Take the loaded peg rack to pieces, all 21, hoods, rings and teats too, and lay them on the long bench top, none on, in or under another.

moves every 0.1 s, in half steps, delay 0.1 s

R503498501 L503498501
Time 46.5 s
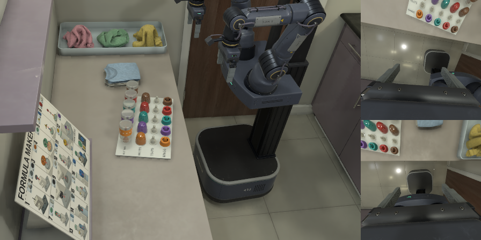C544 R531746653500600500476500597110e576675716 L559735561500600500476500597110e633677585

B502503499
B507511498
B515521496
B523532493
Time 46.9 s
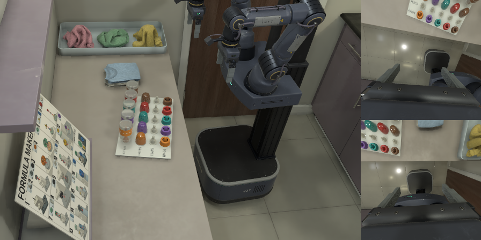C544 R531746651500600500476500597110e576675715 L558735559500600500476500597110e633677583

B529540491
B534547490
B537552489
B538554489
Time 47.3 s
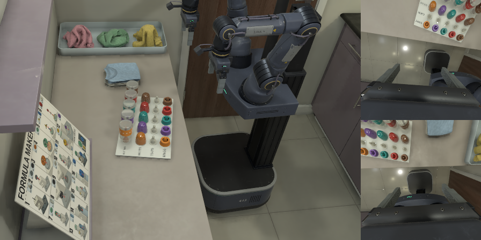C544 R522746633500600500479500598110e570675698 L547735540500600500479500598110e623677565

B539555489
B538553489
R501500502 L501500502 B534547490
B529541491
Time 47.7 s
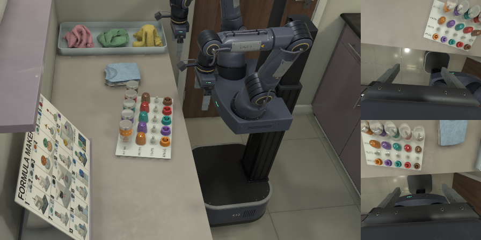C544 R511747611500600500482500598110e561675674 L533735517500600500482500598110e610677540

B523533493
B516523495
B508512498
hold
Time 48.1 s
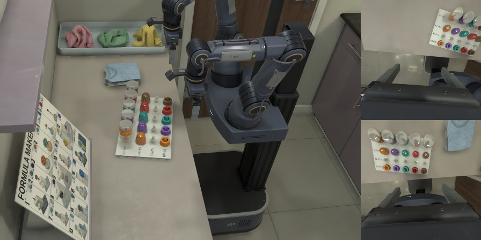C544 R505746599500600500484500599110e555675660 L525735505500600500483500599110e602677525

hold
hold
hold
hold
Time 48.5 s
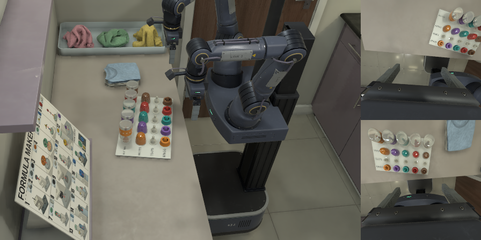C544 R505746600500600500484500599110e554675659 L525735505500600500484500599110e601677524

hold
hold
R502522505500496500495
R503548507500490500488
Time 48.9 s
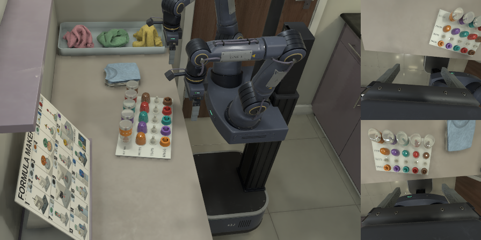C544 R505747599500600500484500599110e554675659 L525735505500600500483500599110e601677524

R502568510500486500500
R502574510500484500488
R503586512500482500500
R503590512498480501491
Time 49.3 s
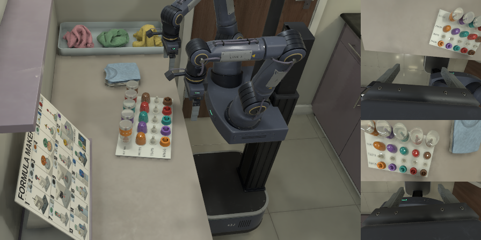C544 R505759601500600500475500597090e552676658 L525735505500600500483500599110e601677523

R502598514498478501500
R502596514501480502492
R502598514501480502500
R504596514498480501492
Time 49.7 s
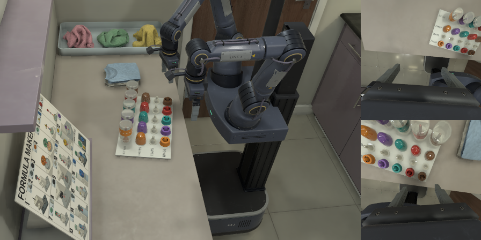C544 R505781604500600501460499592073e546678654 L525735505500600500483500599110e601677524

R504590514498482501500
R505578511500484500495
R504570509500484500500
R503558507498488501500
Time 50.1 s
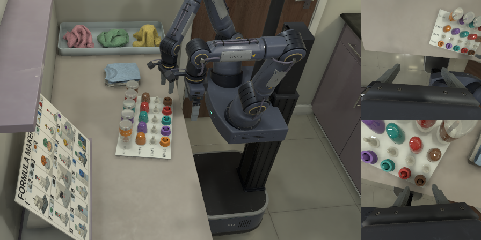C544 R505800606500600500448500586060e537682648 L525735505500600500483500599110e601677524

R502534505499492503500
hold
R501500502500500500500
hold
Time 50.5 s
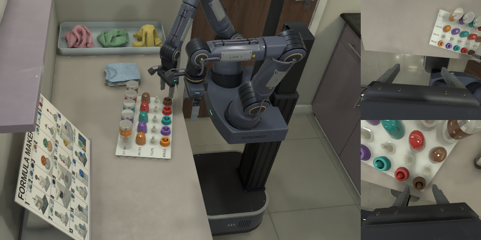C544 R505806606499600500444500583060e533684645 L525735505500600500483500599110e601677524

hold
R504510498
R506522499
R508536499
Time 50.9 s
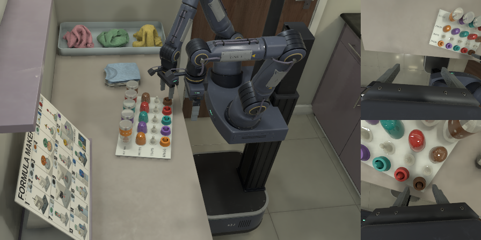C544 R506807606500600500444500583060e532685645 L525735505500600500483500599110e601677524

R510544498
R508544499
R505538502
R503528503
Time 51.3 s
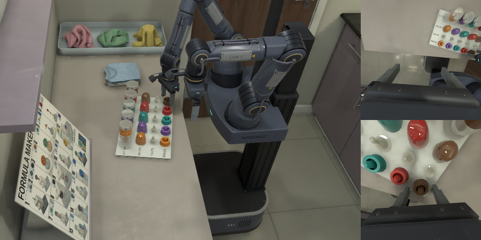C544 R507816606500600500444500583060e528688639 L525735505500600500483500599110e601677524

R503520501
R500510500
hold
hold
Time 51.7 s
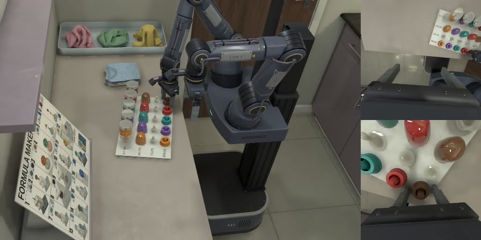C544 R507820606500600500444500583060e525691635 L525735505500600500483500599110e601677524

R503498501500500500497
hold
hold
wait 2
R501500502500500500497
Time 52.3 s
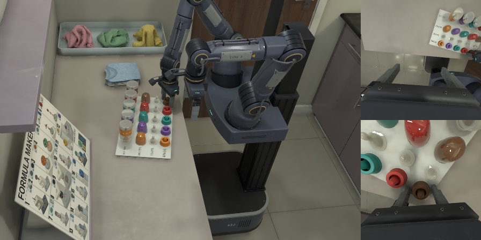C544 R507820606500600500444500583057e525691635 L525735505500600500483500599110e601677524

hold
R501498502500500500497
hold
R503498501500500500497
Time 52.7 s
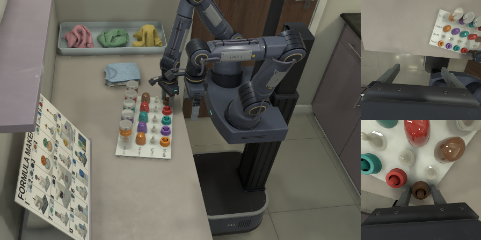C544 R507820606500600500444500583051e525691635 L525735505500600500483500599110e601677524

R503500501
R501500502500500500497
hold
R501500502499500503497
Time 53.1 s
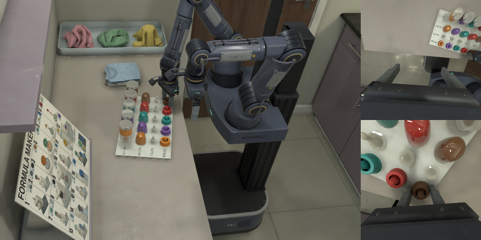C544 R507820606500600500444500583046e525691635 L525735505500600500483500599110e601677524

hold
R503500501500500500497
hold
hold
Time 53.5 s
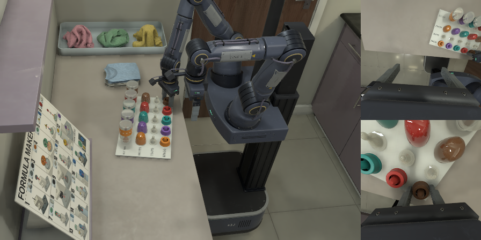C544 R507820606500600500444500583046e525691635 L525735505500600500483500599110e601677524

R501488502
R501476502
R501458502
R501448506
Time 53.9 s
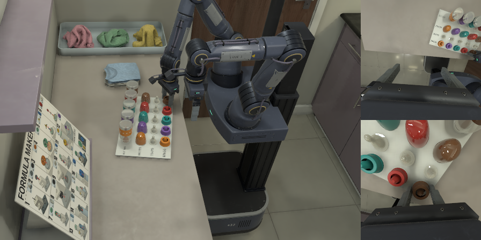C544 R507817606500600500444500583046e526690637 L525735505500600500483500599110e601677524

R498442525
R497450552
R493466578
R491484598
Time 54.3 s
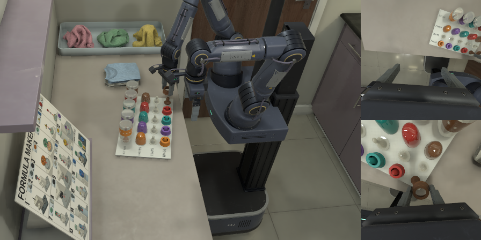C544 R506807611500600500444500583046e533684647 L525735505500600500483500599110e601677524

R489496605
R490498607
R489498605
R489498605
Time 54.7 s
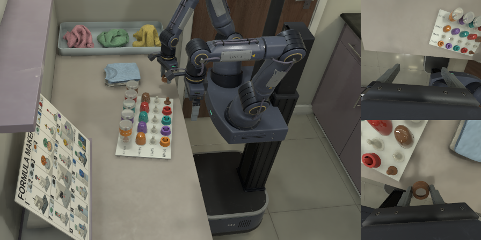C544 R504805631500600500444500583046e538682661 L525735505500600500483500599110e601677524

R489498605
R490498603
R490498603
R490500603
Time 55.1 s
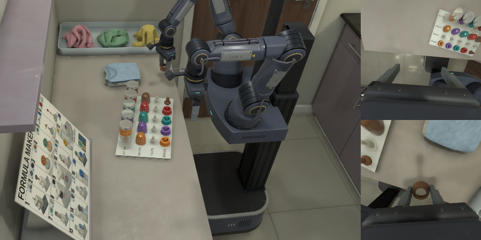C544 R501805653500600499444500583046e543682672 L525735505500600500483500599110e601677524

R490500603
R490500601
R491506589
R494516577
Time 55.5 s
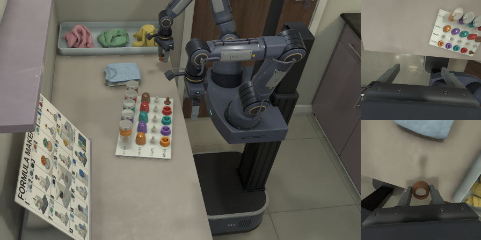C544 R499805674500600500444500583046e545683679 L525735505500600500483500599110e601677524

R496530561
R497540543
R499540522
R500536511
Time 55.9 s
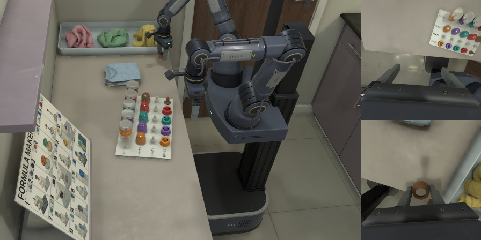C544 R497812687500600500444500583046e541687683 L525735505500600500483500599110e601677524

R502528504
R503522501
R503512501
hold
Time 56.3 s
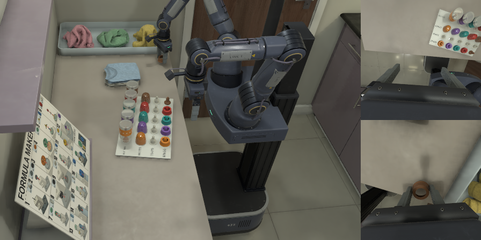C544 R497817688500600500444500583046e536690684 L525735505500600500483500599110e601677524

R502498499
hold
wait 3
R504498498
hold
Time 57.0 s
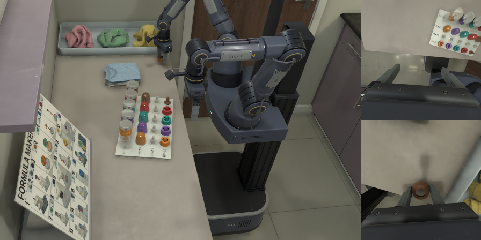C544 R497818688500600500444500583046e535690684 L525735505500600500483500599110e601677524

hold
hold
R501506502
R503514501
R503518501
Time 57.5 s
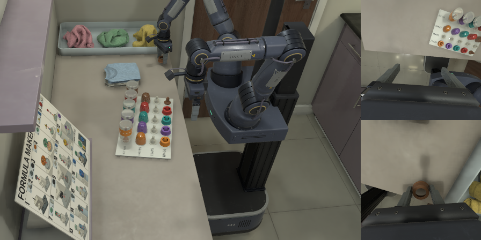C544 R498818688500600500444500583046e535691684 L525735505500600500483500599110e601677524

R502514499500500500514
hold
hold
hold
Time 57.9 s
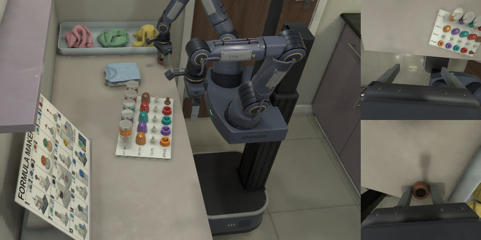C544 R498821688500600500444500583046e533692684 L525735505500600500483500599110e601677524

hold
hold
hold
hold
R502488499
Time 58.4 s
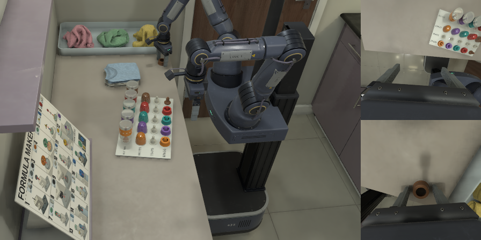C544 R498821688500600500444500583060e533692684 L525735505500600500483500599110e601677524

R502474499
R502458499
R502448495
R505446472
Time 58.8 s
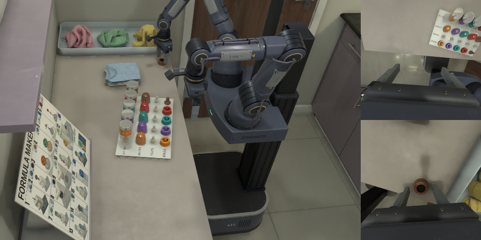C544 R498815688500600500444500583060e536690684 L525735505500600500483500599110e601677524

R506450445
R509466422
R509484406
R511496401
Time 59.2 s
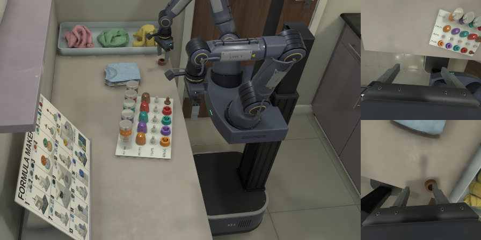C544 R499807675500600500444500583060e544684679 L525735505500600500483500599110e601677524

R513500400
R512498399
R512498399
R512500403
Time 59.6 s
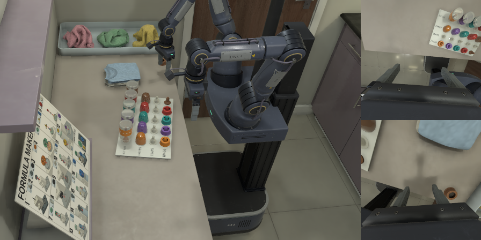C544 R501806655500600500444500583060e542683672 L525735505500600500483500599110e601677524

R510500399
R509500402
R509498402
R509498402
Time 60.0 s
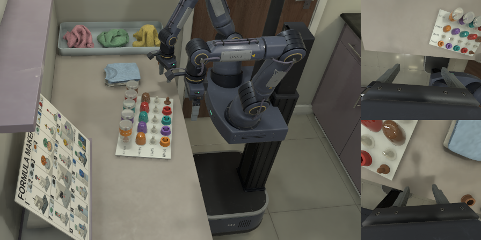C544 R503807637500600500444500583060e537683663 L525735505500600500483500599110e601677524

R510498399
R510498399
R510498404
R511498406
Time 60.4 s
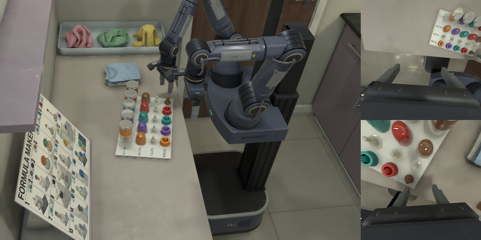C544 R505806613500600500444500583060e534684650 L525735505500600500483500599110e601677524

R511502410
R509506417
R507514427
R506528449
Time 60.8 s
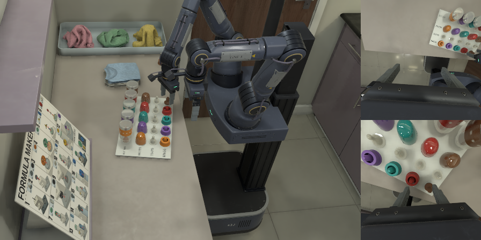C544 R506807595500600500444500583060e531686637 L525735505500600500483500599110e601677524

R506540469
R504544489
R501540497
R501532502
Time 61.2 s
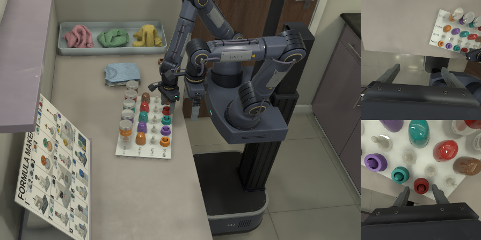C544 R507814589500600500444500583060e528691628 L525735505500600500483500599110e601677524

R501522502
R502512504
hold
hold
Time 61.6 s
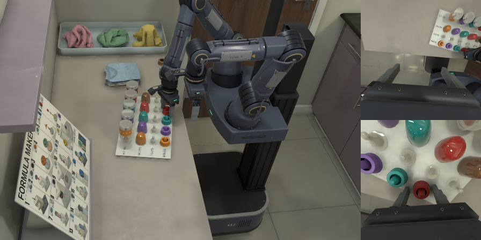C544 R507820589500600500444500583060e526694625 L525735505500600500483500599110e601677524

R503500501500500500497
hold
R501498502
R501498502
R501498502498500501497
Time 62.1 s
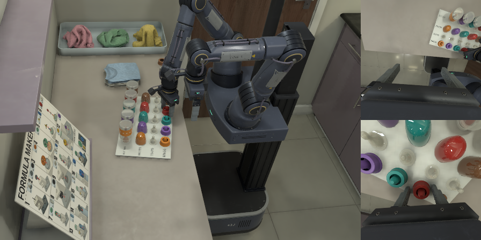C544 R507820589500600500444500583057e526694625 L525735505500600500483500599110e601677524

hold
R501498502500500500497
hold
R503500501500500500497
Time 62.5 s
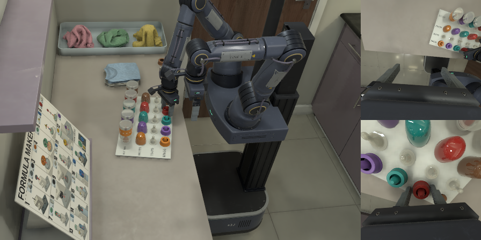C544 R507820589500600500444500583050e526694625 L525735505500600500483500599110e601677524

hold
R501500502500500500497
R501498502
R501498502500500500497
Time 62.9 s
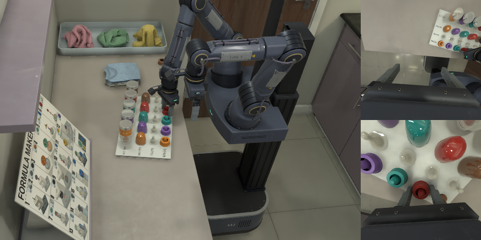C544 R507820589500600500444500583046e526694625 L525735505500600500483500599110e601677524

hold
hold
R501500502501500502497
hold
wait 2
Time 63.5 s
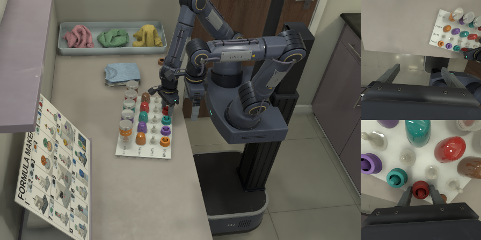C544 R507820589499600500444499583046e526694624 L525735505500600500483500599110e601677524

hold
R502498504
hold
R502500504
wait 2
R501490502
R501478502
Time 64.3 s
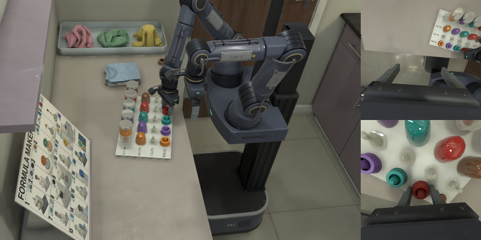C544 R507820589499600500444499583046e526694624 L525735505500600500483500599110e601677524

R503462501
R502452505
R499446522
R498448545
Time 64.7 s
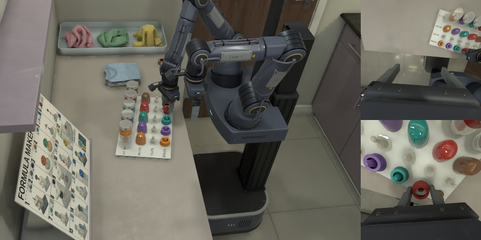C544 R507813590499600500444499583046e529690628 L525735505500600500483500599110e601677524

R496464571
R496482589
R494494601
R493498599
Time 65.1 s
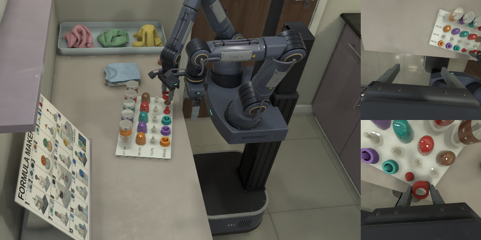C544 R506806603499600500444499583046e533684641 L525735505500600500483500599110e601677524

R494498601
R493500604
R492498602500500500500
R492498602
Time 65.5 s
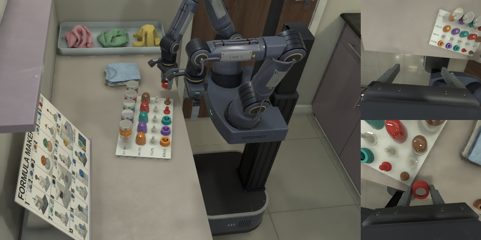C544 R504805623499600500444500583046e536682655 L525735505500600500483500599110e601677524

R494498601
R494500601
R494500601
R494500601
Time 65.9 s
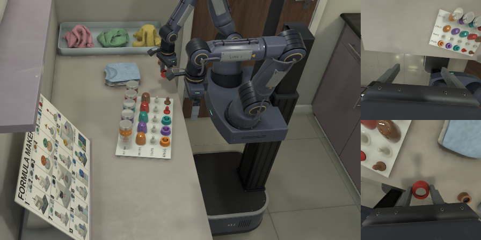C544 R503805643500600500444500583046e540682667 L525735505500600500483500599110e601677524

R495504592
R497512582
R496526570
R498540551
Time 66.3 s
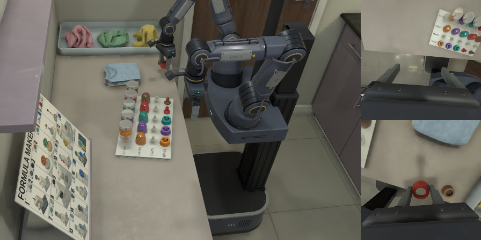C544 R501807663500600500444500583046e543683675 L525735505500600500483500599110e601677524

R500548530
R500548515
R500540504
R501534502
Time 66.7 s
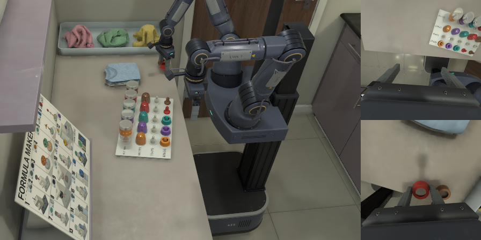C544 R501816670500600500444500583046e535687676 L525735505500600500483500599110e601677524

R503524501
R503516501500500500514
R502508499
hold
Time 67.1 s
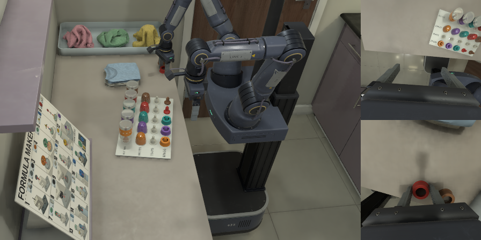C544 R501821670500600500444500583046e530690676 L525735505500600500483500599110e601677524

hold
hold
hold
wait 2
R502486499
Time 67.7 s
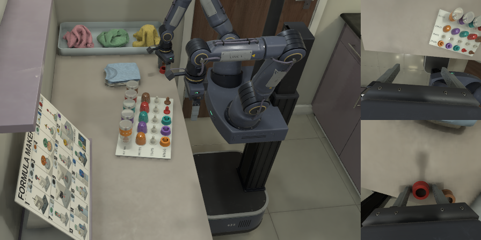C544 R501822670500600500444500583059e530691676 L525735505500600500483500599110e601677524

R502472499
R502454499
R501442493
R503440466
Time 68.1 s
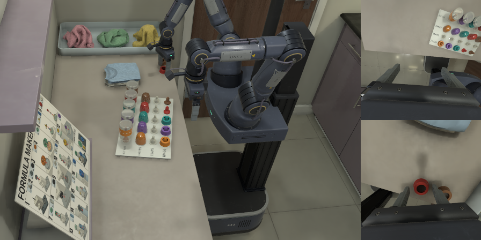C544 R501815670500600500444500583060e534688676 L525735505500600500483500599110e601677524

R503448437
R505466412
R507484401
R508496394
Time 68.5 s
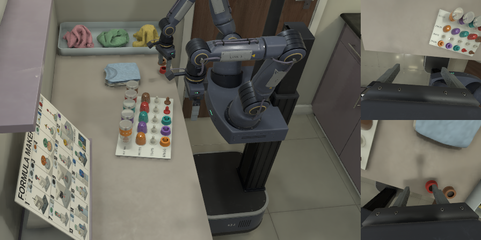C544 R501806656500600500444500583060e542683673 L525735505500600500483500599110e601677524

R509500396
R510500393
R510498393
R507498392
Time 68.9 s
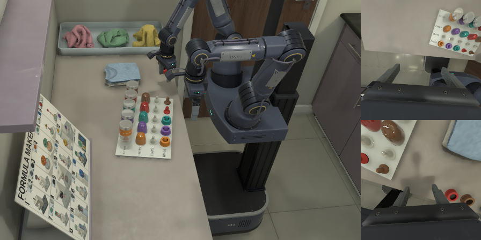C544 R503806634500600501444499583060e538682662 L525735505500600500483500599110e601677524

R508498394
R508498394
R508500394
R507500396
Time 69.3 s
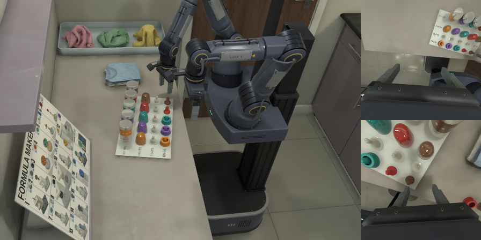C544 R504806612500600501444499583060e534684649 L525735505500600500483500599110e601677524

R507498396
R508498398
R510500397
R507506407
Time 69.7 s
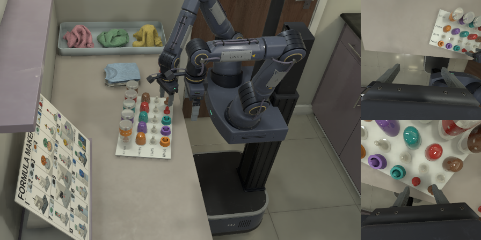C544 R505806590500600501444499583060e531687635 L525735505500600500483500599110e601677524

R508512418
R506526438
R506538458
R503544481
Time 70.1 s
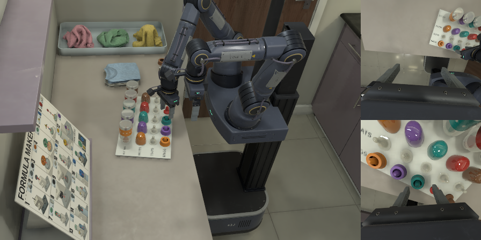C544 R507810575500600501444499583060e530692622 L525735505500600500483500599110e601677524

R502544495
R501536502
R502526504
R502512504
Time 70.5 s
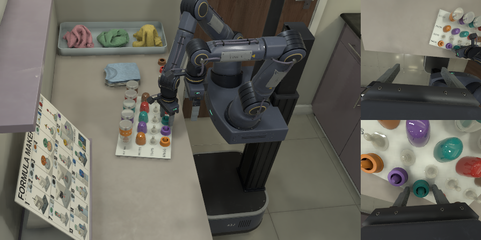C544 R507819573500600500444500583060e527697616 L525735505500600500483500599110e601677524

hold
hold
R501498502500500500497
hold
hold
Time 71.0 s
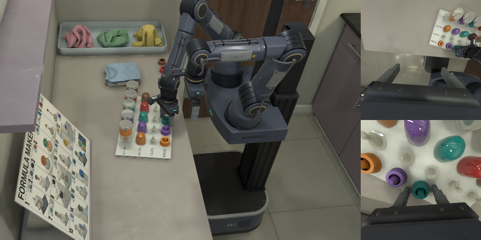C544 R507820573500600500444500583058e527698615 L525735505500600500483500599110e601677524

R503500501498500501497
hold
R501498502500500500497
hold
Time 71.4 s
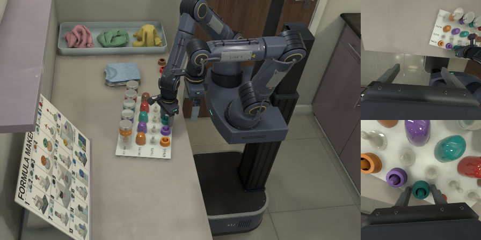C544 R507820573500600500444500583051e527698615 L525735505500600500483500599110e601677524

R501498502500500500497
hold
R502500504500500500497
hold
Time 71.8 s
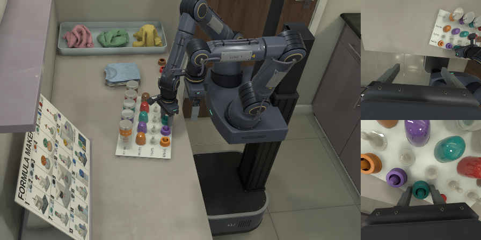C544 R507820573500600500444500583046e527698615 L525735505500600500483500599110e601677524

R501500502500500500497
hold
hold
R503498501500500500497
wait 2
R501500502
hold
R501498502
R502488504
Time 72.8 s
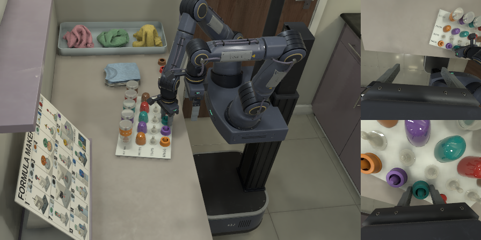C544 R507820573500600500444500583046e527698615 L525735505500600500483500599110e601677524

R500476504
R501460502
R501448506
R500444530
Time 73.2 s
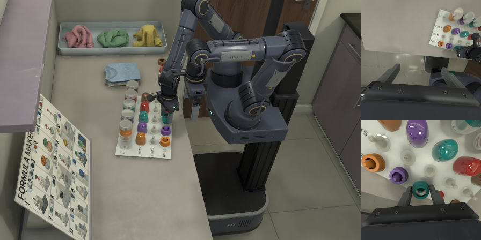C544 R507814573500600500444500583046e528695617 L525735505500600500483500599110e601677524

R500450559
R498468586
R498486599
R497496608
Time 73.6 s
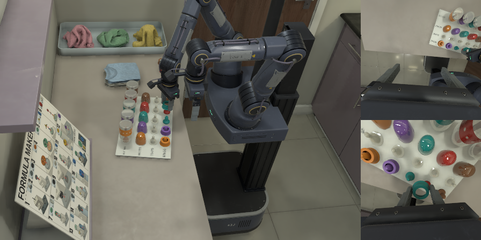C544 R506806583500600500444500583046e531688629 L525735505500600500483500599110e601677524

R497496608
R497498608
R497500606
R497500606
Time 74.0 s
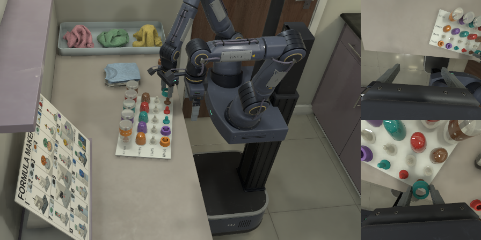C544 R505805608500600500444500583046e533684644 L525735505500600500483500599110e601677524

R497500606
R498500604
R497500606
R499502601
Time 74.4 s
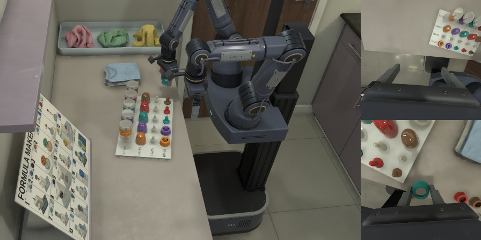C544 R504806629500600500444500583046e537682657 L525735505500600500483500599110e601677524

R500508600
R499522583
R499536568
R501546541
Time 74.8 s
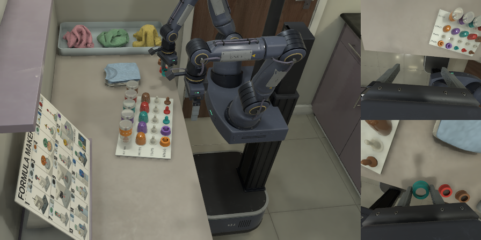C544 R504808647500600500444500583046e539682667 L525735505500600500483500599110e601677524

R502550523
R500544509
R499538503
R500528500
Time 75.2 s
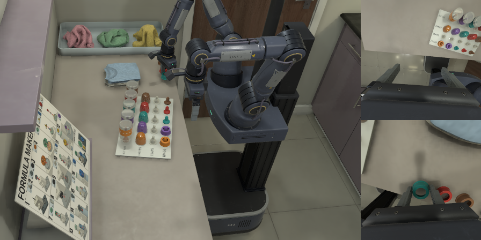C544 R503819653500600500444500583046e531687667 L525735505500600500483500599110e601677524

R502518499501500502514
hold
hold
hold
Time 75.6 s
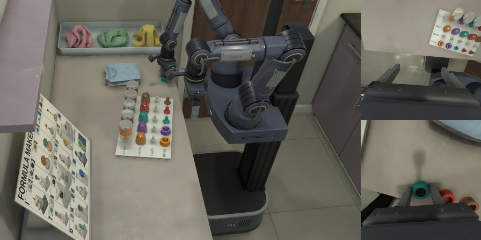C544 R503822653500600500444500583046e527689665 L525735505500600500483500599110e601677524

hold
hold
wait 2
R503488501
R503474501
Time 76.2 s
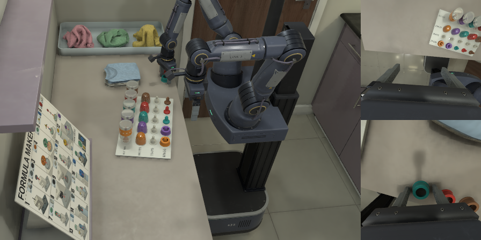C544 R503822653500600500444500583060e527689665 L525735505500600500483500599110e601677524

R502456499
R503444492
R503442468
R504448439
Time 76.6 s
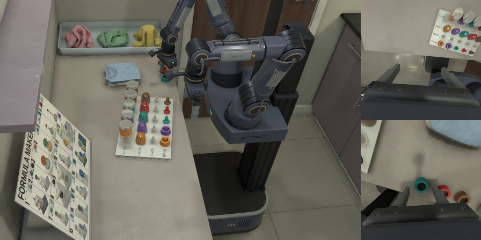C544 R504812651499600500444499583060e535685667 L525735505500600500483500599110e601677524

R503466413
R504484400
R503496394
R504498395
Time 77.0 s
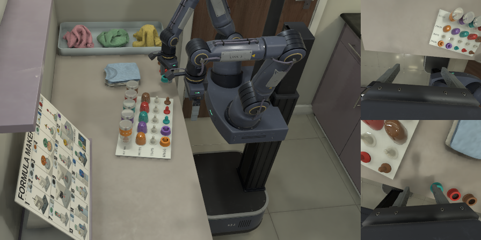C544 R504807633500600501444499583060e538682661 L525735505500600500483500599110e601677524

R505500397
R505500397
R505498397
R505498397
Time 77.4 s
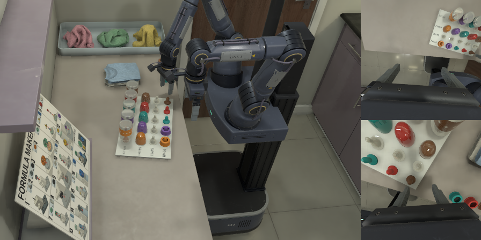C544 R505807612500600501444499583060e534683648 L525735505500600500483500599110e601677524

R506498395
R504500395
R505498397
R502498396
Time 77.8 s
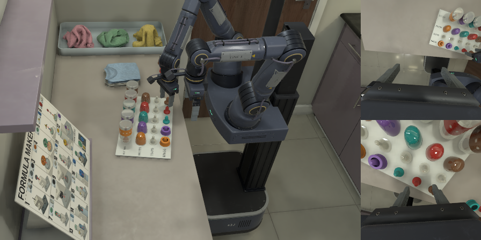C544 R506807590500600501444499583060e532687634 L525735505500600500483500599110e601677524

R504498395
R505500402
R505504406
R502510416
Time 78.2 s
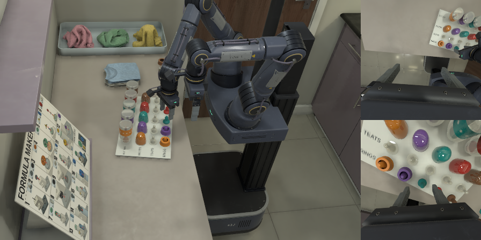C544 R506807568500600501444499583060e531692620 L525735505500600500483500599110e601677524

R502526440
R503538462
R501544482
R499542494
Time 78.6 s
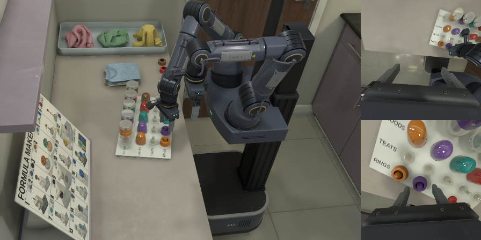C544 R507813557500600501444499583060e530699609 L525735505500600500483500599110e601677524

R501536502
R502526504
R502514504
hold
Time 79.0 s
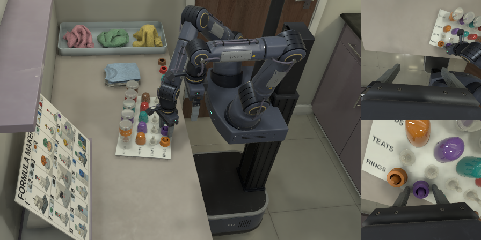C544 R506820556500600501444499583060e528703605 L525735505500600500483500599110e601677524

hold
R501498502500500500497
hold
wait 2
R503498501498500501497
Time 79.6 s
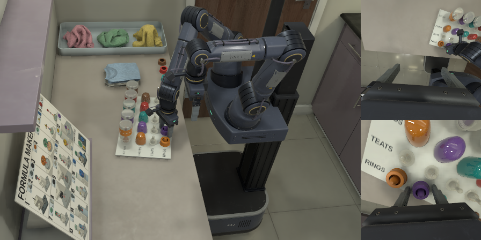C544 R506820556500600501444499583057e528704605 L525735505500600500483500599110e601677524

hold
R502498504500500500497
hold
R501498502500500500497
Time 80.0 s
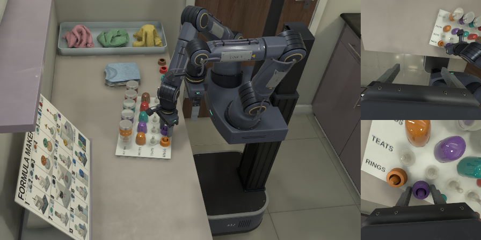C544 R506820556499600500444500583051e528704605 L525735505500600500483500599110e601677524

hold
R503500501500500500497
hold
R501500502500500500497
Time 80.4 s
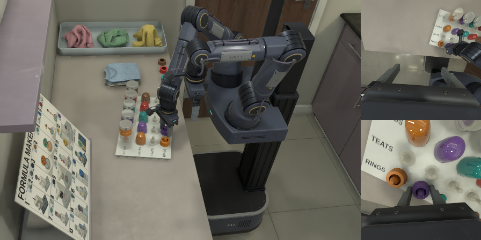C544 R506820556500600500444500583046e528704605 L525735505500600500483500599110e601677524

hold
R501500502500500500497
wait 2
R502488504
R503476503
R503458501
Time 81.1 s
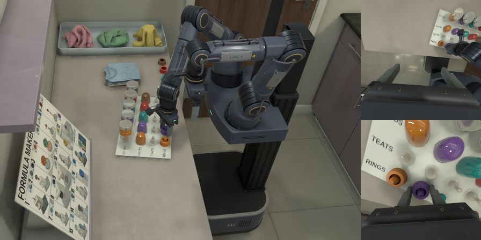C544 R506819556500600500444500583046e528703605 L525735505500600500483500599110e601677524

R502448505
R501444528
R500450555
R499466583
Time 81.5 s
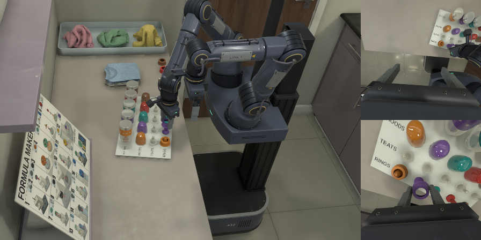C544 R507810558500600500444500583046e531697611 L525735505500600500483500599110e601677524

R502482600
R502494608
R502498608
R500498609
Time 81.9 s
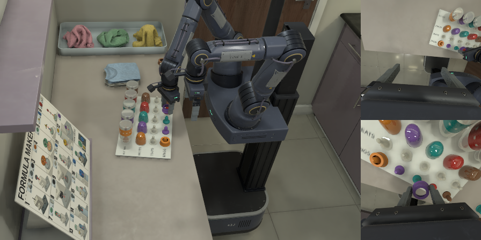C544 R506805580500600500444500583046e532689624 L525735505500600500483500599110e601677524

R501498607
R501500607
R501500607
R501500607
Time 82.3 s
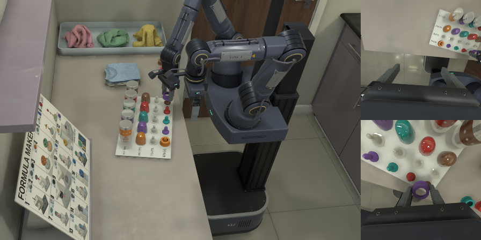C544 R506805601500600500444500583046e534684639 L525735505500600500483500599110e601677524

R501500607
R501504602
R501508596
R501522582
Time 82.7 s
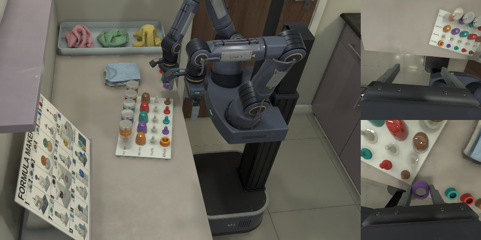C544 R506806623500600500444500583046e536682652 L525735505500600500483500599110e601677524

R502536565
R503548542
R503550521
R502546505
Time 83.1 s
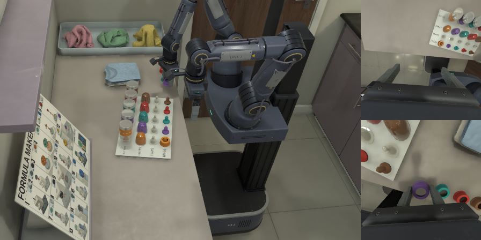C544 R506814634500600500444500583045e533684657 L525735505500600500483500599110e601677524

R501536502
R500526500
R501516502500500500515
R503508501
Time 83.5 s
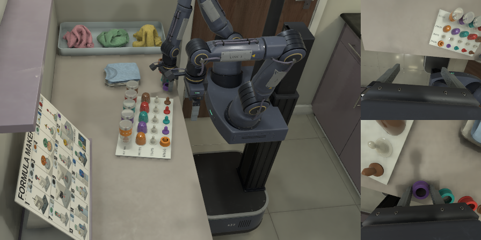C544 R506821635500600500444500583046e526688652 L525735505500600500483500599110e601677524

hold
hold
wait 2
R501488502
R501474502
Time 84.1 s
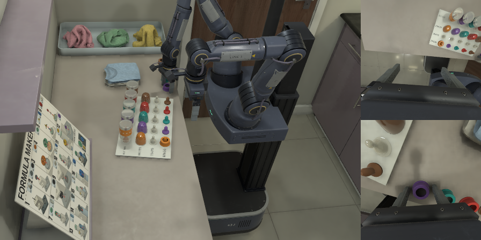C544 R506822635500600500444500583060e525689652 L525735505500600500483500599110e601677524

R503456501
R500446496500502500503
R493442479498514501500
R486448463500526500497
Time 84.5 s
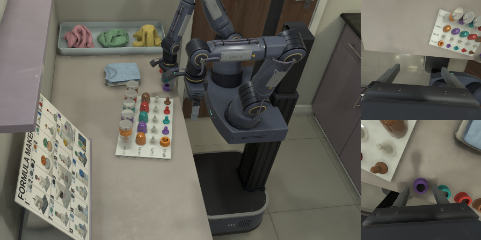C544 R506814635500600500445500583060e532685656 L525735505500600500483500599110e601677524

R478462446500534500500
R473478433500538500497
R471492430500538500500e481510456
R470498428500538500497
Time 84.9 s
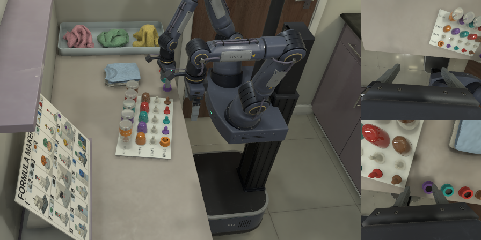C544 R502806624500600500464500593057e536682653 L525735505500600500483500599110e601677524

R470504432498536501497
R471512434498534501500
R482528453500524500500
R491542474500514500500
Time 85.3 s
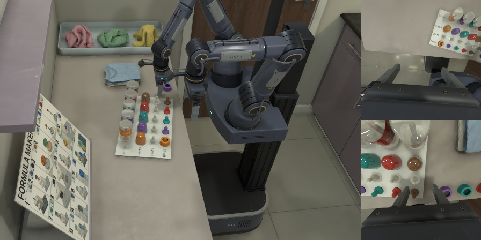C544 R495807610500600500490500599061e531686642 L525735505500600500483500599110e601677524

R496546491498508501497
R499542498
R503534501
R503524501
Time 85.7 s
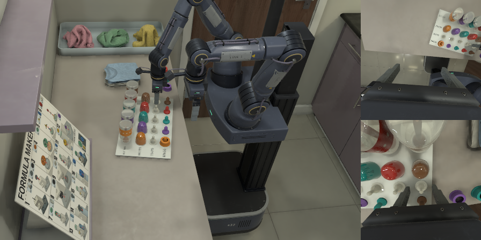C544 R494816606500600500497500600058e525691635 L525735505500600500483500599110e601677524

R502512504
R502504504500500500497
hold
R502498499500500500497
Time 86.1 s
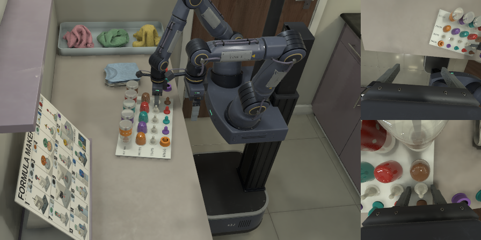C544 R494820606500600500497500600052e523693633 L525735505500600500483500599110e601677524

hold
R501498502500498500497
hold
R501498502500500500497
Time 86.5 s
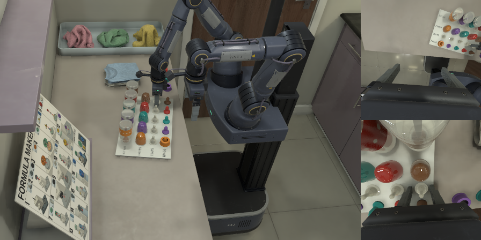C544 R494819606500600500497500600046e523693633 L525735505500600500483500599110e601677524

hold
R503500501500500500497
hold
R503500501500500500497
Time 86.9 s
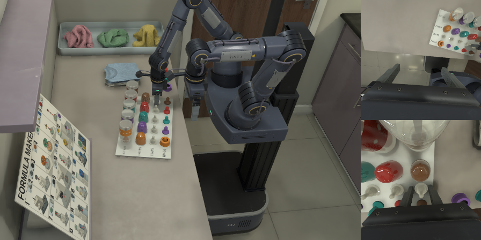C544 R494819606500600500497500600040e523693633 L525735505500600500483500599110e601677524

R501498502
R501498502501500502497
hold
R503498501500500500497
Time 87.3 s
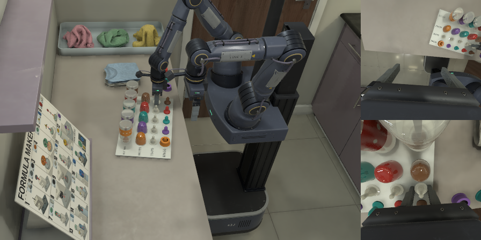C544 R494819606500600500497500600034e523693633 L525735505500600500483500599110e601677524

hold
R501500502498500501497
hold
R501500502500500500497
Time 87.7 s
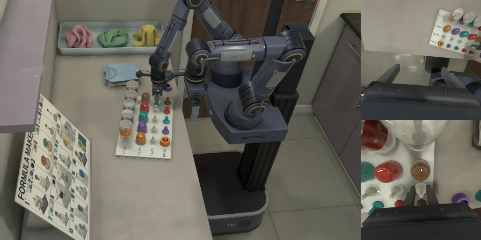C544 R494819606500600500497500600028e523693633 L525735505500600500483500599110e601677524

R501498502
R503498501500500500497
hold
hold
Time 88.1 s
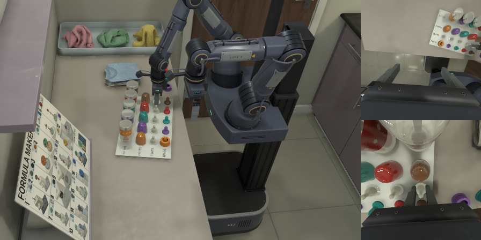C544 R494819606500600500497500600024e523693633 L525735505500600500483500599110e601677524

hold
R501490502
R501478502
R501462502
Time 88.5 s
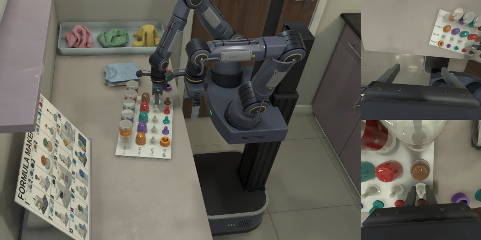C544 R494819606500600500497500600024e524693633 L525735505500600500483500599110e601677524

R500452504
R498446521
R496448541
R490464568
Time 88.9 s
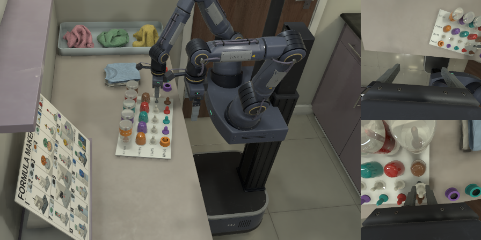C544 R494809608499600500497500600024e529688638 L525735505500600500483500599110e601677524

R486480587500498500500
R486494598
R485496600500496500500
R487498600
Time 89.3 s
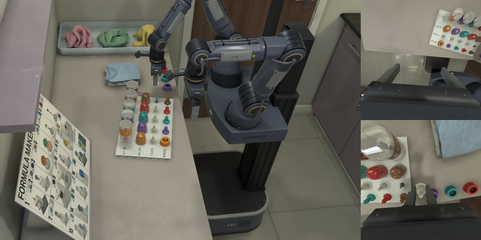C544 R491805626500600500496500600024e532685651 L525735505500600500483500599110e601677524

R486500602
R486500598500498500500
R483498599500496500500
R484498597
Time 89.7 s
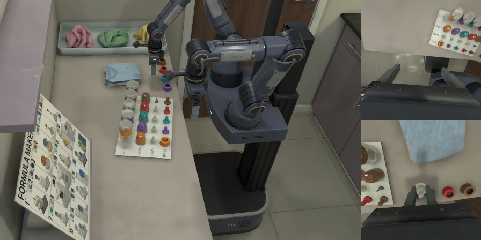C544 R487805646500600499493501600024e533685662 L525735505500600500483500599110e601677524

R484500597503498501500
R486500598503498501500
R486498598
R487504591500498500500
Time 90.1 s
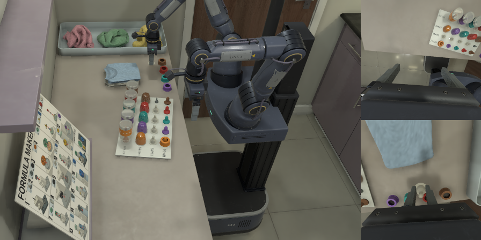C544 R484805666500600500491500600024e534686671 L525735505500600500483500599110e601677524

R487512584500496500500
R490528568
R493540549
R497546528
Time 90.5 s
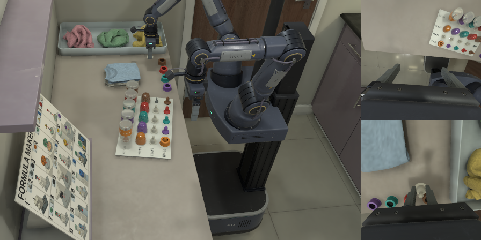C544 R481809682500600500490500599024e532689677 L525735505500600500483500599110e601677524

R499544512
R499540503
R501536502
R502524499
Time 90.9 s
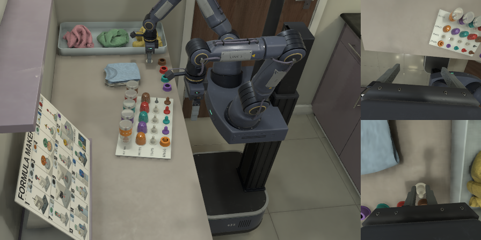C544 R480818685500600500490500599024e526695679 L525735505500600500483500599110e601677524

R502516499
R502508499
hold
hold
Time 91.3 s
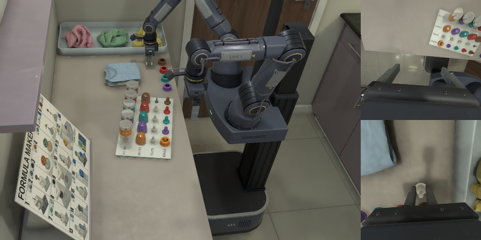C544 R480821685500600500490500599024e523697679 L525735505500600500483500599110e601677524

hold
hold
hold
R502496499
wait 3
R502500499500500500523
hold
hold
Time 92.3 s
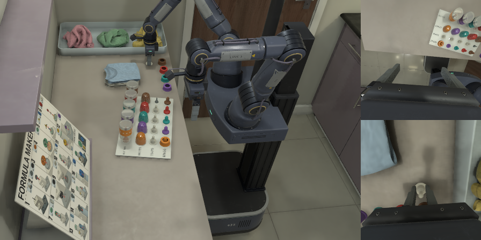C544 R480821685500600500490500599024e524697679 L525735505500600500483500599110e601677524

hold
hold
hold
hold
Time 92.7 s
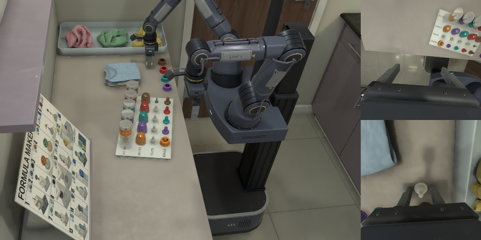C544 R480821685500600500490500599047e523697679 L525735505500600500483500599110e601677524

hold
R502486499
R504474498
R504458500
R503446497
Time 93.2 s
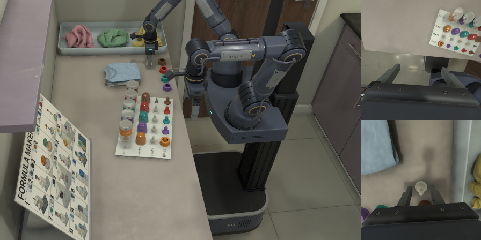C544 R481818685500600500490500599047e525696679 L525735505500600500483500599110e601677524

R504440479
R507444457
R511460432
R512480414500502500500
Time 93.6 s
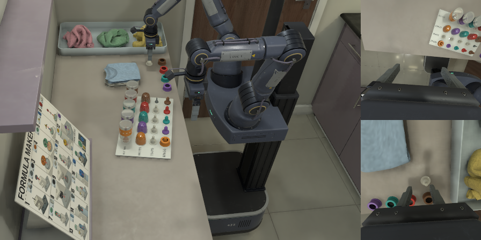C544 R481807679500600500490500599047e532689677 L525735505500600500483500599110e601677524

R513494405
R515498404500504500500
R516498403
R516498401
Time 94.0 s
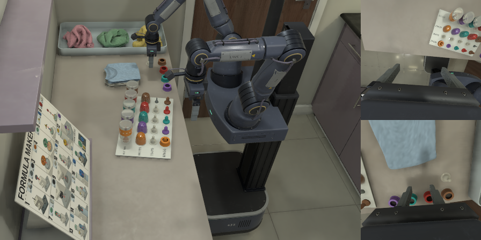C544 R484805659500600501492499600047e533686669 L525735505500600500483500599110e601677524

R515500400498502501500
R515500400
R516500397500502500500
R515500400500502500500
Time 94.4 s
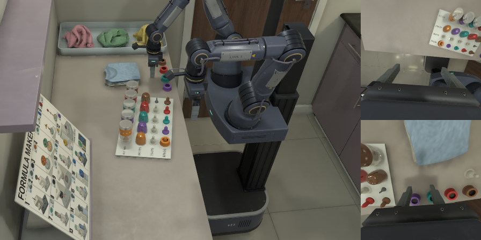C544 R487805639499600500493500600047e532685660 L525735505500600500483500599110e601677524

R516500401
R515498400498502501500
R516498401497504499500
R516498401
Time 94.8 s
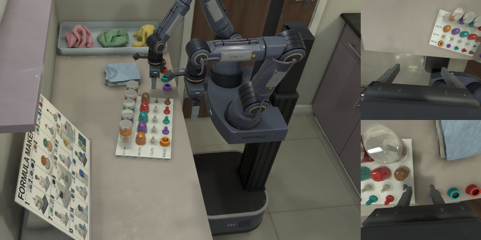C544 R490805618499600500495500600047e531685648 L525735505500600500483500599110e601677524

R514500407500502500500
R514500408500502500500
R513508416
R511516430
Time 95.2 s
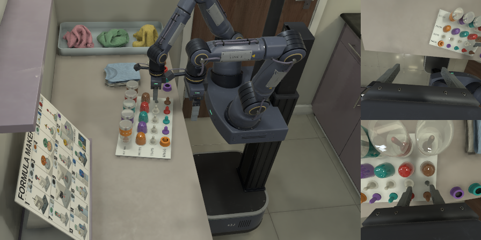C544 R492805600500600500496500600047e530688635 L525735505500600500483500599110e601677524

R507532451
R504542474
R503546492
R502540499
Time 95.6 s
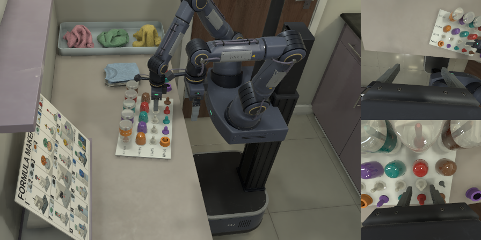C544 R494813589500600500497500600047e527692626 L525735505500600500483500599110e601677524

R502532504
R502522504
R502512504
hold
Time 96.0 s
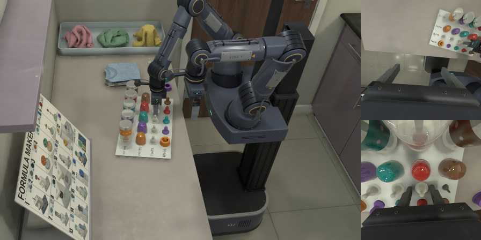C544 R494819589500600500497500600047e524696623 L525735505500600500483500599110e601677524

hold
R501498502500500500497
hold
hold
R503498501500500500497
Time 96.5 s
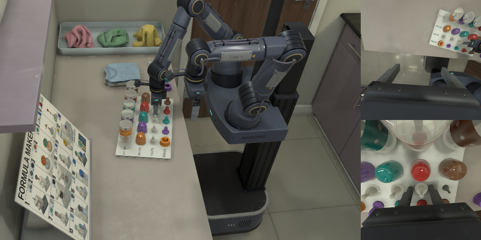C544 R494819589500600500497500600044e524696622 L525735505500600500483500599110e601677524

hold
R501498502500500500497
R501500502
R501500502498500501497
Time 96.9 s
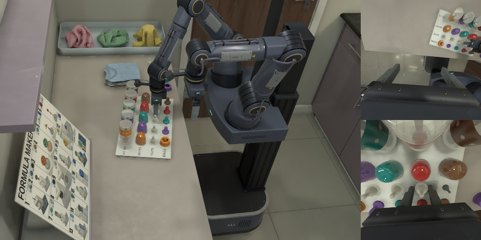C544 R494819589500600500497500600037e524696622 L525735505500600500483500599110e601677524

hold
R501498502500500500497
hold
R503498501500500500497
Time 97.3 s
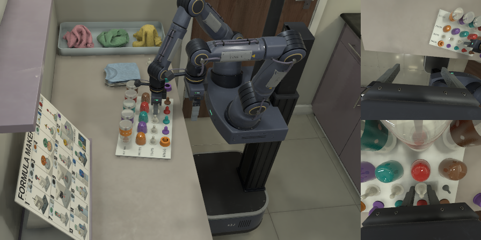C544 R494819589500600500497500600031e524696623 L525735505500600500483500599110e601677524

hold
R501498502501500502497
hold
R501500502500500500497
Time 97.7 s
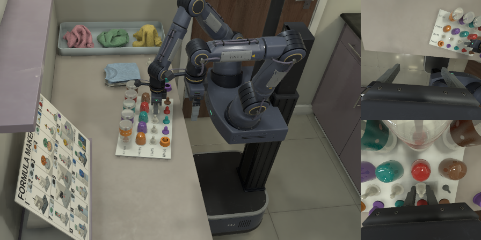C544 R494819589499600500497500600025e524696622 L525735505500600500483500599110e601677524

hold
R503500501500500500497
hold
hold
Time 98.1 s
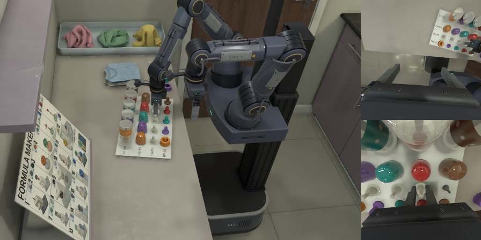C544 R494819589500600501497499600023e524696622 L525735505500600500483500599110e601677524

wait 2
R503488501
R503476501
R501458502
R499448507
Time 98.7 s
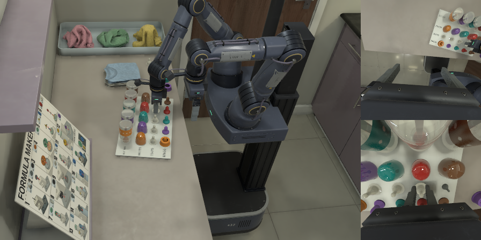C544 R494818589500600501497499600023e525695623 L525735505500600500483500599110e601677524

R495444528
R492450556
R490466585500498500500
R488484601
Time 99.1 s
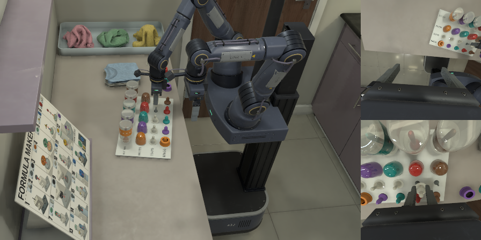C544 R493808593499600500496500600023e530689631 L525735505500600500483500599110e601677524

R488494606500498500500
R488498608500498500500
R489500605500496500500
R489500605
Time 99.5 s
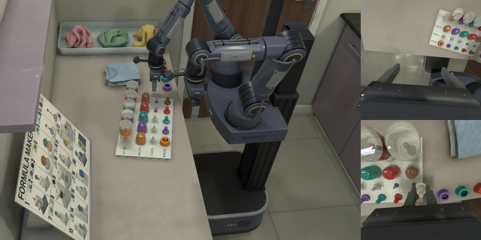C544 R490805615499600500495500600023e531686645 L525735505500600500483500599110e601677524

R489500603500496500500
R488500606
R488498606500498500500
R489498605500498500500
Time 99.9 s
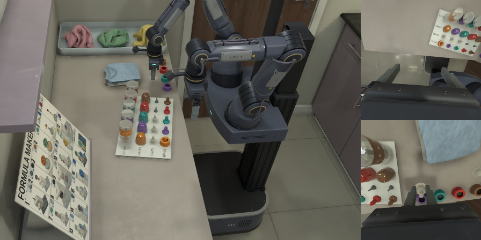C544 R487805637500600500492500600023e532685658 L525735505500600500483500599110e601677524

R490500601
R490508596503498501500
R491522583
R493536564500498500500
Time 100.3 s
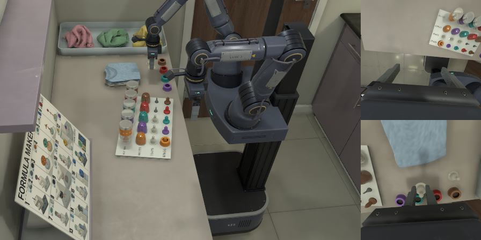C544 R485805658500600500491500600023e533686668 L525735505500600500483500599110e601677524

R494548542
R497550519
R502546504
R502538499
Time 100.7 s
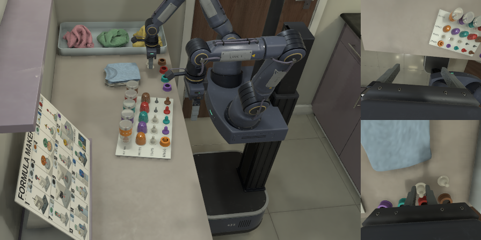C544 R483815667500600499490501599023e527691671 L525735505500600500483500599110e601677524

R502526499
R503518501501500502523
R503508501
R502502499500500500500
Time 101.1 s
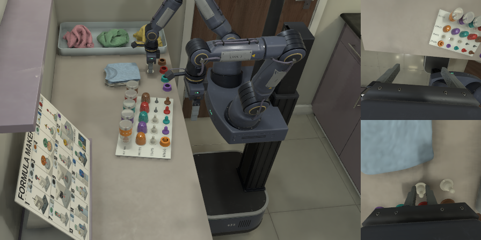C544 R483821667500600500490500599023e523694671 L525735505500600500483500599110e601677524

hold
hold
hold
hold
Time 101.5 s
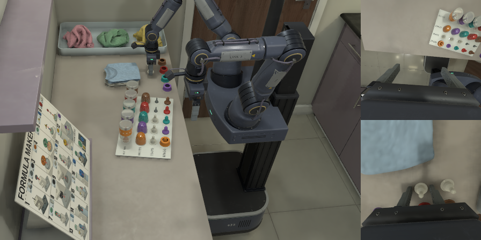C544 R483821667500600500490500599046e522695671 L525735505500600500483500599110e601677524

hold
R503486501
R503472501
R501454502
R502442495
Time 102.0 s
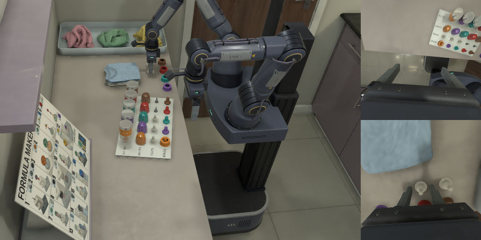C544 R483818667500600500490500599046e524693671 L525735505500600500483500599110e601677524

R503438472
R509442446
R510464419
R512484403500502500500
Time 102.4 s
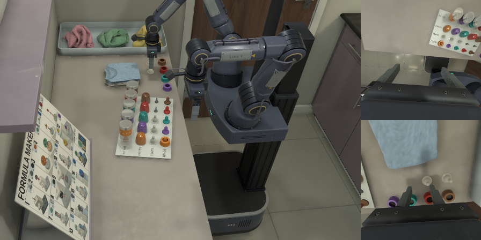C544 R484806660499600500490500599046e532687669 L525735505500600500483500599110e601677524

R512498394
R514500393500502500500
R515498395500504500500
R514498393
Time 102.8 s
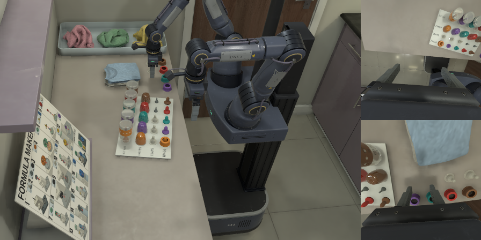C544 R487805638499600500491500600046e532685659 L525735505500600500483500599110e601677524

R512498394
R511500397498502501500
R513498396
R513498396500504500500
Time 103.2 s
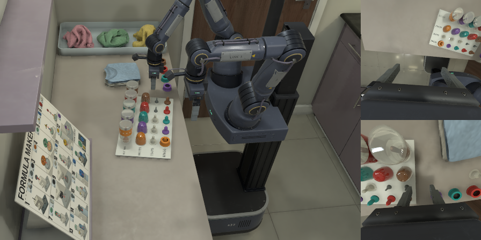C544 R489805616499600500494500600046e530686647 L525735505500600500483500599110e601677524

R514500398
R513500396
R511500397498502501500
R511500397
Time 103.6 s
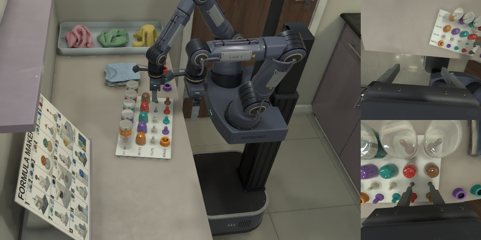C544 R491805594499600501495499600046e530688633 L525735505500600500483500599110e601677524

R512504407
R509512417499502498500
R508528440
R505542463498500501500
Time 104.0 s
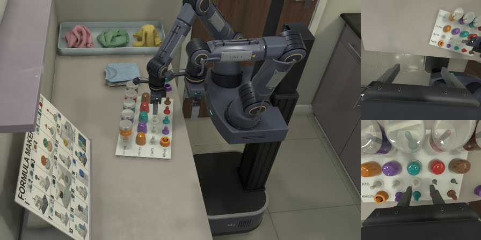C544 R493807576500600501497499600046e529693620 L525735505500600500483500599110e601677524

R502546486
R500542500
R500536504
R502526504
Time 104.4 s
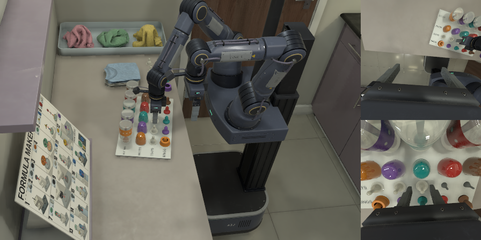C544 R494816572500600500497500600046e527699614 L525735505500600500483500599110e601677524

R502514504
hold
hold
R501498502500500500497
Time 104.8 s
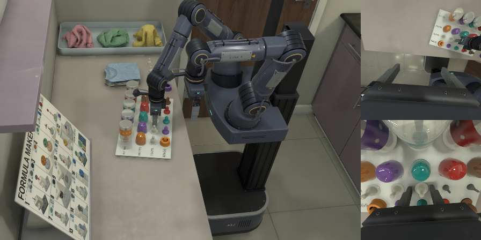C544 R494819573500600500497500600046e525701612 L525735505500600500483500599110e601677524

hold
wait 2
R503500501500500500497
hold
R501498502500500500497
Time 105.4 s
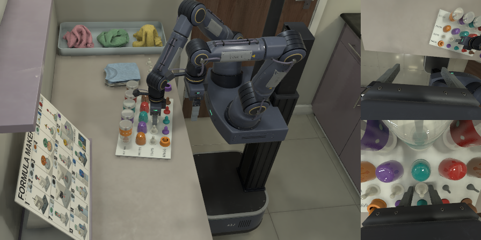C544 R494819573500600500497500600040e525701612 L525735505500600500483500599110e601677524

R501498502
R501498502500500500497
hold
R501498502498500501497
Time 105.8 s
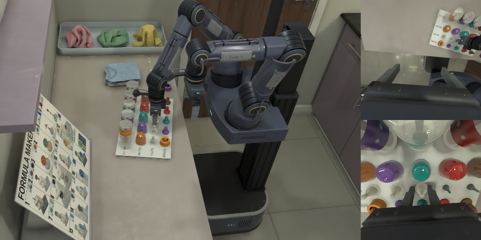C544 R494819573500600500497500600034e525701612 L525735505500600500483500599110e601677524

hold
R502498504500500500497
hold
R503500501500500500497
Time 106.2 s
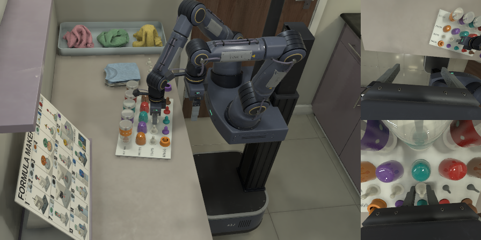C544 R493819573500600500497500600028e525701613 L525735505500600500483500599110e601677524

hold
R501498502500500500497
R501498502
hold
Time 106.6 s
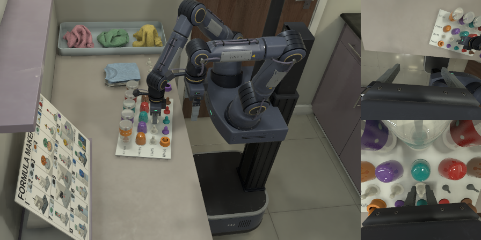C544 R494819573500600500497500600024e525701612 L525735505500600500483500599110e601677524

hold
R503488501500500500497
R503476501
R501458502
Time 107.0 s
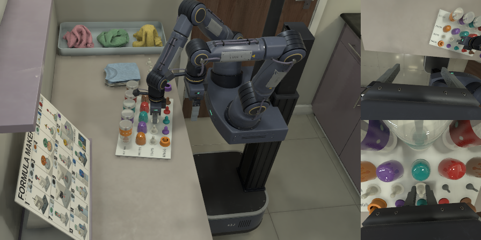C544 R494818573500600500496500600023e526700613 L525735505500600500483500599110e601677524

R501448508
R499446529
R498450555
R493466584500498500500
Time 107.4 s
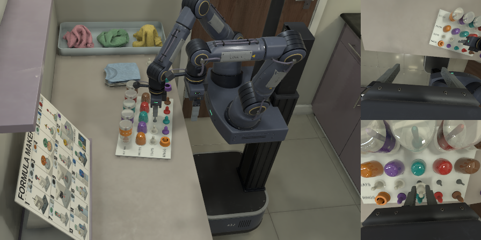C544 R493808576500600500496500600023e529695617 L525735505500600500483500599110e601677524

R493484597
R490496603500498500500
R491498604500498500500
R490498607500496500500
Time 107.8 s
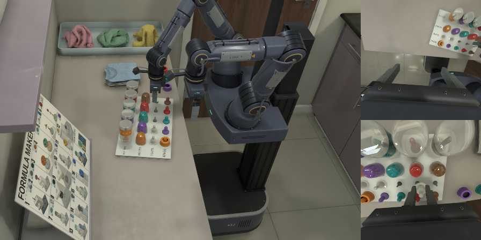C544 R491805596500600500495500600023e530689631 L525735505500600500483500599110e601677524

R490498607
R492498606500498500500
R492500606500498500500
R493500604500496500500
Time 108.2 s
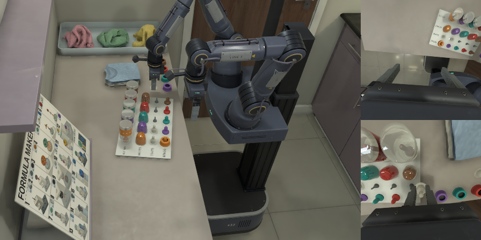C544 R489805617500600499493501600023e530686645 L525735505500600500483500599110e601677524

R493500604
R493502604503498501500
R493508597503498501500
R495522583
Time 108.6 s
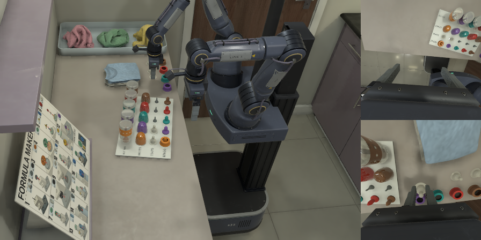C544 R488805636500600500491500600023e532685657 L525735505500600500483500599110e601677524

R498536564500498500500
R500548539
R500550520
R501546506
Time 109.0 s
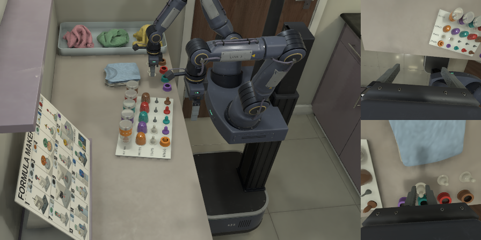C544 R487813650500600500490500599023e528688663 L525735505500600500483500599110e601677524

R501538502
R502526499
R503516501500500500523
R503508501
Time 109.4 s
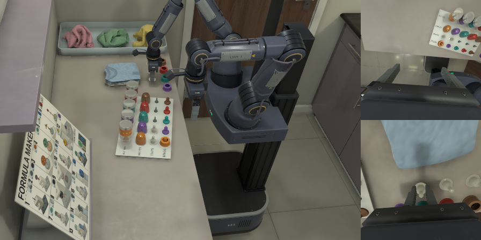C544 R486820650500600500490500599023e522692661 L525735505500600500483500599110e601677524

hold
hold
hold
hold
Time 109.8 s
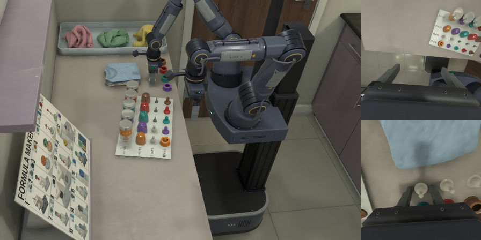C544 R486821650500600500490500599046e521693661 L525735505500600500483500599110e601677524

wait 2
R500486500
R500472500
R502454499
R505444496
R504438474
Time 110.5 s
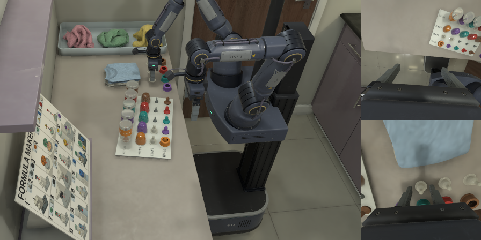C544 R486816650500600500490500599046e525690662 L525735505500600500483500599110e601677524

R505446447
R506464419500502500500
R508484405
R510496397500502500500
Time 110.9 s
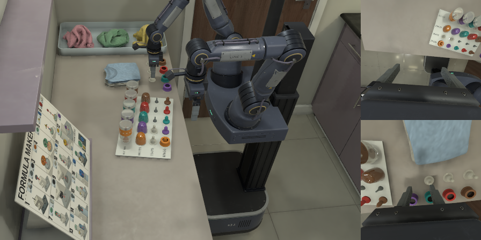C544 R487806641500600500490500600046e532685659 L525735505500600500483500599110e601677524

R509498396500502500500
R510500393
R510500393498502501500
R510498397498504501500
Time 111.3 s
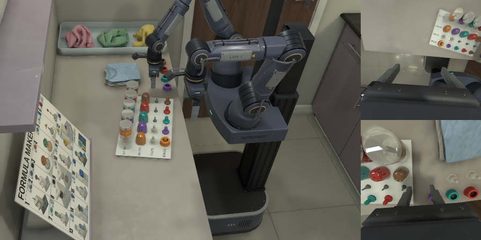C544 R489805619500600501492499600046e530686646 L525735505500600500483500599110e601677524

R508498398
R510498397500502500500
R510500399500502500500
R511500397498502501500
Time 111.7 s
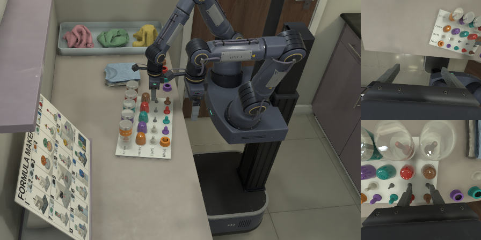C544 R490805597500600501494499600046e529689633 L525735505500600500483500599110e601677524

R510500397498502501500
R509498396498502501500
R507500401500502500500
R508504409500502500500
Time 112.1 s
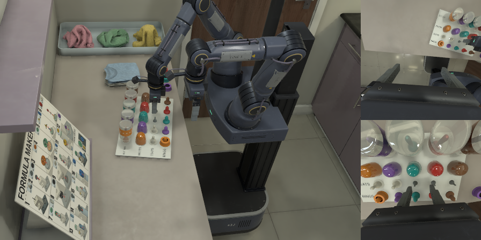C544 R492806576499600500495500600046e530693619 L525735505500600500483500599110e601677524

R507512421
R505526443
R503540466
R502546484
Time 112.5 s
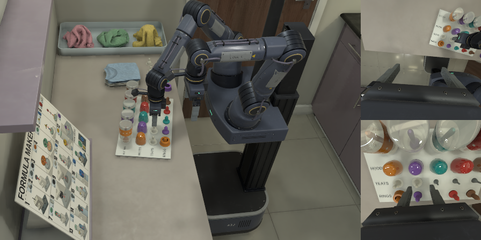C544 R493808559500600501496499600046e530700608 L525735505500600500483500599110e601677524

R500542496
R503534501
R502524504
R502514504
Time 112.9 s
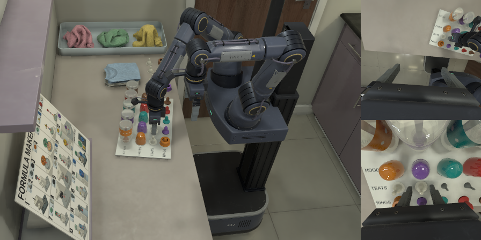C544 R493817556500600501496499600046e528706603 L525735505500600500483500599110e601677524

hold
hold
R501498502500502500497
hold
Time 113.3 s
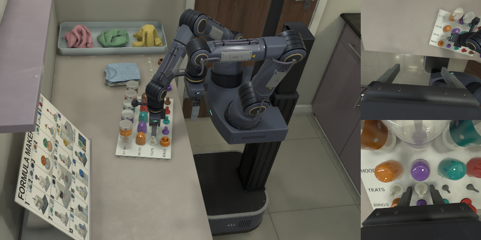C544 R493819556500600500496500600046e527707603 L525735505500600500483500599110e601677524

hold
hold
R501498502498500501497
hold
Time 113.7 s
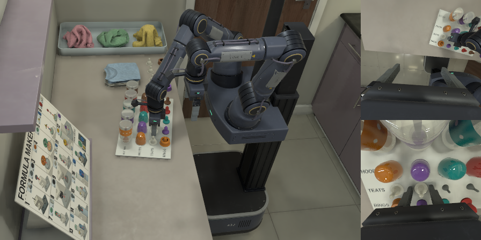C544 R493819556500600501497499600041e527707603 L525735505500600500483500599110e601677524

R502498504500500500497
hold
R503498501500498500497
hold
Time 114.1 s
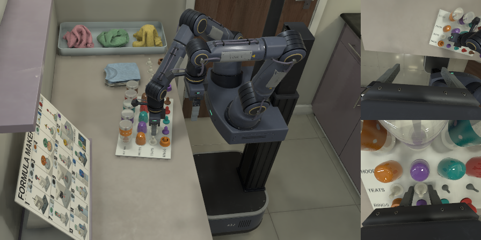C544 R493819557500600500497500600038e527707603 L525735505500600500483500599110e601677524

R501498502500500500497
hold
R501500502500500500497
hold
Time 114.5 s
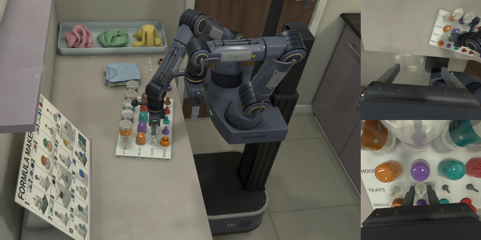C544 R493819556500600500497500600029e527707603 L525735505500600500483500599110e601677524

R503498501500500500497
hold
R501498502498500501497
hold
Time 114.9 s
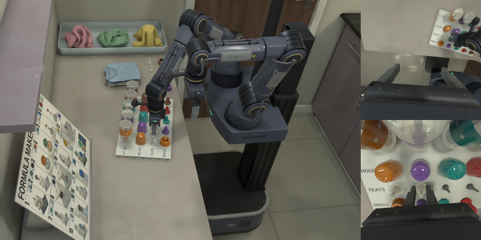C544 R493819556500600501497499600024e527707603 L525735505500600500483500599110e601677524

R502498504500500500497
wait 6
R502500504
hold
hold
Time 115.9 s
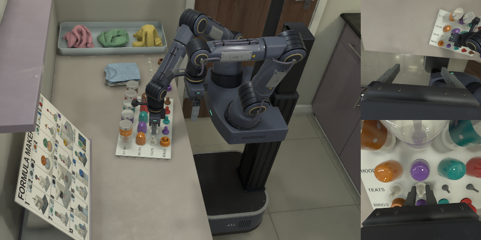C544 R493819557500600500497500600023e527707603 L525735505500600500483500599110e601677524

R501488502
R501476502
R501458502e504480518
R502448505
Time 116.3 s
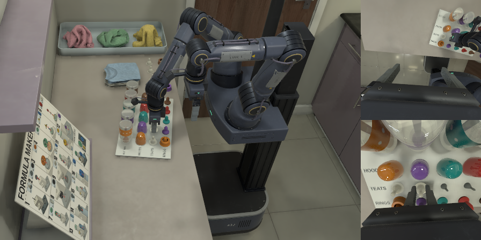C544 R493816557500600500497500600023e527706604 L525735505500600500483500599110e601677524

R499444529
R498450555
R495466583500498500500
R496484596
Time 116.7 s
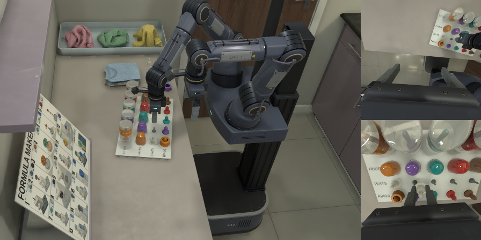C544 R493806564499600500496500600023e529698611 L525735505500600500483500599110e601677524

R496496605500498500500
R497498602500496500500
R496498605
R497498606502498499500
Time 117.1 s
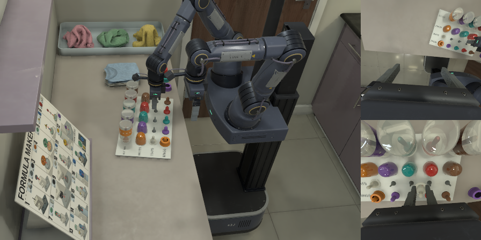C544 R492805585499600500494500600023e529691624 L525735505500600500483500599110e601677524

R497498606502498499500
R496500605500496500500
R495500607
R495500607500498500500
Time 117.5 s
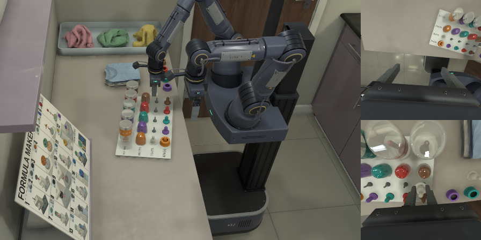C544 R490805606499600500492500600023e529687638 L525735505500600500483500599110e601677524

R494502605500498500500
R495508594
R497522582502498499500
R499536566
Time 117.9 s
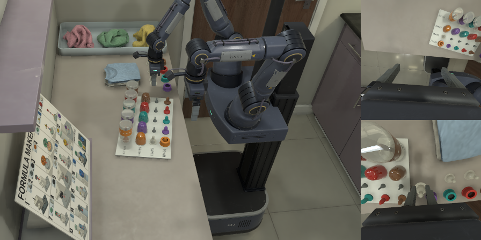C544 R489806627500600499491500600023e530685651 L525735505500600500483500599110e601677524

R500546539
R502550519
R502546505
R501538502
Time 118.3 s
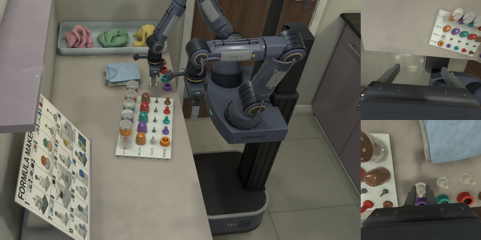C544 R489816634500600500490500599023e525689653 L525735505500600500483500599110e601677524

R502526499
R502516499499500503523
R503508501
R501502502500500500500
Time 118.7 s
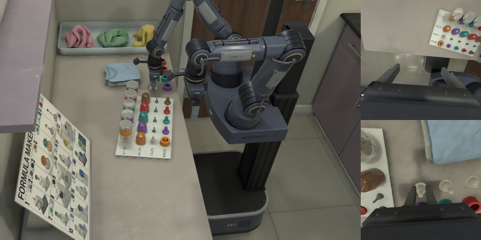C544 R489821634499600500490500599023e521693651 L525735505500600500483500599110e601677524

hold
hold
hold
hold
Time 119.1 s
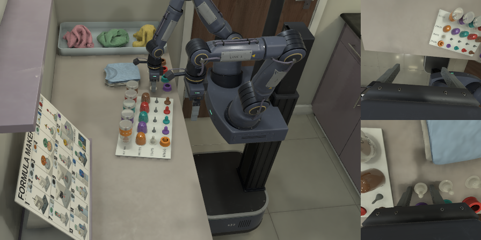C544 R489821634500600500490500599046e520693651 L525735505500600500483500599110e601677524

hold
R503486501
R503472501
R501454502
R502442504
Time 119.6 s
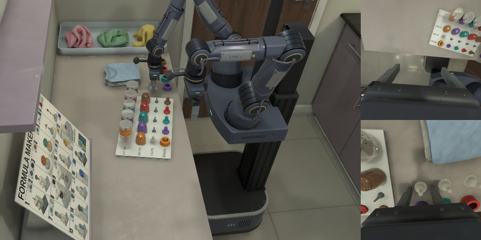C544 R489820634500600500490500599046e522691651 L525735505500600500483500599110e601677524

R505428511
R510420522500500500512
R519420542
R527426560500500500531
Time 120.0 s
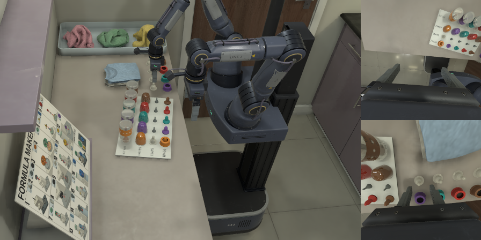C544 R489807635500600500490500599046e533684657 L525735505500600500483500599110e601677524

R533434575
R533442580500500500536
R533450580
R530458574502500499520
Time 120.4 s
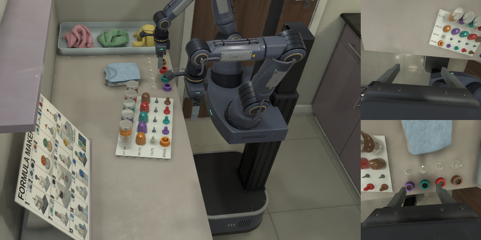C544 R494792648499600500490500599079e550679669 L525735505500600500483500599110e601677524

R531464570
R528470564500500500504
R525474557
R521478548
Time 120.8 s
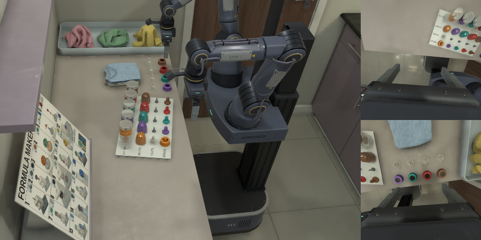C544 R501783664499600500490500599110e563677676 L525735505500600500483500599110e601677524

R516482537
R514486531
R508492518
hold
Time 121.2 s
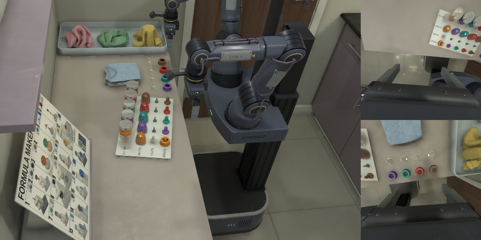C544 R504780673499600500490500599110e570677679 L525735505500600500483500599110e601677524

hold
hold
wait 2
R501500497
hold
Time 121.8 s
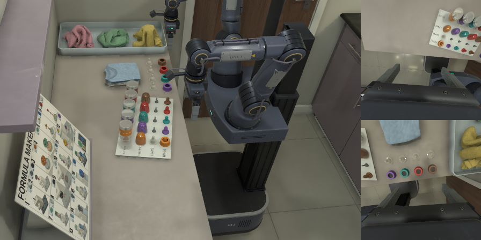C544 R505779674499600500490500599110e570677679 L525735505500600500483500599110e601677524

hold
hold
L499508507
L494518516
L488532527
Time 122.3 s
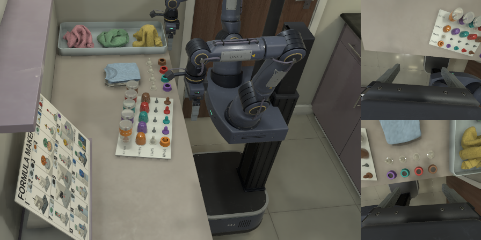C544 R504780673499600500490500599110e570677679 L525735505500600500483500599110e601677523

L483542536500500500494
L479556546500498500500
L475564553500496500484
L474572555500496500500
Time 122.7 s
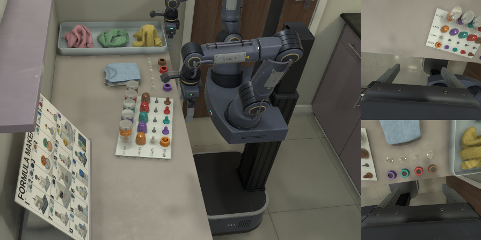C544 R505780673499600500490500599110e570677679 L522743511500600500483500599110e598677523

L473580558501494502484
L474582555501494502500
L477584552501494502490
L477584547500494500500
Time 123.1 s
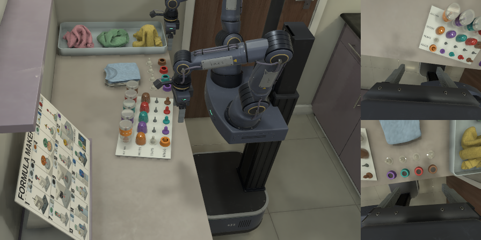C544 R504780673499600500490500599110e570677679 L515761524500600500479500598084e589678522

L477588547500494500491
L480588544501494502500
L484588538501492502495
L487582530
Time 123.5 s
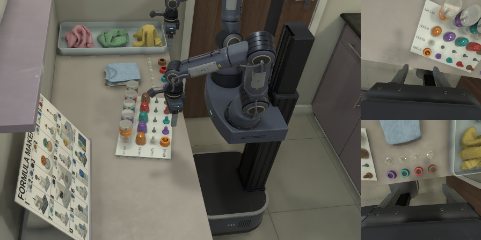C544 R504780673499600500490500599110e570677679 L510779534501600500475500597065e575680521

L489576525500496500500
L492570517501496502500
L496564511
L499552507
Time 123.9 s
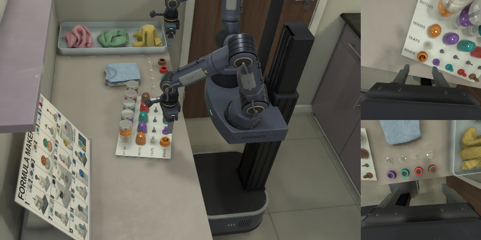C544 R504780673499600500490500599110e570677679 L507796539501600500471500596060e562684522

L498544505
L499534503
L503524501
L504512498
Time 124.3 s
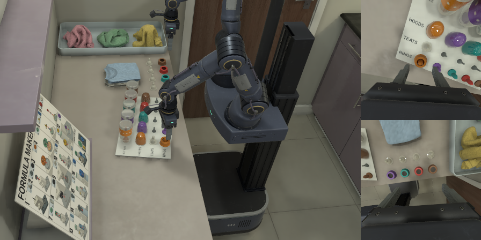C544 R504780673499600500490500599110e570677679 L506806540500600500471500596060e554687523

hold
hold
hold
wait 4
L503508501
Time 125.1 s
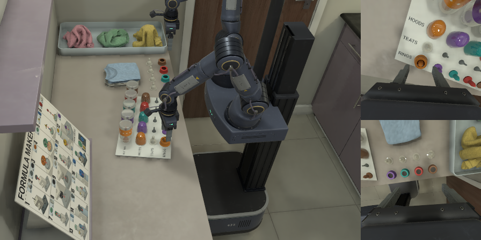C544 R504780673499600500490500599110e570677679 L507807540500600500471500596060e553688523

L501518502
L500530500
L499538498
L501538497
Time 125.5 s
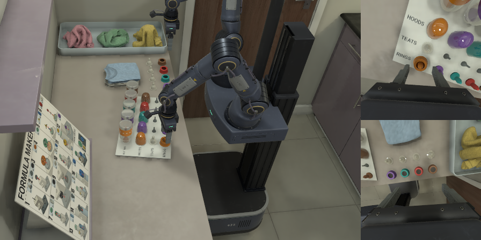C544 R504780673499600500490500599110e570677679 L506812540500600500471500596060e550689523

L502534499
L504528500
L503520501
L502510499
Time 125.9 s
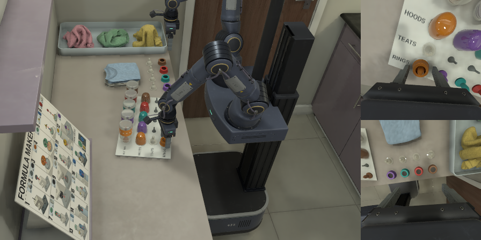C544 R504780673499600500490500599110e570677679 L507819540500600500471500596060e544693524

hold
hold
L503498501500500500497
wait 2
L502500499
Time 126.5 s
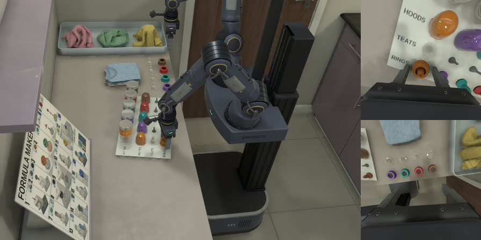C544 R504780673499600500490500599110e570677679 L507820540500600500471500596060e543693524

L502500499500500500497
L502500499500500500497
L502498499500500500497
L502498499500500500497
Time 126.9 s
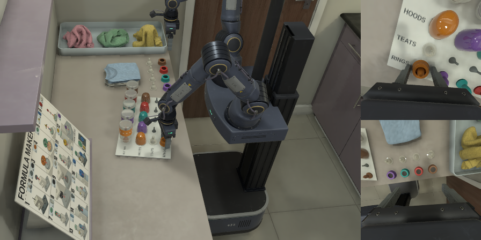C544 R504780673499600500490500599110e570677679 L507820540500600500471500596053e543694524

L502498499500500500497
L500500500500500500497
L500500500500500500497
L503498501500500500497
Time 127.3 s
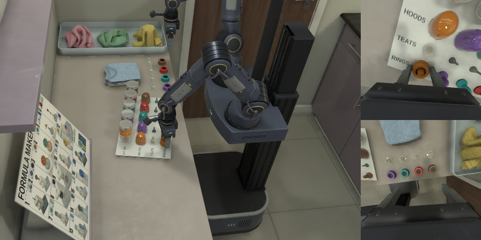C544 R504780673499600500490500599110e570677679 L506820540500600500471500596047e543694524

L503498501500500500497
L502498499500500500497
L502500499
L502500499500500500497
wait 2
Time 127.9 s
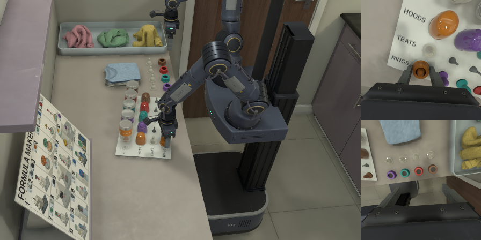C544 R504780673499600500490500599110e570677679 L507820540501600500471500596045e543694524

L502488499
L502478499
L502464499
L503454497
L508446483
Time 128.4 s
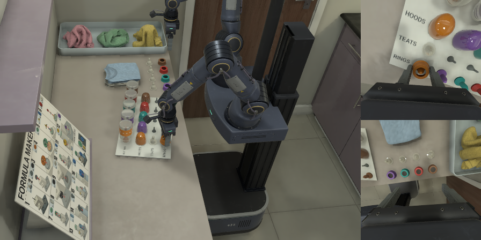C544 R504780673499600500490500599110e570677679 L507816540500600500471500596045e546692524

L515448465
L525464439
L534482419
L539496411
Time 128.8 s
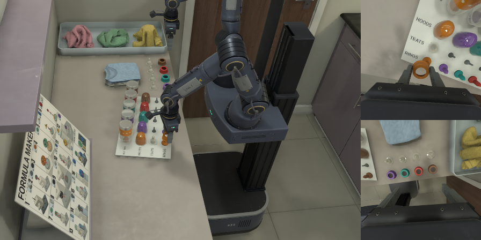C544 R505780673499600500490500599110e570677679 L509806533500600500471500596045e557687520

L541500410
L542500412
L542498412
L541498410
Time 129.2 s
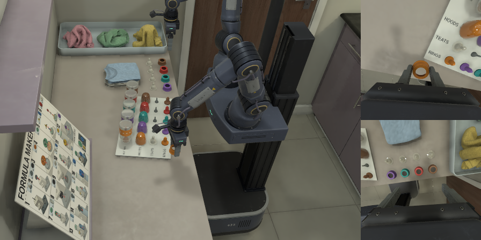C544 R504780673499600500490500599110e570677679 L517806515500600500471500596045e566686514

L539500411
L534506419
L531512427498500501500
L529526441
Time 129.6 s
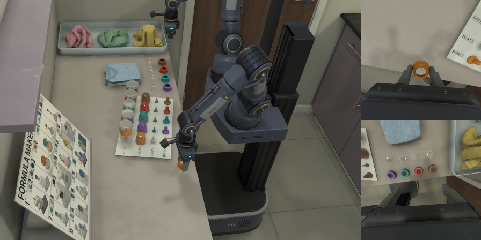C544 R505780673499600500490500599110e570677679 L525806497500600500471500596045e572686509

L522538455
L515544474
L508544488
L504540498
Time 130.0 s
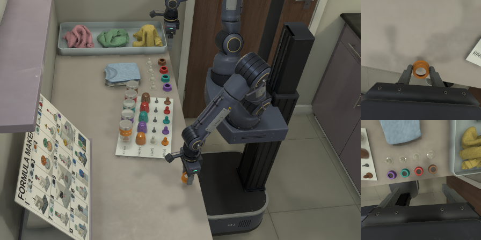C544 R504780673499600500490500599110e570677679 L530814487500600500471500596045e570690504

L503532501
L501522502
L501514502500500500515
L501508502
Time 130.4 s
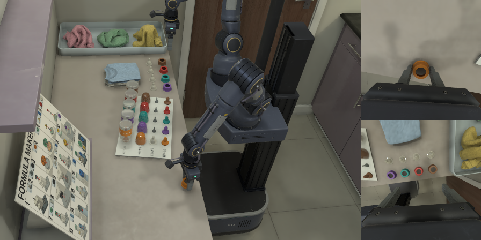C544 R504780673499600500490500599110e570677679 L530821486500600500471500596045e566694502

L502502499
hold
hold
hold
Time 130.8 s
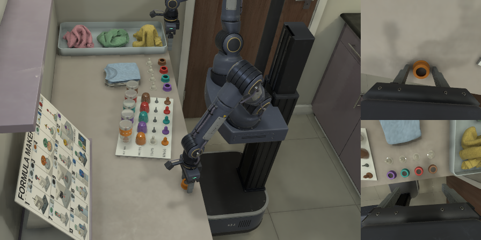C544 R505780673499600500490500599110e570677679 L530822486500600500471500596060e565695501

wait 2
L503488501
L503474501
L501458502
L498448505e535476515
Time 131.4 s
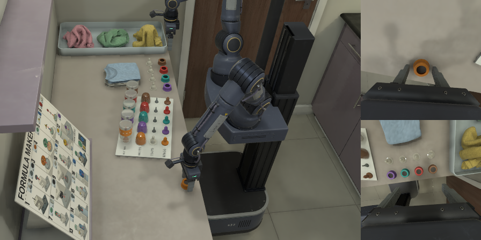C544 R504780673499600500490500599110e570677679 L530818486500600500471500596060e566693502

L489442520500502500500
L477442536500504500497
L461456561500508500500
L452476576500510500500
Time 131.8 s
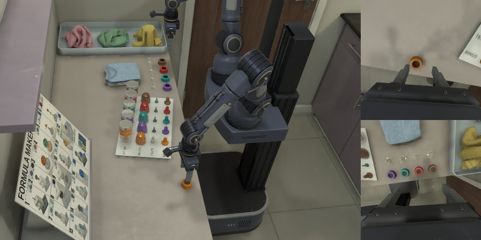C544 R505780673499600500490500599110e570677679 L526807491500600500473500596059e572688507

L449492582500512500497
L447498582500512500500
L446500585500512500500
L447500584501512502497
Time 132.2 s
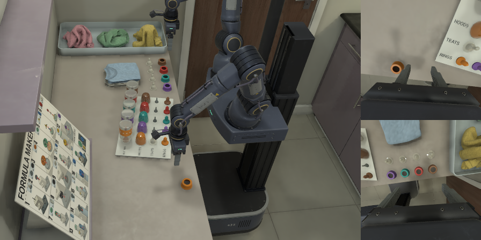C544 R504780673499600500490500599110e570677679 L515805508500600499481501598054e567687511

L447500582503512501500
L447500578500512500497
L447500578500512500500
L449500577501512502500
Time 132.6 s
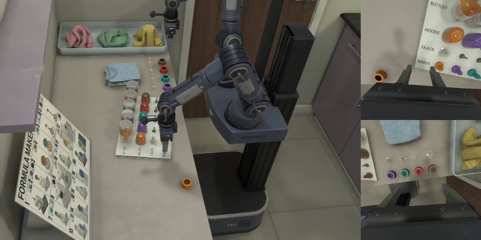C544 R504780673499600500490500599110e570677679 L504806525500600499489501599048e557689515

L456506569501510502500
L461516561500508500500
L475530542
L487542521500502500503
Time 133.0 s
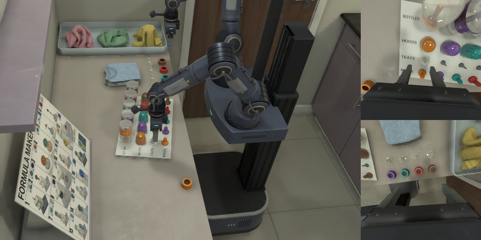C544 R504780673499600500490500599110e570677679 L494808538500600499496501600048e547692521

L496546506
L500542500
L502532499501500502497
L504522498
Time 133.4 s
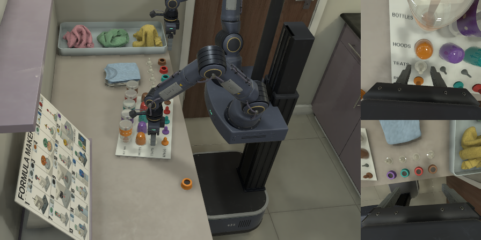C544 R504780673499600500490500599110e570677679 L493817540500600499496501600051e540697523

L504512498
hold
hold
L503498501500500500497
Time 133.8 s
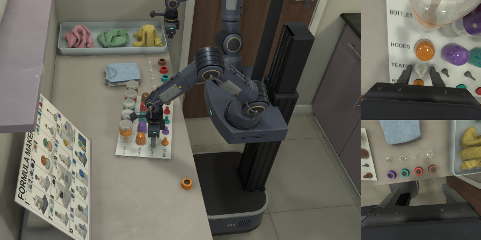C544 R504780673499600500490500599110e570677679 L493819540500600500496500600047e538699523

hold
L502500499500500500497
L502500499
L502498499500500500497
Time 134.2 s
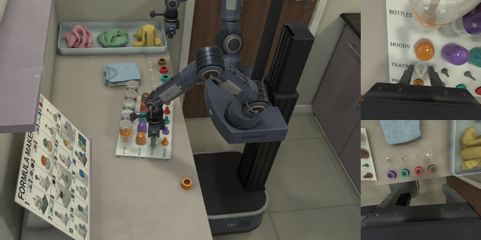C544 R504780673499600500490500599110e570677679 L493820540500600500496500600041e538699523

hold
L500498500500500500497
hold
L502500499500500500497
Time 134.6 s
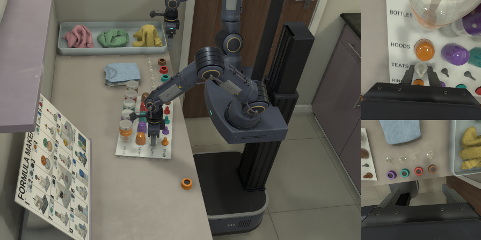C544 R504780673499600500490500599110e570677679 L493819540500600500496500600035e538699523

hold
L503500501500500500497
hold
L502498499500500500497
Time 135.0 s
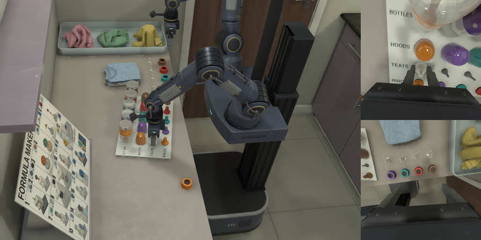C544 R504780673499600500490500599110e570677679 L493820540500600500496500600029e538699523

hold
L502498499500500500497
hold
L502498499501500502497
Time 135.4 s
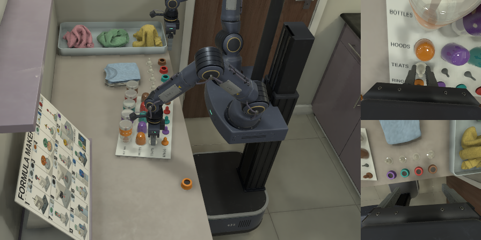C544 R504780673499600500490500599110e570677679 L493819540500600500496500600024e538699523

hold
L502500499500500500500
hold
hold
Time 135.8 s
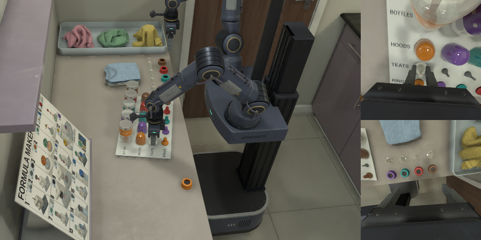C544 R505780673499600500490500599110e570677679 L493820540500600500496500600023e538699523

hold
L501490502
L500478500
L500462500
L503452497
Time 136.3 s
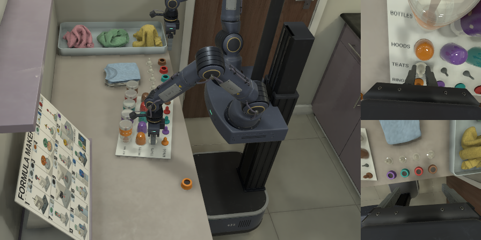C544 R504780673499600500490500599110e570677679 L493818540500600500496500600023e539698523

L512446488
L525448473
L542462451500504500500
L556480434500510500500
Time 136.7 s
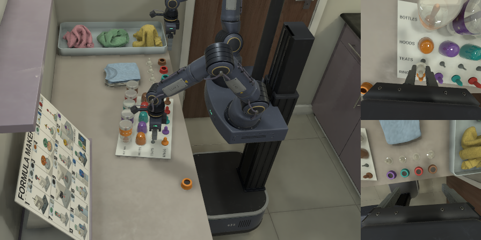C544 R504780673499600500490500599110e570677679 L495807537500600500496500600023e547692521

L564492426500516500500
L563496424500520500500
L564500426500520500500
L562502427500520500500
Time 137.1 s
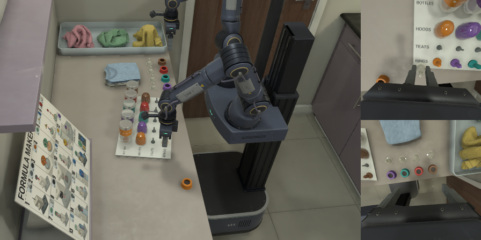C544 R505780673499600500490500599110e570677679 L507805523500600500507500600023e560688515

L560506432499520498500
L552514440499518498500
L542530451500514500500
L530542465500508500500
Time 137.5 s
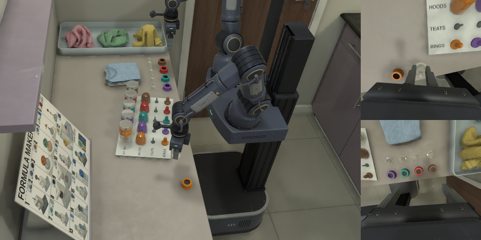C544 R505780673499600500490500599110e570677679 L519806509500600500520500598023e568687510

L516546482e481522476
L507544495
R503498501 L502538499
L502532499
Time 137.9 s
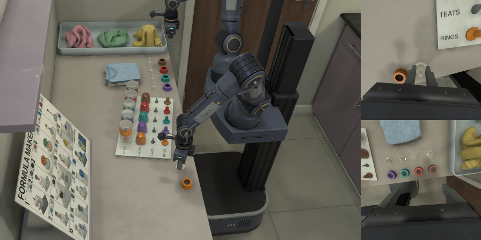C544 R504780673499600500490500599110e570677679 L523816504500600500524500597023e565691505

L502524499
L501514502500500500523
L501506502
hold
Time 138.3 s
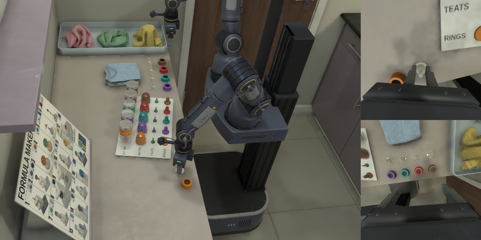C544 R505779673499600500490500599110e570677679 L523821504500600500524500597023e561694504

hold
hold
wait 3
L503486501
L502472499
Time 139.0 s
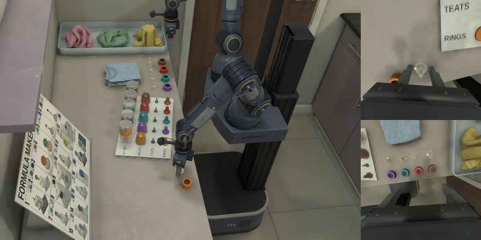C544 R505779673499600500490500599110e570677679 L523821504500600500524500597046e561694504

L502456499
L500444500500502500500
L493426505500506500500
L485414511500510500505
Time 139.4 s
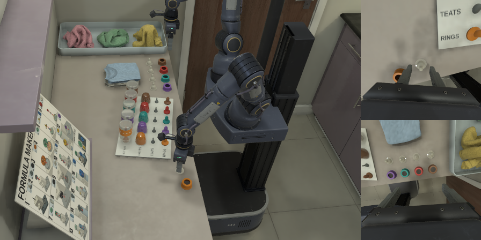C544 R505779673499600500490500599110e570677679 L523813504500600500524500597046e567690506

L468410523500522500500
L453418532500530500511
L435430542500536500500
L427444547500536500506
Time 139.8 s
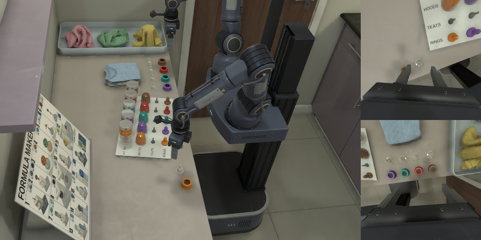C544 R505779673499600500490500599110e570677679 L518798507500600500535500594052e574685511

L420460552500536500500
L418474551500536500506
L416486552500536500500
L413494556501536502500
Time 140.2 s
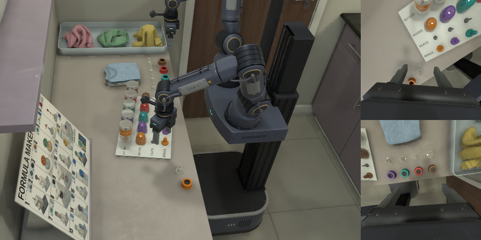C544 R504779673499600500490500599110e570677679 L500787518500600500560500580069e566687512

L411498557501536502500
L413498556500534500500
L415500555500522500500
L417504554
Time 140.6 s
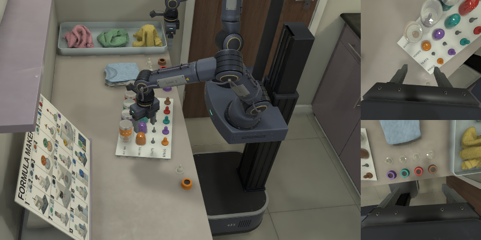C544 R504779673499600500490500599110e570677679 L484786528500600500576500565069e551694514

L425516548501502502500
L439528540
L466544522
L489554509
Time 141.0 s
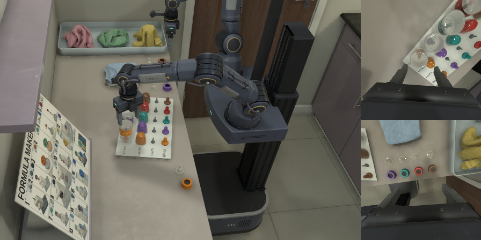C544 R504780673499600500490500599110e570677679 L467788539501600500581499559069e536702519

L502554499
L503548497
L502536499
L503526501
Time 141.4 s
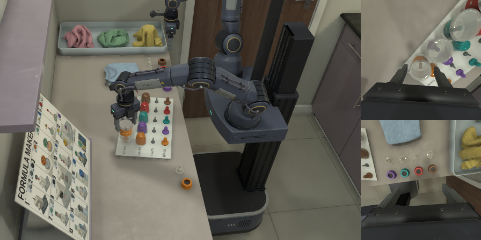C544 R505779673499600500490500599110e570677679 L464800541500600500581500559069e532707520

hold
L502504499
hold
L502498499500500500497
hold
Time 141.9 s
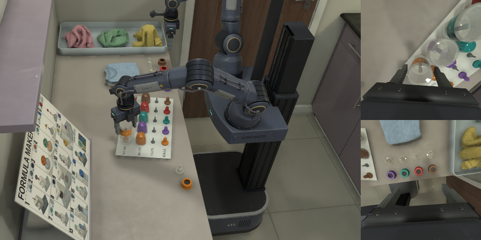C544 R505779673499600500490500599110e570677679 L464804541500600500581500559069e531709520

hold
hold
L502500499500500500497
L502500499500500500497
L502498499500500500497
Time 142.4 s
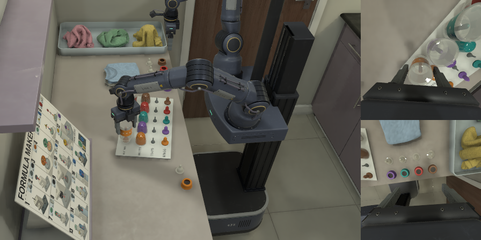C544 R504779673499600500490500599110e570677679 L464804541500600500581500559065e531708520

L502498499500500500497
L503498501500500500497
L503498501500500500497
L503498501500500500497
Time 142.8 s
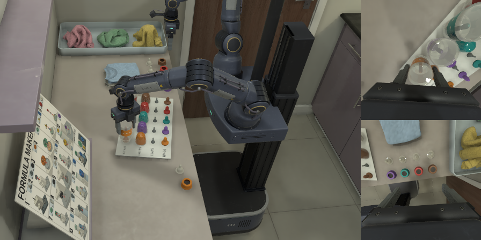C544 R504779673499600500490500599110e570677679 L464804541500600500581500559059e531709520

L502498499500500500497
L502500499500500500497
L502500499500500500497
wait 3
L502490499
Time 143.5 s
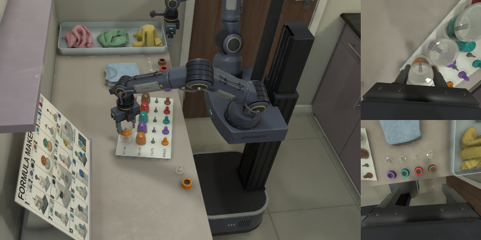C544 R505779673499600500490500599110e570677679 L464804541501600500581499559055e530709520

L502478499
L501460502e511488495
L501446502
L502426499498500501497
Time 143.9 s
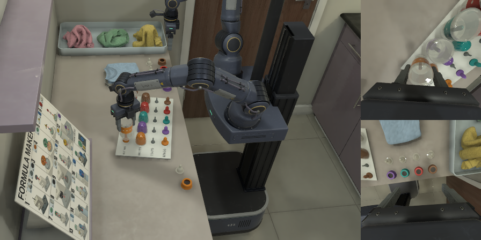C544 R504779673499600500490500599110e570677679 L464800541501600500581499559055e532707520

L503414497
L506408489
L513416475
L524438446500498500500
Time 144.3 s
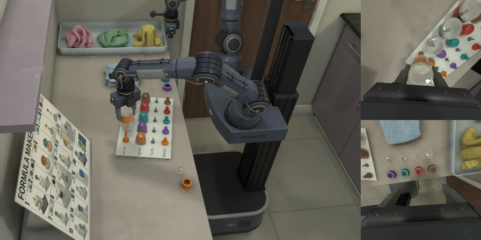C544 R505780673499600500490500599110e570677679 L465782539500600499581500559055e537701520

L534468419
L542488403502496499500
L543496400
L544498402500498500500
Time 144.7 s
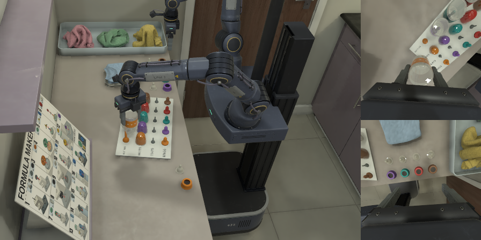C544 R505779673499600500490500599110e570677679 L471775525500600500580500560055e546696514

L542498403500498500500
L542498403500496500500
L543500400
L542500403498498501500
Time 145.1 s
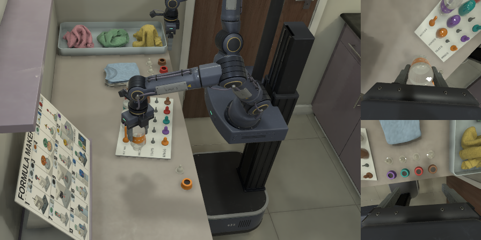C544 R504779673499600500490500599110e570677679 L480775502500600501579500562055e554695508

L541498405498498501500
L545498404500496500500
L545498404499496498500e525510473
L543498405
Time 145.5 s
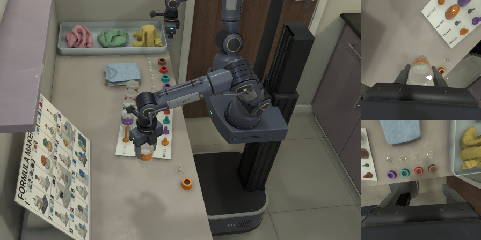C544 R505779673499600500490500599110e570677679 L488775485500600500578500563055e561695503

L541500405500498500500
L542504403500496500500
L542508403
L540514406498498501500
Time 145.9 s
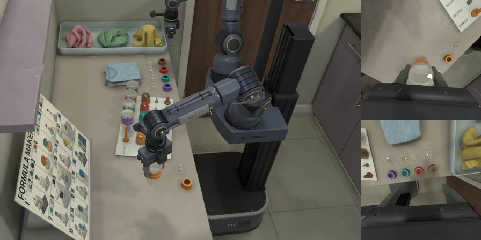C544 R505779673499600500490500599110e570677679 L497776465500600500576499565055e565698498

L540520408498496501500
L540528408
L540534412500498500500
L536544419500498500500
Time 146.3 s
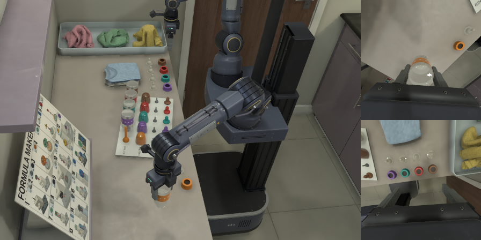C544 R505779673499600500490500599110e570677679 L505781443500600500575500566055e565704491

L531550427
L524556446
L518556461
L513556479
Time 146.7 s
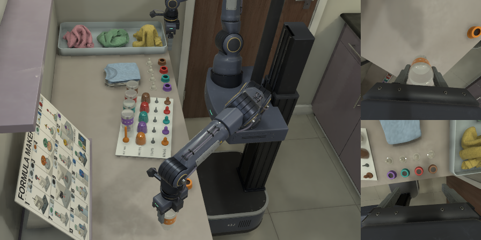C544 R505779673499600500490500599110e570677679 L511792429500600501574499567055e564713484

L507552490
L504546500
L503536501
L503524501
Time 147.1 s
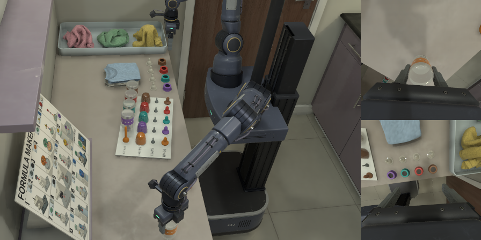C544 R505779673499600500490500599110e570677679 L512803427500600500574500567055e564719481

L501516502
hold
hold
hold
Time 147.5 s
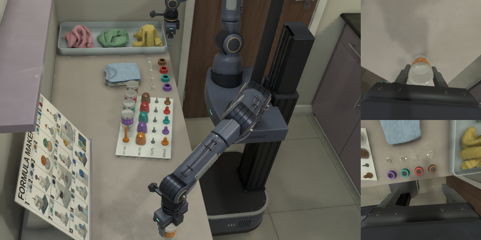C544 R505779673499600500490500599110e570677679 L512806427500600500574500567055e563721481

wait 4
L502498504
hold
hold
hold
L503498501500500500517
hold
hold
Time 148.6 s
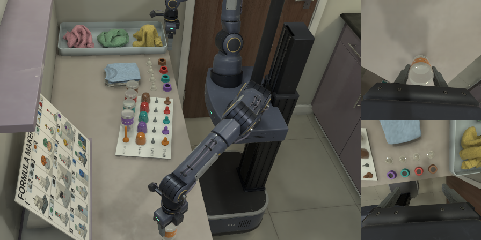C544 R505779673499600500490500599110e570677679 L512806427500600500574500567055e563720481

hold
hold
hold
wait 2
L501486502
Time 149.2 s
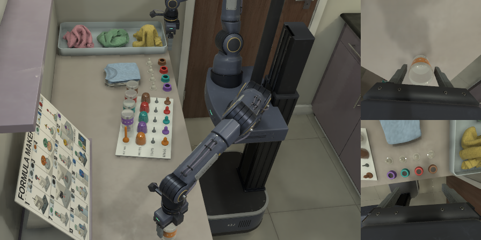C544 R505779673499600500490500599110e570677679 L512806427500600500574500567072e563721481

L501472502
L501452502
L502442505
L495434518
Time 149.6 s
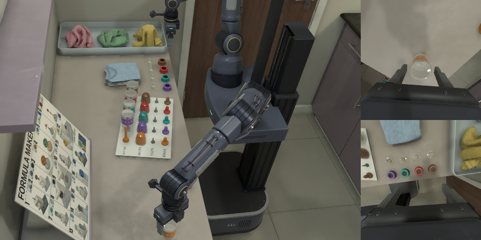C544 R505779673499600500490500599110e570677679 L512799427500600500574500567072e564718482

L488432538
L478448564
L472468585
L466486596500502500500e507460530
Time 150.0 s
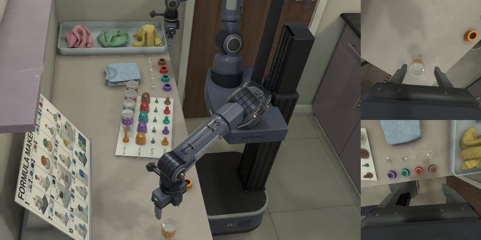C544 R505779673499600500490500599110e570677679 L509788436500600500574500567072e565710486

L467494598
L468498597500504500500
L467498600
L467498598
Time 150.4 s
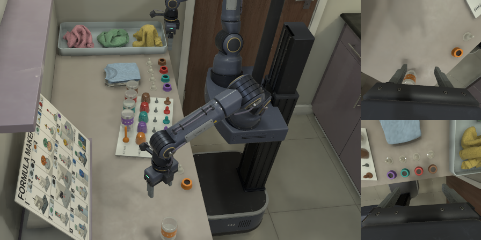C544 R505779673499600500490500599110e570677679 L502787456500600499576500565072e566702493

L466496596501502502500
L466498596503504501500
L468498595
L468500597500502500500
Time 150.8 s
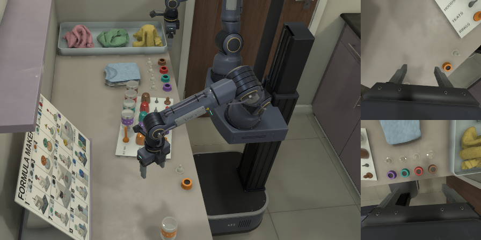C544 R505779673499600500490500599110e570677679 L495787474500600500577500564072e563698498

L467498600500504500500
L467498598
L468500595
L467500598500502500500
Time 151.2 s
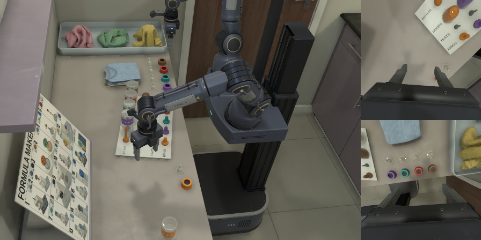C544 R505779673499600500490500599110e570677679 L487787496500600500578500563072e559696503

L467500598500504500500
L468500597
L468500595500502500500
L468500595501502502500
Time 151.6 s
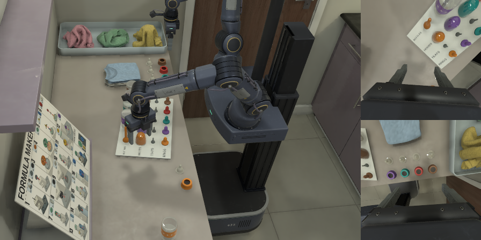C544 R504779673499600500490500599110e570677679 L480787516500600500579500561072e552696509

L468500595501504502503
L468498595e456514530
L467496593500502500500
L468500595500502500500
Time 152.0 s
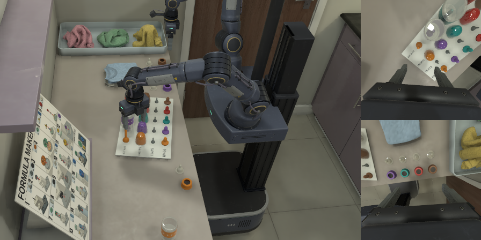C544 R504779673499600500490500599110e570677679 L473787536500600500580500560072e544698516

L469504592500502500497
L472514586
L477524571
L486538539
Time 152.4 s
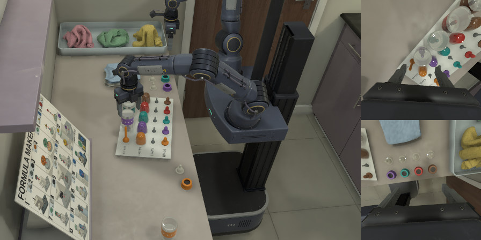C544 R504780673499600500490500599110e570677679 L466789554501600500581500559074e534701525

L495550513
L503550501
L503544501
L502532499
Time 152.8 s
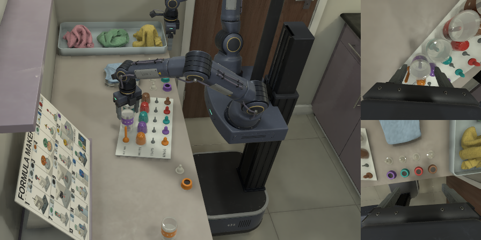C544 R504780673499600500490500599110e570677679 L465799558500600500581500559072e529706528

L501524497500500500503
L502512499
hold
hold
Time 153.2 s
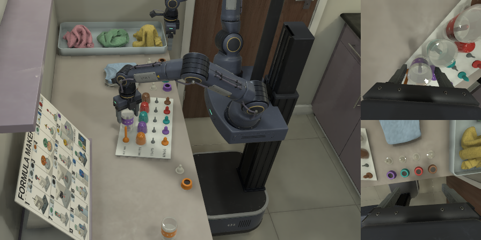C544 R504780673499600500490500599110e570677679 L465804558500600500581500559075e527708528

L502498499501500502497
hold
hold
hold
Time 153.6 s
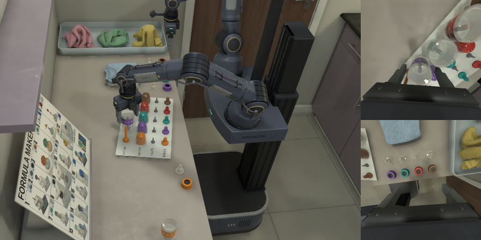C544 R504779673499600500490500599110e570677679 L465804558500600500581500559075e527708528

hold
L502498499500500500497
hold
L502498499500500500497
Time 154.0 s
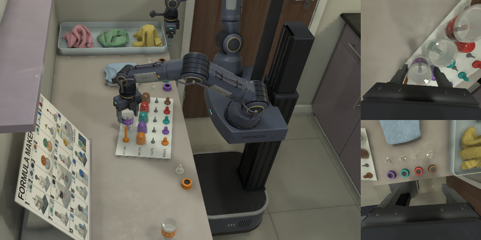C544 R504780673499600500490500599110e570677679 L465804558500600500581500559069e527708528

hold
L502500499500500500497
hold
L502498499500500500497
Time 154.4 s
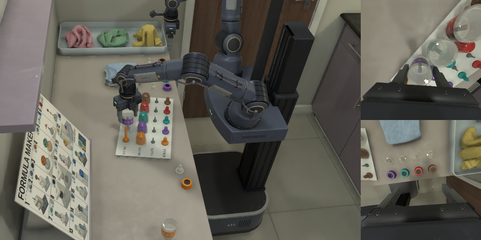C544 R504780673499600500490500599110e570677679 L465804558500600500581500559063e527708528

hold
L502498499500500500497
hold
L504500498500500500497
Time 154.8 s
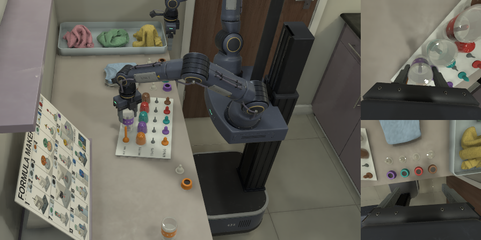C544 R504780673499600500490500599110e570677679 L465804557500600500581500559057e527708528

hold
L502498499500500500497
hold
hold
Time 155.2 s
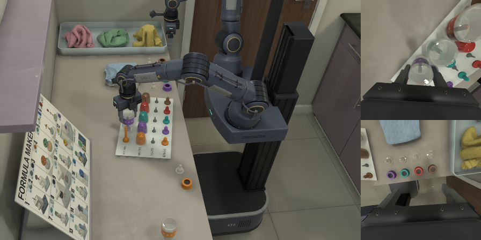C544 R504780673499600500490500599110e570677679 L465804557500600500581500559055e527708528

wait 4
L503500497
hold
hold
hold
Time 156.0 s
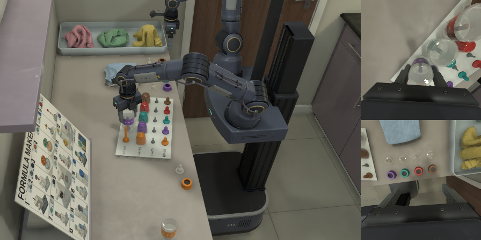C544 R504779673499600500490500599110e570677679 L465804557500600500581500559055e527708528

L502490499
L502478499
L502462499
L502448499
L500430500
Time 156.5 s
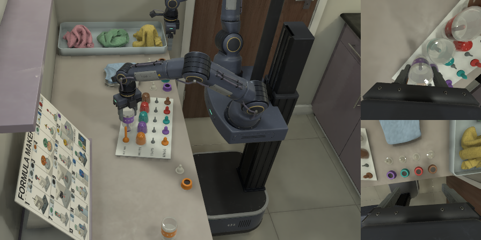C544 R504780673499600500490500599110e570677679 L465800557500600500581500559055e529706528

L502416499
L506408493
L510412478
L521438447
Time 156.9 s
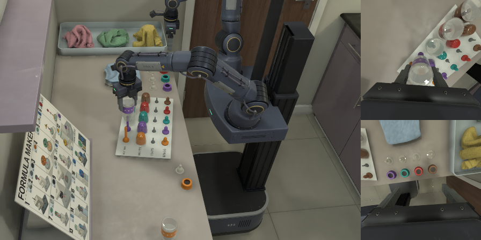C544 R504780673499600500490500599110e570677679 L465784557500600500581500559055e534701528

L527468418500498500500
L533488402e543488448
L534496400500498500500
L536498399
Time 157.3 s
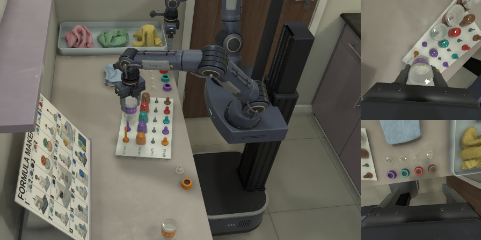C544 R504780673499600500490500599110e570677679 L469775543500600500580500560055e542696521

L534498398500498500500
L533498402
L534500400500498500500
L534500400
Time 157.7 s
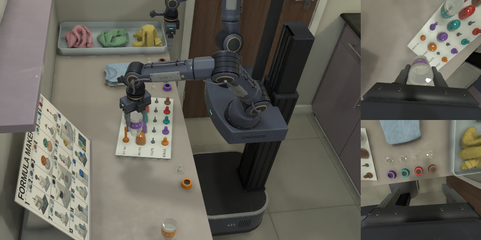C544 R505779673499600500490500599110e570677679 L476775522500600500580500561055e551694512

L534498398499498498500
L533498402
L536498403500498500500
L535498401498496501500
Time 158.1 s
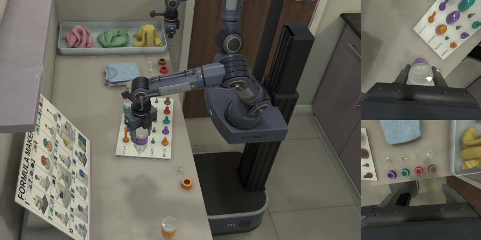C544 R505779673499600500490500599110e570677679 L483775501501600500579499561055e558694507

L533498402
L533502402
L533506402500498500500
L532514403
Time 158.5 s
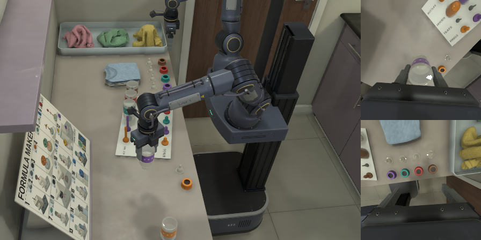C544 R505779673499600500490500599110e570677679 L490775480500600500578500563055e562695502

L533520402
L531528408500498500500
L532536409
L530548419
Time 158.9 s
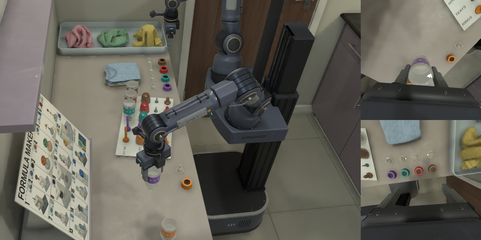C544 R505779673499600500490500599110e570677679 L496779460500600500577500564055e563700496

L527554431
L518558451
L513560464498498501500
L507556482
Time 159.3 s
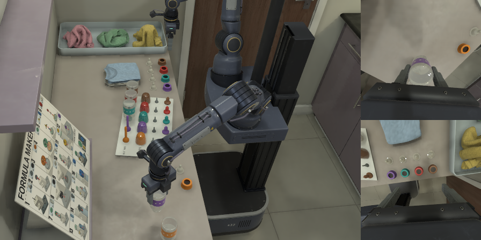C544 R505779673499600500490500599110e570677679 L501791446500600501577499564055e562708489

L504552494
L503542501
L503534501e499518487
L503524501
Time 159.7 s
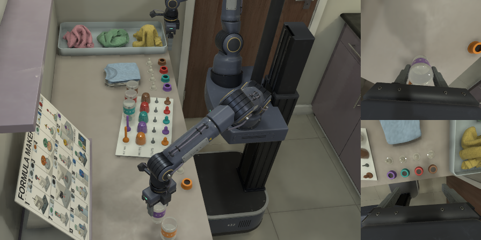C544 R505779673499600500490500599110e570677679 L502802443500600500576500565055e560713487

L501516502500500500517
L501506502
L501500502
hold
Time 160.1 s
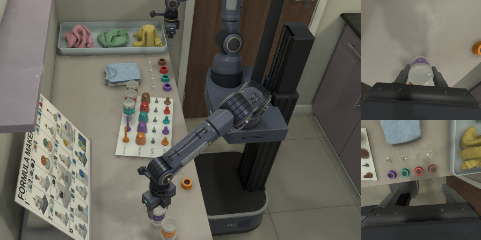C544 R505779673499600500490500599110e570677679 L502806443500600500576500565062e560715485

hold
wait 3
L502498504
hold
hold
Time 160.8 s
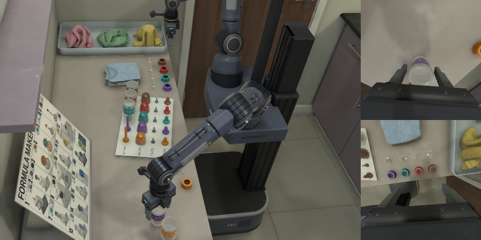C544 R505779673499600500490500599110e570677679 L502806443500600500576500565072e560715485

L501496502
hold
L501496502
L501486502
L501472502
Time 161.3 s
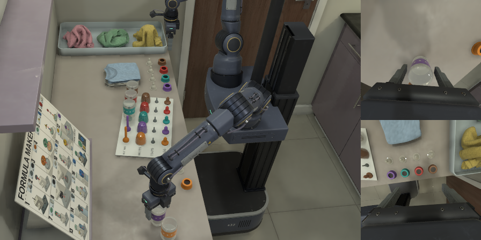C544 R505779673499600500490500599110e570677679 L502806443500600500576500565072e560715485

L503456501
L502444505
L498434516
L491432534
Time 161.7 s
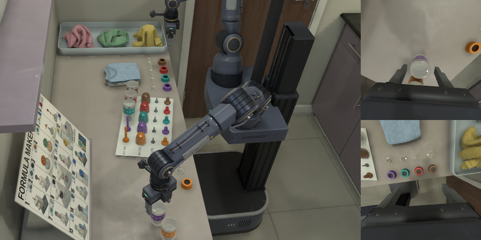C544 R505779673499600500490500599110e570677679 L502796444500600500576500565072e561711487

L485446559500502500500
L479470581
L476486596
L474494601
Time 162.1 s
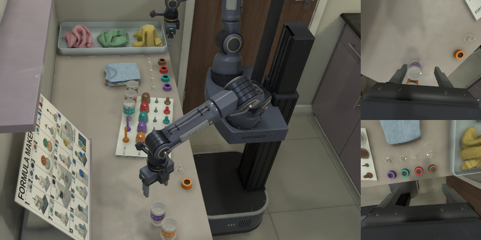C544 R505779673499600500490500599110e570677679 L498787457500600500577500564072e563704492

L474496601500502500500
L474498599
L475500596
L475502598501502502500
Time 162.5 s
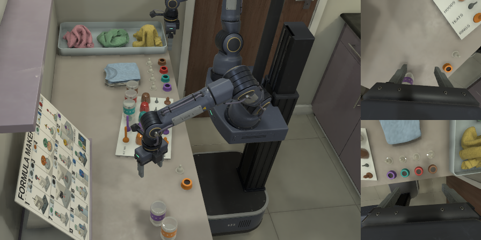C544 R505779673499600500490500599110e570677679 L492787477500600500577500563072e561698499

L475500598
L474498601500502500500
L474498599502502499500
L474500599502502499500
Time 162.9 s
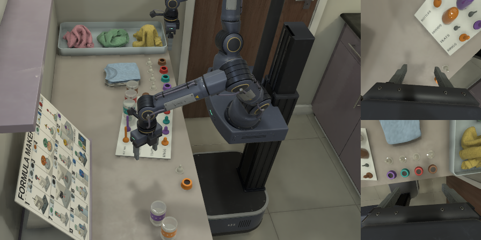C544 R505779673499600500490500599110e570677679 L487787498500600500578500562072e558695504

L474498595500502500500
L475498596e470504522
L473498597500502500500
L473498597
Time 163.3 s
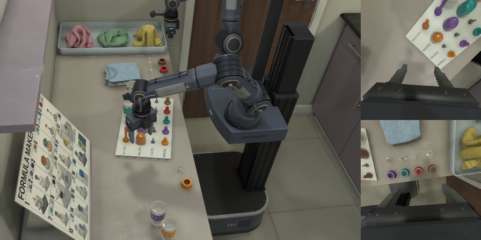C544 R504779673499600500490500599110e570677679 L481787517500600500579500561072e552695510

L472498600501502502500
L476500596501502502500
L476500596
L474498599502502499503
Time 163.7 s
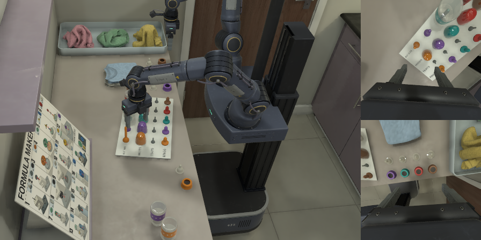C544 R505779673499600500490500599110e570677679 L475787537500600500580500560072e545696516

L475498596500502500500
L475498596500502500500
L476500596
L479504590500502500500
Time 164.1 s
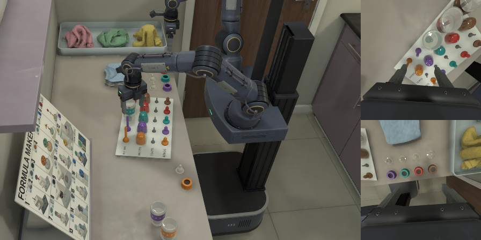C544 R504779673499600500490500599110e570677679 L469787557500600500580500560075e536699526

L481514581501502502497
L484524568
L490540542
L497550512
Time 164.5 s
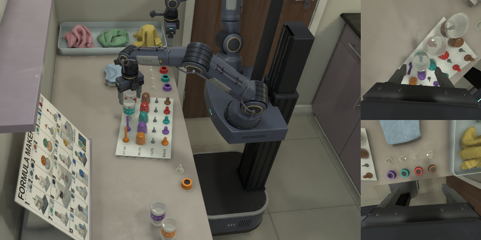C544 R504780673499600500490500599110e570677679 L465791573500600500581500559075e529703536

L502550499
L503542497
L502532499
L502524499
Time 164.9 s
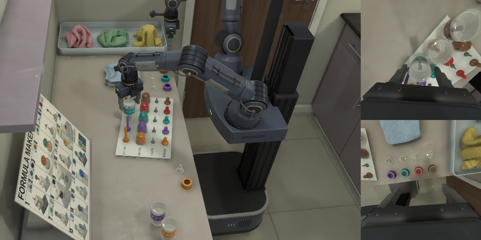C544 R504780673499600500490500599110e570677679 L465801574500600500581500559072e525707537

L502510499500500500503
hold
hold
L502498499500500500497
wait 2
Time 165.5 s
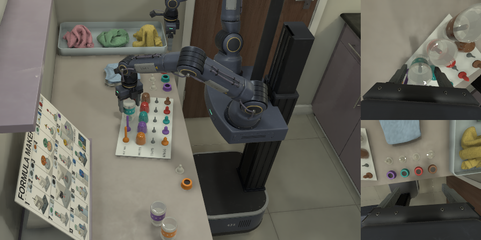C544 R504780673499600500490500599110e570677679 L465803574500600500581500559072e524708538

hold
L502500499500500500497
hold
L502498499500500500497
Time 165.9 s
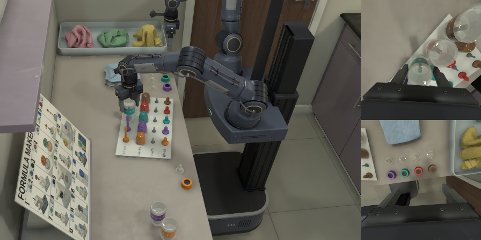C544 R504780673499600500490500599110e570677679 L465804574500600500581500559067e524709538

hold
L502498499500500500497
hold
L504500498500500500497
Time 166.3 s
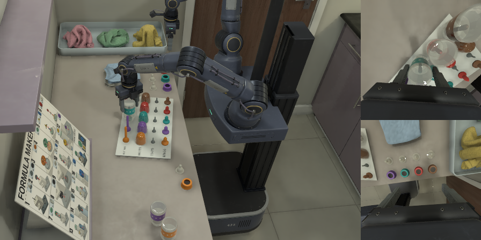C544 R504780673499600500490500599110e570677679 L465804574500600500581500559061e524709538

hold
L502498499501500502497
hold
L502498499500500500497
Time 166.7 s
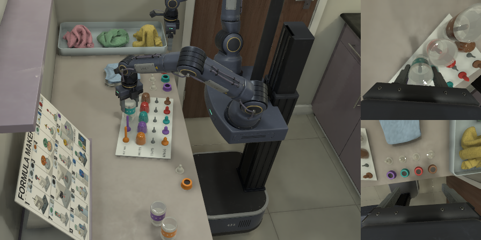C544 R504780673499600500490500599110e570677679 L465804574500600500581500559055e524709538

hold
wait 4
L503500497
hold
hold
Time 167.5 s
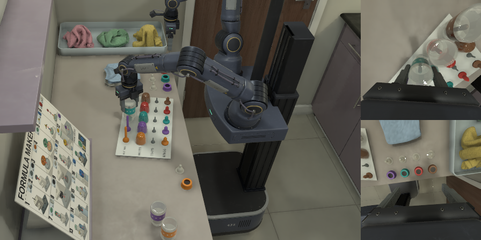C544 R504780673499600500490500599110e570677679 L465804574500600500581500559055e524709538

hold
L501490497
L502478499
L502462499
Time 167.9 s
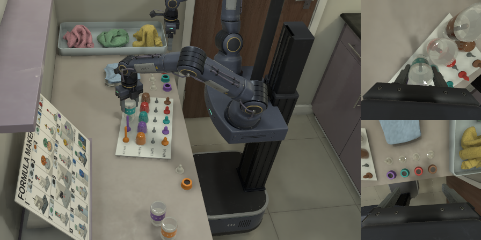C544 R504780673499600500490500599110e570677679 L465803573500600500581500559055e524708537

L503448501
L500430500
L499418498e519478494
L503410492
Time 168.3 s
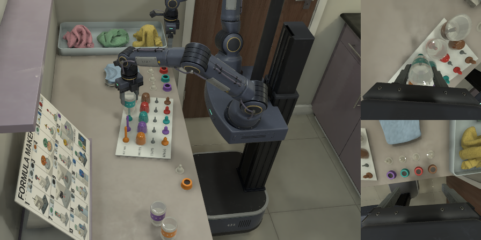C544 R504780673499600500490500599110e570677679 L465793574500600500581500559055e527704537

L506412480
L515436450
L521464419
L526486399500498500500
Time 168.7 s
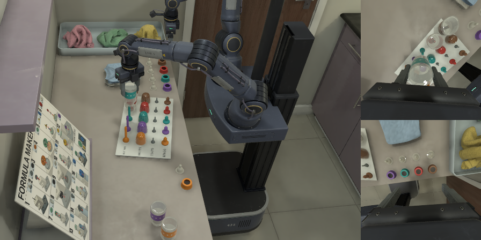C544 R504780674499600500490500599110e570677679 L466776567500600500581500559055e533699534

L526496399
L526502399
L526500399
L526500399
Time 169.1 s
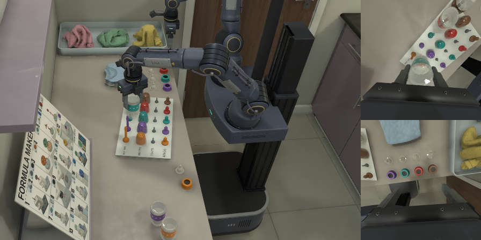C544 R504779673499600500490500599110e570677679 L471775546500600500581500559055e542695523

L526498399500498500500
L526500401
L526498399
L526498399
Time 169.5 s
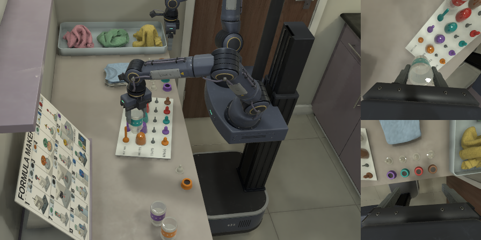C544 R504779673499600500490500599110e570677679 L476775525500600500580500560055e550693515

L523496403499498498500
L525498402
L526498399
L526502401e520512467
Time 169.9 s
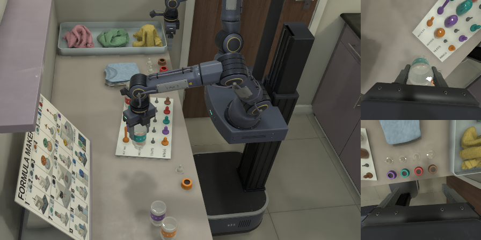C544 R504779673499600500490500599110e570677679 L480775507500600500579500561055e555693509

L526508401
L526516401500498500500
L525522404
L524530406
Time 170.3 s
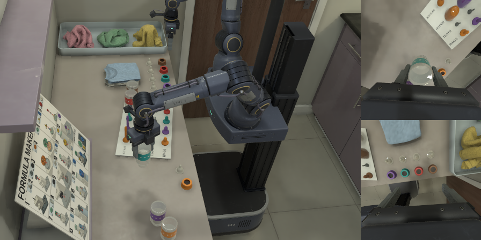C544 R505779673499600500490500599110e570677679 L486777486501600500579499561055e559696503

L522538412
L520546421
L520554430
L514558448
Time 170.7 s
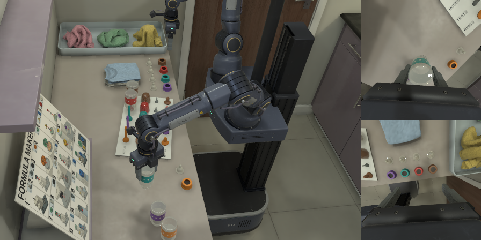C544 R505779673499600500490500599110e570677679 L490786466501600500579499561055e558702497

L511560467
L506556484
L504552494
L502542499
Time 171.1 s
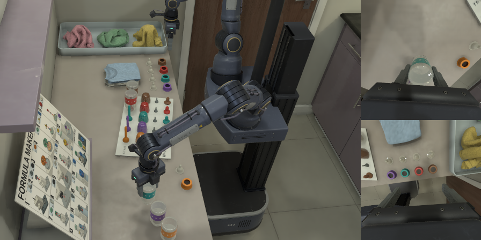C544 R505779673499600500490500599110e570677679 L492798460501600500579499561055e557708492

L503534501
L503524501
L503516501499500503517
hold
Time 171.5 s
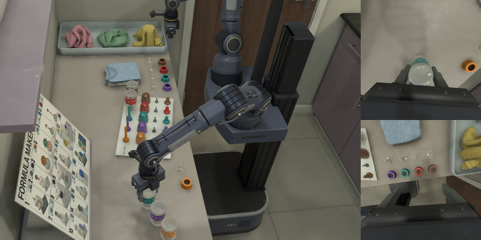C544 R505779673499600500490500599110e570677679 L492805460501600500579499561055e555711491

L501500502500500500500
hold
hold
hold
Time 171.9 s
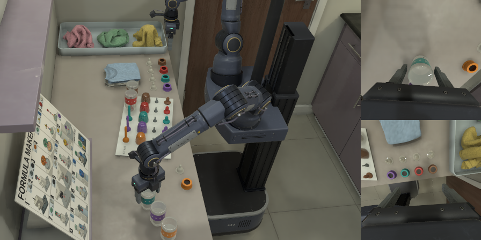C544 R505779673499600500490500599110e570677679 L492806460500600500579500561072e555712490

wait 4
L501498502
hold
hold
L501486502
L501472502
L501454502
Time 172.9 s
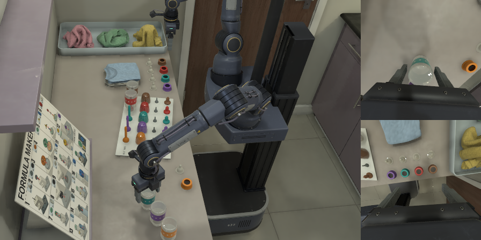C544 R504779673499600500490500599110e570677679 L492804460500600500579500561072e555711490

L501442506
L497432523
L493430544
L489450568
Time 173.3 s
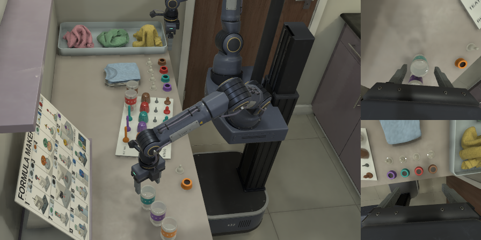C544 R505779673499600500490500599110e570677679 L491793463500600500579500561072e557706493

L483470591
L481490600
L480496603
L481500605
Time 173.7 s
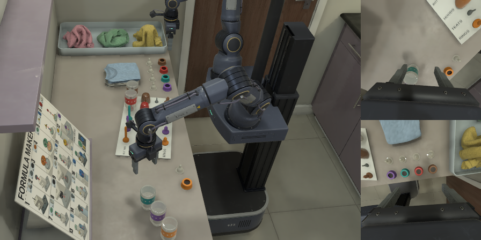C544 R505779673499600500490500599110e570677679 L488787478500600500579500561072e558699500

L481498605
L481498605500502500500
L479500607e480496524
L481500605
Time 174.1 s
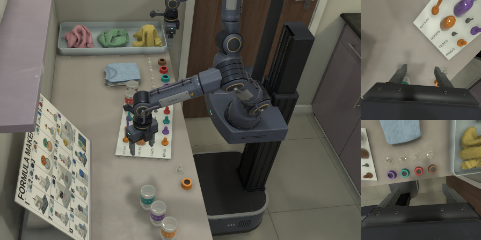C544 R505779673499600500490500599110e570677679 L483787502500600500579500561072e555696506

L481500607
L481498607
L482500602
L481498605501502502500
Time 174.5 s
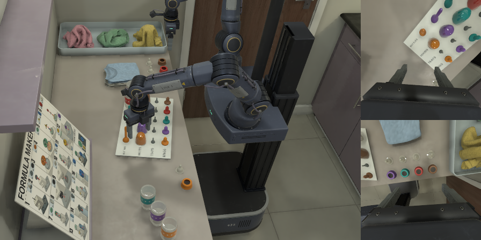C544 R504779673499600500490500599110e570677679 L479788524500600500579500561072e550696512

L479498606
L481498600500502500500
L481498600
L481498600
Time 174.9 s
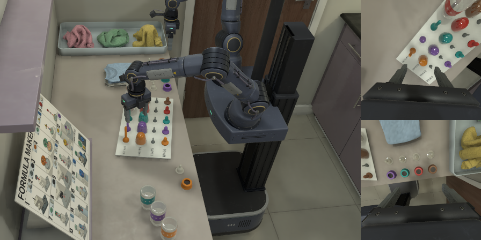C544 R504779673499600500490500599110e570677679 L474787545500600499580500560072e542696520

L482498602
L483498599
L482500604503502501503
L482502602
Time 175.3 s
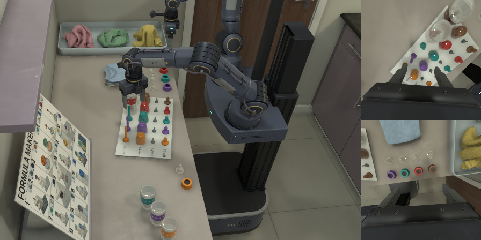C544 R504779673499600500490500599110e570677679 L470787566500600500580500560072e535699530

L482504598
L482510589
L485522576500500500503
L492538547500500500503e472532530
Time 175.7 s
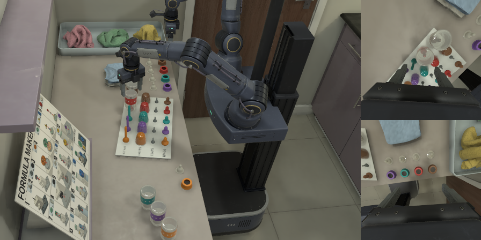C544 R504780673499600500490500599110e570677679 L466789586500600500581500559072e528703543

L497550519500500500503
L501552502501500502497
L503546501
L504534498
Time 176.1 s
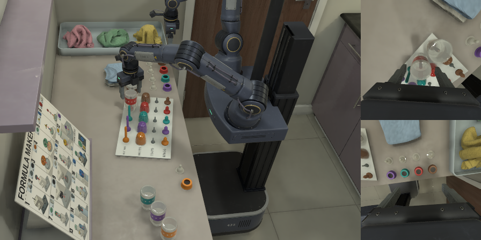C544 R504780673499600500490500599110e570677679 L465798590500600500581500559075e523709547

L504526498
L501514497
hold
hold
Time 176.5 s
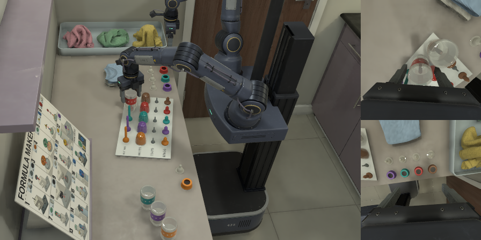C544 R504780673499600500490500599110e570677679 L465804590500600500581500559072e521711548

L504498498500500500497
hold
L502498499500500500497
hold
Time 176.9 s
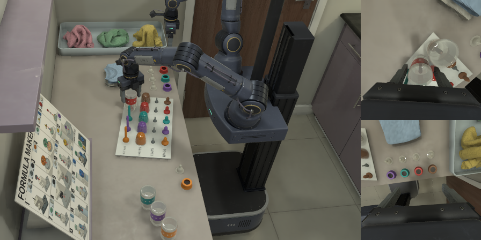C544 R504780673499600500490500599110e570677679 L465804590500600500581500559069e521711548

L502498499500500500497
hold
L504498498500500500497
hold
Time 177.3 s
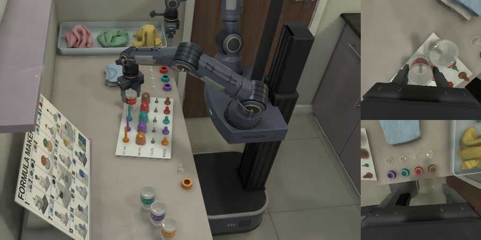C544 R504780673499600500490500599110e570677679 L465804590500600500581500559060e521711548

L502498499500500500497
hold
L502500499500500500497
hold
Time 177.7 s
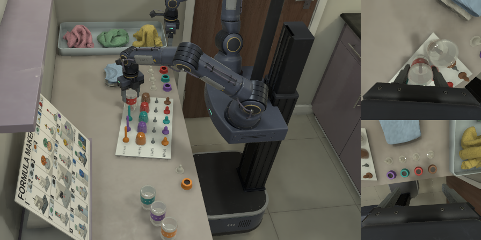C544 R504780673499600500490500599110e570677679 L465804590500600500581500559055e521711548

L502500499500500500497
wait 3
L504490498
L504480498
L502462499
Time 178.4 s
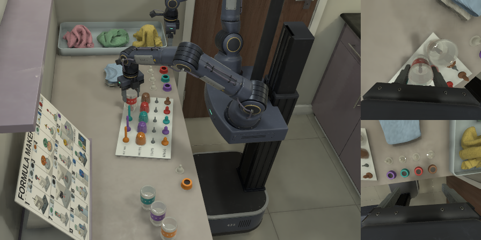C544 R504780673499600500490500599110e570677679 L465803590501600500581500559055e521711548

L501448497
L501432497
L503418497
L504408494
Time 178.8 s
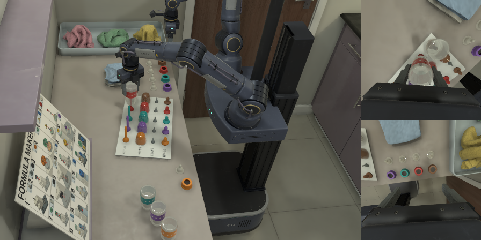C544 R504780673499600500490500599110e570677679 L465791590500600500581500559055e524707547

L505410481
L509434450
L515462419
L517486399
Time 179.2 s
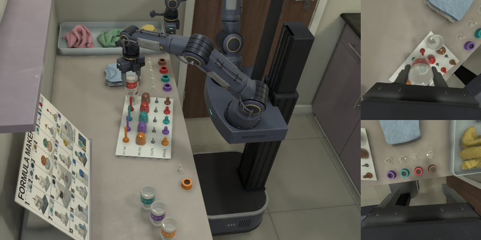C544 R504780674499600500490500599110e570677679 L466776584500600500581500559055e530700544

L515496395500498500500
L516500397
L517498399
L517498401e532492444
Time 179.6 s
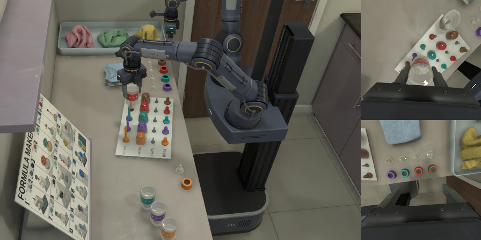C544 R504780673499600500490500599110e570677679 L469775563500600500580500560055e537696532

L518498398
L517498399500498500500
L516498397
L517498399
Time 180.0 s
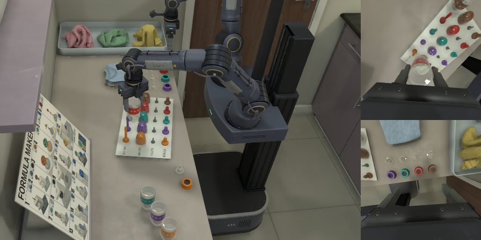C544 R504779673499600500490500599110e570677679 L472775542500600500580500560055e544694521

L518498398
L517498401
L516498397500498500500
L517500399
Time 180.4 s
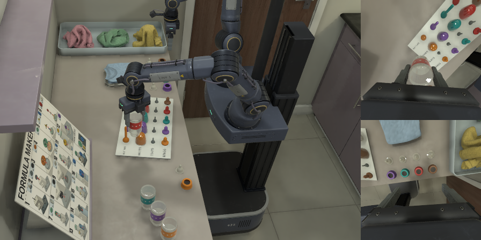C544 R505779673499600500490500599110e570677679 L475775521500600500580500560055e550694514

L517504399
L517512399
L514520402
L514530407498498501500
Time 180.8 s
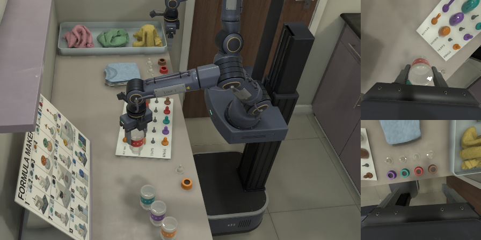C544 R505779673499600500490500599110e570677679 L478777500500600501579499561055e553696508

L515538410
L516550421
L513556435
L508562455
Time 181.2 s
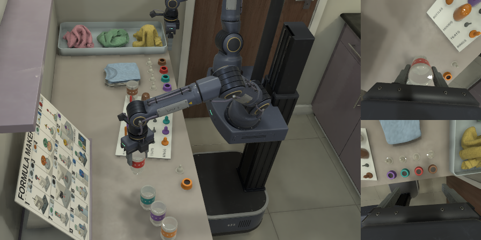C544 R505779673499600500490500599110e570677679 L481786482500600500579500562055e553701502

L506562469
L502556486
L505552496
L503542501
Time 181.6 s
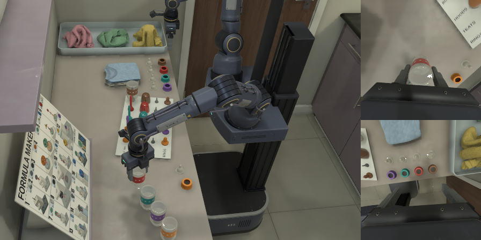C544 R505779673499600500490500599110e570677679 L482798476500600500579500562055e550707498

L503534501
L501524502
L501516502500500500517
L502508499
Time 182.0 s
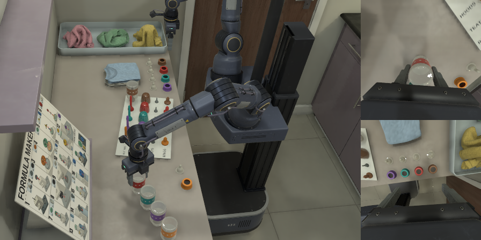C544 R505779673499600500490500599110e570677679 L482805476500600500579500562055e548710496

L502500499
hold
hold
hold
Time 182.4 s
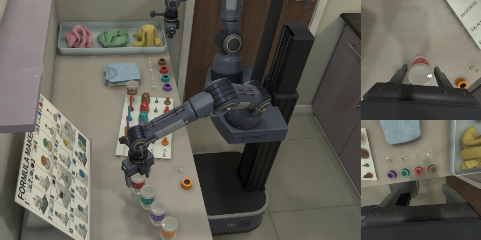C544 R505779673499600500490500599110e570677679 L482806476500600500579500562072e548710496

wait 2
L503486501
L503472501
L501454502e513486501
L502442505
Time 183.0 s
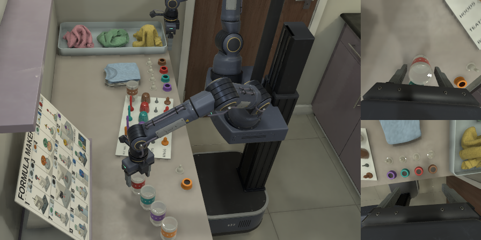C544 R504779673499600500490500599110e570677679 L482803476500600500579500562072e549709497

L500434520
L496434541
L492448571
L491472589
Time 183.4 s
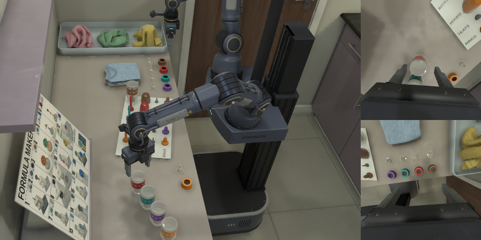C544 R505779673499600500490500599110e570677679 L481791480500600500579500562072e552703499

L488490601
L489496603
L489498605
L489498605500502500500
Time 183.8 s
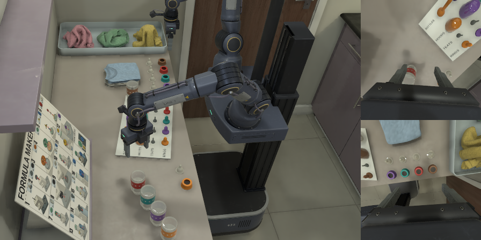C544 R505779673499600500490500599110e570677679 L479787497500600500579500562072e551699506

L489498605
L491500604
L489500605
L491498604503502501500
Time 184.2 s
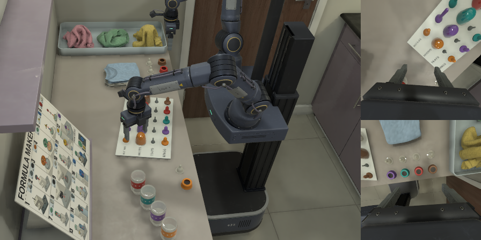C544 R504779673499600500490500599110e570677679 L477787518500600499579500561072e547696513

L489496603
L488498606
L488498601
L490498601500502500500
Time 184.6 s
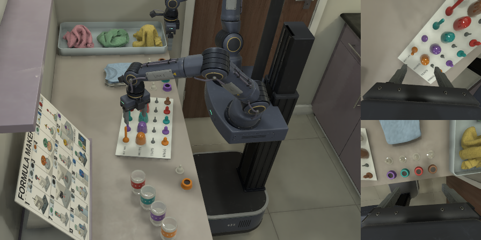C544 R505779673499600500490500599110e570677679 L473787543500600500580500560072e542696521

L489498603e466516546
L489500603
L487500604
L488498601500500500503
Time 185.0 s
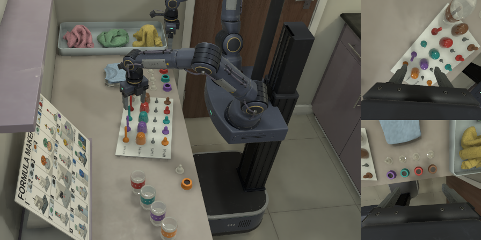C544 R505780673499600500490500599110e570678679 L471787564500600500580500560072e535699530

L490498601500502500500
L490498601
L490500601
L489504599
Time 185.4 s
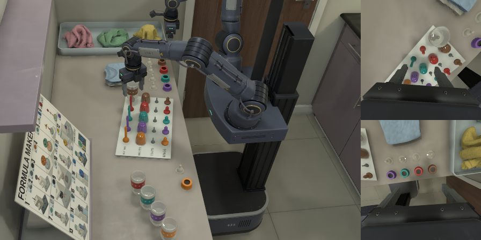C544 R504780673499600500490500599110e570677679 L468787585500600500581500559073e528702543

L491512589501500502497
L493522573
L496538545
L499552518
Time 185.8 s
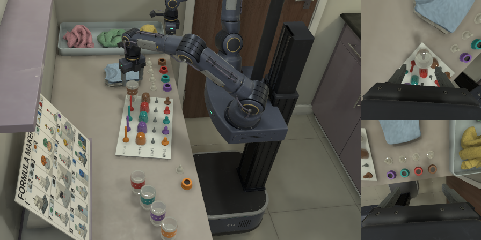C544 R504780674499600500490500599110e570677679 L466789602500600500581500559075e524708557

L501552502
L502544499
L502534499
L502526499
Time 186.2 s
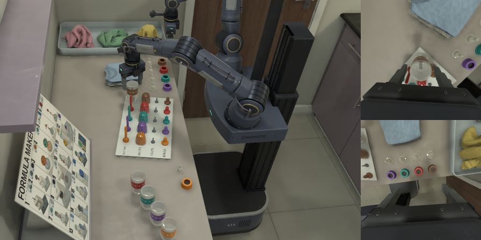C544 R504780673499600500490500599110e570677679 L465800607500600500581500559072e521713559

L503512497
L503504497500500500503
hold
L502498499500500500497
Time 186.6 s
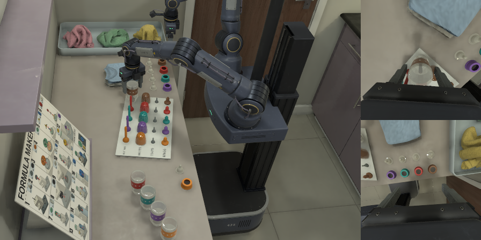C544 R504780674499600500490500599110e570677679 L465804607500600500581500559072e520714560

hold
L502498499500500500497
L502498499500500500497
hold
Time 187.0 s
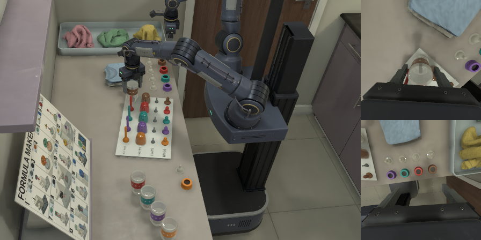C544 R504780674499600500490500599110e570677679 L465804607500600500581500559069e520714560

L502498499500500500497
hold
L504498498500500500497
hold
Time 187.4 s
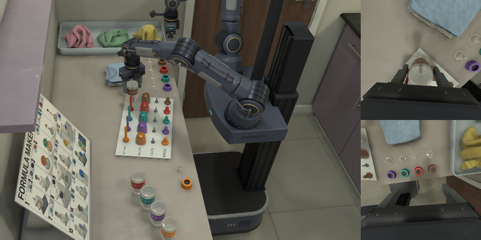C544 R504780674499600500490500599110e570677679 L465804607500600499581500559066e520715560

hold
L501498497503500501497
L501498497503500501497
L501498497500500500500
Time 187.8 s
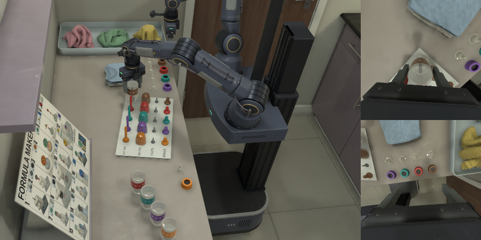C544 R504780674499600500490500599110e570677679 L465804607500600500581500559064e520714560

hold
L502498499500500500497
hold
L502498499500500500497
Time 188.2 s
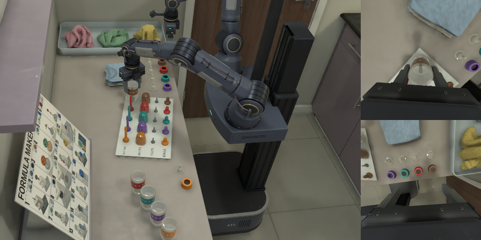C544 R504780674499600500490500599110e570677679 L465804607500600500581500559058e520714560

hold
L502498499500500500497
hold
hold
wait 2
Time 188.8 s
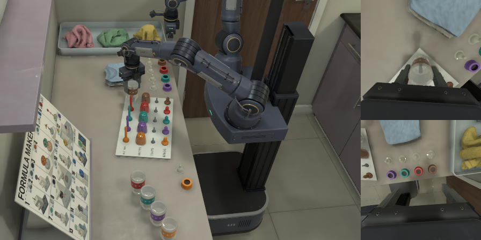C544 R504780674499600500490500599110e570677679 L465804607500600500581500559055e520715560

hold
L503500497
hold
hold
L503498497
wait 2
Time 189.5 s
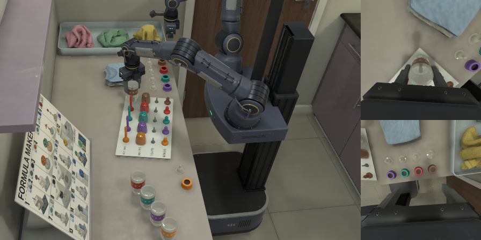C544 R504780674499600500490500599110e570677679 L465804607500600500581500559055e520714559

L502490499
L502478499
L502462499
L502450499
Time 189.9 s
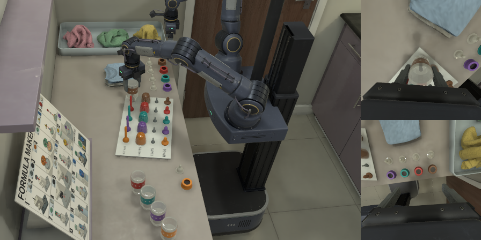C544 R504780674499600500490500599110e570677679 L465801607500600500581500559055e520714559

L502432499
L504418498
L503410492
L504412479e518472481
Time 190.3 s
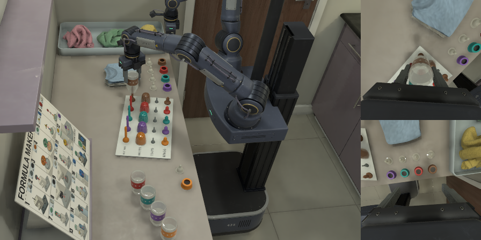C544 R504780674499600500490500599110e570677679 L465787607500600500581500559055e523709559

L505438447
L507466416
L507486396
L508494394
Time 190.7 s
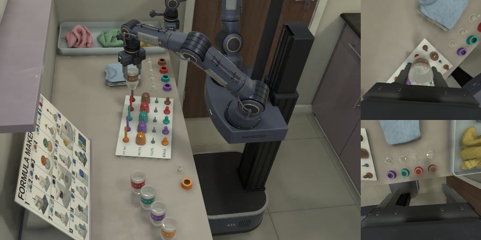C544 R504780673499600500490500599110e570677679 L466776594500600500581500559055e528702551

L507496396
L508496398
L509498396
L509500396
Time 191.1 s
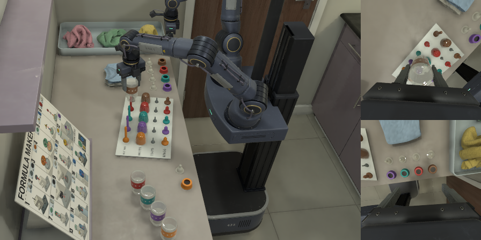C544 R504780673499600500490500599110e570677679 L467775573500600500581500559055e533698538

L508500398
L509500396
L509500396
L508498398
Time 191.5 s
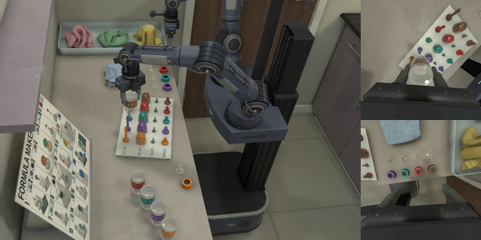C544 R504780673499600500490500599110e570677679 L468775552500600500581500559055e539696527

L508496398
L508496398e520506456
L508496398
L509498396
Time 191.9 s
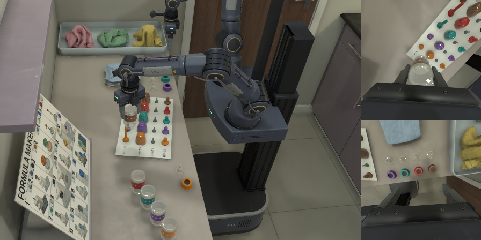C544 R505779673499600500490500599110e570677679 L470775531500600500581500559055e544696518

L507504396
L506514399
L506530404
L506542410
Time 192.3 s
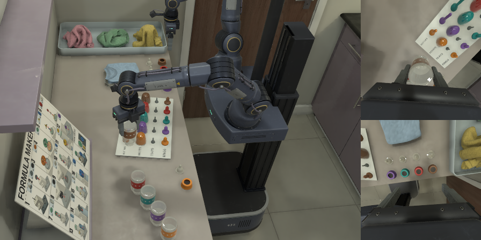C544 R505779673499600500490500599110e570677679 L471776512500600500581499559055e546698511

L506556423
L506562438
L506568458
L503564472
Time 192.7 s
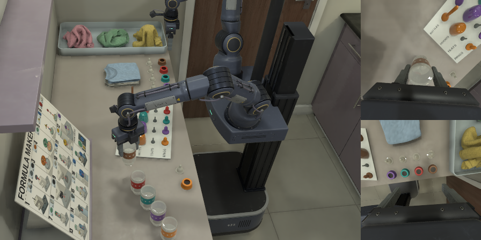C544 R504779673499600500490500599110e570677679 L471789495501600500581499559055e545704505

L501558488
L502552495
L503542501
L503532501
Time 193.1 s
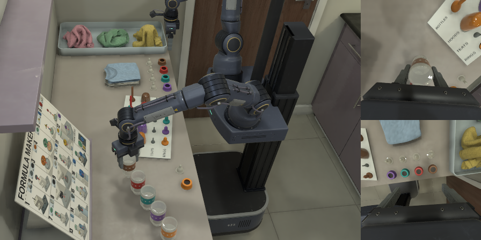C544 R504779673499600500490500599110e570677679 L472800492501600500581499559055e542709502

L503522501
L503516501500500500517
hold
hold
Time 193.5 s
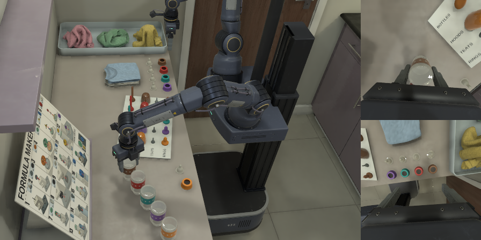C544 R505779673499600500490500599110e570677679 L472806492501600500581499559055e541711502

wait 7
L501498502
hold
hold
hold
L503486501
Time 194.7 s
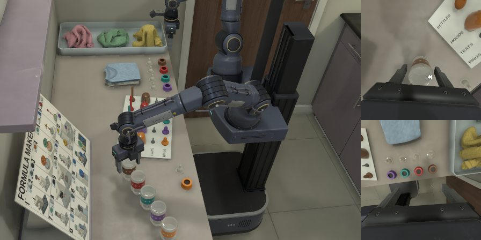C544 R505779673499600500490500599110e570677679 L472806492501600500581499559072e541712502

L503472501
L501454502
L502444505
L504436524
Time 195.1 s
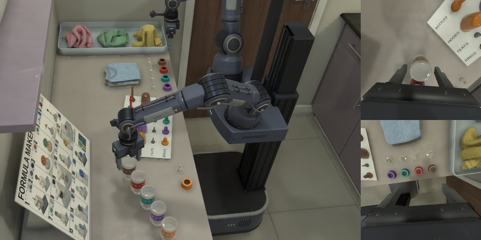C544 R505779673499600500490500599110e570677679 L472800493500600500581500559072e542709502

L509438546
L515458574500498500500
L521476591500498500497
L520490600
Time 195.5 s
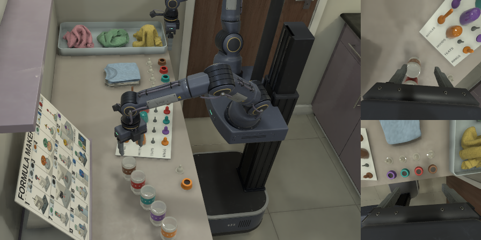C544 R505779673499600500490500599110e570677679 L474789504500600500580500560072e546702506

L521496602500498500500e504478524
L521504602500498500497
L522510600
L519524597500498500497
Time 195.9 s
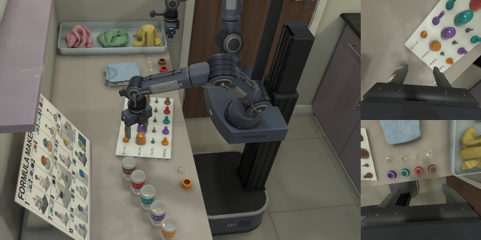C544 R504779673499600500490500599110e570677679 L477789524500600499580500561066e547697512

L516540585
L512560558502498499497
L510570533
L504568509
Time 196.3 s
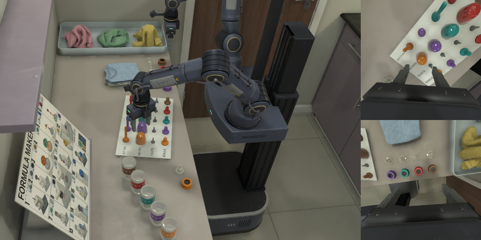C544 R504780673499600500490500599110e570677679 L480799540500600500579500562060e543697518

L502562504
L502554499
L502544499
L502534499
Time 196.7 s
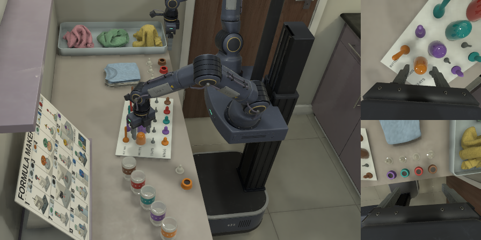C544 R504779673499600500490500599110e570677679 L480812540501600500579500562060e537702518

L503526501
hold
L504504498
L502498499
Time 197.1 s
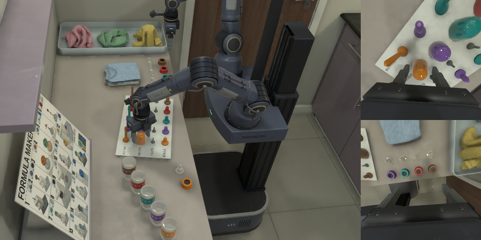C544 R504780673499600500490500599110e570677679 L480816541501600500579500562060e534705518

L502498499501500502497
hold
hold
L502498499500500500497
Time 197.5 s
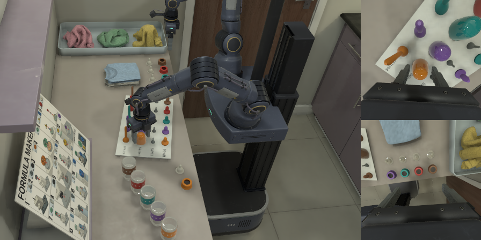C544 R505779673499600500490500599110e570677679 L480816541500600500579500562057e534705518

hold
L502500499500500500497
hold
L501500502500500500497
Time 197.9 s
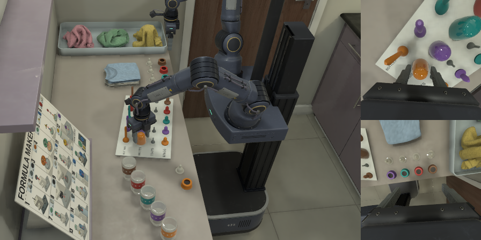C544 R504779673499600500490500599110e570677679 L480816540500600500579500562052e534705518

L501498502
L503498501500500500497
hold
L502498499500500500497
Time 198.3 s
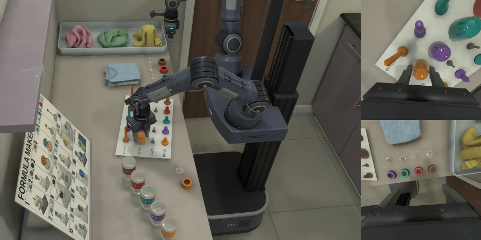C544 R504779673499600500490500599110e570677679 L480816541500600500579500562046e534705518

hold
L502498499500500500497
hold
hold
L502500499500500500497
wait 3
L502488499
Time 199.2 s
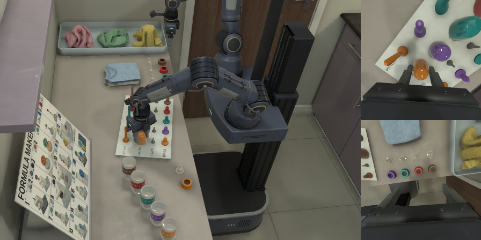C544 R504779673499600500490500599110e570677679 L480816541500600500579500562044e534705518

L502476499
L503462501
L504452498
L508442488
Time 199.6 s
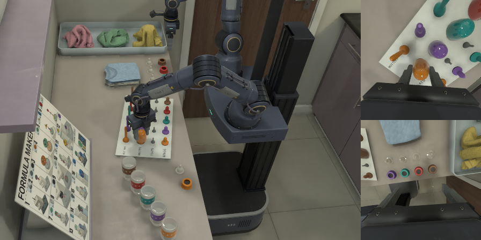C544 R504779673499600500490500599110e570677679 L480811540500600500579500562044e536703518

L517440473
L531456447
L544476426
L551492412
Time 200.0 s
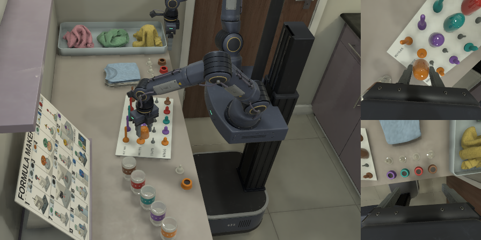C544 R505780673499600500490500599110e570677679 L485801533500600500579500562044e544697516

L552498409
L550500410
L549498413
L550498415
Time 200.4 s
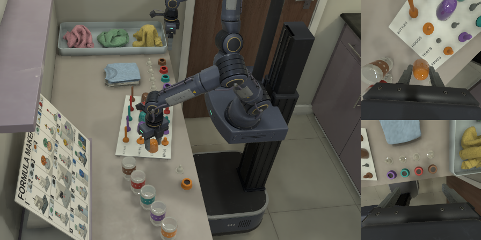C544 R505779673499600500490500599110e570677679 L494801517500600500579500562044e555694509

L553498411
L552500409
L550498410
L550498410
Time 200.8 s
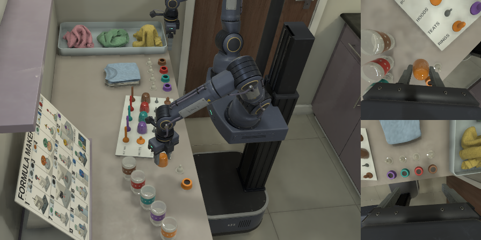C544 R505779673499600500490500599110e570677679 L505801496500600501579499562044e564692504

L549498413
L549500413
L548500411
L548500411498500501500
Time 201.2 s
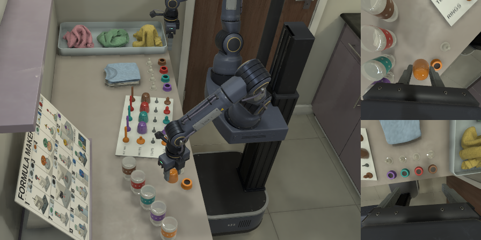C544 R505779673499600500490500599110e570677679 L515801478500600501579499562044e571692500

L549502413
L552504414e524518474
L550508415
L546516421
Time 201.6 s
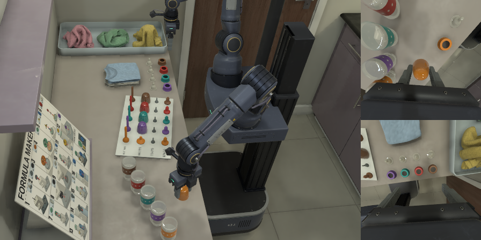C544 R505780673499600500490500599110e570677679 L525802460500600500579500562044e576695496

L542522427
L535530441
L531536451
L519540470
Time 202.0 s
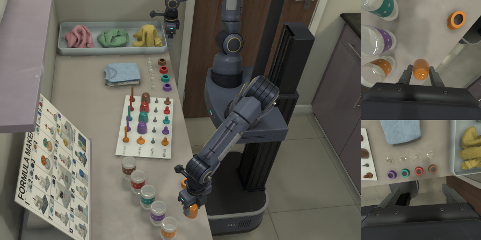C544 R504779673499600500490500599110e570677679 L533807445500600500579500561044e578700490

L511542484
L505538496
L503534501
L501524502
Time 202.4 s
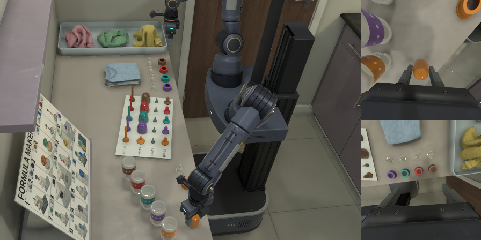C544 R504779673499600500490500599110e570677679 L535816442500600500579500561044e577706486

L501516502500500500516
hold
hold
hold
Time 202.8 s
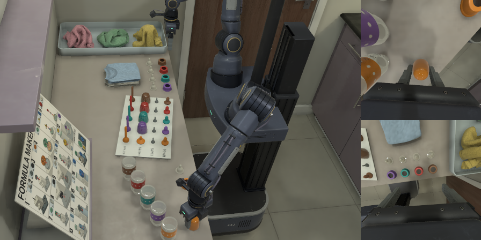C544 R505779673499600500490500599110e570677679 L535819442500600500579500561044e576708484

hold
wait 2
L503498501
hold
hold
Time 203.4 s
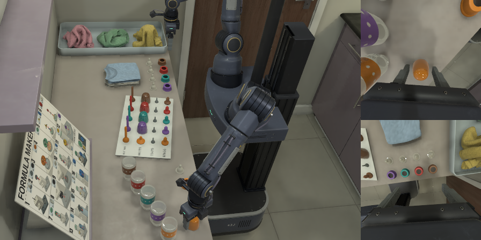C544 R505779673499600500490500599110e570677679 L535819442500600500579500561060e576708484

hold
L501486502
L501470502
L501450502
L500438504
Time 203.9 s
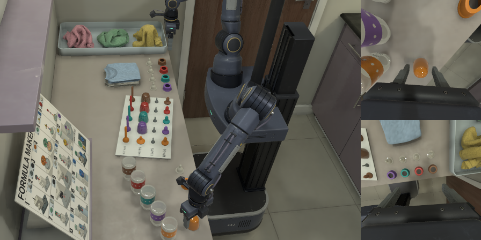C544 R505779673499600500490500599110e570677679 L535815442500600500579500562060e576707485

L492434526
L479442551
L467458574
L460476588
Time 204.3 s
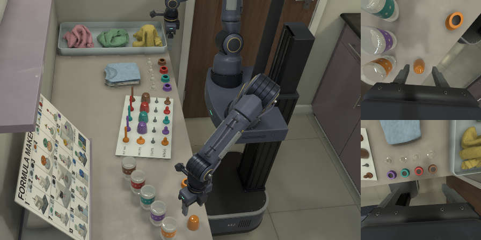C544 R505779673499600500490500599110e570677679 L532803449500600500579500562060e578699491

L457490595
L456496598
L459500597
L458500597
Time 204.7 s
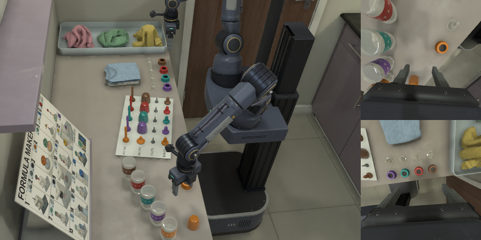C544 R504779673499600500490500599110e570677679 L522801468500600500579500561060e576694497

L457500595
L456498598
L456498598
L456498598
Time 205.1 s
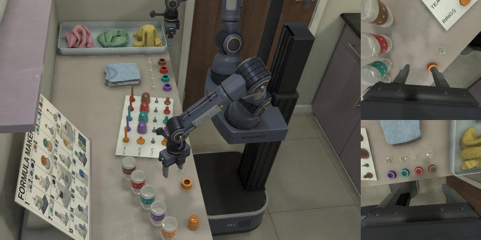C544 R504779673499600500490500599110e570677679 L513801488500600500579500562060e571691502

L457500595
L458498597
L457498595
L455496596e457508517
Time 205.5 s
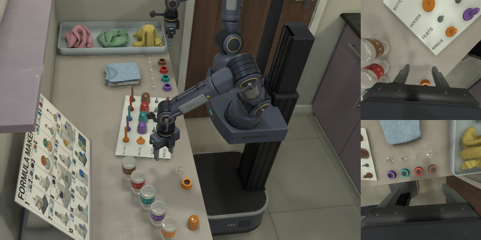C544 R504779673499600500490500599110e570677679 L504801508500600500579500562060e564691506

L455498596
L456500598
L458502597
L458500597
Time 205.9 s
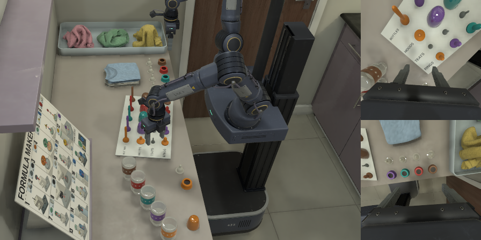C544 R504779673499600500490500599110e570677679 L495801525500600500579500562060e554693511

L457500595
L458500593
L463506584
L468516575
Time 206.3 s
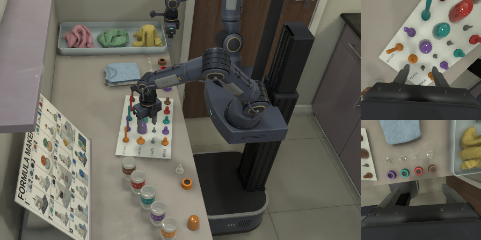C544 R504779673499600500490500599110e570677679 L485802548500600500579500562060e543696519

L480534548
L488546527
L497548508
L501544502
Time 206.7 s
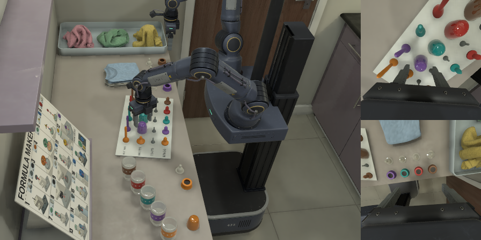C544 R504780673499600500490500599110e570677679 L481809557500600500579500561060e534701526

L503536501
L502526499
L503514501
hold
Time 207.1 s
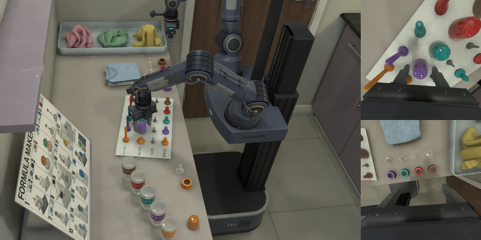C544 R504780673499600500490500599110e570677679 L481816557500600500579500561060e530705526

hold
L502498499500500500497
hold
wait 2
L502498499500500500497
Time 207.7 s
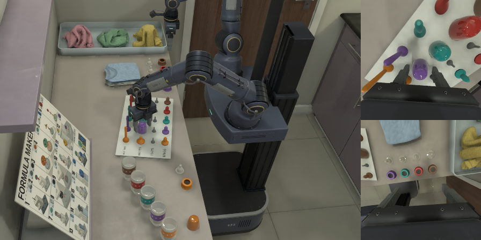C544 R504780673499600500490500599110e570677679 L481817557500600500579500561056e530705527

hold
L502498499500500500497
hold
L502500499501500502497
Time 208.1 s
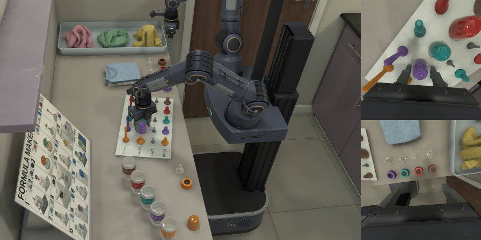C544 R504780673499600500490500599110e570677679 L481816557500600500579500561050e530705527

hold
L502498499500500500497
hold
L500498500500500500497
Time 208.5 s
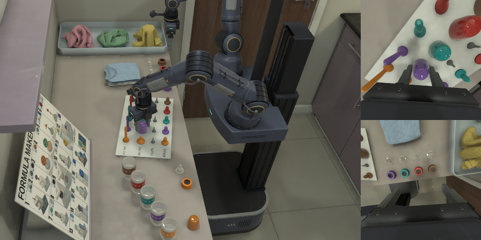C544 R504780673499600500490500599110e570677679 L481817557500600500579500561045e530705526

L502500499
L502500499500500500497
hold
hold
L502488499
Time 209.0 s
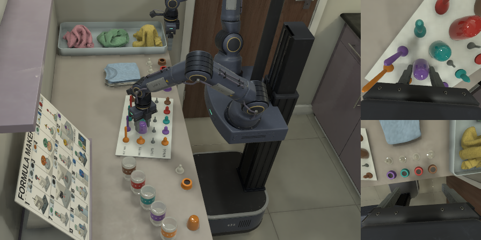C544 R504780673499600500490500599110e570677679 L481817557500600500579500561044e530705526

L502474499
L503458501
L504446498
L511440480
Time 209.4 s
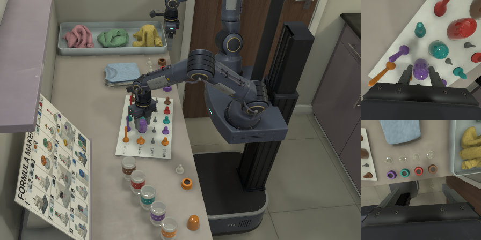C544 R504780673499600500490500599110e570677679 L481813557500600500579500562044e532703526

L520442456
L531462432
L538480413
L543494405
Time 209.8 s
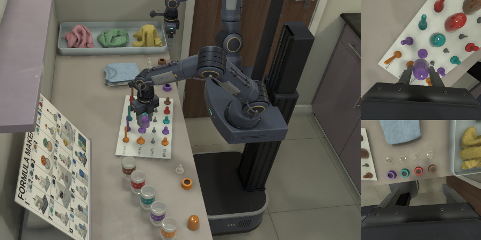C544 R504780673499600500490500599110e570677679 L483802551500600500579500561044e541696521

L544496402
L545498404
L547500403
L547500403
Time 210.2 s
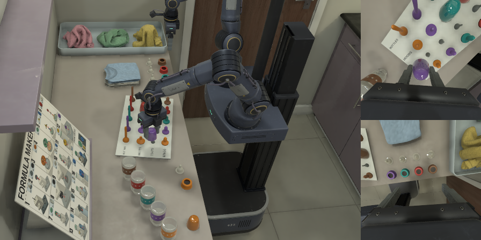C544 R505779673499600500490500599110e570677679 L493801530500600500579500561044e552693513

L544498406
L544498406
L547498403
L545498404e543500473
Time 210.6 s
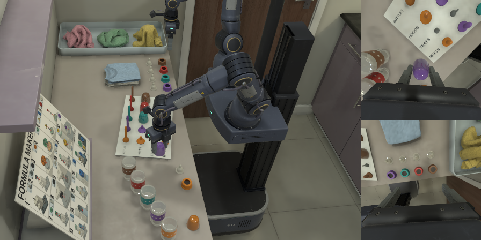C544 R505779673499600500490500599110e570677679 L502801510500600500579500561044e562691507

L544498406
L545500408
L546500406
L545502404
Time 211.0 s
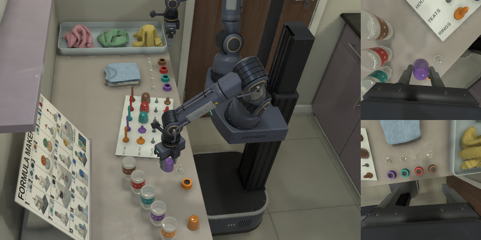C544 R505779673499600500490500599110e570677679 L510801493500600500579500561044e570692502

L543506405
L540512412
L537518420
L534528428
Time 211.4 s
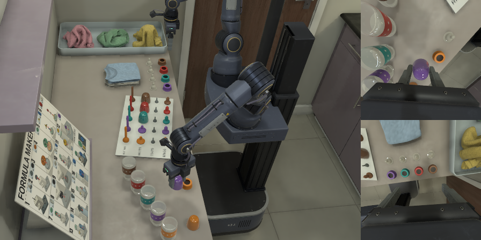C544 R505779673499600500490500599110e570677679 L519802471500600500579500561044e574694498

L530536439
L519542459
L511546475
L505542491
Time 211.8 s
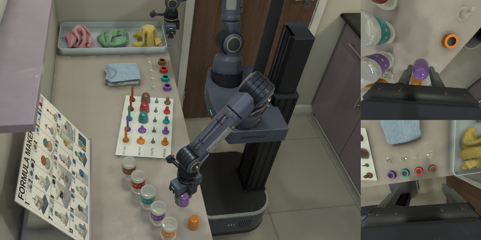C544 R505779673499600500490500599110e570677679 L525809458500600500579499561044e574699492

L505536496
L503524501
L503518501500500500516
L501508502
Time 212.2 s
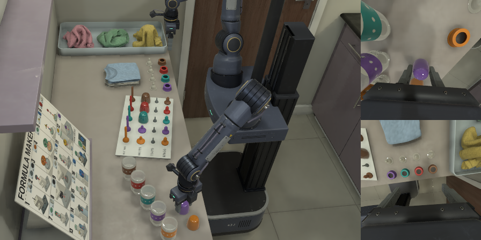C544 R505779673499600500490500599110e570677679 L526817457500600500579499561044e572704489

hold
hold
hold
hold
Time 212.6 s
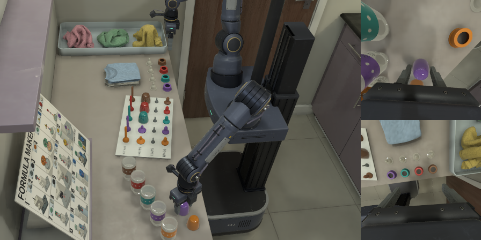C544 R505779673499600500490500599110e570677679 L526819457500600500579499561057e571704488

hold
hold
L503486501
L503470501
L502452499
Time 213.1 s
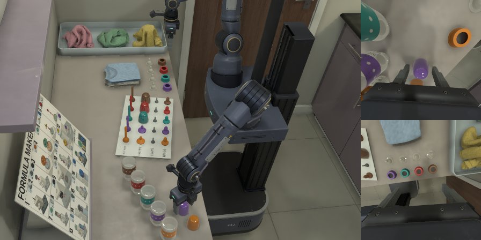C544 R505779673499600500490500599110e570677679 L526817457500600500579499561060e572704488

L500440504
L492436526
L483442551
L474460575
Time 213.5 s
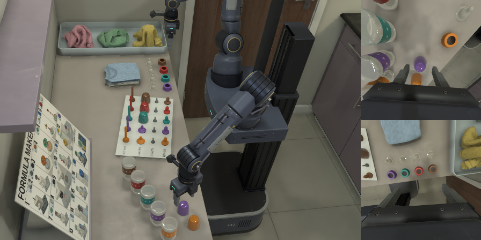C544 R505779673499600500490500599110e570677679 L525805460500600500579500561060e575698493

L467478589
L464492597
L462496598
L465498599
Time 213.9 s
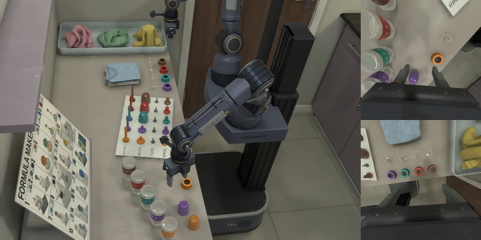C544 R504779673499600500490500599110e570677679 L518801475500600500579500561060e574692500

L463496599
L464496601
L465498599
L465500599e470502516
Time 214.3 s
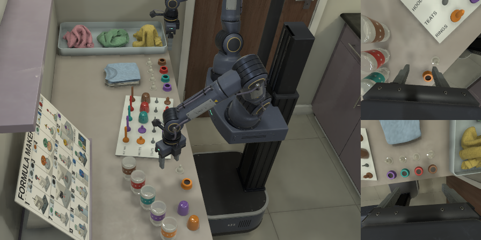C544 R504779673499600500490500599110e570677679 L510801498500600500579500561060e569691504

L463500599
L463500599
L463500599
L465500599
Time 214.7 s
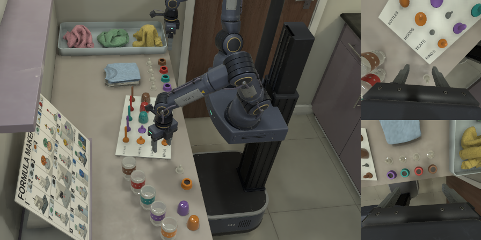C544 R504779673499600500490500599110e570677679 L502801518500600500579500561060e561691508

L463498599
L465498599
L466498596
L465500599
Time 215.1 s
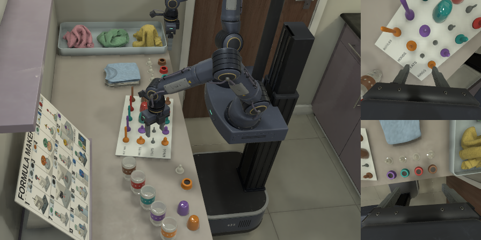C544 R504779673499600500490500599110e570677679 L494801539501600500579499561060e551693515

L463500599
L466500596
L468500595
L469506588
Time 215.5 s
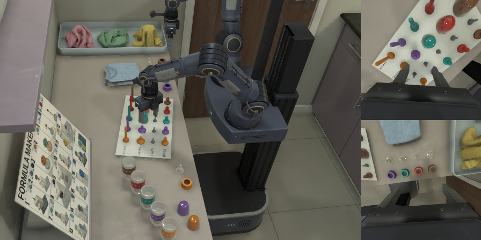C544 R504779673499600500490500599110e570677679 L486801559501600500579500561060e541696524

L472516576
L482534549e461530530
L493548525
L500550509
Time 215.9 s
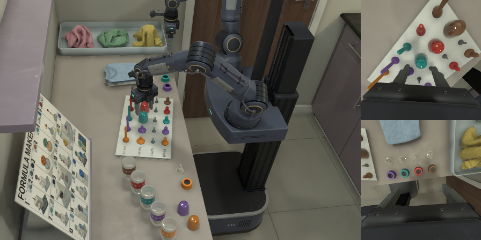C544 R504780674499600500490500599110e570677679 L481805572501600500579499561060e532701534

L503542501
L504534498
L502526499
L502514499
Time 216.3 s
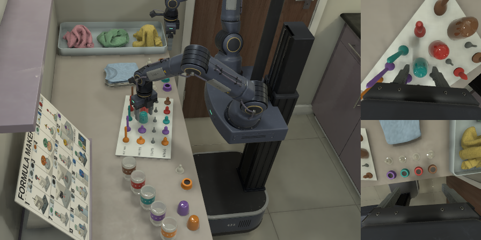C544 R504780673499600500490500599110e570677679 L481815573500600500579499561060e527705535

hold
hold
L502498499500500500497
hold
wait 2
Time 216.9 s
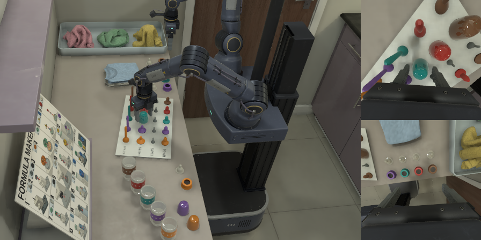C544 R504780673499600500490500599110e570677679 L481816573501600500579499561060e526706536

L502500499501500502497
hold
L502498499500500500497
hold
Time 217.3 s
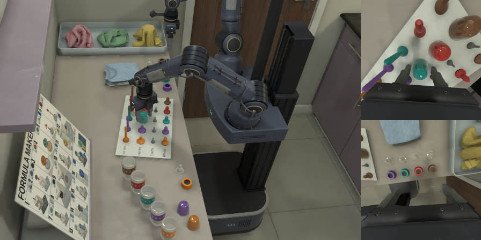C544 R504780673499600500490500599110e570677679 L481817573500600501579500561054e527706536

L502498499500500500497
hold
L502500499500500500497
hold
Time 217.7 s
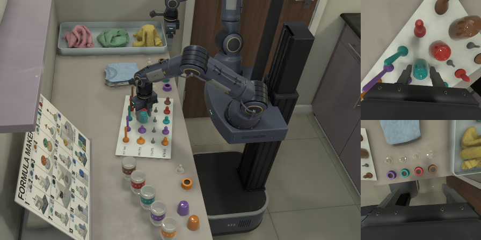C544 R504780673499600500490500599110e570677679 L481816573500600500579500561048e527706536

L502498499500500500497
hold
L502498499500500500497
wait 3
L502488499500500500497
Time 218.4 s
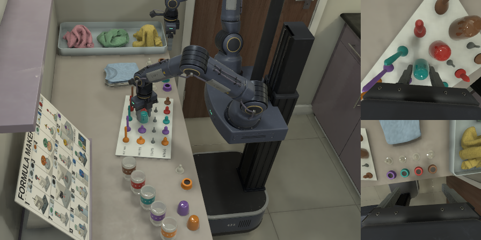C544 R504780673499600500490500599110e570677679 L481816573500600500579499561044e526706536

L502476499
L502460499
L503448497
L509442481
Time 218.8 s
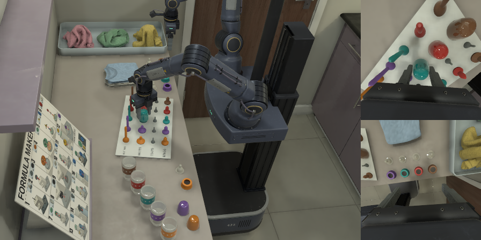C544 R504780673499600500490500599110e570677679 L481812573501600500579499561044e528704535

L516444458
L525462432
L532482414
L536494403
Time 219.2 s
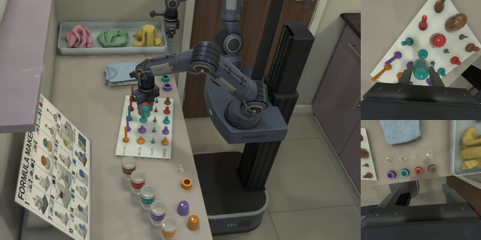C544 R505780673499600500490500599110e570677679 L484802566500600500579500561044e536698529

L537496401
L537498401
L536498399e548490450
L537498401
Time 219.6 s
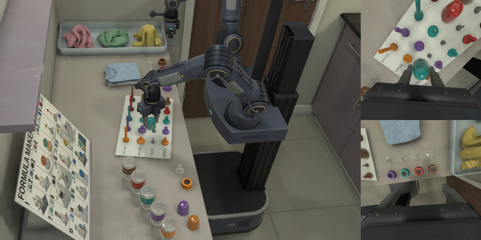C544 R504780673499600500490500599110e570677679 L490801548500600500579499561044e546694519

L537498401
L536500403
L536500403
L536500403
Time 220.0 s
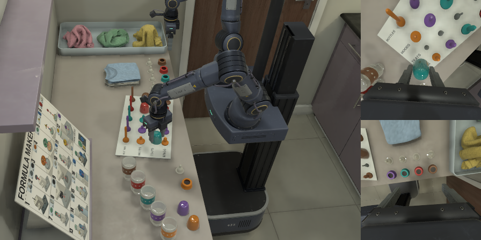C544 R505779673499600500490500599110e570677679 L497801528500600500579499561044e556692511

L536500403
L534500400
L534500400
L535502401498498501500
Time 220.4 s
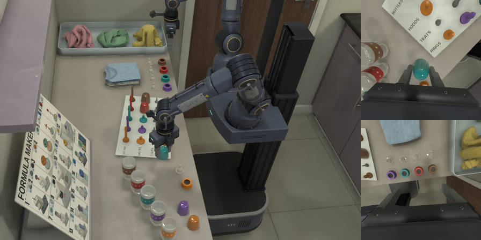C544 R505779673499600500490500599110e570677679 L505801505500600501579499561044e564691505

L535504406
L536512408
L533518416
L528528424
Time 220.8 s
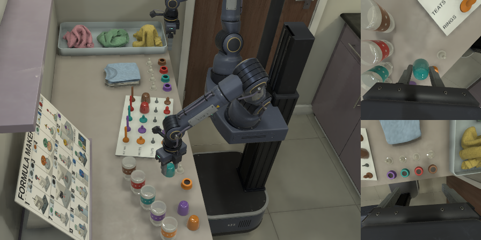C544 R505779673499600500490500599110e570677679 L512802486500600500579500562044e570693501

L524532439
L515540460
L511544480
L504542494
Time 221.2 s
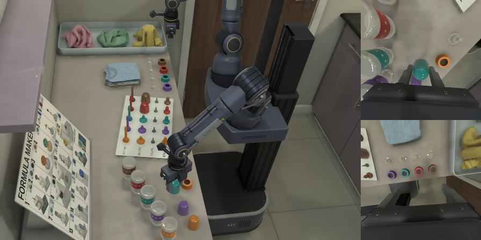C544 R505779673499600500490500599110e570677679 L517809472500600500579500562044e569698495

L502534499
L501524502
L501516502500500500516
L501508502
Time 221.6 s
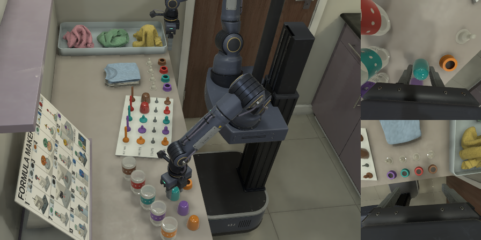C544 R504779673499600500490500599110e570677679 L517817471500600500579500562044e567701493

hold
hold
hold
hold
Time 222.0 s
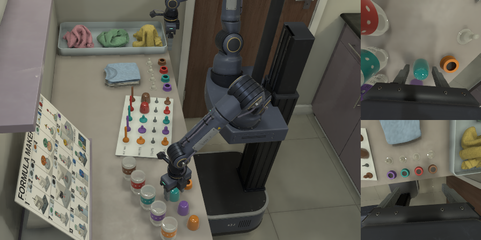C544 R505779673499600500490500599110e570677679 L517819472500600500579500562060e566702492

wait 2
L501486502
L503472501
L503454501
L500442504
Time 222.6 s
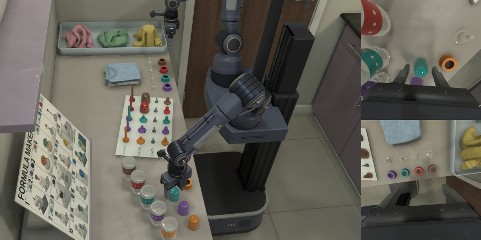C544 R505779673499600500490500599110e570677679 L517815472500600500578500562060e567701493

L493438525
L486440548
L478458575
L473478593e497482523
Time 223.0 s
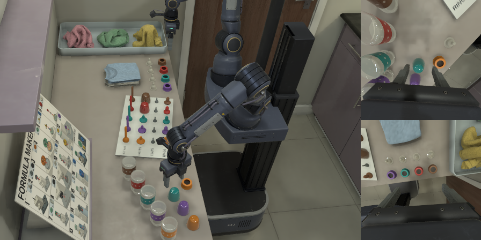C544 R505779673499600500490500599110e570677679 L515803478500600500579500562060e571694498

L474492599
L473496602
L471498602
L470498601
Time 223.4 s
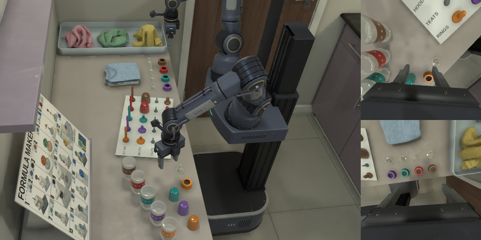C544 R505779673499600500490500599110e570677679 L510801496500600500578500562060e568691503

L472498600
L472498600
L472500600
L471500602
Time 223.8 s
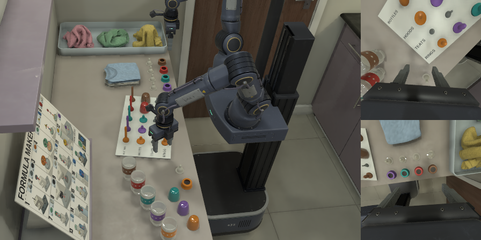C544 R505779673499600500490500599110e570677679 L502801519500600500578500562060e562691508

L472500600
L470498601
L473500597
L474500599
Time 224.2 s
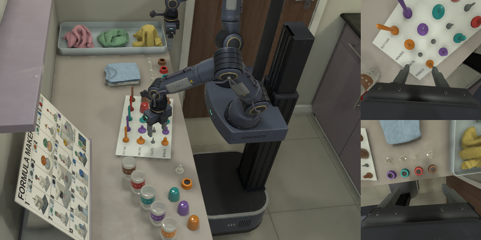C544 R504779673499600500490500599110e570677679 L496801540500600500579500562060e552692515

L472500600
L471500602
L472500600
L473500597
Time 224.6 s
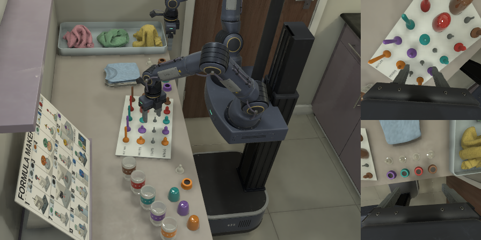C544 R504780673499600500490500599110e570677679 L490802561501600500578500562060e542694524

L472498595
L474500595
L478506588e461528550
L481516576
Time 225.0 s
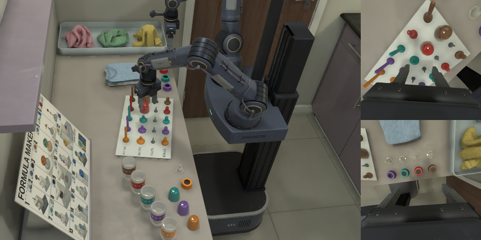C544 R504780673499600500490500599110e570677679 L484802578501600500579500562060e533698536

L486534552
L492548527
L499550507
L503544501
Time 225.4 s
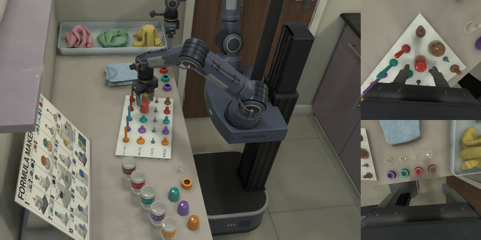C544 R504780674499600500490500599110e570677679 L481810590501600500578500562060e526705544

L502534499
L502524499
L502512499
hold
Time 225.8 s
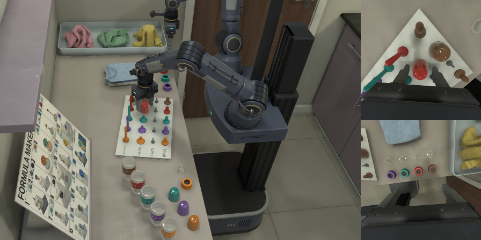C544 R504780673499600500490500599110e570677679 L481816590501600500579500562060e523708546

hold
L502498499501500502497
hold
hold
hold
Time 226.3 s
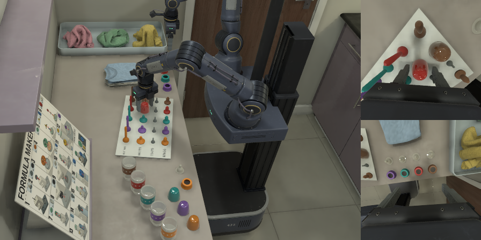C544 R504780673499600500490500599110e570677679 L481817590500600500579500562060e523708546

hold
L502500499500500500497
hold
L501498497500500500497
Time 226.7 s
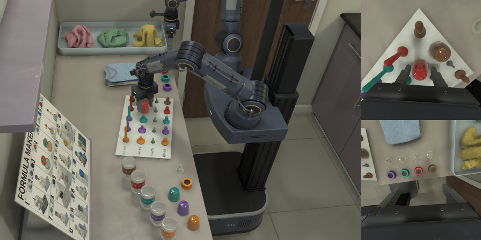C544 R504780673499600500490500599110e570677679 L481817590500600500579500562054e523708546

hold
L502498499500500500497
hold
L504500498500500500497
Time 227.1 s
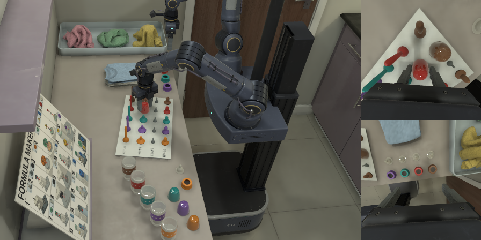C544 R504780673499600500490500599110e570677679 L481817590500600500579500562048e523709546

hold
L502498499500500500497
hold
L502498499500500500497
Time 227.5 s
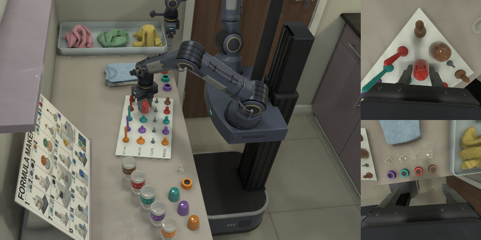C544 R504780673499600500490500599110e570677679 L481817590500600500579500562044e523709546

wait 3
L502500499500500500497
L501500497
hold
hold
L502488499
L504476498
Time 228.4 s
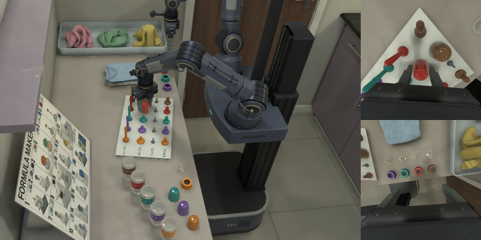C544 R504780673499600500490500599110e570677679 L481817590500600500579500562044e523709546

L504460498
L505448496
L506442480
L512444458
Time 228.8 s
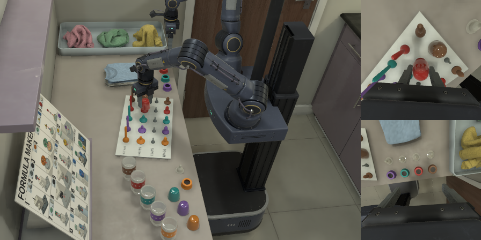C544 R504780673499600500490500599110e570677679 L481811590500600500578500562044e526705545

L519460428
L524478411
L527492398
L528496396
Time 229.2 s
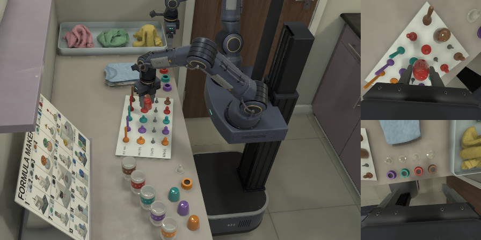C544 R504780673499600500490500599110e570677679 L484801577500600500579500562044e534698535

L527498397
L526498399
L528498400
L528498400
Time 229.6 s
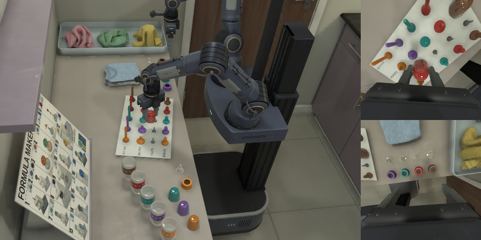C544 R504780673499600500490500599110e570677679 L490801556500600500579500562044e543694524

L528500400
L528502400
L528500400e542498457
L528498400
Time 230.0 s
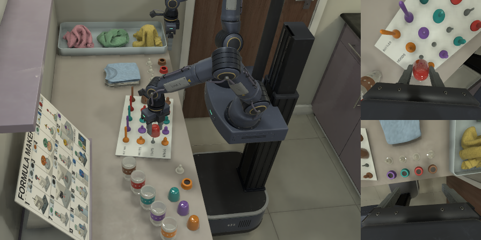C544 R505779673499600500490500599110e570677679 L494801538500600500579500562044e552692515

L526498401
L526500399
L526502401
L527506403
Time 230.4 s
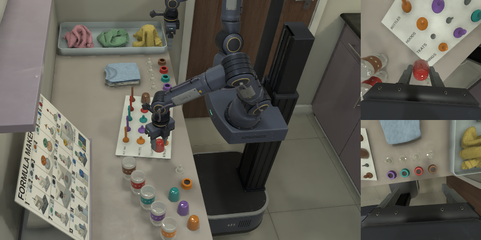C544 R505779673499600500490500599110e570677679 L500801515500600500579500562044e560692507

L525512408
L524520415
L522528425
L519536439
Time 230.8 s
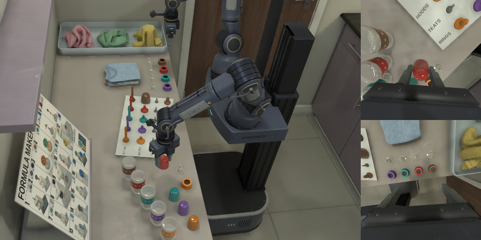C544 R505779673499600500490500599110e570677679 L505804496500600500579500562044e565694502

L514542457
L508544479
L501540493
L502536499
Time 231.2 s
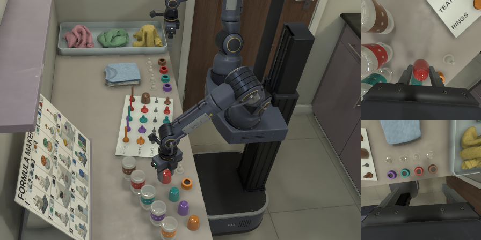C544 R505779673499600500490500599110e570677679 L508812486500600500579500562044e563699497

L503526501
L503516501501500502516
L501508502
hold
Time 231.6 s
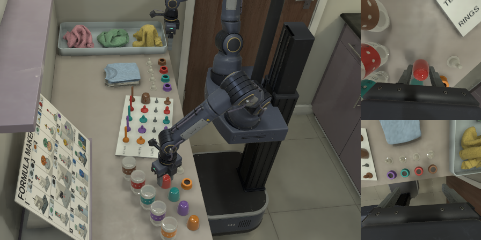C544 R504779673499600500490500599110e570677679 L508818486500600500579500562044e560702496

hold
hold
hold
hold
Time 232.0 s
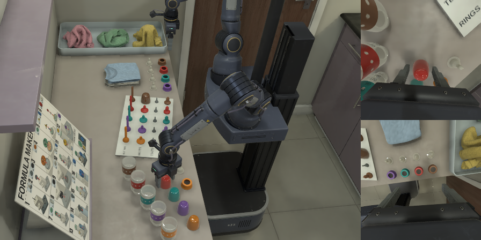C544 R505779673499600500490500599110e570677679 L508819486500600500579500562060e560702495

hold
L502498499
L502496499
L502486499
L503472501
L503456501
L500444504
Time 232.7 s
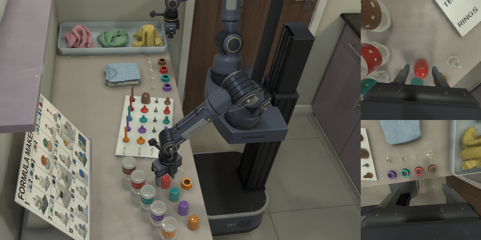C544 R504779673499600500490500599110e570677679 L508816486500600500578500562060e562701496

L495436524
L490438548
L485456574
L482478593
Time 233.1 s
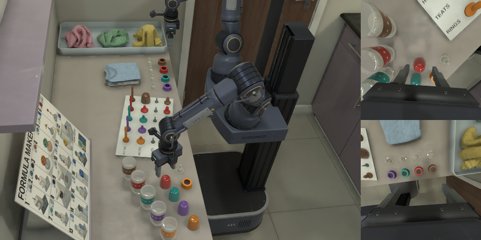C544 R505779673499600500490500599110e570677679 L507806489499600500578500562060e566694501

L482492602
L482496602
L480500603
L477500602
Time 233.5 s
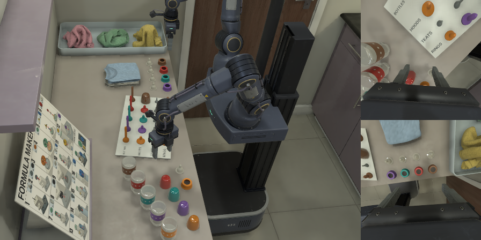C544 R504779673499600500490500599110e570677679 L503801510500600500578500562060e562691507

L477500602e460506524
L479498601
L481500600
L481500600
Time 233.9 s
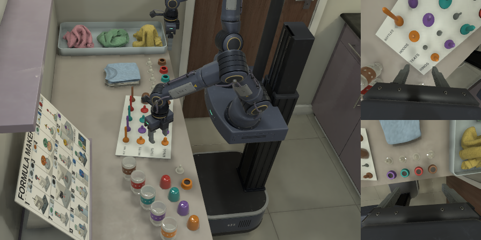C544 R504779673499600500490500599110e570677679 L498801532500600500578500562060e555692512

L480500603
L480498603
L481498600
L479498601500502500500
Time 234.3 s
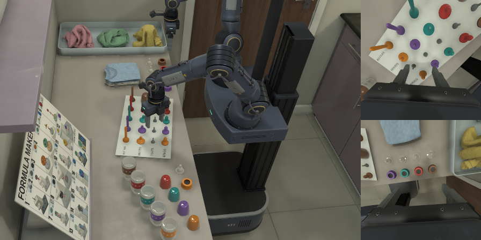C544 R504779673499600500490500599110e570677679 L493801553500600500578500562060e545693521

L480500603
L481498600
L481498600
L481498600
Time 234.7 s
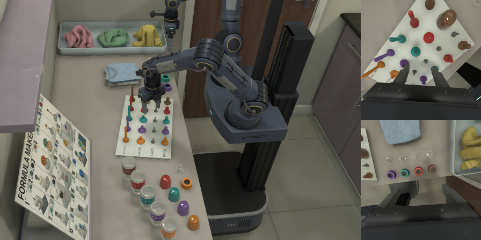C544 R504780673499600500490500599110e570677679 L489801574500600500579500561060e536696533

L480500598e463528560
L481502596
L482508589
L484516579
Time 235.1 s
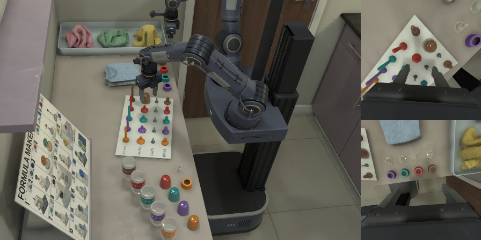C544 R505780673499600500490500599110e570678679 L484802594500600500579500561060e529701545

L491534550
L496548526
L501548506
L501542502
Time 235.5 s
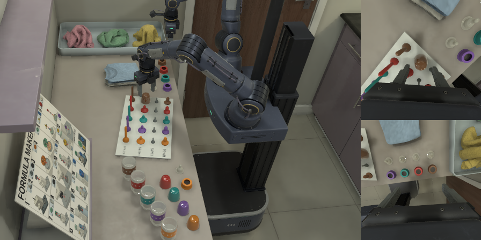C544 R504780674499600500490500599110e570678679 L482808606500600500579500561060e524708555

L502534499
L502526499
L502512499
hold
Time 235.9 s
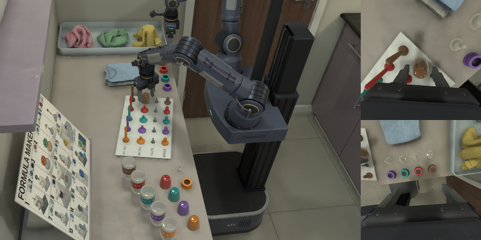C544 R504780674499600500490500599110e570677679 L481816606500600500579500561060e522711557

hold
L501498497500500500497
hold
hold
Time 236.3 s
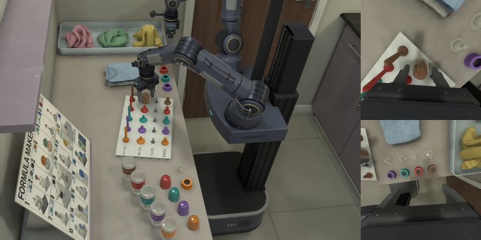C544 R504780674499600500490500599110e570677679 L481817606500600500579500561060e521712557

L502498499500500500497
hold
L502498499500500500497
hold
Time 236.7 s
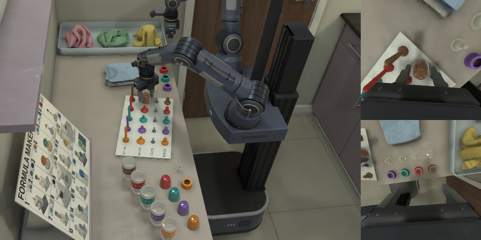C544 R504780674499600500490500599110e570677679 L481816606500600500579500561050e521712557

L502498499501500502497
hold
L504498498500500500497
hold
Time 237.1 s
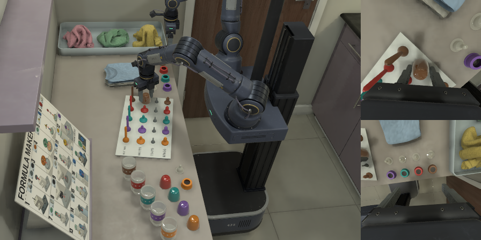C544 R504780674499600500490500599110e570677679 L481816606500600500579500561048e521711557

L502500499500500500497
hold
L501500497500500500497
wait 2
L502490499
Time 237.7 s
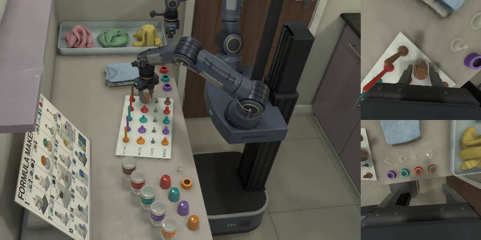C544 R504780674499600500490500599110e570677679 L481816606500600500579500561044e521712557

L502476499
L502460499
L503448497
L504442479
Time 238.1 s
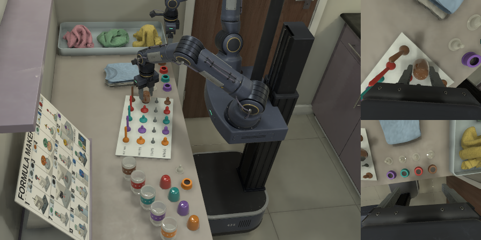C544 R504780674499600500490500599110e570678679 L481812606500600500579500561044e523710556

L507442457
L513460426
L518478407
L518492396e526478425
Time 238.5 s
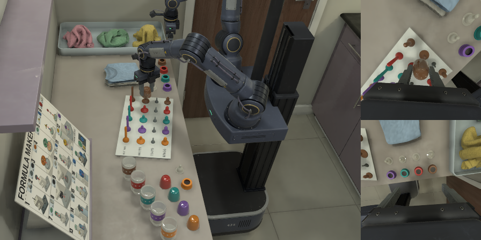C544 R504780674499600500490500599110e570677679 L483802598500600500579500561044e528702549

L517496394
L518498396
L518498398
L518498398
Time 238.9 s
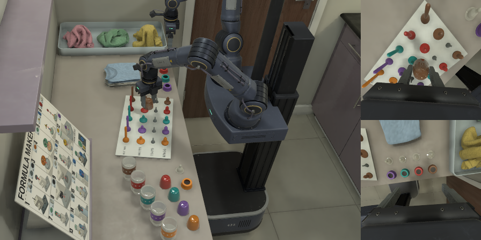C544 R504780673499600500490500599110e570677679 L486801577500600500579500561044e534698534

L518500398
L520500397
L519498400
L518498398
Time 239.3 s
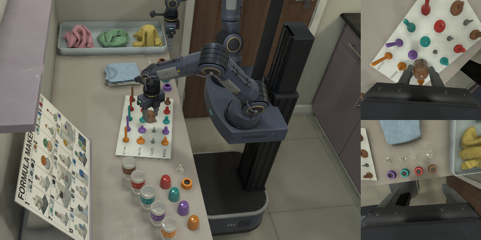C544 R504780673499600500490500599110e570677679 L489801556500600500579500561044e542695523

L519498400
L518498398
L517498401
L518502402
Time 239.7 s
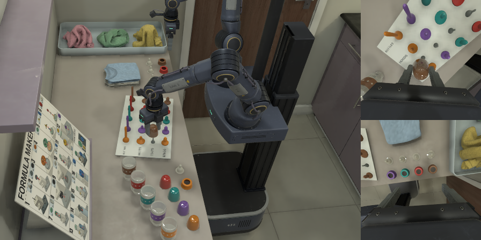C544 R505779673499600500490500599110e570677679 L493801535500600500579500561044e551693514

L519504400
L517512405
L516520412
L515530426
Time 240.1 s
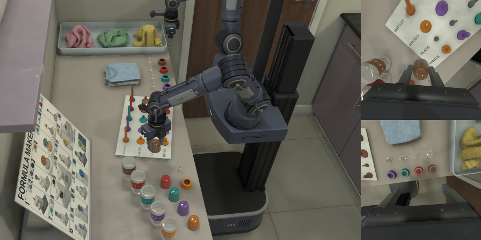C544 R505779673499600500490500599110e570677679 L496802515500600500579500561044e557694507

L512536438
L508544459
L506548478
L503544492
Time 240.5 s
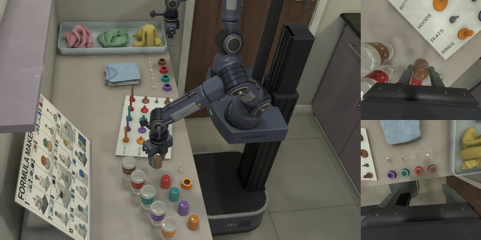C544 R505779673499600500490500599110e570677679 L499810502500600500579500561044e557698502

L503536497e485522487
L502526499
L501516502500500500516
L501508502
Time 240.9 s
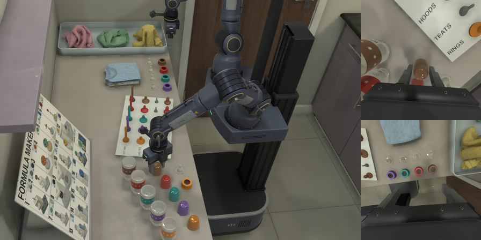C544 R504779673499600500490500599110e570677679 L499818501500600500579500561044e553702499

L501502502
hold
hold
hold
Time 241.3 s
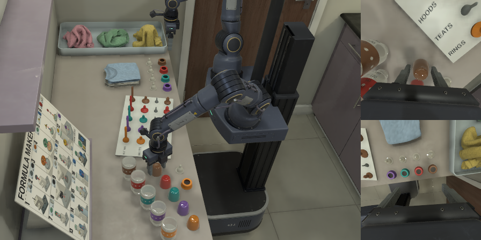C544 R505779673499600500490500599110e570677679 L499819501500600500579500561060e553703499

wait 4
L501498502
hold
hold
L503498501
hold
hold
L503488501
L503474501
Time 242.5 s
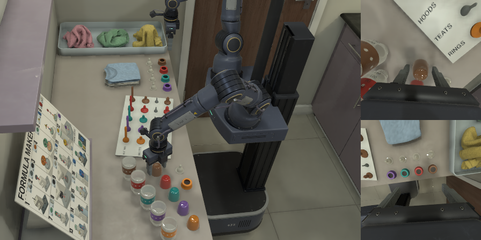C544 R505779673499600500490500599110e570677679 L499819501500600500579500561060e553703499

L502456499
L502442499
L505428502
L511416506500498500500
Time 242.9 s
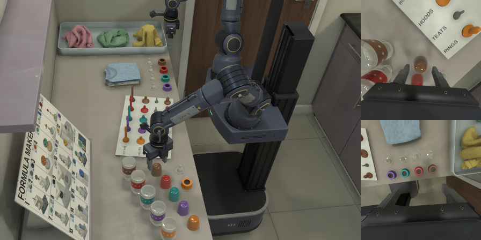C544 R505779673499600500490500599110e570677679 L499809501500600500579500561060e557699501

L522414510500494500500
L533416511500488500513
L544424516500478500500
L551430517500468500526
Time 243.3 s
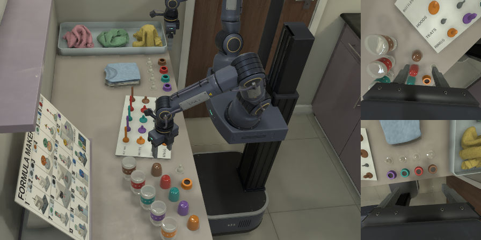C544 R505779673499600500490500599110e570677679 L504792503500600500575500566060e567690506

L556436517500464500500
L561438519502462499537
L563442520502462499500
L563446520500464500518
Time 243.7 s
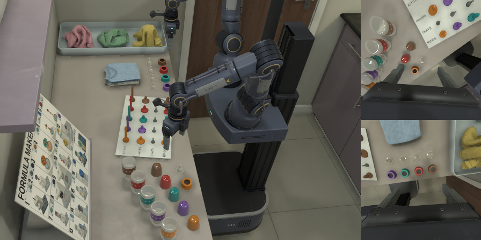C544 R505779673499600500490500599110e570677679 L515779507500600500556500583097e581682513

L561450519500466500500
L556456519500470500500
L549464518501474497500
L544470516501478497500
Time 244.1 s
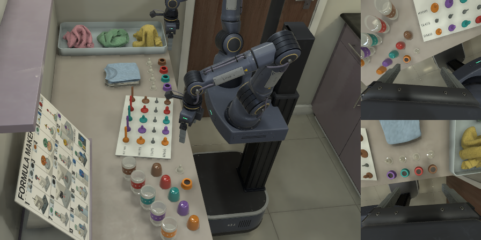C544 R505779673499600500490500599110e570677679 L527769511499600500535501594108e596678522

L535476511
L527482508500496500500
L515490504
hold
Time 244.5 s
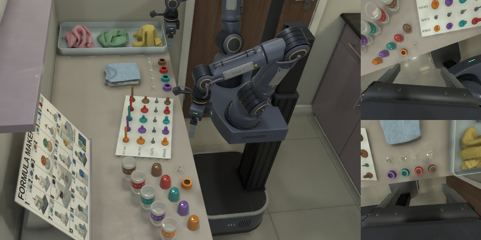C544 R505779673499600500490500599110e570677679 L534764513500600500527500596108e604677527

L503498501
hold
hold
hold
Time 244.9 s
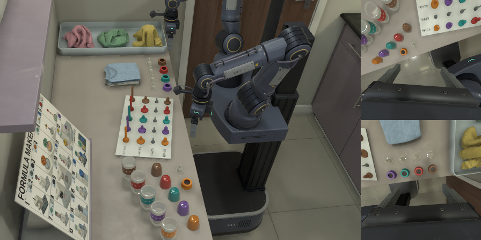C544 R505779673499600500490500599110e570677679 L534764513500600500527500596108e605677528

hold
hold
hold
hold
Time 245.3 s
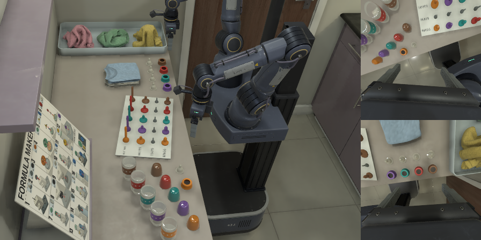C544 R505779673499600500490500599110e570677679 L534764513500600500527500596108e605677528

done
